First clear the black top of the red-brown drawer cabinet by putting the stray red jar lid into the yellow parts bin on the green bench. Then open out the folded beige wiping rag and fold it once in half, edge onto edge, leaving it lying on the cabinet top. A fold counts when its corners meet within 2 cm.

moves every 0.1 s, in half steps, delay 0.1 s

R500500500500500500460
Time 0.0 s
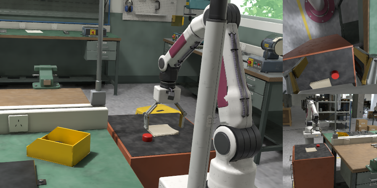C516 R539637614500600500405500470144

R497502508500502500460
R494506523500504500460
R489510541500508500500
R485514559500512500460
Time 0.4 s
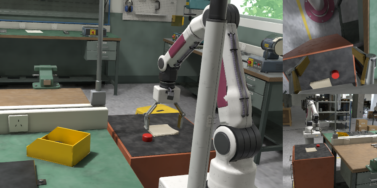C516 R538638617500600500404500471111

R482520576500516500472
R479524590500518500500
R476526599500520500500
R474526603501520501500
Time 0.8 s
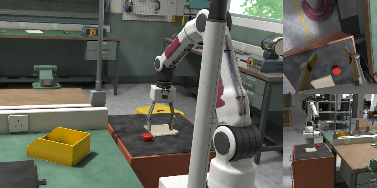C516 R536640627500600499402500479083

R474526603501520501500
R476526601503520500500
R476528601503520500500
R477526589503518500500
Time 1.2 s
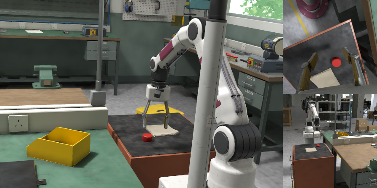C516 R531645645500600499400500491083

R483520561
hold
hold
hold
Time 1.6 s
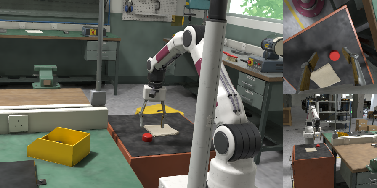C516 R529647653500600500400500496083

hold
R500500500501500501500
hold
hold
R500500503
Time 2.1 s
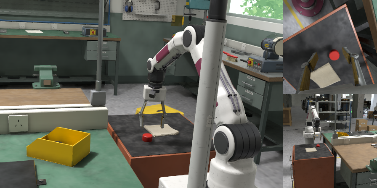C516 R529647653500600501400500496083

R498506507503502500500
R497514517503504500500
R492524527504506501500
R491534537506508503500
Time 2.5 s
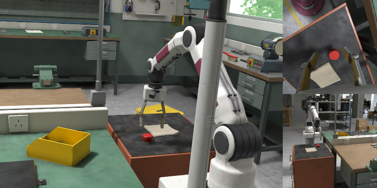C516 R529648654499600502400500497083

R491540542510510504500
R489548544510510504500
R491554542510508504500
R491560537506506503500
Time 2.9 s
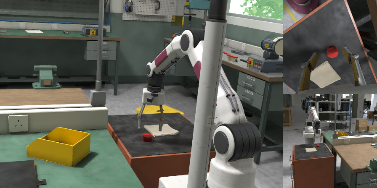C516 R527655660498600506400498502083

R492560527
R494556520
R497546511500502500500
R498536507
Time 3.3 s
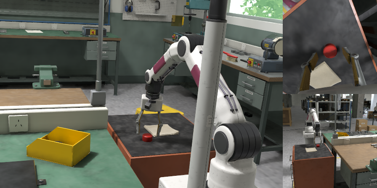C516 R526664665497600507400497504083

R500522503
hold
hold
hold
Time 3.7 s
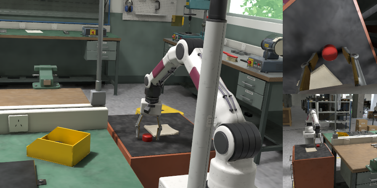C516 R526667665497600507400497505084

hold
R500500500500500500460
R500500500500500500460
R500500500500500500460
hold
R500500500500500500466
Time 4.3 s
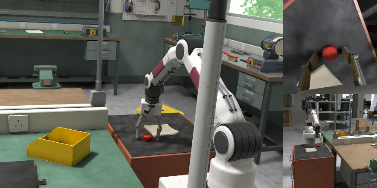C516 R526667665497600507400497505074

hold
hold
hold
hold
R500500500500500500490
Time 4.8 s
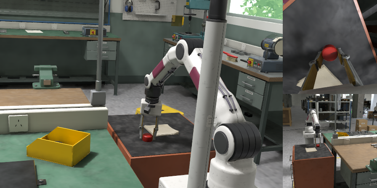C516 R526667665497600507400497505048

hold
hold
R500482500503500500500
R497462497506500503500
R489440491510500504500
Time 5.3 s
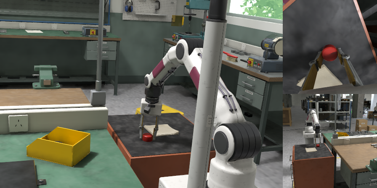C516 R526666665497600508400496505048

R476426481511500506500
R460422467508502506500
R443424450506506509500
R426432435503508509500
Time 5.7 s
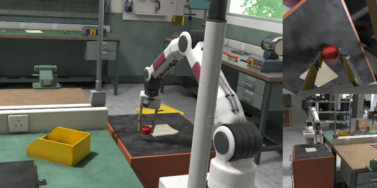C516 R522656662494599513400493505048

R415440426501510510500
R408444422501510510500
R405448419501510510500
R405448419501510510500
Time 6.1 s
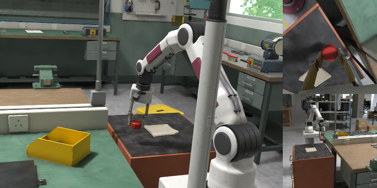C516 R507645649489598516401488511048

R407450418500510508500
R407456415500510508500
R407462412497510508500
R404472409497510508500
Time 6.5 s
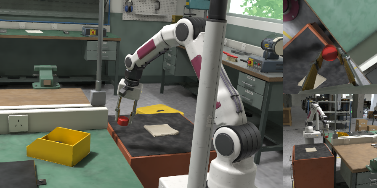C516 R493638636486598517403483516048

R404478406496510507500
R404486404494508506500
R405488402494508506500
R407490404493508507500
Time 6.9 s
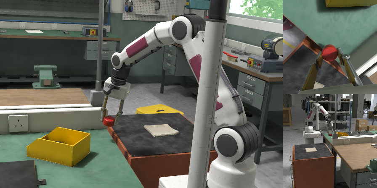C516 R478635622484598515404481522048

R405492405493510507500
R407492404493510507500
R405492402494508506500
R407492401494508506500
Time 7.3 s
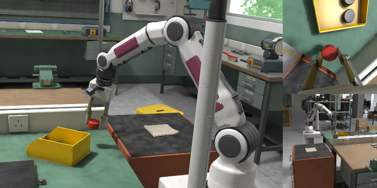C516 R463634607482597513406479527048

R405494402494508506500
R405498402493508507500
R407500404493508507500
R414504411494506506500
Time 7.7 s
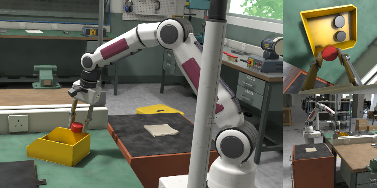C516 R450633593480597512408477531048

R423510424
R437512441
R451510455
R469508471499500501500
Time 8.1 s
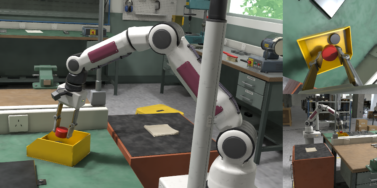C516 R438634581479597510409477534048

hold
hold
hold
hold
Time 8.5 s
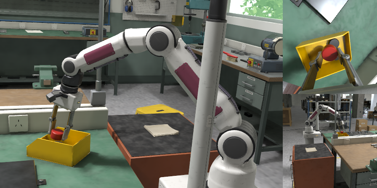C516 R436635579478597510409476534048

hold
R506506506499500499500
R513514510499500496500
R521524519497500491500
R525532523496500490500
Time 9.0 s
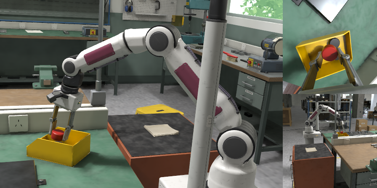C516 R437636580479597509409477534048

R528540526496500487500
R528548526495500486500
R524556522495500486500
R518558519495500489500
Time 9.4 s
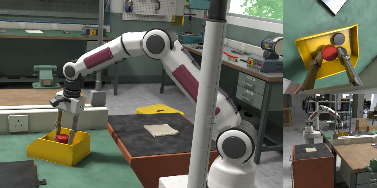C516 R441643584487599506407485534048

R513558513496500490500
R508554509
R504544504499500496500
R504538501499500496500
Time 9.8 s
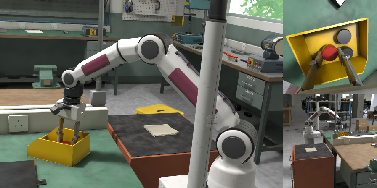C516 R443650586489599506407488535048

R504538501
hold
hold
hold
R506538500
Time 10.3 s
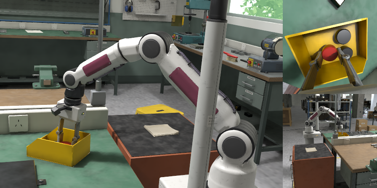C516 R443650586488599507407487534048

R506542500
R506546500
R499502501500500500500
hold
hold
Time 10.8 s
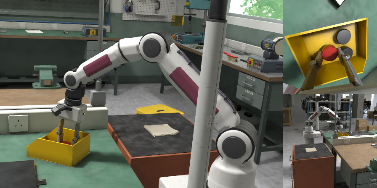C516 R443650586487599507407486534048

hold
R500502500
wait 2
R500500497499496499500
R500500494500488497500
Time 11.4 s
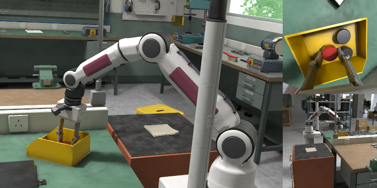C516 R443650586488599507407486534048

R500498492500480497500
R502498487501472496500
R500496486501466496500
R502496484501458496500
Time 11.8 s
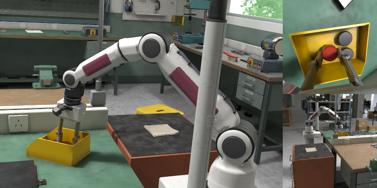C516 R443650585489599506404488524048

R502496487503454497500
R503498492504452496500
R503500494504452496500
R500502497504452496500
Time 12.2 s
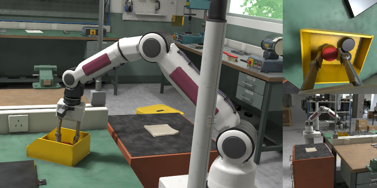C516 R443649583490599505401490497048

R500502497504452496500
R500502497504452499500
R501502499504454499500
R501504499504454499500
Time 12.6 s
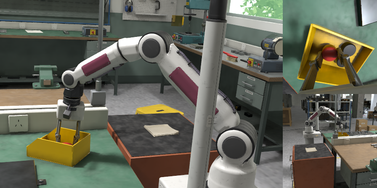C516 R443650582490599505404491474048

R501504499504452496500
R501504499504452496500
R501502499504452496500
R500502500506452497500
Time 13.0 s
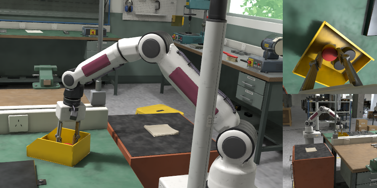C516 R443650582490599504415494448048

R500502500506454497500
R500502500504458499500
R500502500503466497500
R500502500501474499500
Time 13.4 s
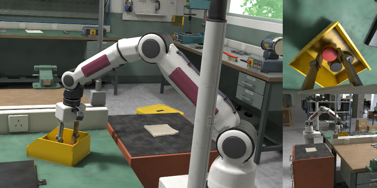C516 R443650582491599505430497429048

R500502500501482499500
hold
hold
hold
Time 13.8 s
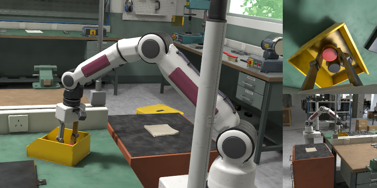C516 R443651582491599505435497424048

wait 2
R501504499
R501508499500500497500
R501512499499500496500
R500512500
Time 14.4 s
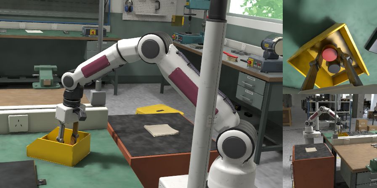C516 R444651582491600505435498424048

R500512500497500497500
R500514500497500497500
R500514500
R500514500
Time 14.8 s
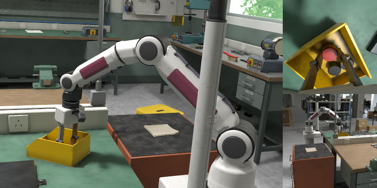C516 R444654582493600503435498424048

R500512500
R500512500
R500500500
hold
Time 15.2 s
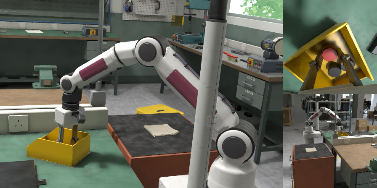C516 R444655582493600503435498424048

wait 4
R500500500500500500516
hold
hold
R500500500501500499500
hold
hold
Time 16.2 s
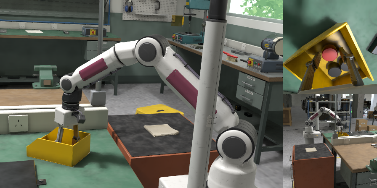C516 R444655582494600503435498424064

hold
hold
R499482501501500504500
R499462501503500509500
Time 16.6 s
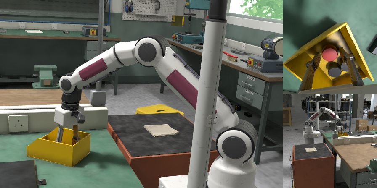C516 R444655582494600504435499424064

R497434503504500513500
R499416504507498516500
R501398510510496519500
R510392516512494521500
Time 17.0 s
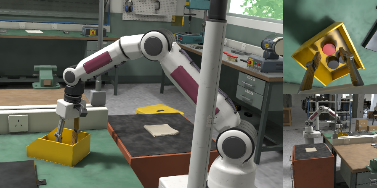C516 R443643583486599507436496423064

R526402527512490519500
R543420539514486514500
R563446556517482509500
R581466569518478505500
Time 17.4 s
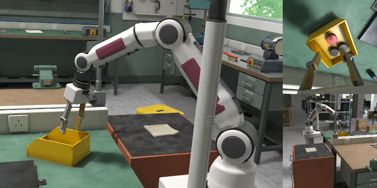C516 R447630587477597512441496420064

R593482579518478502500
R599494582518476499500
R602504582520478495500
R603510581521480493500
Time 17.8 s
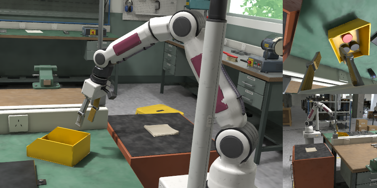C516 R461627599473595518451503413064

R605514580523480492500
R608518580523480492500
R608520580521480490500
R608522580521482490500
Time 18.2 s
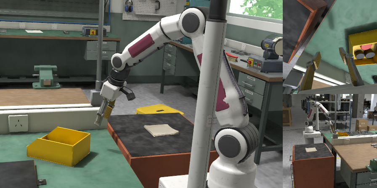C516 R477629612474593526461515409064

R606522578521482490500
R606524578524482491500
R606524578524480491500
R608524580524480491500
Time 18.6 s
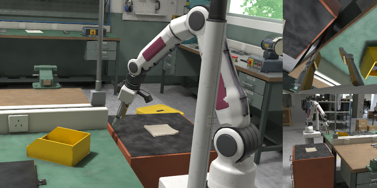C516 R496633626475590535473529408064

R608522580521480490500
R606522578521482490500
R603522575521482490500
R599522571521484490500
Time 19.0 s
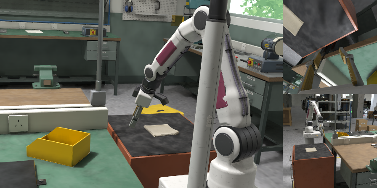C516 R510637636475587542483539409064

R582516559517486492500
R559512543513490493500
R541508530510494496500
R534508523507496496500
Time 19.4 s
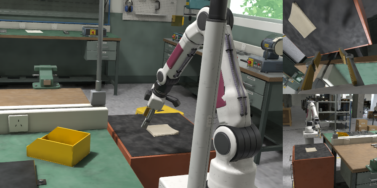C516 R522639645475584548492547412064

R528508520
R527508522506498497500
R525506520504496499500
R524506519506496497500
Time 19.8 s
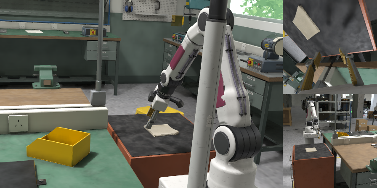C516 R526641649476583550494550414064

R524506519
R524508519503496497500
R520506514
R513504507501498499500
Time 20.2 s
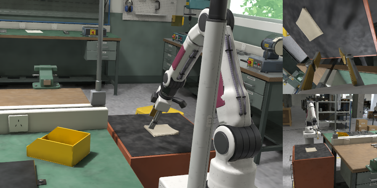C516 R529641651476583551496552415064

hold
hold
hold
hold
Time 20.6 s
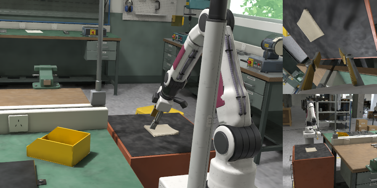C516 R530642652477582552497552415064

R501502501500500500480
R510504510503500497500
R521510522504498496500
R536514535509496492500
R547518546512496489500
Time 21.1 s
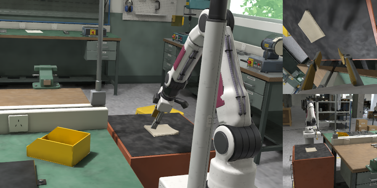C516 R532643654478582552498553415048

R561522555513494487500
R570528561514494486500
R575530564516494485500
R578532564517492483500
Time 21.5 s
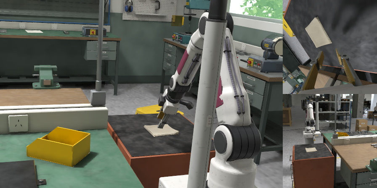C516 R542647663482579558505560420044

R581532564517492483500
R582534562517492483500
R582534559516490485500
R582536557514490483500
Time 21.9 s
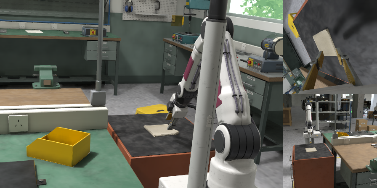C516 R555652673486575564514566426044

R576534549513490485500
R569530542513492487500
R556524532510492490500
R542520523509494492500
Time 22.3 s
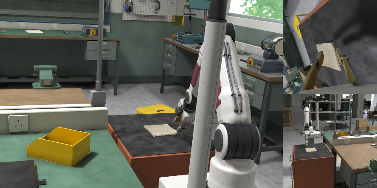C516 R565656680487572568522569431044

R527512513
R513508507
hold
hold
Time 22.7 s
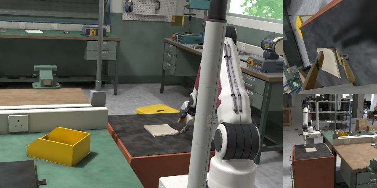C516 R569658682488571570526570433044

hold
hold
R500500503500496500500
R500502506499490501500
R500504508497482503500
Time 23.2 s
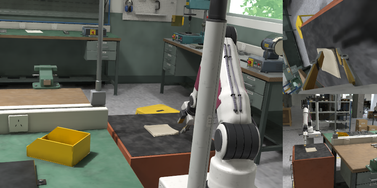C516 R569658682487571570526570434044

R498506510496476501500
R498508510496472501500
R497508511496472501500
R497508511496470504500
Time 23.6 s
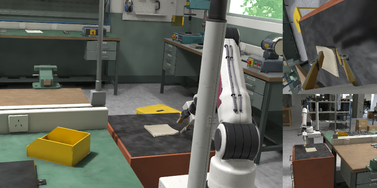C516 R568659684477572566535569437044

R498508513496470504500
R498508513494468503500
R498510513494466503500
R497510514494464503500
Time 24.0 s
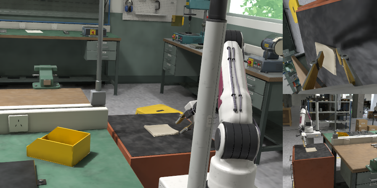C516 R568660686467573560542568441044

R498512513494462503500
R498512513494462503500
R500510511494464503500
R500510511494468503500
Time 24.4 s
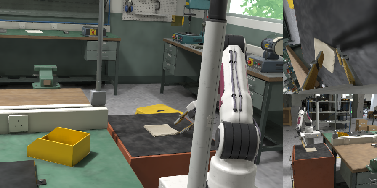C516 R567662689454574549554567449044

R500508508496474501500
R500506508497480503500
R500504506499488501500
hold
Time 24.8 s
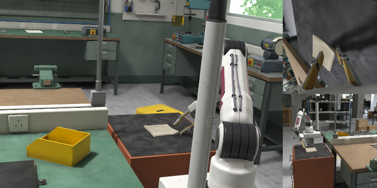C516 R567663690448574542559567454044

R500500500
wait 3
R500502500
R500504500
hold
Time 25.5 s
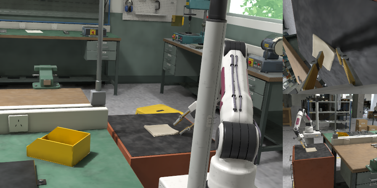C516 R567663690447574541559567455044

R500504500
R500504500
R500506500
R500506500
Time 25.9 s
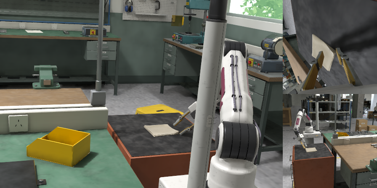C516 R567664690447574541559567455044

hold
R500504500
R500500500
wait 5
R499500501
R496500504
R493500507
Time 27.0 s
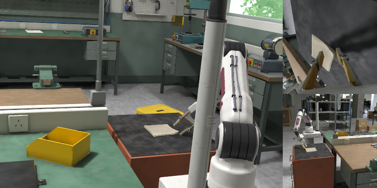C516 R567664690447574541559567455044

R490500507
R490500507
R490500507
R491500506
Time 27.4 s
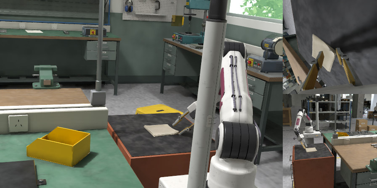C516 R566664691447574541559567455044

R491500506
R493498504
R494496506501500501500
R496494504503500503500
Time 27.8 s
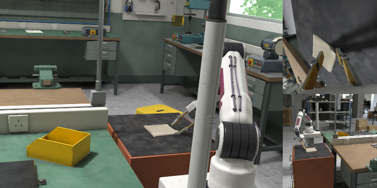C516 R565664692447574541559567455044

R496494504504500504500
R497494503504500504500
R496494504503500506500
R497494503503500506500
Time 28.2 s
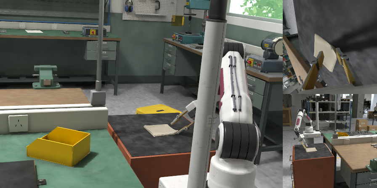C516 R564663693445572542558569456044

R497496503
hold
hold
hold
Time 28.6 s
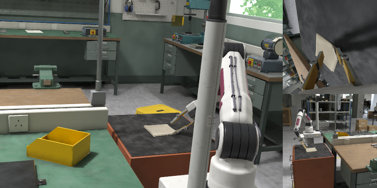C516 R564663693444571543556571457044

R500500500500500500480
hold
hold
hold
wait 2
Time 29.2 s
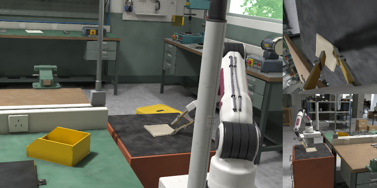C516 R564663693444571543556571457024

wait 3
R501504499
R503506497
R506510494
R506510494
hold
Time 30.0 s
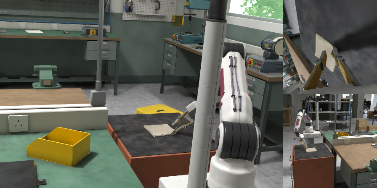C516 R564663693444571543556571457024

hold
hold
hold
R500500500500500500477
hold
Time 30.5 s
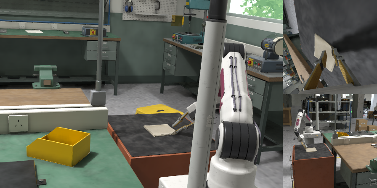C516 R565664692444571543556571457024

hold
hold
hold
hold
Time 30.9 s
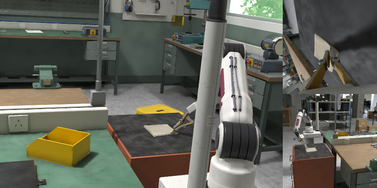C516 R565664692444571543556571457003

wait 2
R494498503
R487496504501500501500
R480492505
R473490507503500503500
R467488509
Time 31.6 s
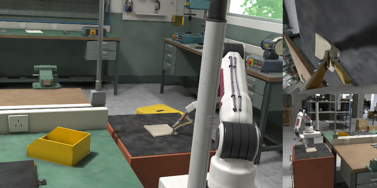C516 R562663693443570543556571458003

R463488511503502503500
R459488512504504504500
R456490512504506504500
R456492512504506504500
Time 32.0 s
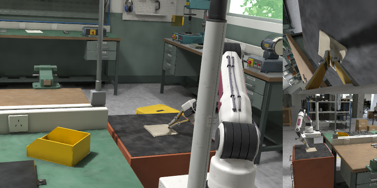C516 R556661695443568545554573458003

R456492512504506504500
R456492515
R456494515504504504500
R457496516504504504500
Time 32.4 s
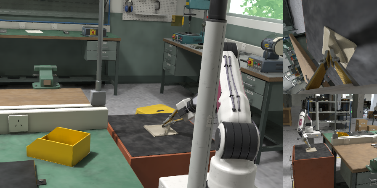C516 R550660696443567548552575458003

R457498516504506504500
R459498518503506503500
R460498519503506503500
R459500521503506503500
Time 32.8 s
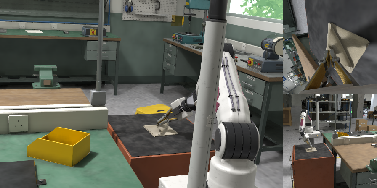C516 R543660699443564551549577458003

R460500522503508503500
R460500525503508503500
R463498528501508501500
R464500529501508501500
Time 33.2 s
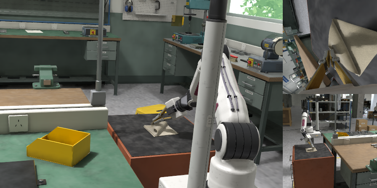C516 R537660703444563553546578457003

R466500531501510501500
R470502529503510503500
R474500528
R481500524501506501500
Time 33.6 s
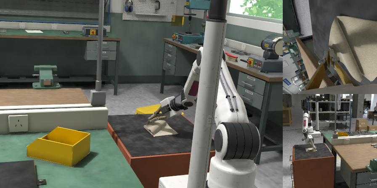C516 R532660707446562557543578455003

R487500518501504501500
hold
hold
R497500503
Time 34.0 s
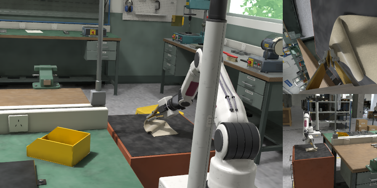C516 R530660710446561558542579455003

hold
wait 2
R498500507500502500500
R497502514500504500500
R495502521501506501500
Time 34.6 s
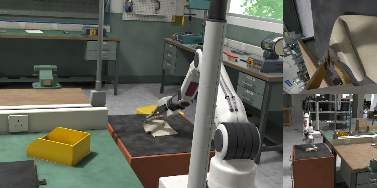C516 R530660710447561558542579455003

R492502527501508501500
R491502534501510501500
R491502539501512501500
R494504545503514503500
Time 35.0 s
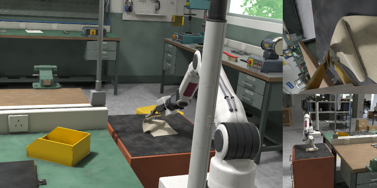C516 R529660714448561560540579454003

R495502547506514503500
R501504547506516503500
R502502545506516503500
R506502547506518503500
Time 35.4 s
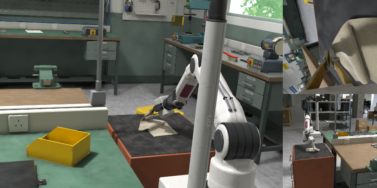C516 R528661721452559565535581453003

R508504545506518503500
R512502544506518503500
R515502544506518503500
R518504544506520503500
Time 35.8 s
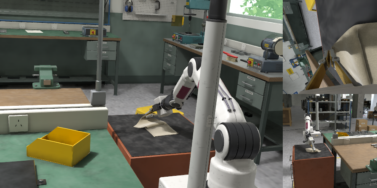C516 R529661728457557571530582452003

R520504544504520501500
R525504543504520501500
R528504540506522503500
R530504537506522503500
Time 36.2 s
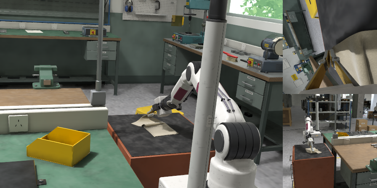C516 R532662735465554577523584451003

R532506536506522503500
R532506533506522503500
R532506530504520501500
R531506529506520500500
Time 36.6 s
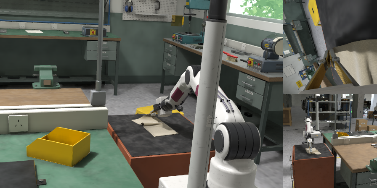C516 R536663740472552581517586451003

R529506525506518500500
R525506520504514501500
R522506515504512501500
R515502510
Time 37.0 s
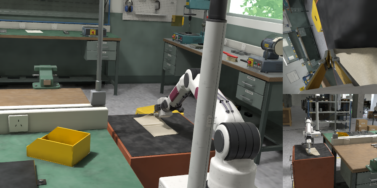C516 R541664744480549585512587452003

R508500506
hold
hold
hold
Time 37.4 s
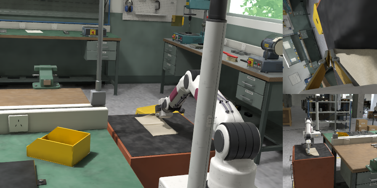C516 R543664745482548586510588453003

hold
R500498500500500500518
R500494500
R500492503
R499490504
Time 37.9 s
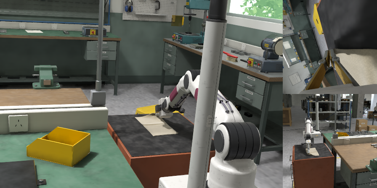C516 R543664745482548586510588453003

R498490510
R498490516
R497492523
R497490525
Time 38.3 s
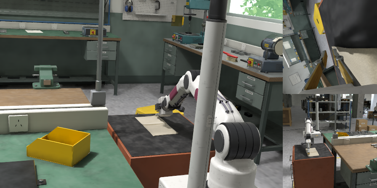C516 R542662747482548586510588453021

R495488524
R497478523
R497468514
R498464507
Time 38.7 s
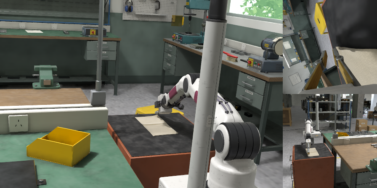C516 R542660751482548586510588453021

R500468503
hold
hold
hold
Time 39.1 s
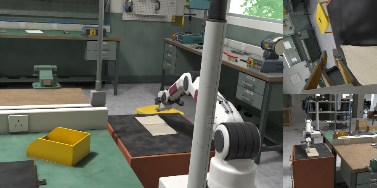C516 R542655751482548586510588453021

hold
hold
R499498496496504504516
R496496493493506510500
R492492489488510517500
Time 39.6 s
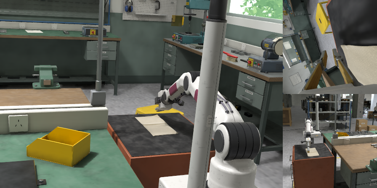C516 R542655751483549586509587452021

R490490487487514521500
R489488483483518525500
R486486480481520529500
R485484479478522529500
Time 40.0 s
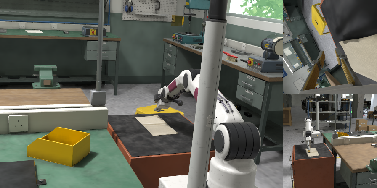C516 R540653748483554583493583445037

R485484476478524529500
R485482476478524529500
R485482473478524529500
R486482471477524531500
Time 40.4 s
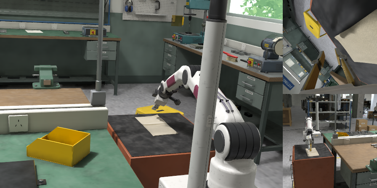C516 R538651745484560578473573438037

R485482470477526531500
R486484469478526529500
R485490467477526528500
R486498463477526525500
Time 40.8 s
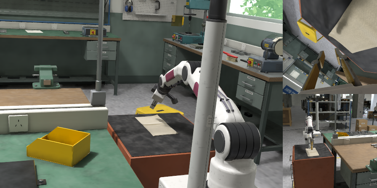C516 R536649740484566573455561435037

R485506462474526525500
R488520459473528524500
R489528457473528524500
R489532455473528521500
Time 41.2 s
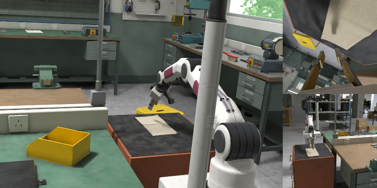C516 R533650734485574565436543436037

R489534455473528521500
R489534452473530518500
R489534452473530518500
R490532449471530516500
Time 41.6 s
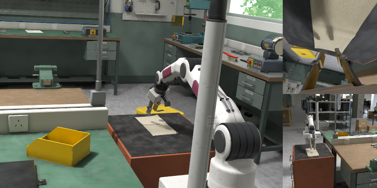C516 R532656726486582556423527442037

R490530449471530516500
R488528447471532516500
R488528447473532515500
R491524450476530512500
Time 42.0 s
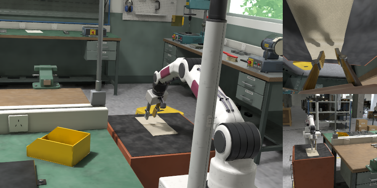C516 R530660719487587547414514452037

R494520456477526511500
R495516466481522507500
R496512473486516505500
R496508484491510503500
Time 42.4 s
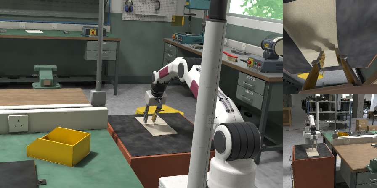C516 R529663712489592538407503464037

hold
hold
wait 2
R501502501
R501504504499500501500
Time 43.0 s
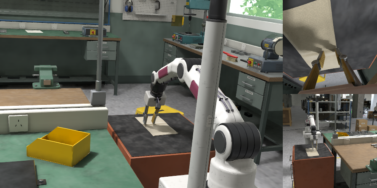C516 R529664711489592536406502466037

R501508510
R500510511
R501512513
R501512513
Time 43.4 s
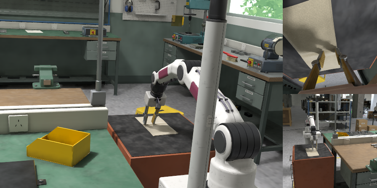C516 R529665713488593536406501466037

R503510511
R501510507
R501508504
R500506503
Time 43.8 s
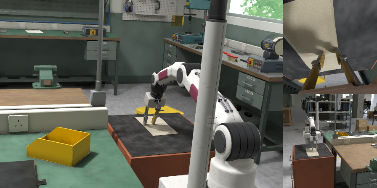C516 R529667714488593536406501466037

hold
R500504500
R500504500
R500506500
R500500500
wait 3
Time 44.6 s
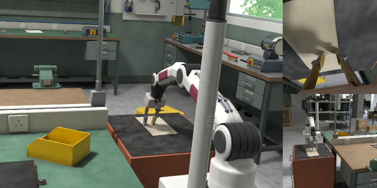C516 R529667714488593536406501466037

hold
hold
hold
R500502500
hold
hold
R500504500
hold
hold
R500502500499500499500
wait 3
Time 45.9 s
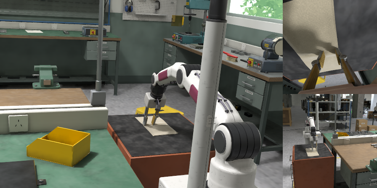C516 R529667714489593535406501466037

hold
R500504500500500500490
R500504500500500500490
R500504500500500500490
hold
R500502500500500500490
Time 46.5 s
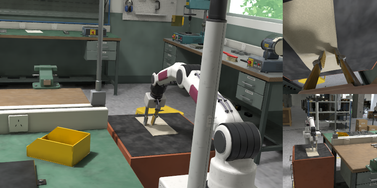C516 R529667714488593535406501466027

hold
R501502501
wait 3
R500504500
hold
hold
R499498501
R499494501
hold
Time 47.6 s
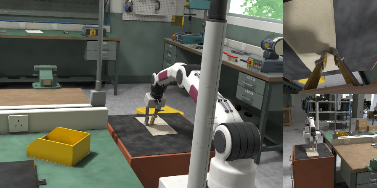C516 R529667714488593535406501466021

hold
R500496500
hold
R500498500500500500505
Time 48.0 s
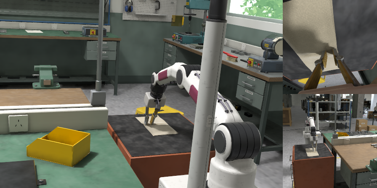C516 R529667715488593535406501466021

hold
hold
hold
R500500500500500500505
R500500500500500500497
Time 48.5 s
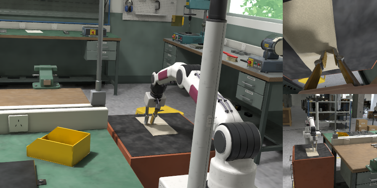C516 R529666715488593535406501466026

hold
hold
R500496494500500500520
R499490487499500499500
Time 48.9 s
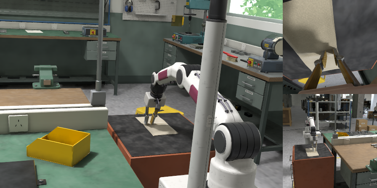C516 R529666715488593535406501466023

R499490476497500497500
R501492466496500496500
R501498458493500496500
R504502455493500496500
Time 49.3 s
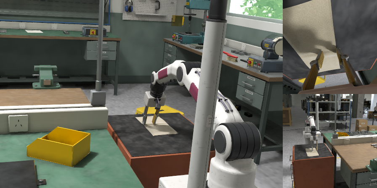C516 R529665712489593534406502466044

R503506460
R503510469494500497500
hold
hold
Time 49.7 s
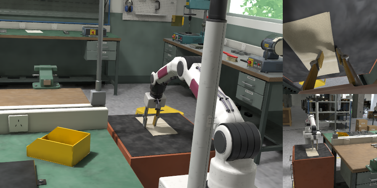C516 R530666705491595531406503466044

hold
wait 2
R500502500
R501504501
R501506501
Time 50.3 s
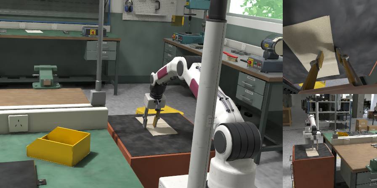C516 R530666704492595531406503466044

R501506501
R501506501
R500506500
R500506500
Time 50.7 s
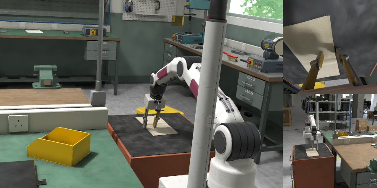C516 R530667705492595531406503466044

hold
R500500500
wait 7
R500502500
R500504500
R500506500
hold
hold
hold
R500504500500500500481
hold
hold
hold
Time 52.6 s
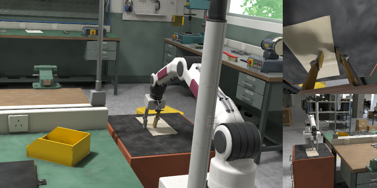C516 R530667705492595531406503466029

R500504500
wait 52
R500504500499500501500
R500504500499500504500
R500504500497500506500
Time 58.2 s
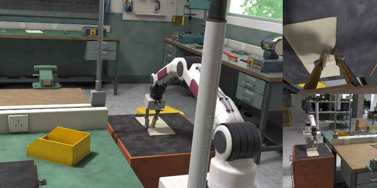C516 R530668705491595530406502466025

R500504500497500506500
R500504500497500506500
R500504500497500506500
R500504500498500507500
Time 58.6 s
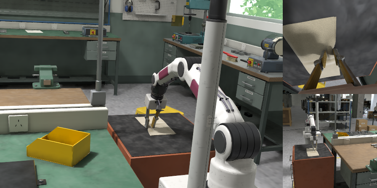C516 R530667705489595529406499466025

R500504500
R500504500499500504500
hold
R500504500
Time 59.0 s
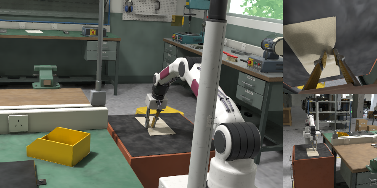C516 R530667705487595529406497466025

hold
hold
R501504499500500500519
hold
hold
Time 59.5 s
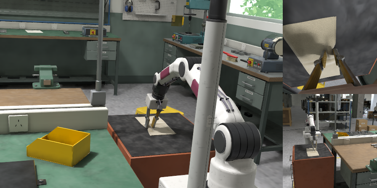C516 R530667705487595529406497466030

hold
hold
R500506500499500501500
hold
R500504500
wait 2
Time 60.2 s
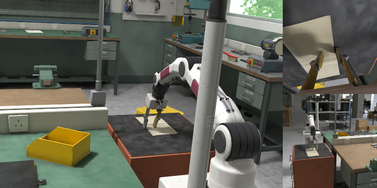C516 R530667705487595529406497466044

R501504499500500500481
hold
hold
hold
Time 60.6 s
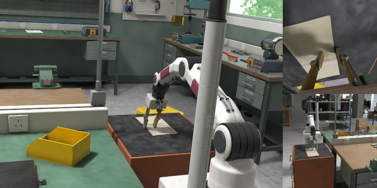C516 R530667705487595529406497466044

hold
hold
hold
R500504500
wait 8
R500502500
hold
hold
R500504500
hold
hold
hold
hold
hold
R499502499
hold
R500504500
R500504500
hold
hold
hold
hold
R500502500
hold
hold
R500504500
hold
hold
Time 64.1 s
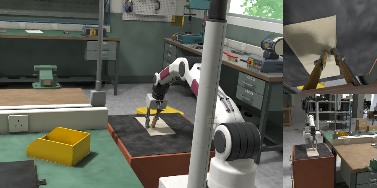C516 R530667705487595529406497466025

hold
hold
hold
R500502500
hold
hold
R500504500
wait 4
R499502499
hold
hold
R500504500
hold
hold
R500502500499500501500
R500502500497500506500
R500502500497500508500
R501502501496500510500
R501502501496500510500
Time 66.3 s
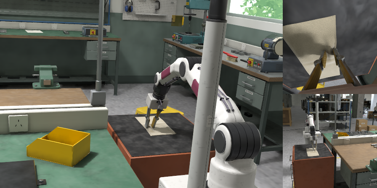C516 R530667705484595528406494466025

R501504501496500510500
R501502501497500511500
R503502500497500511500
R503504500497500511500
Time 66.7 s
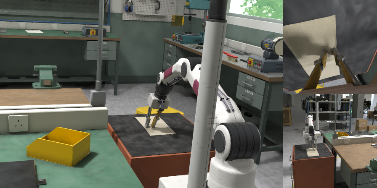C516 R530667705480594526407489466025

hold
hold
R499504499499500501500
hold
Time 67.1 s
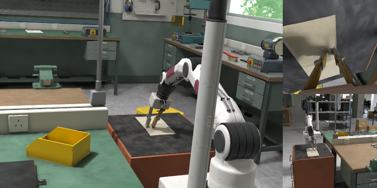C516 R531667705476594525407485466025

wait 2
R500504500500500500490
R500504500500500500490
R500504500500500500490
hold
R500502497
R499500499500500500493
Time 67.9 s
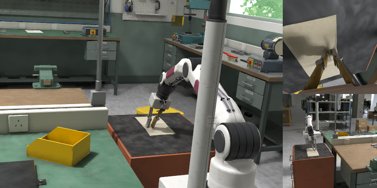C516 R531667705476594525407485466015

R499502499500500500493
R499502501500500500495
hold
hold
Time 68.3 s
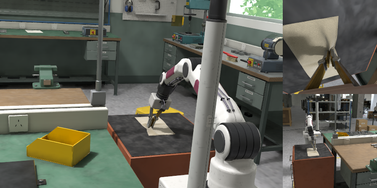C516 R531667705476594525407485466005

hold
hold
hold
R500504500
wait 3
R500498500
R501492499500500497500
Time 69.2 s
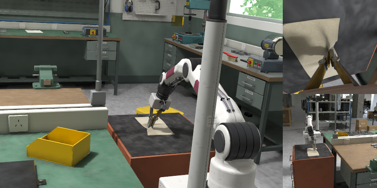C516 R531667705476594525407485466003

R503484500501500496500
R504478501503500494500
R506472503504500493500
R507468504504500493500
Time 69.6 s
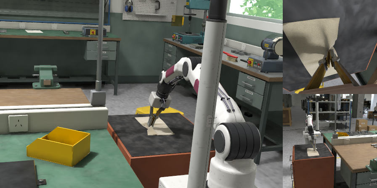C516 R531665705478594526407488466003

R510466504506500492500
R514466506506500492500
R515470505506500492500
R514476506504502493500
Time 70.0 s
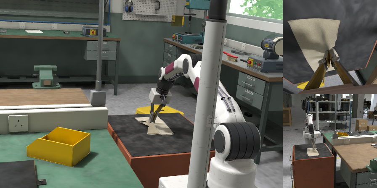C516 R533660706482594529406492466003

R513480504504500493500
R508486503503500494500
R506492503
hold
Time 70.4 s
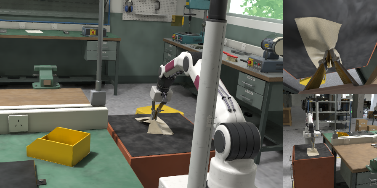C516 R534657707485594531406496466003

R501498501
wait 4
R500500500500500500514
R500500500500500500505
hold
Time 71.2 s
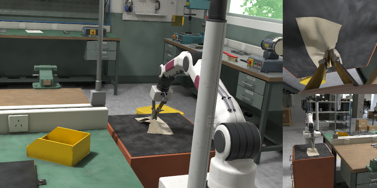C516 R535657707486594531406497466003

hold
hold
hold
hold
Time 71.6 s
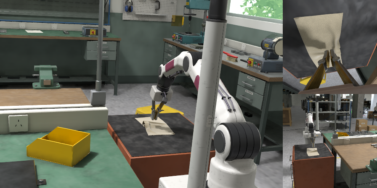C516 R535657707486594531406497466005

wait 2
R499500501500506503524
R497500500499514504500
R494500503497522508500
R491500503497530511500
R490500504496536513500
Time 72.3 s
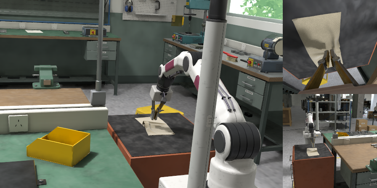C516 R534657707485594531404494473021

R487498504497540514500
R489498505495542515500
R487498507497544517500
R487498507497544517500
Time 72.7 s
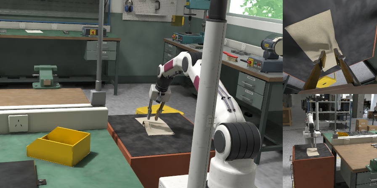C516 R533656708485593532401486494029

R486500505495544515500
R487500504495544515500
R487500504495544515500
R489498505495544515500
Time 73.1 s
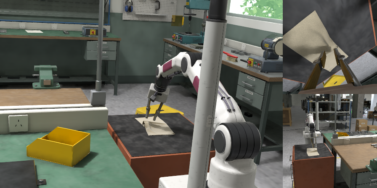C516 R531656708485593534404479515029

R489498505497544517500
R489498505497546517500
R489500505497546517500
R489500505494546517500
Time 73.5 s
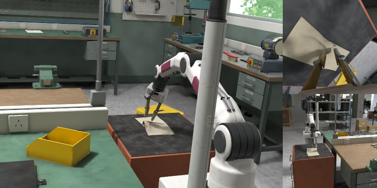C516 R529656709485592535412471538029

R489500505494544517500
R487498504495544515500
R486498505495544515500
R486500505497544517500
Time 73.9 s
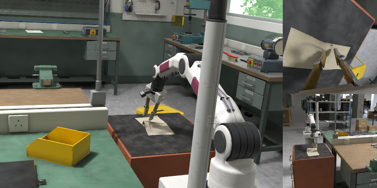C516 R527656710486592536429465561029

R489500505497544517500
R489500505497544517500
R489498505495544515500
R489498505495540515500
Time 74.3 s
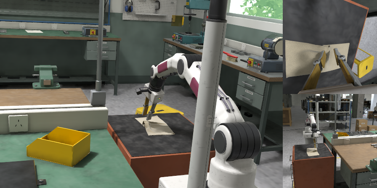C516 R525656711486592538449461577029

R490498504496536513500
R493500504497530511500
R494500503498522507500
R496500501499514504500
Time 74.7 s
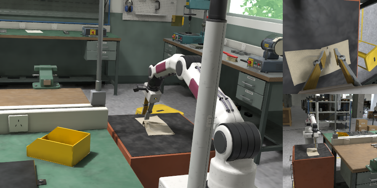C516 R523656711487592538468460586029

hold
hold
R500500500
hold
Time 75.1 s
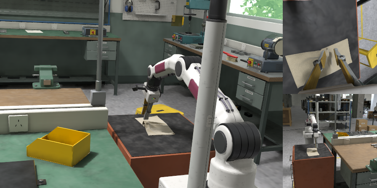C516 R523656712488592538472460587029

hold
R501504501
R501508501
R501514504497500500500
R501520504
R501524504496500499500
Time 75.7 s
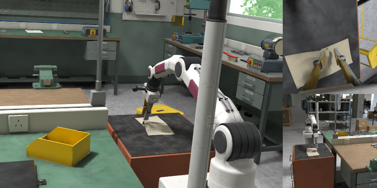C516 R523657712488592537472461588029

R501526504496500499500
R501528504494500497500
R501530504
R501528504496500499500
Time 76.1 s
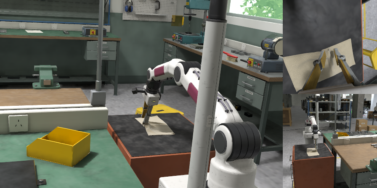C516 R523662713489593535472463588029

R501526501
R500520503497500500500
R501516501
hold
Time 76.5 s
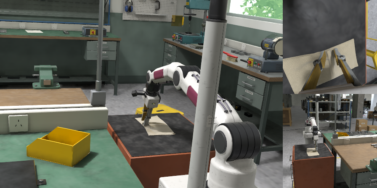C516 R523665713489594534471465589029

hold
R500502500
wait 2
R500500500500500500471
hold
R500500500
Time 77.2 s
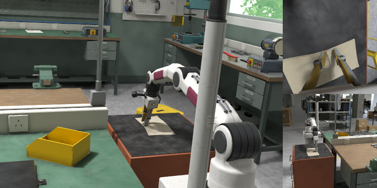C516 R524666713489594533471465589029

hold
hold
hold
hold
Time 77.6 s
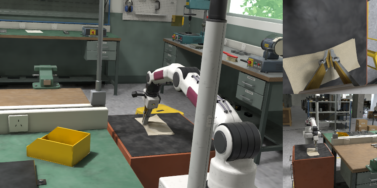C516 R524666713489594533471465589003

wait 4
R500496500
R503490500
R504482501503500500500
R507476502
R508472500504500501500
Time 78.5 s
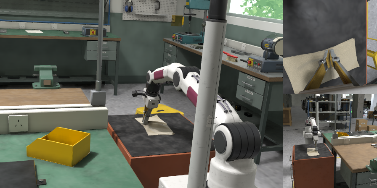C516 R524664713489593534471464589003

R511470500
R516470502504500501500
R517468506
R518472505
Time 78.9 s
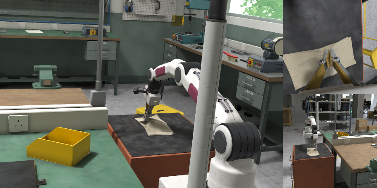C516 R526660713489593536472462588003

R517476506
R514482503501500501500
R511486503
hold
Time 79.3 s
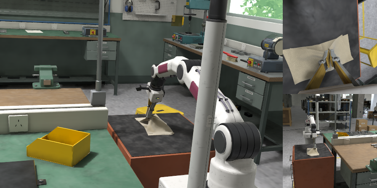C516 R528656714488592536472462588003

hold
hold
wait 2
R494504497
R489508494
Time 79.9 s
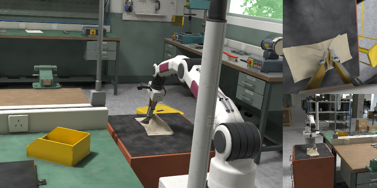C516 R529655714488592537472461588003

R480512491
R472516488
R466518485500500503500
R462520484
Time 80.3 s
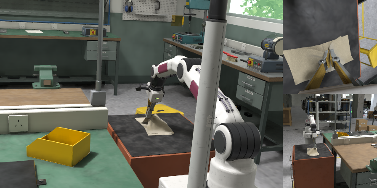C516 R526657713488592537472461588003

R461520482
R458520482499500501500
R456518481
R456518481496498501500
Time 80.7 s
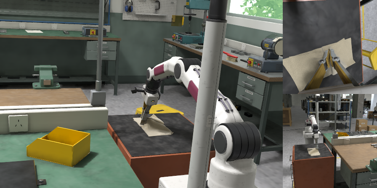C516 R520660710487592537472461588003

R456516481
R456516481
R455512482499500501500
R455510482499500501500
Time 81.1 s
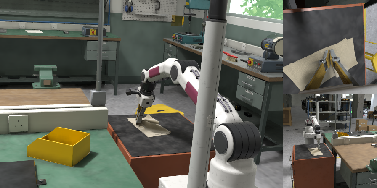C516 R513663707486593535472463588003

R455508485
R454508484499500501500
R458508485
R463508485499500501500
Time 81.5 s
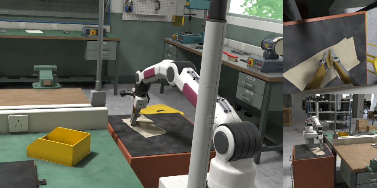C516 R506664705486593534472463589003

R469506488
R478506491
R486504494
hold
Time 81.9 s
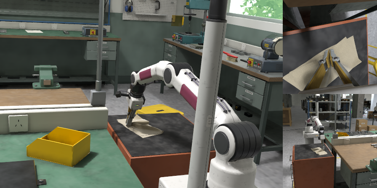C516 R502665703485593534472463589003

hold
hold
hold
R501492501
R506482503500498500500
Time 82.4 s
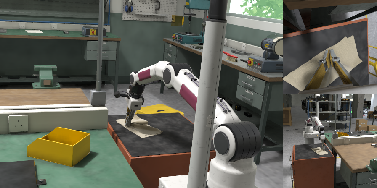C516 R501665703485593534472463589003

R510470504503496500500
R515462505
R517456506504496499500
R521448507504494499500
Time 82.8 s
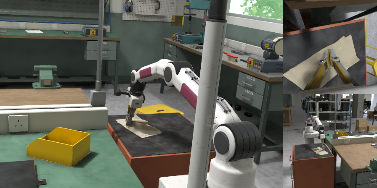C516 R502662703485593534471463588003

R521446507504494499500
R522442509506494500500
R521442507506494500500
R521442507507494499500
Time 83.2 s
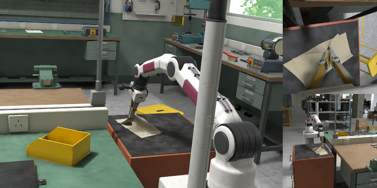C516 R506652704484592537468460586003

R521442507506494497500
R521442507506494497500
R521442507506494497500
R520442506507494499500
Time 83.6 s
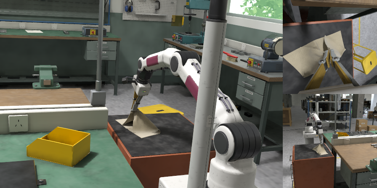C516 R509643706484591539465458584003

R517442503507492499500
R516444502506492497500
R513446502506492497500
R513452502506492497500
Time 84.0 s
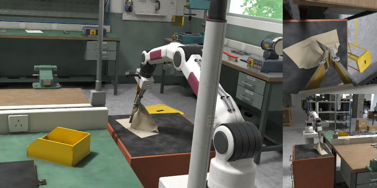C516 R511635706483589541461455580003

R510460502506494497500
R508470500
hold
R503490500501498499500
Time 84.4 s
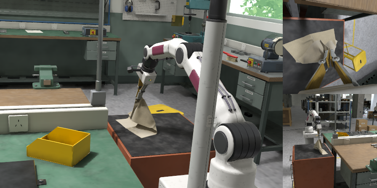C516 R513628706483588543458454578003

R501496501
hold
hold
hold
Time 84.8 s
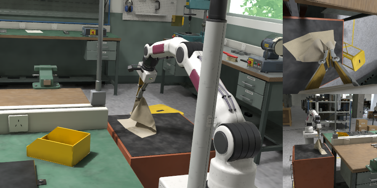C516 R513627706483588544457453578003

hold
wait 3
R508502503
R518506507
R531510512500500497500
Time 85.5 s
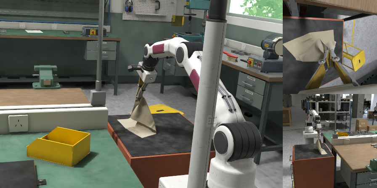C516 R514628707483588544457453578003

R538512516501502496500
R545516521
R549518522501502496500
R553522524501502496500
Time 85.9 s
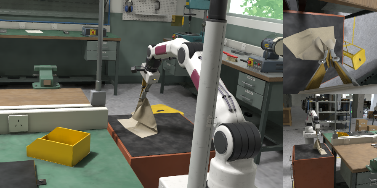C516 R519629709484588544457454578003

R556524524
R556526524500504497500
R558528522
R555528522499504499500
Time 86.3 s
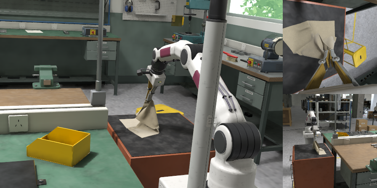C516 R528633713487589544458454578003

R555528522499504499500
R553532524499504499500
R552534522499504499500
R552538522500504497500
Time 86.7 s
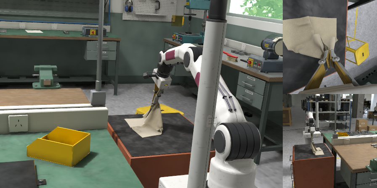C516 R537638716488589544459455580003

R552538522500504497500
R551540521500504497500
R552540519499504499500
R551540518499504499500
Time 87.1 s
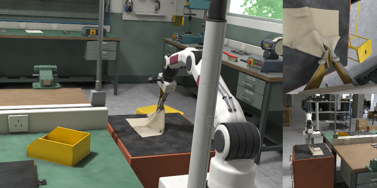C516 R545644720490589544460456581003

R548544518497504497500
R545544518
R544548516497504497500
R537544515
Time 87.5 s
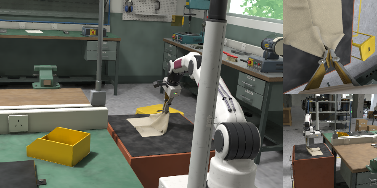C516 R552651723492590542461458582003

R532540513499504499500
R527532510
R520526509
hold
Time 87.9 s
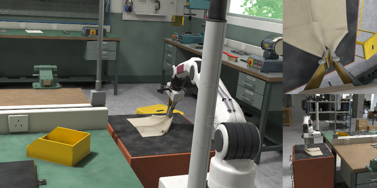C516 R557656724493591542462459583003

R506508503
hold
hold
hold
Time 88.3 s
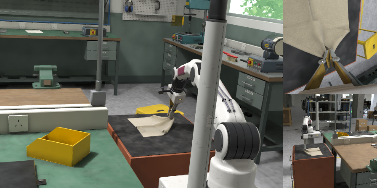C516 R558658725493590542463459583003

hold
R504504496497502500500
R511508492
R520514486494504500500
R529518481493504498500
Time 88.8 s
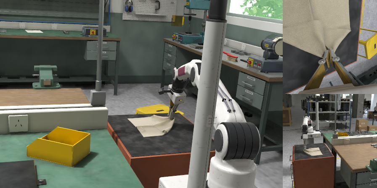C516 R559659724494591541463460584003

R533520474490506498500
R536520468489506500500
R535518461487506501500
R533514457486506500500
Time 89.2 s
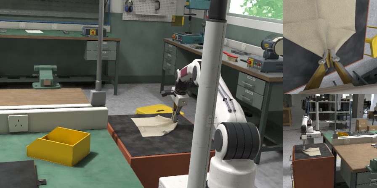C516 R564662720495593537466464587003

R529510452484506498500
R528508448484506498500
R524504447484506498500
R521502444486506500500
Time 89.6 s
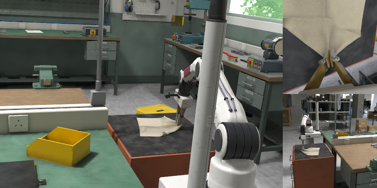C516 R569664712497596529469471590003

R517502442486506500500
R512500441486504500500
R509502441486504500500
R508500442487504498500
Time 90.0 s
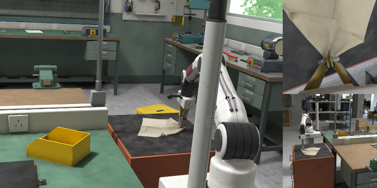C516 R571664704497597524471477593003

R508502445487504498500
R506500452
R505502462492502500500
R503500472493502501500
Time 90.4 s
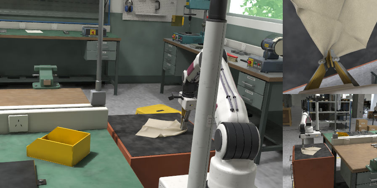C516 R572664696498598518472482594003

R502502482494502500500
R502500490
hold
hold
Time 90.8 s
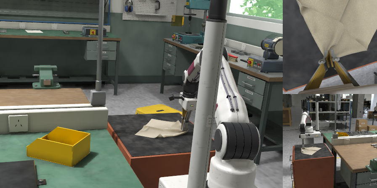C516 R573664693498599516473485595003

hold
R497500491497498500500
R496500482
R493500470494498500500
R492500460492498500500
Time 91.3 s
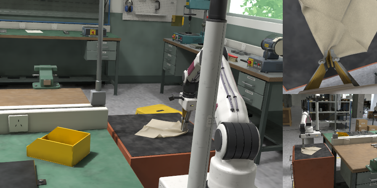C516 R572664691498599514472486595003

R489500452489496500500
R488500445487494498500
R485500442487494498500
R483502442487494498500
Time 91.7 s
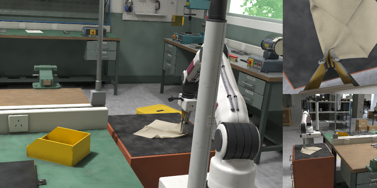C516 R571664683499600509470491595003

R480502442490492498500
R476500443490492498500
R474502444493490498500
R473502446493490498500
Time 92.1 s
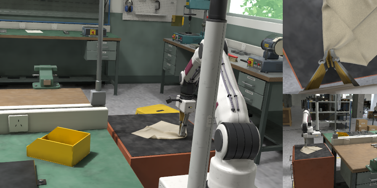C516 R567664674499600504466496594003

R471502447494490500500
R468502447494488500500
R470502451494488500500
R474502459496490499500
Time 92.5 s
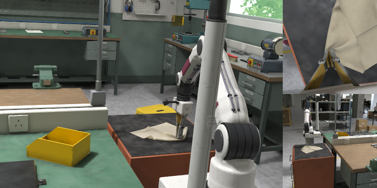C516 R563665666500600501460499592003

R478502469497492500500
R482500476497494500500
hold
hold
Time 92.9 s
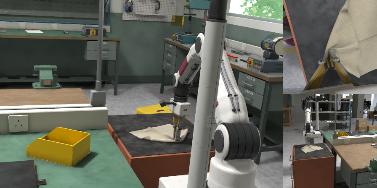C516 R560665662500600500457500590003

hold
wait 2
R500500500500500500526
hold
hold
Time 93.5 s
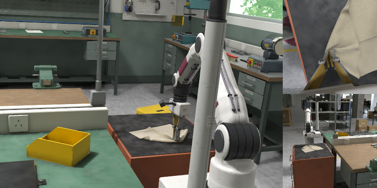C516 R559665661500600500457500590006

hold
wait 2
R500496500
R499488499
R499478499500498500500
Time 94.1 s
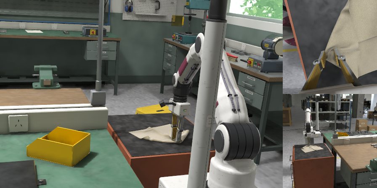C516 R559665661500600500457500590029

R499468501500496500500
R496462504500494500500
R493458510501492499500
R487462518503490500500
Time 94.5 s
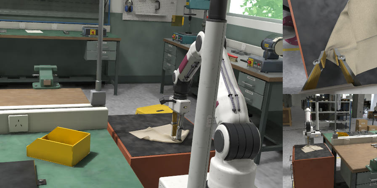C516 R559660662500600500455500589029

R481468527504488501500
R474476536504488501500
R470486541506488503500
R468494545506488500500
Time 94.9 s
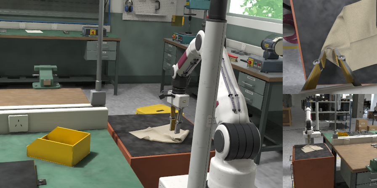C516 R556655666499600502449498586029

R470502546507488502500
R471506545506490500500
R475510541504490501500
R478510535504492501500
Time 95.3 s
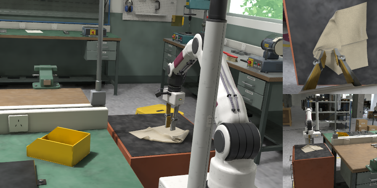C516 R551655673499600505444496583029

R483510528
R488506520
R493504513503498500500
hold
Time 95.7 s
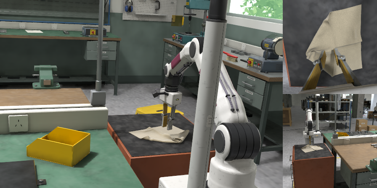C516 R549656677498600506442494581029

hold
hold
hold
R504502501500502500510
R507504504499504501500
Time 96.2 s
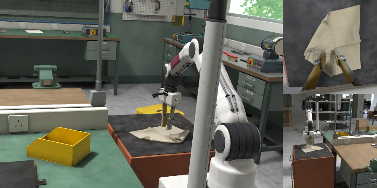C516 R548656678498600507441494581029

R511510509499508501500
R514512512499512501500
R518516513499514501500
R521518516499516501500
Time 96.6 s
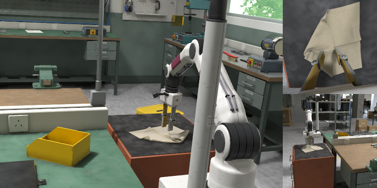C516 R550657679498600506444494583039

R524520516499516501500
R522520517500516500500
R521520516500516500500
R518522513500516500500
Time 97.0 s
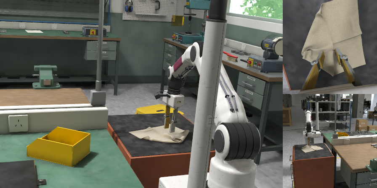C516 R553660681498600505452494587039

R517522512499516501500
R513520510500514500500
R510518507500512500500
R507516504500508500500
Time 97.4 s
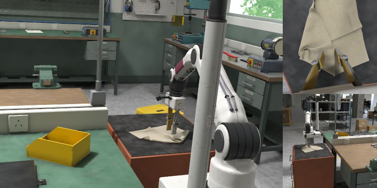C516 R556664683498600505460494591039

hold
hold
hold
hold
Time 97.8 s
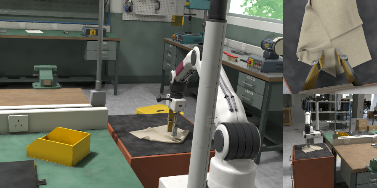C516 R557666684498600505463494593039

R500502500
R499506501
R499508501
R500510500
R500508500
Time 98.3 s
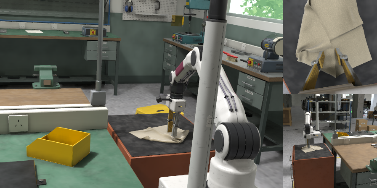C516 R556666684498600505462494593039

R500508500
R500506500
R500506500
R500506500
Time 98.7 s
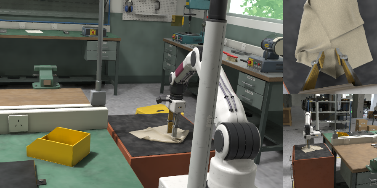C516 R556667684498600505462494593039

R500508500
R500500500
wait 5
R500500497500500500480
R503500494
R504502490
R506502489
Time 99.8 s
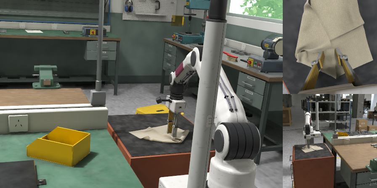C516 R557667683498600505462495593031

R504500490
R502500493
hold
hold
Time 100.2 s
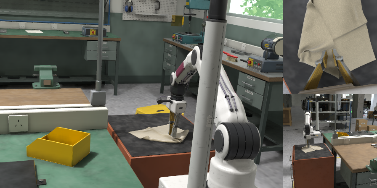C516 R557668682498600505462494593019

hold
R501498501500500500520
R501494504
R500494508
R497496511
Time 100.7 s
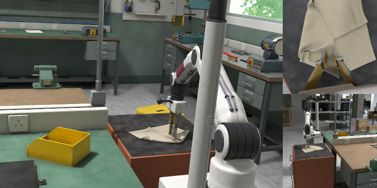C516 R557667682498600505462494593019

R497500511497500500500
R497502508
R499502504
hold
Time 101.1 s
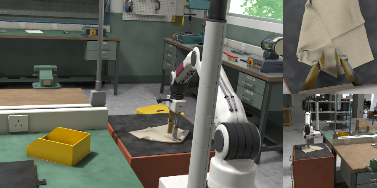C516 R557667683498600504462495593039

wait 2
R500502500
hold
R500504500
R500504500
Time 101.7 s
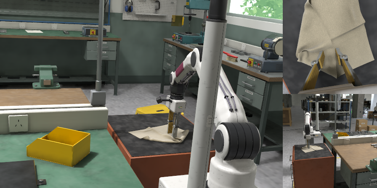C516 R557667684498600504462496593039

R500506500
hold
hold
R500504500
hold
hold
R500502500
hold
hold
hold
R500504500
R500506500
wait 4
R501506499500500500490
R501506496500500500490
R502506493500500500490
R504506490
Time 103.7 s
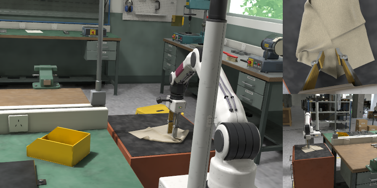C516 R557668683498600504463496593039

R503506492501500499490
R503506494501500499490
R503506494
hold
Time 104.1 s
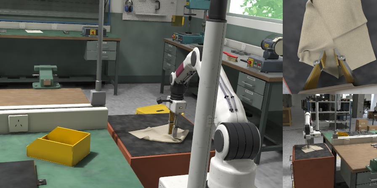C516 R557668682499600504462496593020

hold
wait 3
R500500500500498500508
R500494503501492499500
R500492506500486497500
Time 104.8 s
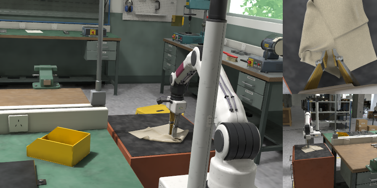C516 R558668682499600504462496592019

R498490507501478496500
R497492508502474493500
R496494510503468492500
R497496511503466492500
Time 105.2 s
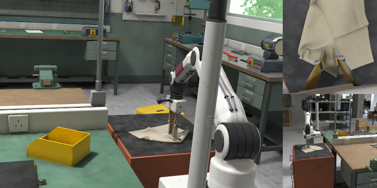C516 R557667683500600504454496588026

R496496513503464492500
R496498513503464492500
R494498511502464490500
R494498511502464490500
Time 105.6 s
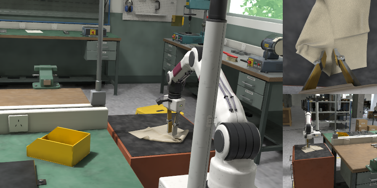C516 R557666685504600506438497578026

R494498511502464490500
R496498513503464492500
R496500513503466492500
R496502513503468492500
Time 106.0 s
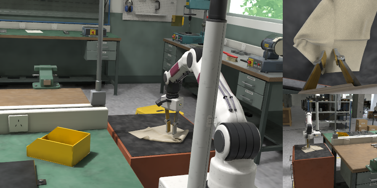C516 R556666687508599509422500563026

R496504510502472493500
R496506507503476494500
R497506506501482496500
hold
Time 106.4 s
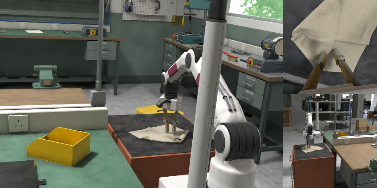C516 R555666688510599511414503551026

hold
R499502501
hold
hold
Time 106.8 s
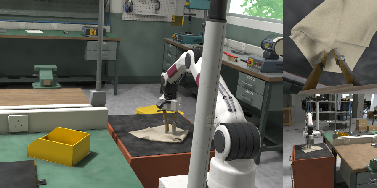C516 R555667689510599512412503547026

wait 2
R500502500
R501506501
R501508501
R501510501
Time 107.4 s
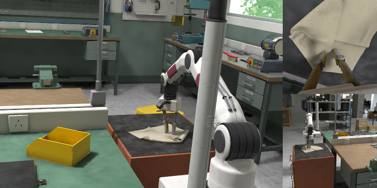C516 R555667689510599512412503547026

R501510501
hold
hold
R501508499
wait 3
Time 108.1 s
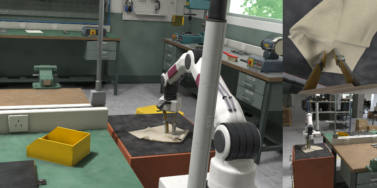C516 R555668689510599512412503547026

R501506499
hold
hold
R501508499
hold
hold
R503508497500500500508
R507506496
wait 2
R503508497
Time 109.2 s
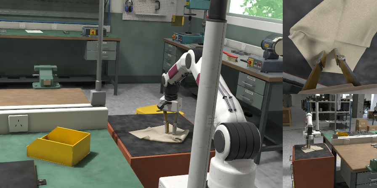C516 R556668689509599512412502547034

hold
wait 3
R503508497500500500508
R507506496
R509506494
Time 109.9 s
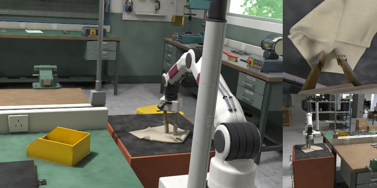C516 R556668689509599513412502547034

hold
hold
hold
hold
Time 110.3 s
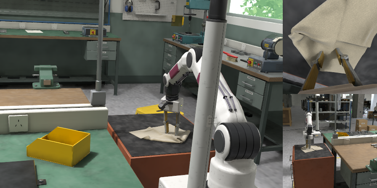C516 R557668688509599513412502547042

hold
R503508497499500499508
R507508496
R509506494500500500500
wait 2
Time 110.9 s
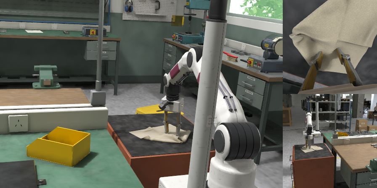C516 R558668688509599513412502547050

hold
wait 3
R503508497499500499511
R509508494
hold
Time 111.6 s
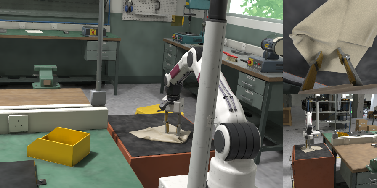C516 R558668688509599513412502547050

R509508494
hold
R503506497500500500500
hold
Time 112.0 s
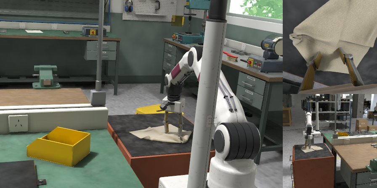C516 R559668687509599513412502547060

hold
hold
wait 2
R504506499499500499510
R507508496
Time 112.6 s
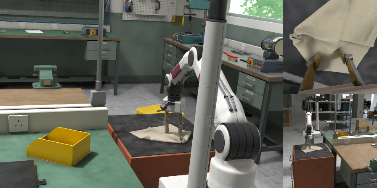C516 R559668687508599513412501547060

R510508496
R509508494
hold
hold
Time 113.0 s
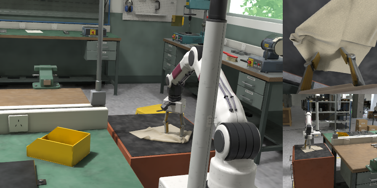C516 R560668687508599513412501547071

hold
R501506499500500500509
R506506497
R509508494
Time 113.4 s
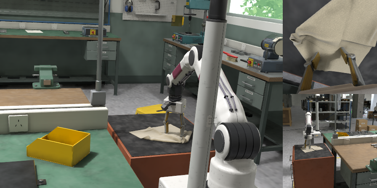C516 R560668686508599513412501547071

R509508494
R507506496
hold
hold
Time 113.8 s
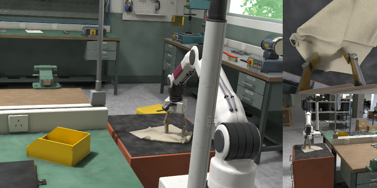C516 R561668686508599513412501547080

hold
R501504499499500499510
R506506497
R509508494
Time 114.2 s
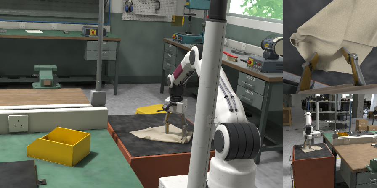C516 R561668686508599513412501547080

R510508493
hold
hold
hold
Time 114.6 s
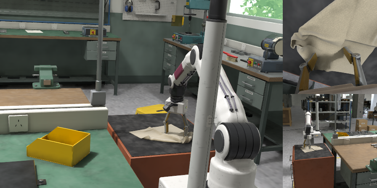C516 R562668685508599513412501547090

R503504500
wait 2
R501504499501500499510
R506506497
R509508494
R510508496
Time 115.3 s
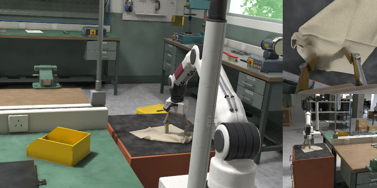C516 R562668685508599513412501547090

hold
hold
hold
R501504499499500499509
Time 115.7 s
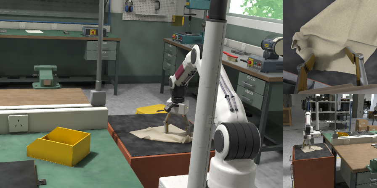C516 R563669685508599514412501547100

R506506497
R507504496
R509506497500500500500
R507506496
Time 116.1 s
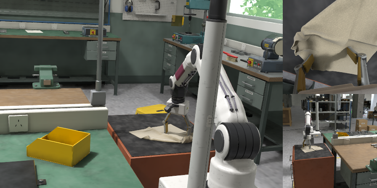C516 R564669685508599513412501547110

R504506499
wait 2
R501506499499500499507
R506508497
R507508496
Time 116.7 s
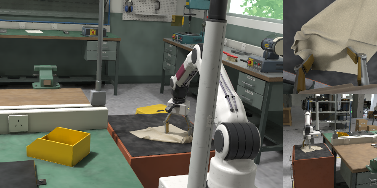C516 R564669684508599513412501547110

hold
R506508497
hold
hold
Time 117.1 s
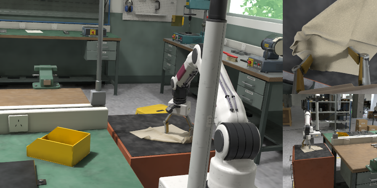C516 R565670684508599513412501547117

R501504499
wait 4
R501504499500500500507
R504506499
R507508496
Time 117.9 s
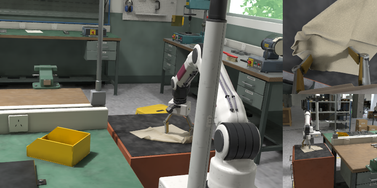C516 R565670684508599513412501547117

hold
hold
hold
hold
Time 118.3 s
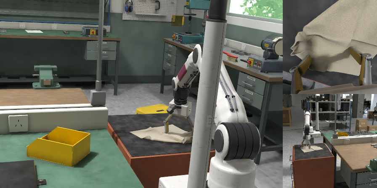C516 R566671683508599513412500547125

R500502500
hold
hold
R501504499499500499507
R504506499
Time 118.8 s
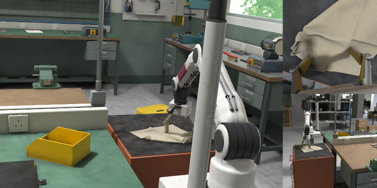C516 R566670683508599513412500547125

R506506497
R506506497
hold
R503502500
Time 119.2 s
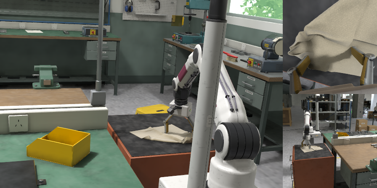C516 R567671683508599513412501547132

hold
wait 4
R501502499501500499505
R504506499
R506506497
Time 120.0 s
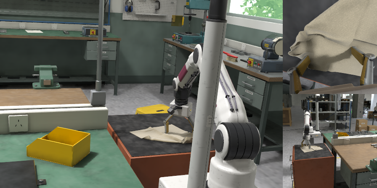C516 R567671683508599513412500547132

hold
hold
hold
hold
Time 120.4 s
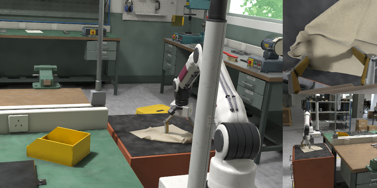C516 R568672683508599514412500547138

hold
R503504500499500499506
R504506499
R506506497
R506506497
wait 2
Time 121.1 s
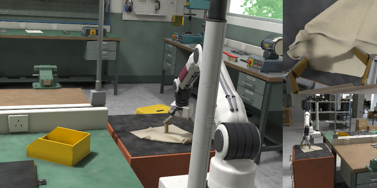C516 R568672683508599513412501547144

hold
R503498500501500501500
R503494500503500503500
R504488499504500507500
R504484499506500509500
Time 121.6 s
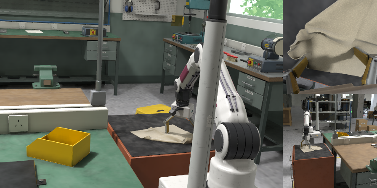C516 R569672682507599514412500547144

R509482497505500511500
R513482493507500513500
R517482492507500513500
R521486488505500511500
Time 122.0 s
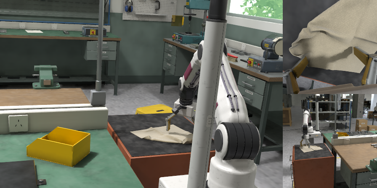C516 R570669682501599517412493547144

R524490488506500509500
R526492486503500506500
R529494486501500504500
R529494486
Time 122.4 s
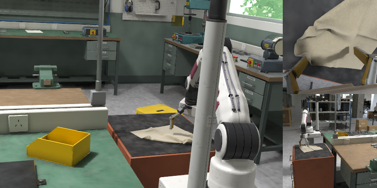C516 R574667680496598520413487547144

R527494488
R529494486
R526492486
R524490488
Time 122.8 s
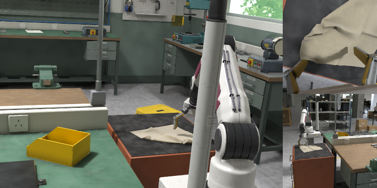C516 R578667678496598520413487547144

R521486488
R520482489
R517478492499500499500
R513474493499500496500
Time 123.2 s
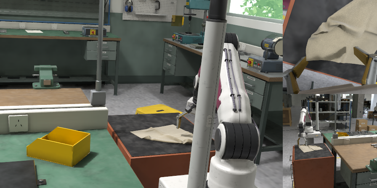C516 R582664676496598520413487547144

R509474494
R507476496499500496500
R506482497
R504486499
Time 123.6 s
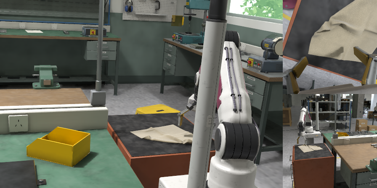C516 R583660675498598519412489547144

R501490499499500499500
hold
hold
hold
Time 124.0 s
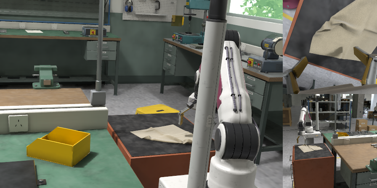C516 R583659675498598519412490547144

hold
R497500503500494500460
R493500504501486499460
R487500507501478499460
R481500510503470497500
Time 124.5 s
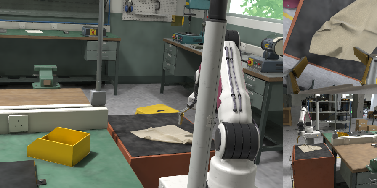C516 R583659675498598519410490543144

R477500511501464496500
R474502511501458496460
R474502511503456494460
R474502514504454496460
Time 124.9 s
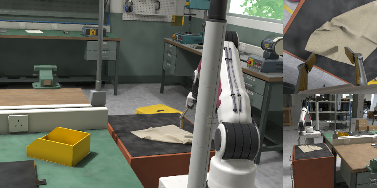C516 R579659677496598519404492525083

R474500514504454496460
R473500512503454497470
R470500512503454497500
R470502512503452497500
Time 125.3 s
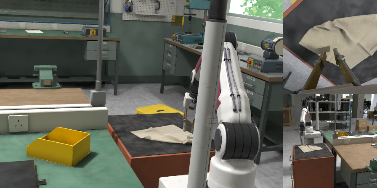C516 R575659679494598520400494500020

R469502514506452497500
R470502512506452500500
R470504512506454500500
R470504512506454500500
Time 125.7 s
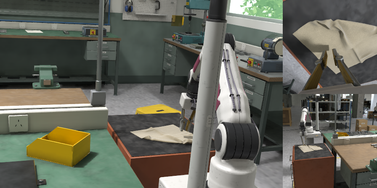C516 R571659681490597520403495475020

R467504512506454500500
R467504512504454501500
R467504512506454503500
R469504511506452503500
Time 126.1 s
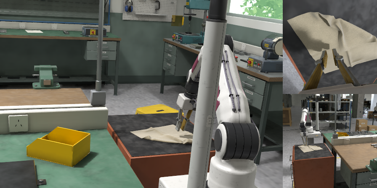C516 R566660683485597519413496451020

R467506509507452502500
R466504511507454502500
R467504512506454500500
R469506511504454501500
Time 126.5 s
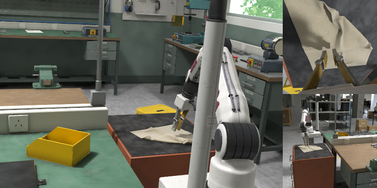C516 R561661684479596518428497431020

R472512511501454501500
R473516509499454501500
R477518508497458500500
R481520507496464499500
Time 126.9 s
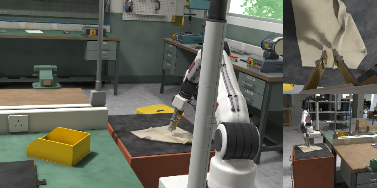C516 R556663686475596513447497415020

R487520504494476497500
R491520503494486497500
hold
R499508501
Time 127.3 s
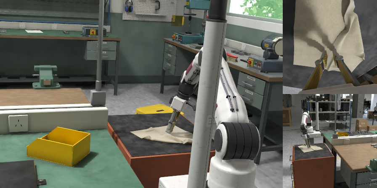C516 R554665687475597507458496409020

hold
hold
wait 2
R500502500
R499506501
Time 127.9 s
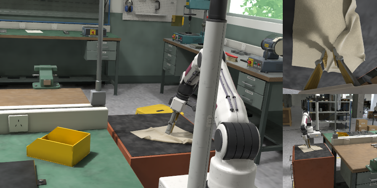C516 R554666687475597506459495409020

R497508500
R497508500
R497508500
R499508501
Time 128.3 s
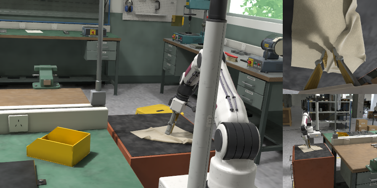C516 R554667687475597506459495409020

R497510500
R497510500
R499508499
hold
hold
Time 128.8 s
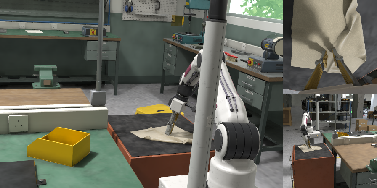C516 R553668687475597507459496409020

R499506499
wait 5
R499508496500500500509
R496506493
R496506490
hold
hold
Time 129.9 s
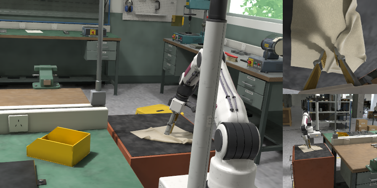C516 R553667687476597507459496409028

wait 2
R497508497497500500509
R497508494500498500500
R496508490500496500500
hold
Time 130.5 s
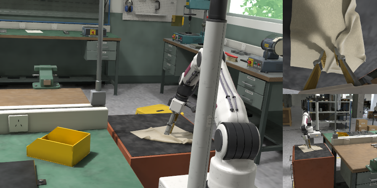C516 R553667686476597507459497409029

R497508491
hold
hold
R499508496
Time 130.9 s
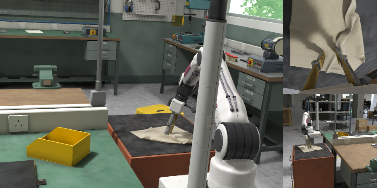C516 R553667685476597508461497408037

hold
hold
hold
hold
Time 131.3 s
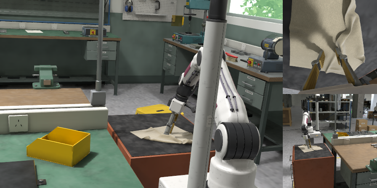C516 R553667685476597508461497408037

R499508496497498500509
R499508490499494499500
R497508489
R497508489500494500500
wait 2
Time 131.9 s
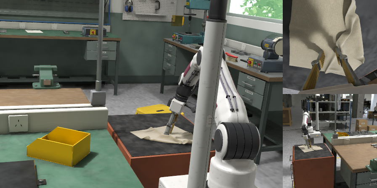C516 R552667684476597507463498407038

hold
hold
hold
hold
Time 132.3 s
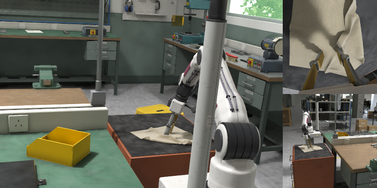C516 R552667684476597507464498407046

R500508497497500500510
R499508493497498500500
R499508490500494500500
R497508489500492500500
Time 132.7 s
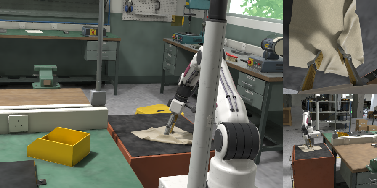C516 R552667684476597507464498407055

hold
hold
hold
R499508496
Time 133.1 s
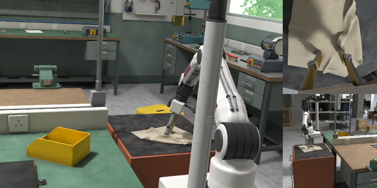C516 R552667683476597507467499406056

hold
hold
R499508496497500500511
R499508493499498501500
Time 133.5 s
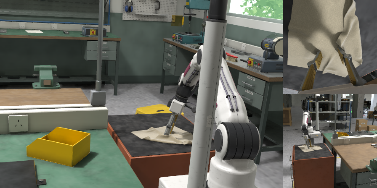C516 R552667683476597507467499406056

R497510489500494500500
R497510486500492500500
hold
hold
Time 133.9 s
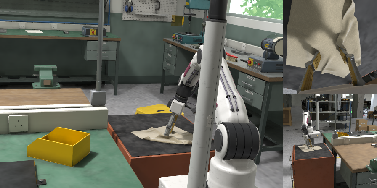C516 R552668681476597507470499405067

hold
hold
R499508496497498500511
R499508490497496500500
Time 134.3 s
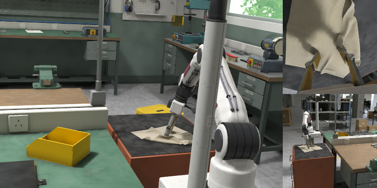C516 R552668681476597507471499404067

R497510486497494500500
R497508486499494501500
hold
hold
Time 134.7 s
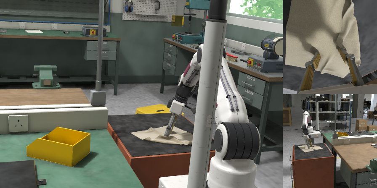C516 R552668680476597506473500404067

hold
hold
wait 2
R500506497499500499511
R500508492499498499500
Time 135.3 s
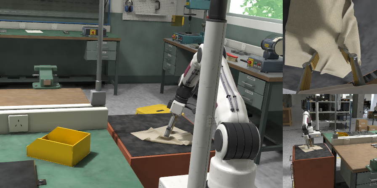C516 R552668679475597506474499404078

R499510487499496499500
hold
R499508490
hold
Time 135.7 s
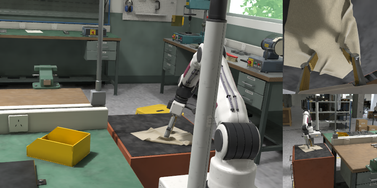C516 R551668678476597505475499403089

hold
hold
hold
hold
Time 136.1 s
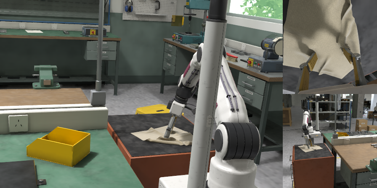C516 R551668678476597505475499403089

R500506497499500501511
R499508493500498500500
R499510487500496500500
hold
hold
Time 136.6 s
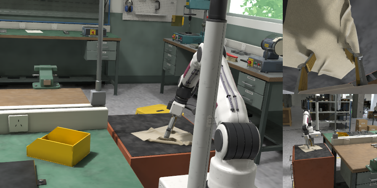C516 R551669677476597505476499403101

hold
hold
R500506497499500501508
R497508497499498501500
R496510496
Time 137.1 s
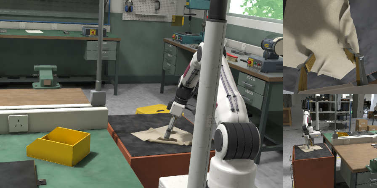C516 R551669677476597505477500403100

hold
R497506497499498499500
hold
hold
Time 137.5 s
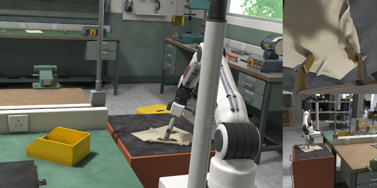C516 R551669676476597505478499402109

hold
R499504499499500501508
R497506497499498501500
R496510499
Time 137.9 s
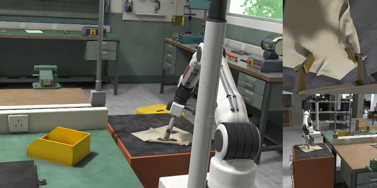C516 R551669676476597505478499402109

R496510499500496500500
R496504499
hold
R499504499
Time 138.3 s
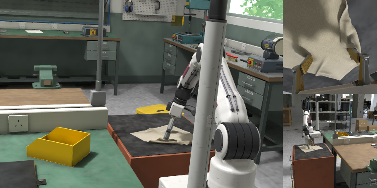C516 R550670676476597504480499402117

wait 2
R499506499500500500507
R497508500
R496508499500498500500
hold
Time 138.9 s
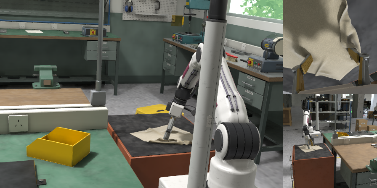C516 R550670676476597505480500402121

hold
hold
R499504499499500501507
R497506500
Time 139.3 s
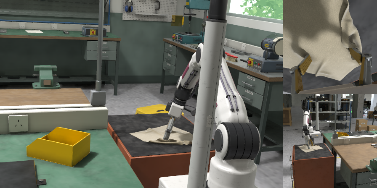C516 R550670676476597504481500402129

R496506501500498500500
R496506501
hold
R497504500500498500497
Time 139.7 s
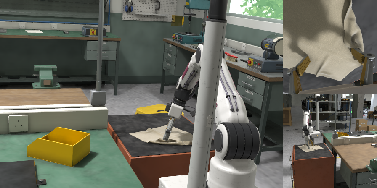C516 R549671676476597504481499402133

R497504500500500500508
hold
hold
R499506499500500500515
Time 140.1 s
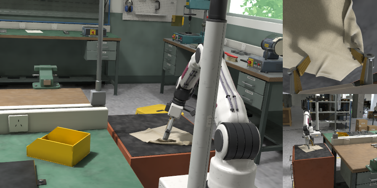C516 R549671676476597504482499402130

hold
R500502500500500500490
R500498500500500500490
R500498500500500500490
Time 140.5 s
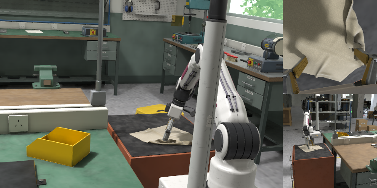C516 R549672676476597504482499402144

R500498500500500500490
R500500500500500500490
R500504500500500500496
hold
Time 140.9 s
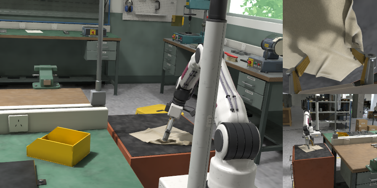C516 R549671676476597504482499402135

hold
R497506500500498500506
R496508501
hold
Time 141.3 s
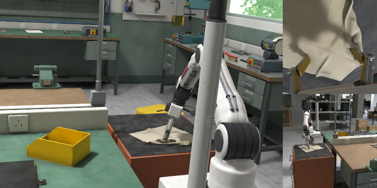C516 R549671676476597504482499402132

R497508500500498500500
hold
hold
hold
hold
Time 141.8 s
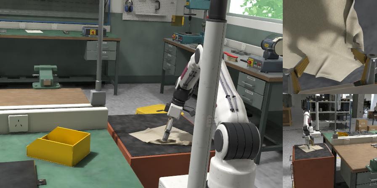C516 R548671677476597504483499401138

R499504499500500500505
R497508500500498500500
R494510500
R496508501
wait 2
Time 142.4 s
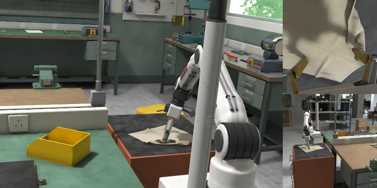C516 R548672677476597503484499401144

R499500499501500501500
R500498497504500501500
R500494497507500499500
R500490494510500499500
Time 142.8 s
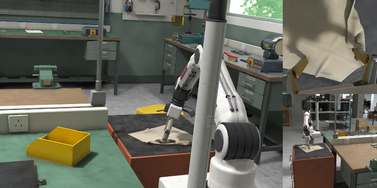C516 R548672676476597505484501401143

R500488492510500496500
R500488486509500494500
R500490480506500494500
R500492477504500493500
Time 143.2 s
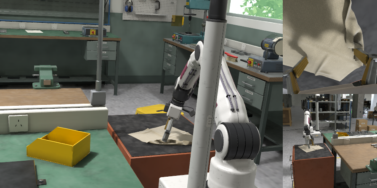C516 R548670675477597509484505401143

R500496472502500493500
R500498472502500493500
R500498472499500493500
R500500472499500493500
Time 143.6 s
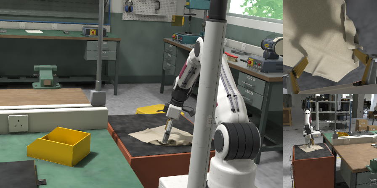C516 R548669670481598510484507402143

R500498475499500493500
R500500475499500493500
R500500480
R500500483499500496500
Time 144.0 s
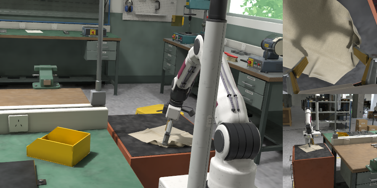C516 R548669667484598510484507402143

hold
hold
hold
hold
R500500497
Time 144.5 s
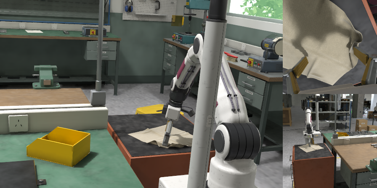C516 R548669665486599510484507402143

R499502493500500497500
R499502487499500496500
R496502482
R496502479500502494500
R495502474499502493500
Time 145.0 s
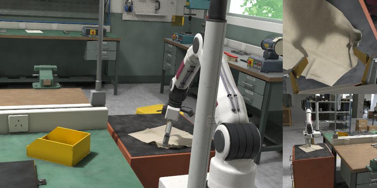C516 R548669664487599509484507401143

R496504470
R496502470497500494500
R496502470499500496500
R495500472500500494500
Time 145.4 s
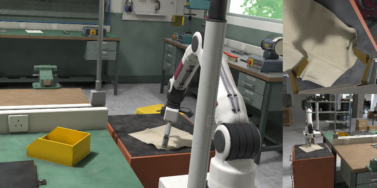C516 R547670659491599509484507402143

R495500474500500494500
R496500476
R496500482499500496500
R497500486
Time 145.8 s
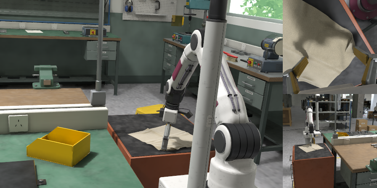C516 R546670655493599509484508402143

hold
hold
hold
hold
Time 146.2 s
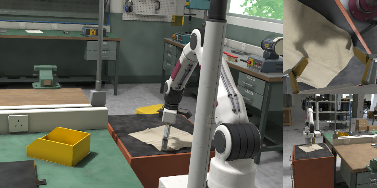C516 R546670653494599508484507402143

hold
R500500494
R499498490499500499500
R497498483
R496496479499500496500
R496494473499500496500
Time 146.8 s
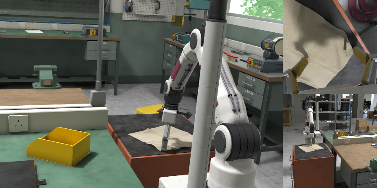C516 R546670652495600508484507402143

R496490470496500496500
R495486472
R498482475496500496500
R498476480496500496500
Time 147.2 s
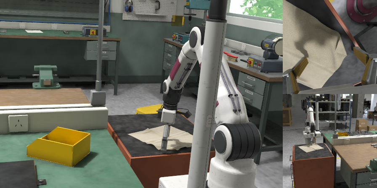C516 R545668648497600507484506401143

R499472484494500497500
R497468491494500497500
R497466494
R499466499496500499500
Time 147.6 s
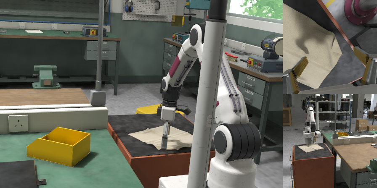C516 R545664645499600504484504401143

R500466500496500499500
R501468504494500497500
R500472506496500499500
R500478506496500499500
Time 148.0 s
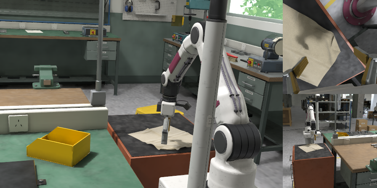C516 R545659645500600502484502401143

R501484504
hold
hold
hold
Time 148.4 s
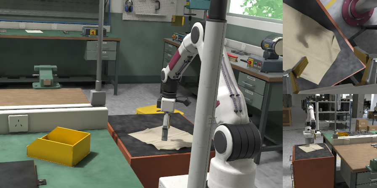C516 R545656646500600501484501401143

hold
R501502496497504500460
R506504492497508500460
R509510486496512501460
R510514482494514503500
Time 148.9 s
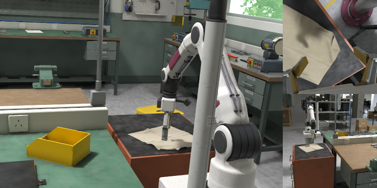C516 R546656645500600499482499402143

R507520482493516501500
R506526483491520503460
R503532486491522503460
R502534487491522503470
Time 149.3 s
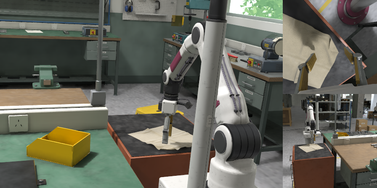C516 R547659643499600496475496403091

R499534490493516501500
R497532491496512501500
R497526494
R499520496
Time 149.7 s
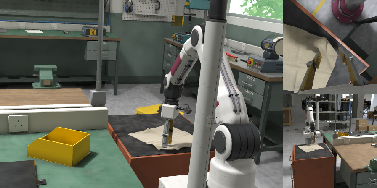C516 R547664641498600493465492407060

R499512496
R500506497
hold
hold
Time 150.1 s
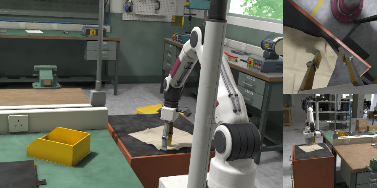C516 R546667641497600492464492407060

hold
R500500497
R499500493
R497500489500498500500
R497500486
R497500483
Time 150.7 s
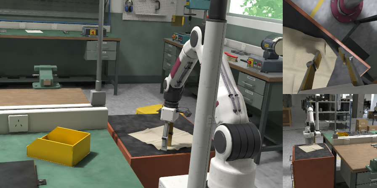C516 R546667639497600492464492407060

R498500480500498500500
R498500477499496501500
R498500477
R498500477
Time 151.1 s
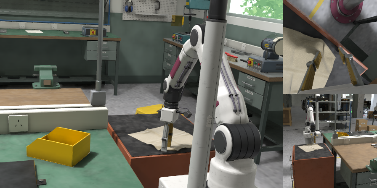C516 R546667637497600492465492407060

R496500476500498500500
R496500476500496500500
R496498476501496499500
R496498476501496499500
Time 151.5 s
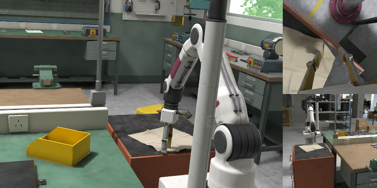C516 R546667633497600492467492406060

R496496479501496499500
R498496477501494499500
R496496479
R496494479501496499500
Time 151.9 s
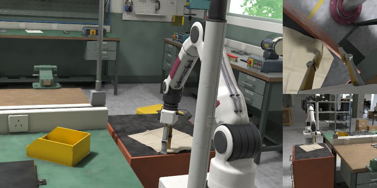C516 R545666630498600493469493405060

R496492479
R496488482503500500500
R496486484
R496482490504504499500
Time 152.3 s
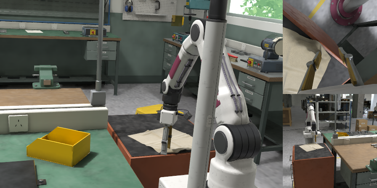C516 R544665626498600494470494405060

R496480493506508497500
R497480497506512497500
R499484499504512499500
R499486501504510499500
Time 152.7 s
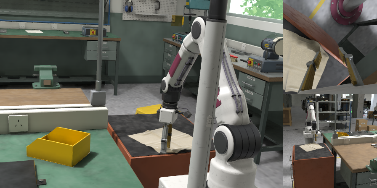C516 R544662625499600497466497406060

R497488500501508499500
hold
hold
hold
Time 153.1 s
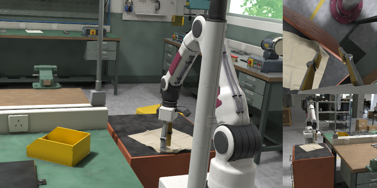C516 R544660625500600498462498407060

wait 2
R500500506500498500500
R498502510500494500500
R498502516500490500500
R497504520500488500500
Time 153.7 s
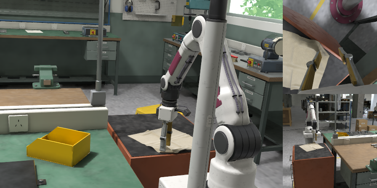C516 R543660626500600498463498407060

R497504523500486500500
R495504527500484500500
R497506525500482500500
R497510523500482500500
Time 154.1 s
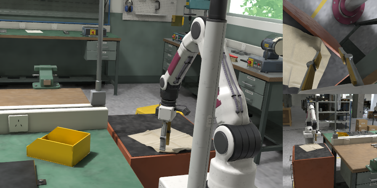C516 R543661629500600498470498405060

R498514518500480500500
R498516513499482501500
R500518506499482501500
R501520499499486501500
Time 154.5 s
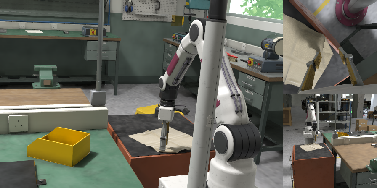C516 R542663632500600497480498402060

R502518490499488501500
R502514482
R500510475500496500500
R501506469
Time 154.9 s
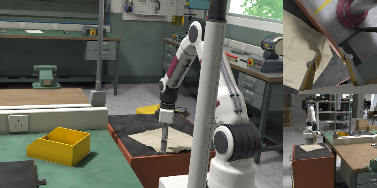C516 R543666631499600496487496401060

R501502466
R501500466
R502500465
R502500465
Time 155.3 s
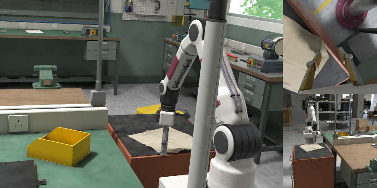C516 R543666626500600497487497401060

R502500468
R502500465
R502500465
R502500465
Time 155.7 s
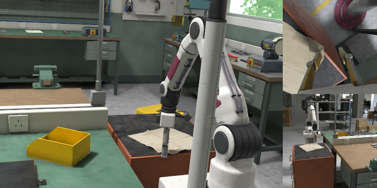C516 R543666620500600497487497401060

R502498468
R502496468
R500492472
R499486473503500500500
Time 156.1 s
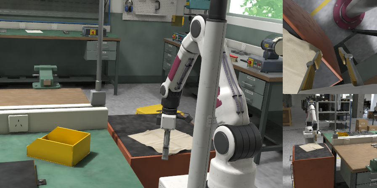C516 R544666615500600497487497401060

R497480483503502500500
R497476489504504499500
R494472497503508500500
R493470501501510499500
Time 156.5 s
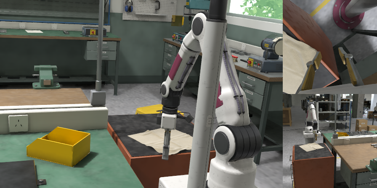C516 R543663612500600498487498401060

R493472504501510499500
R493474507501510499500
R494480506
R494484506501506501500
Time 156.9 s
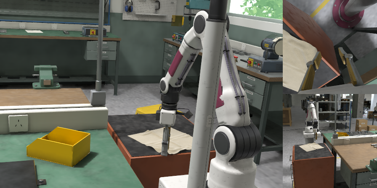C516 R542658613500600500481500402060

hold
R499494501500502500500
R500498500
hold
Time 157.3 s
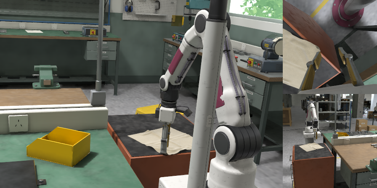C516 R542657613500600500479500402060

hold
hold
R501502504503498500500
R503504509507498499500
R503506514511496497500
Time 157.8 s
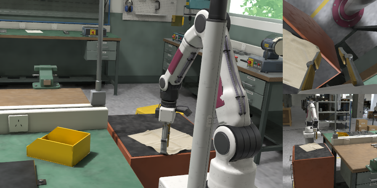C516 R542657614500600501479501402060

R504508518514494497500
R505510523517494497500
R507512524520492498500
R508512526521492496500
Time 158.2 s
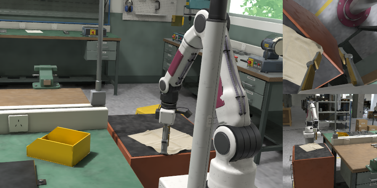C516 R542658617502600509482509402060

R507512527521492496500
R505512528521492496500
R504514527521492496500
R504516524520492498500
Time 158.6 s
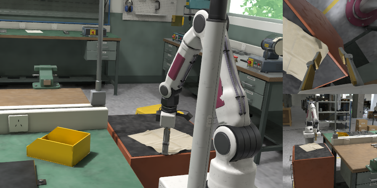C516 R544660621503598519486519403060

R502518520517492497500
R503520517516494499500
R501522516513494499500
R500520514511496500500
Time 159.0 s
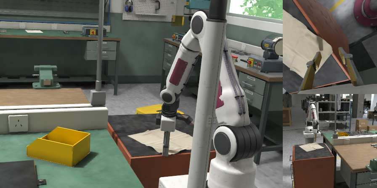C516 R544664624503596529491529405060

R500520511508496500500
R498516510508496500500
R498512507
hold
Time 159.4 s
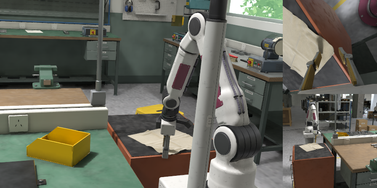C516 R544666626503594533493534406060

hold
hold
hold
hold
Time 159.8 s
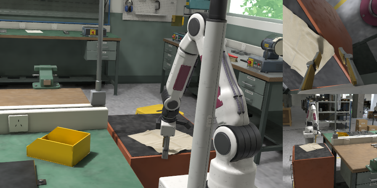C516 R544667626502594534493534406061

R500500500500500500460
hold
hold
hold
hold
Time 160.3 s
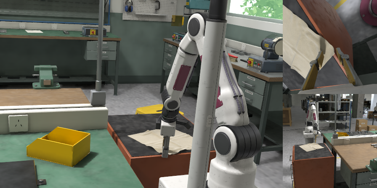C516 R544667626502594534493534406032

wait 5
R500500500500500500480
hold
hold
hold
hold
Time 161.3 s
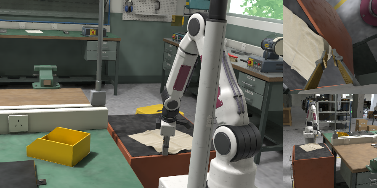C516 R544667626502594534493534406002

hold
hold
hold
hold
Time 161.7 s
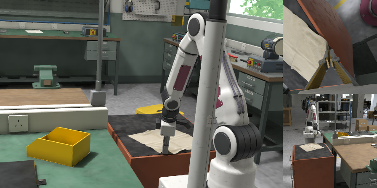C516 R544667626502594534493534406002

hold
hold
hold
hold
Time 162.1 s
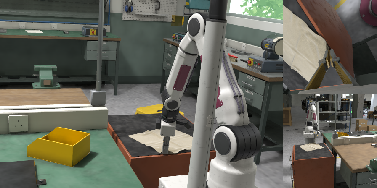C516 R544667626502594534493534406002

hold
hold
hold
hold
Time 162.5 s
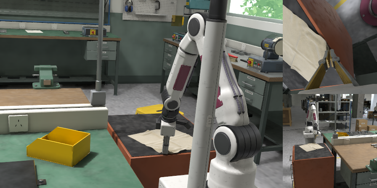C516 R544667626502594534493534406002

hold
hold
hold
hold
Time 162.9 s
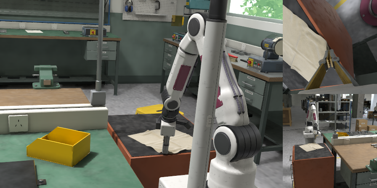C516 R544667626502594534493534406002

R500494503499504501500
R501486504496508501500
R501478504494512503500
R501472504493514504500
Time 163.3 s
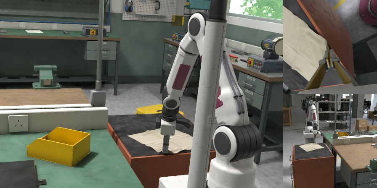C516 R544665627503595533490533406002

R503468506491518506500
R506462509489520508500
R508460511487522510500
R511458514486524511500
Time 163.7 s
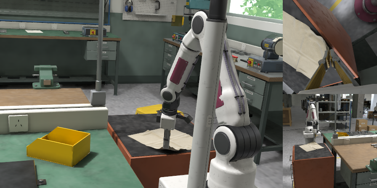C516 R545661628503596528481528406003

R514458517488524511500
R515460519488524511500
R517460520488524511500
R521462522488524511500
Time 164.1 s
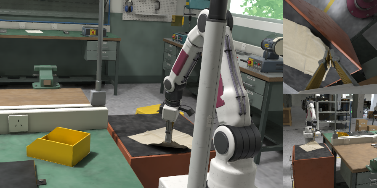C516 R547653631500598521466520408003

R525464523488526511500
R526468524488526511500
R529470527490524510500
R532472527490524510500
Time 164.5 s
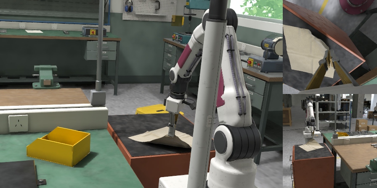C516 R551648634497599515453512413000

R532474527491524511500
R533476529491524511500
R535478527493524510500
R535482527491524508500
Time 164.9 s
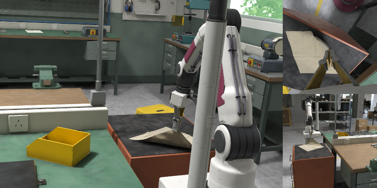C516 R556644639493599511441505419002

R536484529491524508500
R538488530493522510500
R538488530493522510500
R538490530493522510500
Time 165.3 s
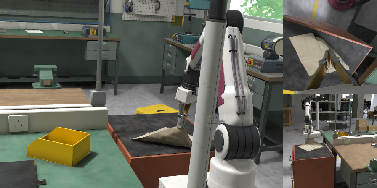C516 R561642643490599508433499426003

R541494530493524510500
R541496530493524510500
R539498529493522510500
R535500525493520507500
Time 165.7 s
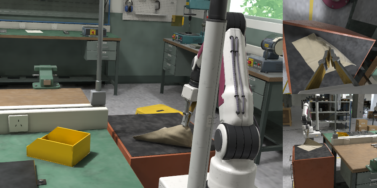C516 R567641647485599506424492435003

R529500522493516507500
R522500517496512504500
R515500510496508504500
hold
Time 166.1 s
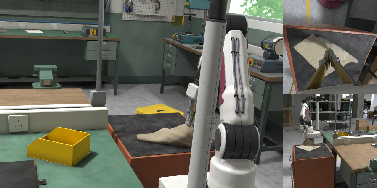C516 R572641651482598504419487442001

hold
R501500501500502500500
hold
hold
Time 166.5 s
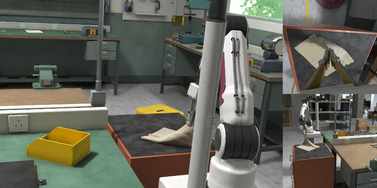C516 R573641651481598503419486444003

hold
hold
hold
hold
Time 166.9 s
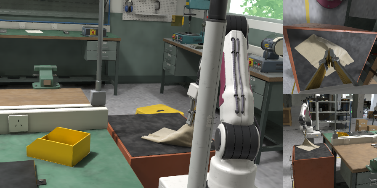C516 R573641651481598503418487444001

hold
hold
hold
hold
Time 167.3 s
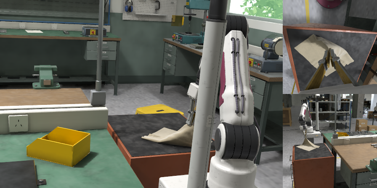C516 R573641651481598504418487444003

hold
hold
hold
hold
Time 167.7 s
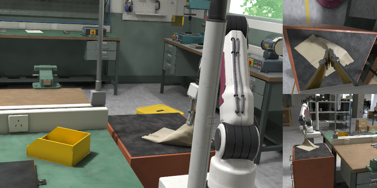C516 R573641651481598504418487444002

hold
hold
hold
hold
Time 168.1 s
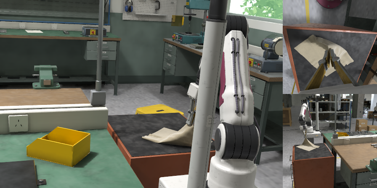C516 R573641651481598503418487444002

hold
hold
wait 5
R503502506501500501500
R507504513503500503500
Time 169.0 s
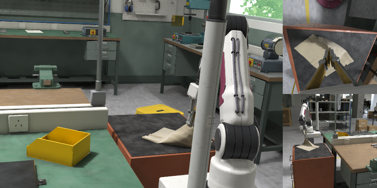C516 R573641651481598503418487444002

R512506519504502504500
R517508526504502507500
R521510530506504509500
R523512536507504510500
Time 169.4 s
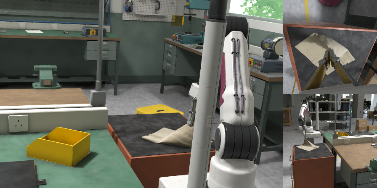C516 R575642654479598505418485444002

R525514537507506510500
R526514539507508510500
R526518536505510511500
R528518534504512513500
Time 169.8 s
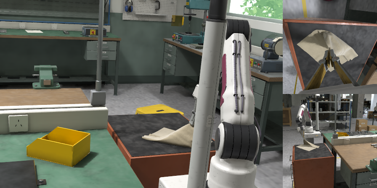C516 R578644660474596509418483446002

R526520533503514511500
R526522530503514511500
R526524530501516510500
R528526529500516511500
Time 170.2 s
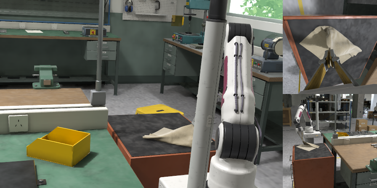C516 R582647665469594512415478452002

R528528526498516510500
R528528523497514508500
R525526520497514508500
R522524517498512507500
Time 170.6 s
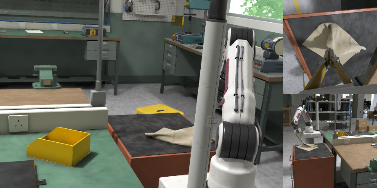C516 R587652669464592514413472460002

R518520516497510506500
R514516512499508504500
hold
hold
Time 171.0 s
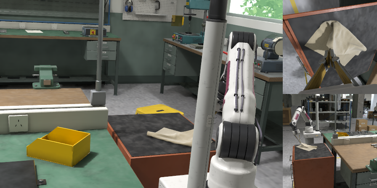C516 R589654671462591515412470464002

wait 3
R500500500
R501502501
R504504501499502501500
R507506502
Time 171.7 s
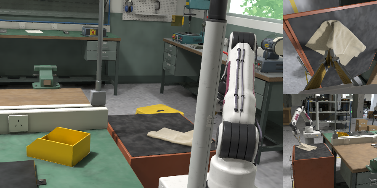C516 R590655672462591515412470465002

R511508503497504503500
R515510505499506504500
R517512506497508506500
R520514506497508506500
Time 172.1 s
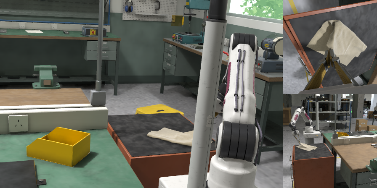C516 R591656672461591515411468467002

R521514505497508506500
R523516503497508506500
R521516502497508506500
R521516502497508506500
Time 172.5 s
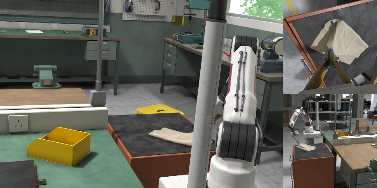C516 R595659673459590515411464472002

R520514500497508506500
R518514499497508506500
R518512499499506504500
R516510499499506504500
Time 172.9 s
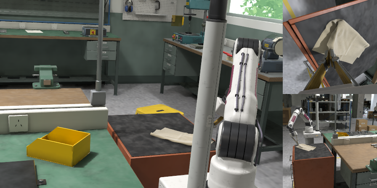C516 R598661673457589515411461476002

R513508499
R508506500
R506504500499502501500
hold
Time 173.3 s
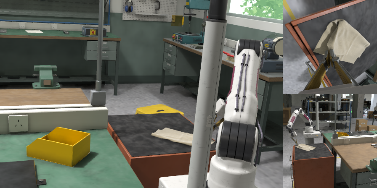C516 R600662673456588516411460478002

hold
hold
R501500499
R504500499501502501500
R509500497503502500500
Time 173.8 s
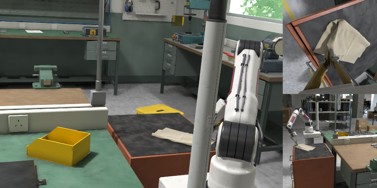C516 R600662673456588516411460478002

R514500497
R517500497503502500500
R520500498504504501500
R521500496504504501500
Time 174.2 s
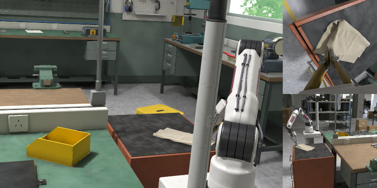C516 R602662672456588518411460479002

R521500496504504501500
R518498496
R517498497503502500500
R514498497503502500500
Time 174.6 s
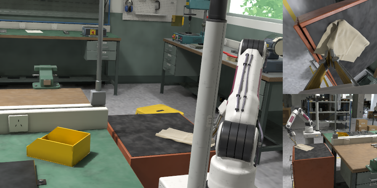C516 R605662672456587520411460479002

R510500499
R507500499
hold
hold
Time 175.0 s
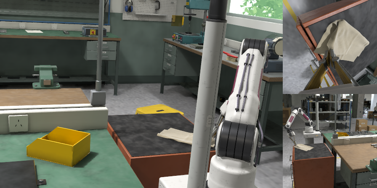C516 R607662672456587521411460479002

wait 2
R497496500
R496492499501500499500
R492486497500498497500
R490482496501496496500
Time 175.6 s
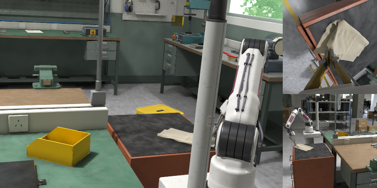C516 R607661671456587522411460479002

R487476493500494494500
R486474491502494493500
R486472491502492493500
R486472491502492493500
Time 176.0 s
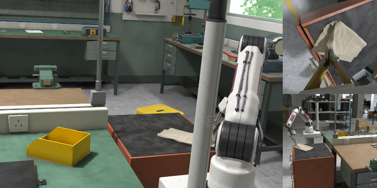C516 R604657670459589521410464476002

R485470490502492493500
R486470488502492493500
R486472488502492493500
R486472488502492493500
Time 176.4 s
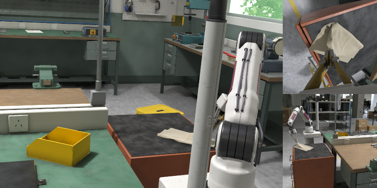C516 R602653669461590520410467472002

R485472487502492493500
R485472487502492493500
R487472487502492493500
R487472487502492493500
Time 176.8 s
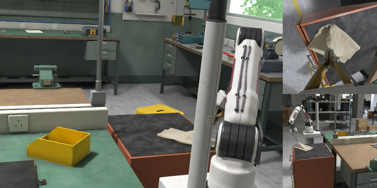C516 R600649667463591520410471468002

R487470487503492494500
R487472487503492494500
R489470486502490493500
R490472487502490493500
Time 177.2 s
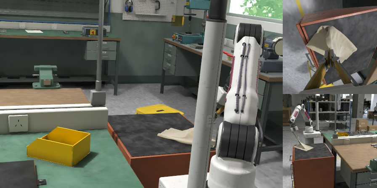C516 R598644665466592520410474464002

R490472487502490493500
R493476490503492494500
R494480491501494496500
R496484496501496496500
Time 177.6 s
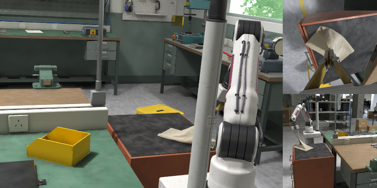C516 R597640663468593519412478459002

R497490497
R499496499501498499500
hold
hold
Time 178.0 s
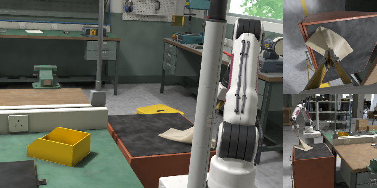C516 R597639662469593519412479457002

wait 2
R501500501
R504502504499502501500
R508506509
R513508513499504504500
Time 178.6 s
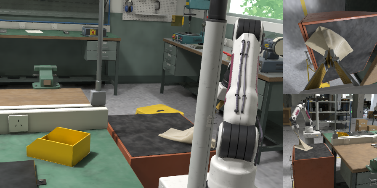C516 R597639663469593519412479458002

R515510516499506504500
R518512516499506504500
R520512517499508504500
R520512517499508504500
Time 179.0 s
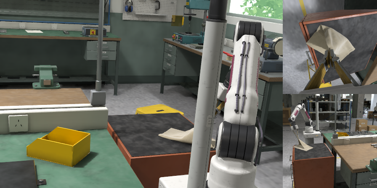C516 R600640665467592519411476461002

R518514516499508504500
R518514516499506504500
R518516513499506504500
R518518513499506504500
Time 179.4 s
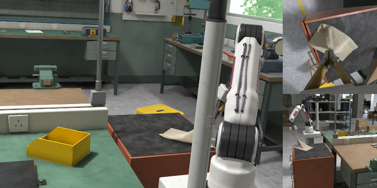C516 R602642668466592519410474464002

R518518513500506506500
R518520513500506506500
R518522510500506506500
R518520510499506504500
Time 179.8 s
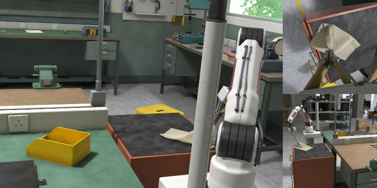C516 R605645670464591520410471467002

R518520510499506504500
R515516510499504504500
R511512509499504504500
R507510507
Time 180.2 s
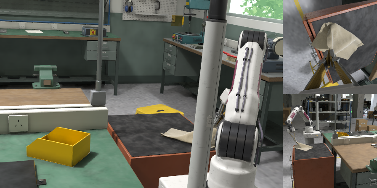C516 R608648671462590520410469470002

hold
hold
hold
hold
R501504499
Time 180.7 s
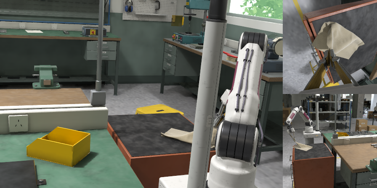C516 R608649672461590520410468471002

R503506500499502501500
R504510501
R507512502500502503500
R508516503500502503500
R511518503500502503500
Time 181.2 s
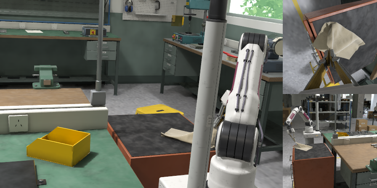C516 R609650672461590520410467472002

R510520504500502503500
R510518504501502504500
R510518504501502504500
R510518504
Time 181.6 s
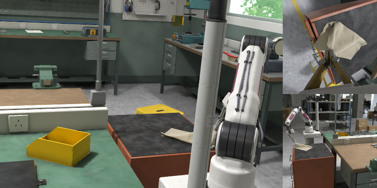C516 R610653673459589521410465473002

R508520503499502504500
R510520502
R510520502499502504500
R510520502500502503500
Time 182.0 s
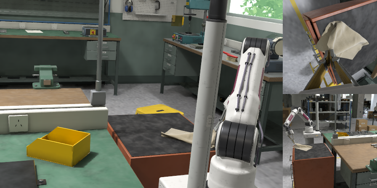C516 R612656673458588521411464473002

R510518502500502503500
R508516503500502503500
R507512502500502503500
R504510501
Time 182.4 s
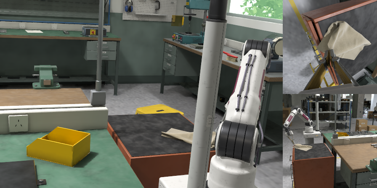C516 R613659673457588521411462474002

hold
hold
hold
hold
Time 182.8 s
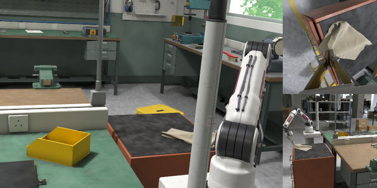C516 R614660673456587521411461475002

R503502500
R504504501
R507508502501502501500
R507510502
R510512502
R511512500501502501500
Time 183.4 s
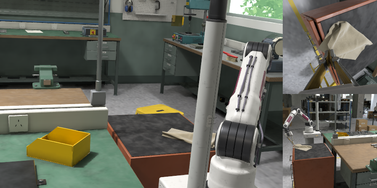C516 R615661674456587522411461475002

R513512502
R513514502503500503500
R510514502
R508512503
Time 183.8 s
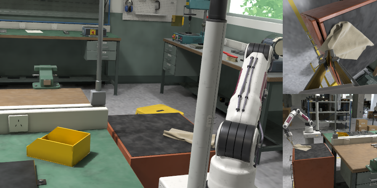C516 R616663674455586523411461475002

R506510503501502501500
R504508501
hold
hold
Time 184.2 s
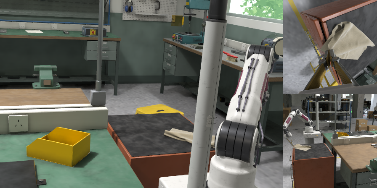C516 R618665674454586524412460475002

hold
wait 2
R500500500499500501514
hold
hold
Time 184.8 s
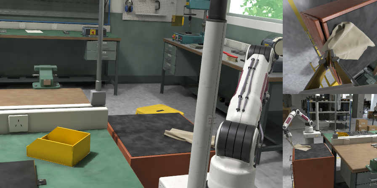C516 R618665674454586523412460475002

hold
hold
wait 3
R504498501
R508498503503500500500
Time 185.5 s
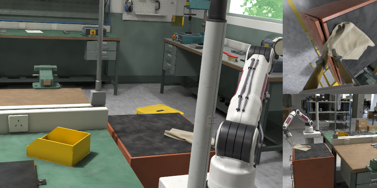C516 R618665674454586523412459475016

R514496503
R517492503
R520488503504502499500
R521484505506502497500
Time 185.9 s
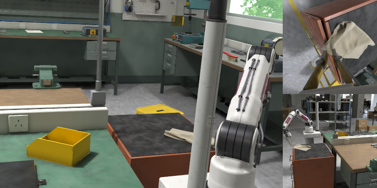C516 R620664675454585525412460475016

R517480503507502496500
R511476503506502494500
R504472501504502493500
R499472501503500492500
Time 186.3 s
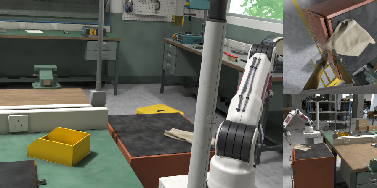C516 R622661675456585528411462475016

R494472500503500492500
R492472500503500492500
R490472498503500492500
R487472498503500492500
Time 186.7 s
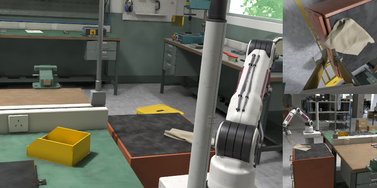C516 R621656675460587529409467474016

R489474500503500492500
R490478498502500493500
R493482498500500494500
R494486500
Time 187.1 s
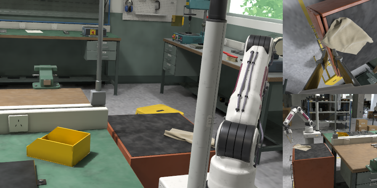C516 R620653675464588530408471474016

R497490500500500497500
hold
hold
hold
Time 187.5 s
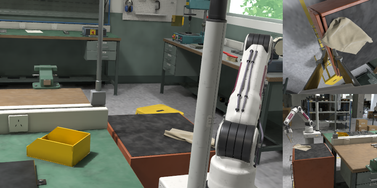C516 R619652675465589531407473474016

R490498501500496497540
R477494502501490496540
R462488504503482492540
R448484503503476489540
R438480505503470486540
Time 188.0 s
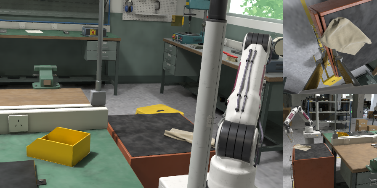C516 R617651675466589530408475470024

R432480505502468484518
R428482506502466484500
R425486506502464484500
R422492506503466486500
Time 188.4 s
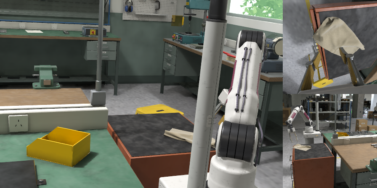C516 R607648676468591526413482455065

R422498506504468490500
R422504506506470492500
R422510506504468493500
R422514506504468493500
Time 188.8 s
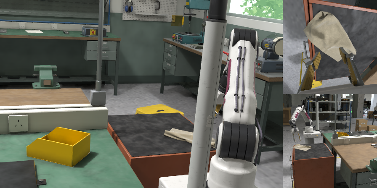C516 R593647677470593522422490438065

R421514507503470492500
R421516507503470492500
R421516507504470493500
R421516507504470493500
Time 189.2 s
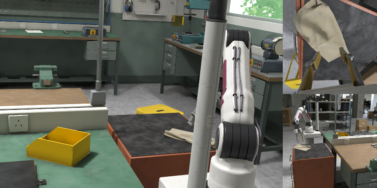C516 R581650678471594518433494426065

R421514507504470493500
R421514507504470493500
R421516507504470493500
R422520511503476492500
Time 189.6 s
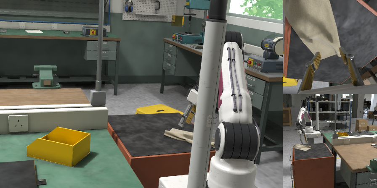C516 R569652679472595516446498416065

R426522516500484492500
R436524520499492493500
R447526520497496494500
R459522518497498494500
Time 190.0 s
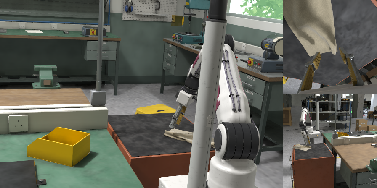C516 R558655681475596513454500411065

R469518514
hold
R490506504
hold
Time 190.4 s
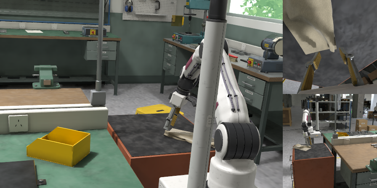C516 R553658683477597512455500411065

hold
hold
R500502500
R499506501
R499512501499500499500
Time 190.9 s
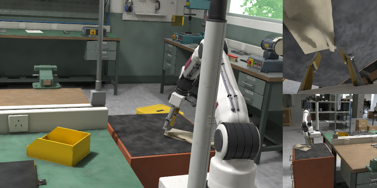C516 R552658683477597512455501411065

R497518503
R499520504499500496500
R497522506
R498522507
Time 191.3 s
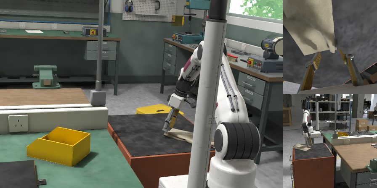C516 R552661684478597511455500411065

R501520510500502497500
R503518514
R504518516497500497500
R504518516
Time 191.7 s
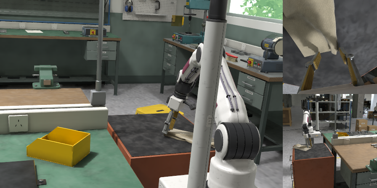C516 R552664686480597511454501411065

R505514514
R505512511500500497500
R506508509
R503504506
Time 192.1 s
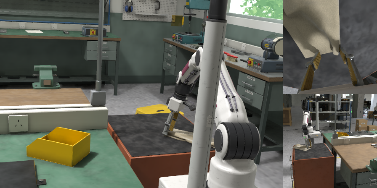C516 R553666688481598510454500411065

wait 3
R500502500
R499506501
R499508501
R499508501
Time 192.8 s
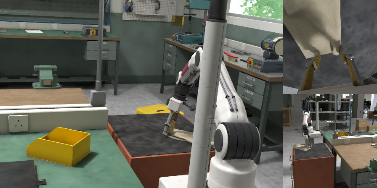C516 R553667688481598511454501411065

R499508501
R497508500
R497508500
hold
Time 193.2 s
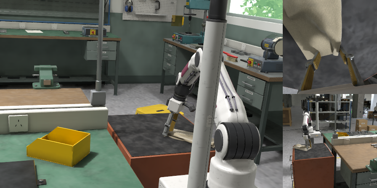C516 R553668688481598511454501411065

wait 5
R500506500
hold
hold
hold
hold
R500508500500500500508
R501508504
R503508506
hold
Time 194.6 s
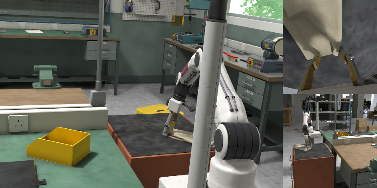C516 R553668689481598510454501411065

hold
hold
hold
hold
R501506501500500500508
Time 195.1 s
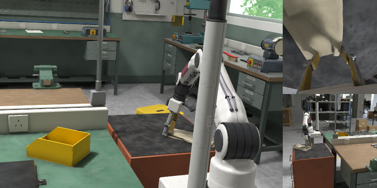C516 R553668689481598510454501411073

R504508504
R504506507
hold
hold
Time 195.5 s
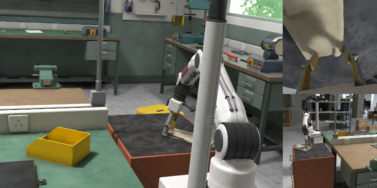C516 R553668690481598510454501411082

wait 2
R501508501500500500508
R504508504
R504508507
hold
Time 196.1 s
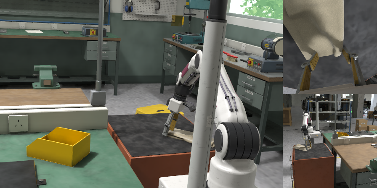C516 R554668690481598510454501411082

hold
hold
hold
R501506499
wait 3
R501506501500500500507
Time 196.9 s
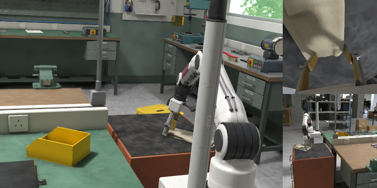C516 R554668691481598510454501411090

R503508506
R504508507501500501500
hold
hold
hold
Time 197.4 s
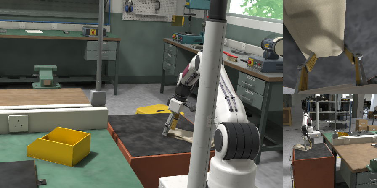C516 R554669692480597511454501411097

hold
R500506500500500500507
R503508503
R503508506
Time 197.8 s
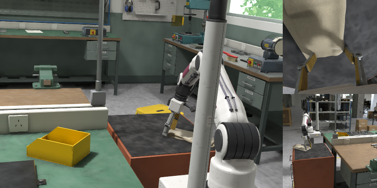C516 R554669692480597511454500411097

hold
hold
hold
hold
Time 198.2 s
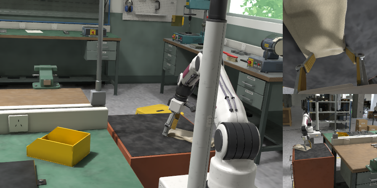C516 R555669693480597511454500411104

hold
R500506500500500500505
R501508501
R503508503
hold
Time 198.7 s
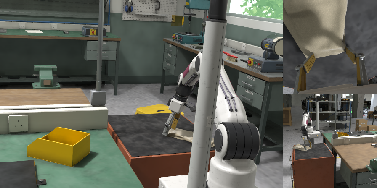C516 R555669693480597511454500411109

R501506501
hold
hold
hold
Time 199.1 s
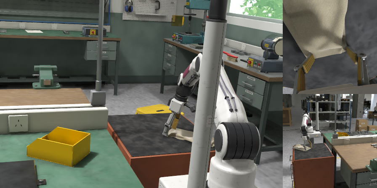C516 R555669693480597511454500411110

R497506497
R493506496501498499500
R486506494501494499497
R479506490500492500496
R473504487500490500509
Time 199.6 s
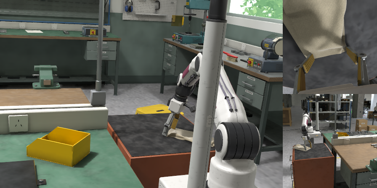C516 R554669693480597511456501410107

R471504484499488501500
R469504483499488501500
R468504484497488500500
R466502482500488500500
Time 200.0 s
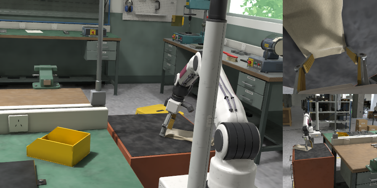C516 R550669691479597510461501408109

R466502482500486500500
R469500480500486500500
R469500480500486500500
R469500477499486501500
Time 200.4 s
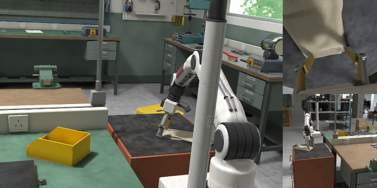C516 R545669688479597508468501405109

R469502477499484501500
R471502478500484500500
R471502478500484500500
R471500478500486500500
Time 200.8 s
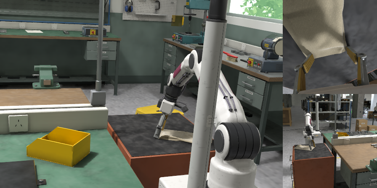C516 R540669685478597506475501403109

R471500478500486500500
R471500478500486500500
R472500477500486500500
R474500476500486500500
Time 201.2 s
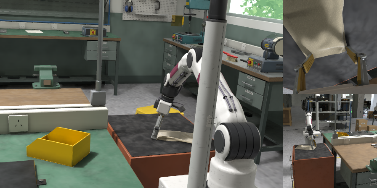C516 R535669681478597504484501401109

R474500476500486500500
R474500476500484500500
R475502474500486500500
R475504474500486500500
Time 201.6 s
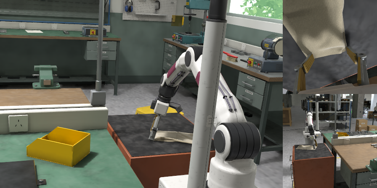C516 R532669678478597503490501400109

R475506474500486500500
R474504473500486500500
R474502473500486500500
R475502471499486501500
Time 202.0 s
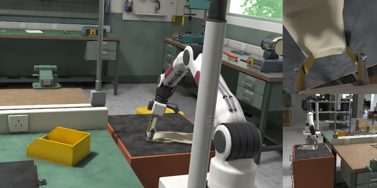C516 R528669674478598502498501400109

R476500473499486501500
R478502474500486500500
R478502477500488500500
R482502481500490500500
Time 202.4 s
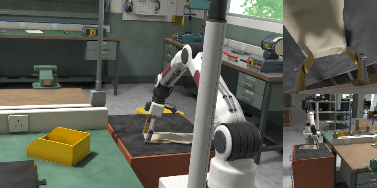C516 R524669669478597499506501400109

R486502486500492500500
R490502490
hold
hold
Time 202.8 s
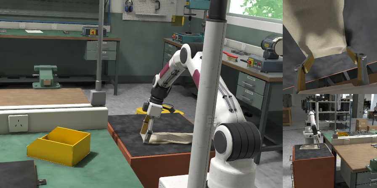C516 R522669667478598499510501400109

hold
R500500500
R500494500
R500488500
R499482501
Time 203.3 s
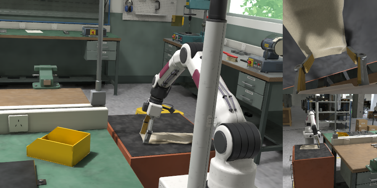C516 R522669667478598498510501400109

R499478501
hold
R500490500
hold
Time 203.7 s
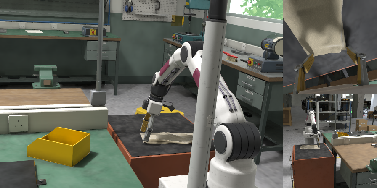C516 R522666667478597499510501400109

hold
hold
R507492499500498500476
R517484497503496500500
R528472495506496497500
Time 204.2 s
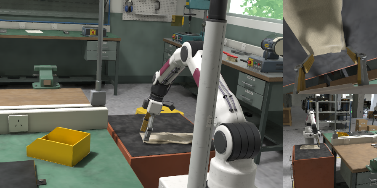C516 R522665667478597499510501401109

R538464494507494496500
R548462492509494494500
R558462494509494494500
R567468497509496494500
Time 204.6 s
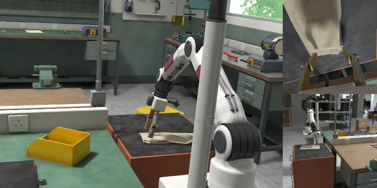C516 R530659666480598503514505401085

R571474501507498493500
R575480506
R578484508504500493500
R580486508504500493500
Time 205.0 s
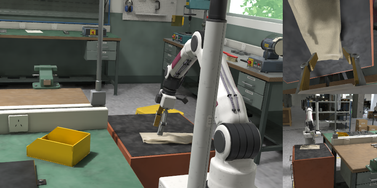C516 R541656666482598506515508401085

R580488508506500492500
R580490508506500492500
R579490510504502493500
R580492511504502493500
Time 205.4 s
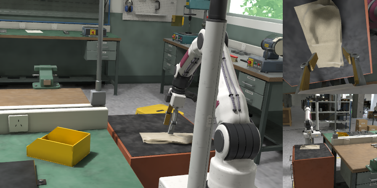C516 R553654668486599509515511402085

R580496511502500493500
R582500510502500493500
R579504510500500492500
R573506510
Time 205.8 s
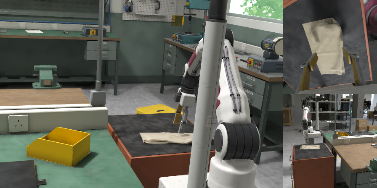C516 R564653669489599510515511402085

R564506508499502493500
R551506507500502494500
R538504505
R525504503
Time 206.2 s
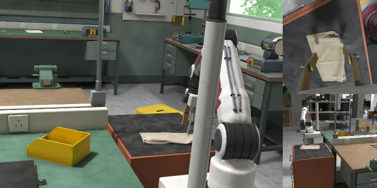C516 R575654671492599510515511402085

hold
hold
hold
hold
R500502497499504499503
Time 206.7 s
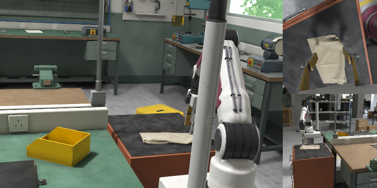C516 R576655671493599510514511402085

R497504494499510499500
R497510491497516497500
R496512487496522499500
R495516486496528499500
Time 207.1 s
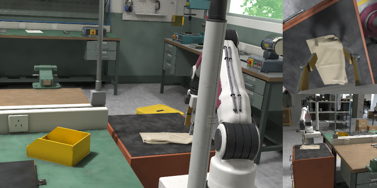C516 R576656670494599509509510401088

R495518483496532499500
R495520483496534499500
R496522484496534499500
R499522487493528498500
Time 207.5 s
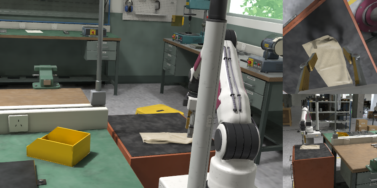C516 R575658668496600508492508401088

R500524492493522498500
R501524499493518498500
R503526503493514498500
R503524509494510500500
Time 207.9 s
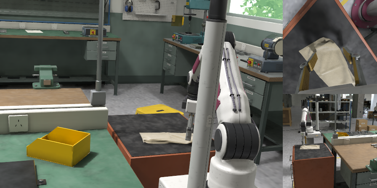C516 R575663667498600504479504402088

R504522513494506500500
R504518518
R504516521
R502512523
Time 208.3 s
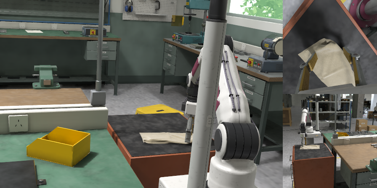C516 R576665669498600502477501403088

R504512521
R503508517
R503506514
hold
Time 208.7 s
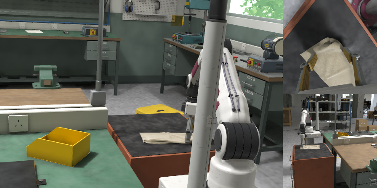C516 R576667672498600501477501403088

R500502506500500500500
hold
hold
hold
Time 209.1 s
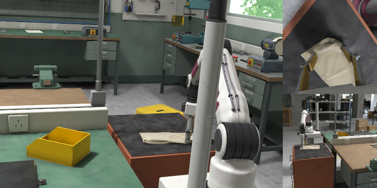C516 R576667673498600501477501403088

hold
R500502500
R500506500
R500508500
R500508500
R500508500
R500508500
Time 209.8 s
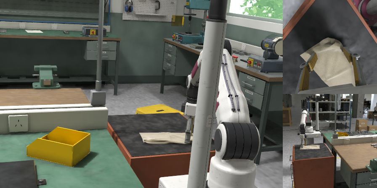C516 R576668673498600501477501403088

R500510500
hold
hold
R500506500
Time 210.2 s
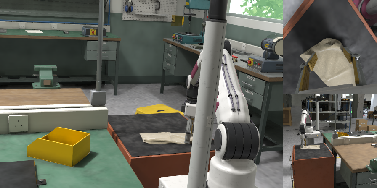C516 R576669673498600501477501403089

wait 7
R501508501500500500507
R501510504
R503510506
R501508504
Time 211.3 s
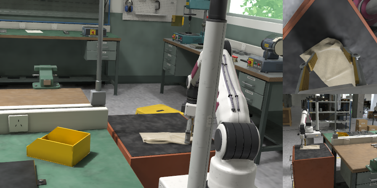C516 R576669673498600501477500403089

hold
R500506500500500500497
R500506500
hold
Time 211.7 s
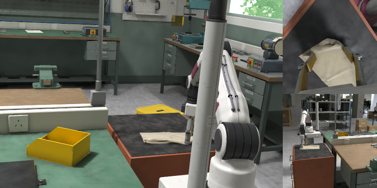C516 R576669673498600501477500403096

R500506500500500500496
R500506500500500500509
hold
hold
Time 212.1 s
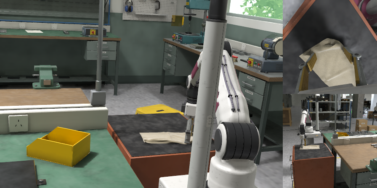C516 R576669674498600501477500403093

hold
hold
hold
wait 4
R500506500500500500507
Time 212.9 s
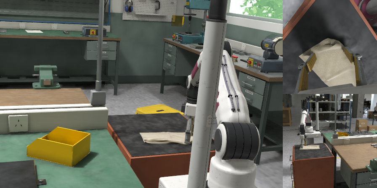C516 R576669674498600501477500403095

R501508504
hold
hold
hold
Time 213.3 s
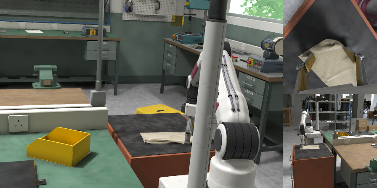C516 R576669674498600501477500403103

R501504501
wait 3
R500502500
R500496500
R500492500
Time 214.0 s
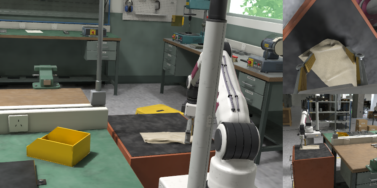C516 R577669674498600501477500403103

R500486500
R503480500501496499500
R504478501501492499500
R507478502503486500500
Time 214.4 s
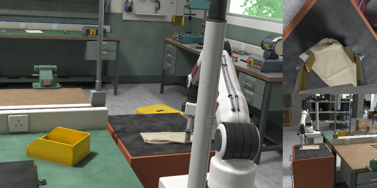C516 R577668674498600501477500403103

R508482503504482499500
R511482503504480499500
R513482504504480499500
R513482504504482499500
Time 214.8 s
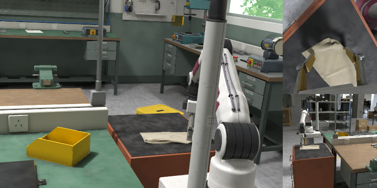C516 R578665675499600503485502401103

R510484504504484499500
R507488504503486500500
R506492503503490500500
hold
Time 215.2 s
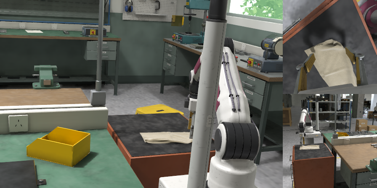C516 R580662675499600505494505400102

hold
R500498500500498500500
hold
hold
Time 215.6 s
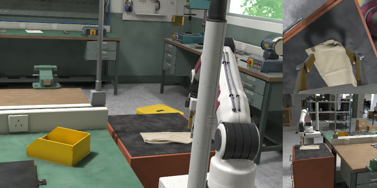C516 R580662676499600505497505400103

R500500500
R500500500500500500460
R503500503501496499460
R506502506501492496460
R510502510502484493500
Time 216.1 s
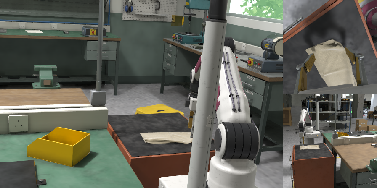C516 R580661676499600505498505400100

R514502514500480489463
R517502517500474486500
R519502520502472484500
R522502520503470483500
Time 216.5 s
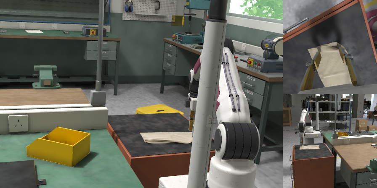C516 R582662678504600506510506401062

R521502522503470483500
R519504520503470483500
R515508519502470484500
R511512517499474487500
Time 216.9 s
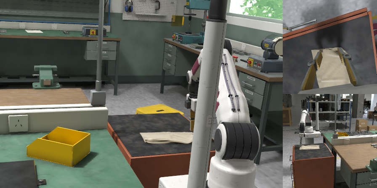C516 R586662681512599509528505404054

R505518514497478491500
R501520510
R497522506497490497500
R496518504
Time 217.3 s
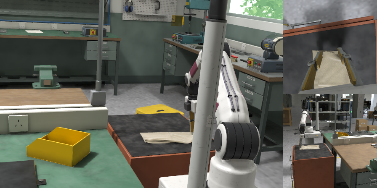C516 R586665683515598509537503407054

R497516503
hold
hold
hold
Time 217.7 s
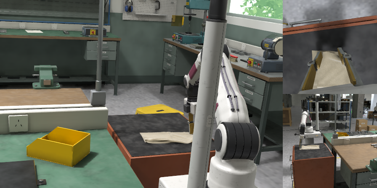C516 R586667684515598509539502408055

hold
R500502500
R500504500
R501506501
R501508501
R501510501
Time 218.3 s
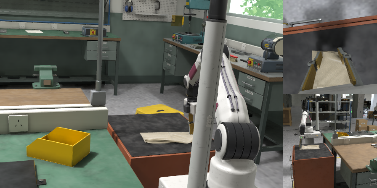C516 R586667684515598509539502408055

hold
R501508499
R501506499
hold
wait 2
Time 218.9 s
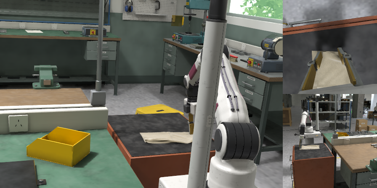C516 R586667684515598508539502408054

hold
R500508500
hold
hold
R501506499
hold
hold
R500506500500500500507
R500508503
R497508506499500499500
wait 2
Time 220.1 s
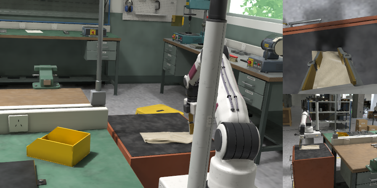C516 R586668684516598507539501408057

hold
hold
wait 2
R500508503500500500507
R499508504
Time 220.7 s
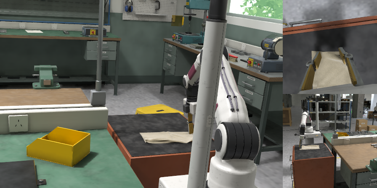C516 R586668685516598507539501408062

R497508506
R499508504
hold
hold
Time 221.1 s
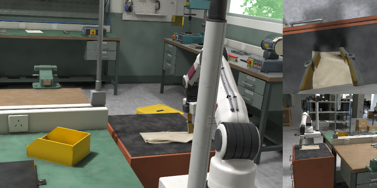C516 R585668685516598507539500408068

hold
hold
R499506501501500501506
R499508504
hold
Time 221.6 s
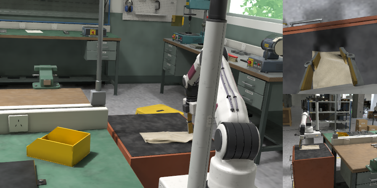C516 R585668685516598507539500408069

R499508504
hold
hold
hold
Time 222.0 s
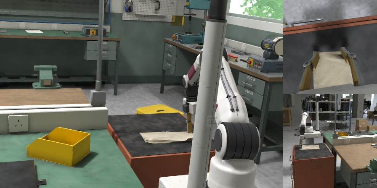C516 R585668686516599507539501408075

R500498500
R499490499
R499484499
R497478500
R497482500
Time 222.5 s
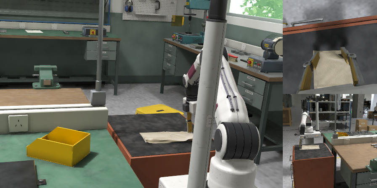C516 R585666686515599508539501408075

hold
R500496500
hold
hold
R500494497501502501540
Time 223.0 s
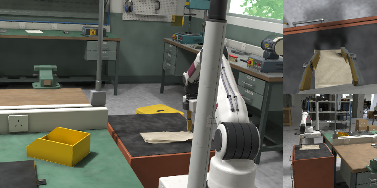C516 R585665686515599508539501408075

R500486494503504503540
R499478490507506504540
R499470487508508506540
R499462484511510509540
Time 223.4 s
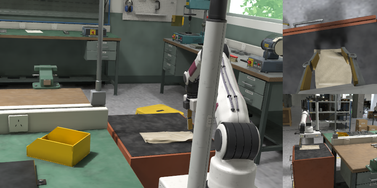C516 R585663685514599509537504407084

R498458480511512509540
R496454476510512510530
R493450473508510509500
R493448470507508507500
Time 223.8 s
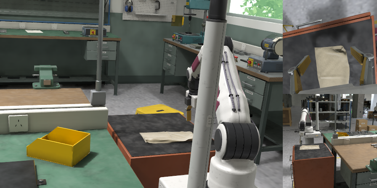C516 R584656682510598514531511405141

R491448467507508507500
R489448466504508507500
R489446466504508507500
R489446466504506507500
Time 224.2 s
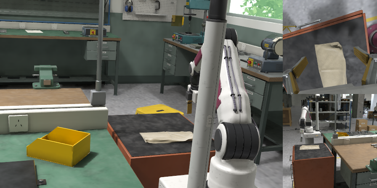C516 R583647676507598518526516405144

R492448466504506507500
R492452469506506506500
R493458473506506506500
R493466479
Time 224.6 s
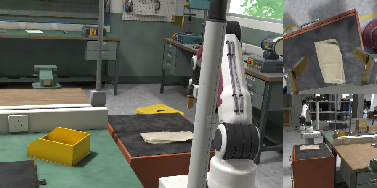C516 R581640672504598520522519404144

R495474483501504504500
hold
hold
R500496497
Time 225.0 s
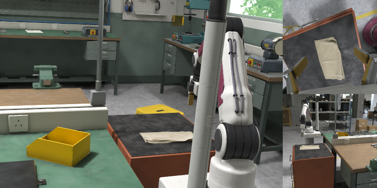C516 R581636669503598522520521404144

hold
hold
R500500500
hold
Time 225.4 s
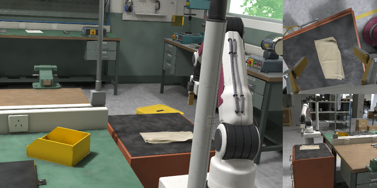C516 R581636669503598522520521404144

hold
hold
hold
hold
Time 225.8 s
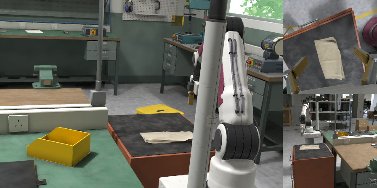C516 R581636669503598522520521404144

hold
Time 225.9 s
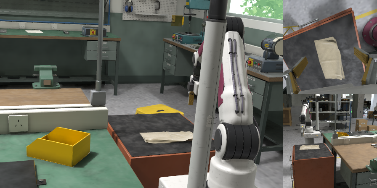C516 R581636669503598522520521404144

hold
hold
hold
hold
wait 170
done
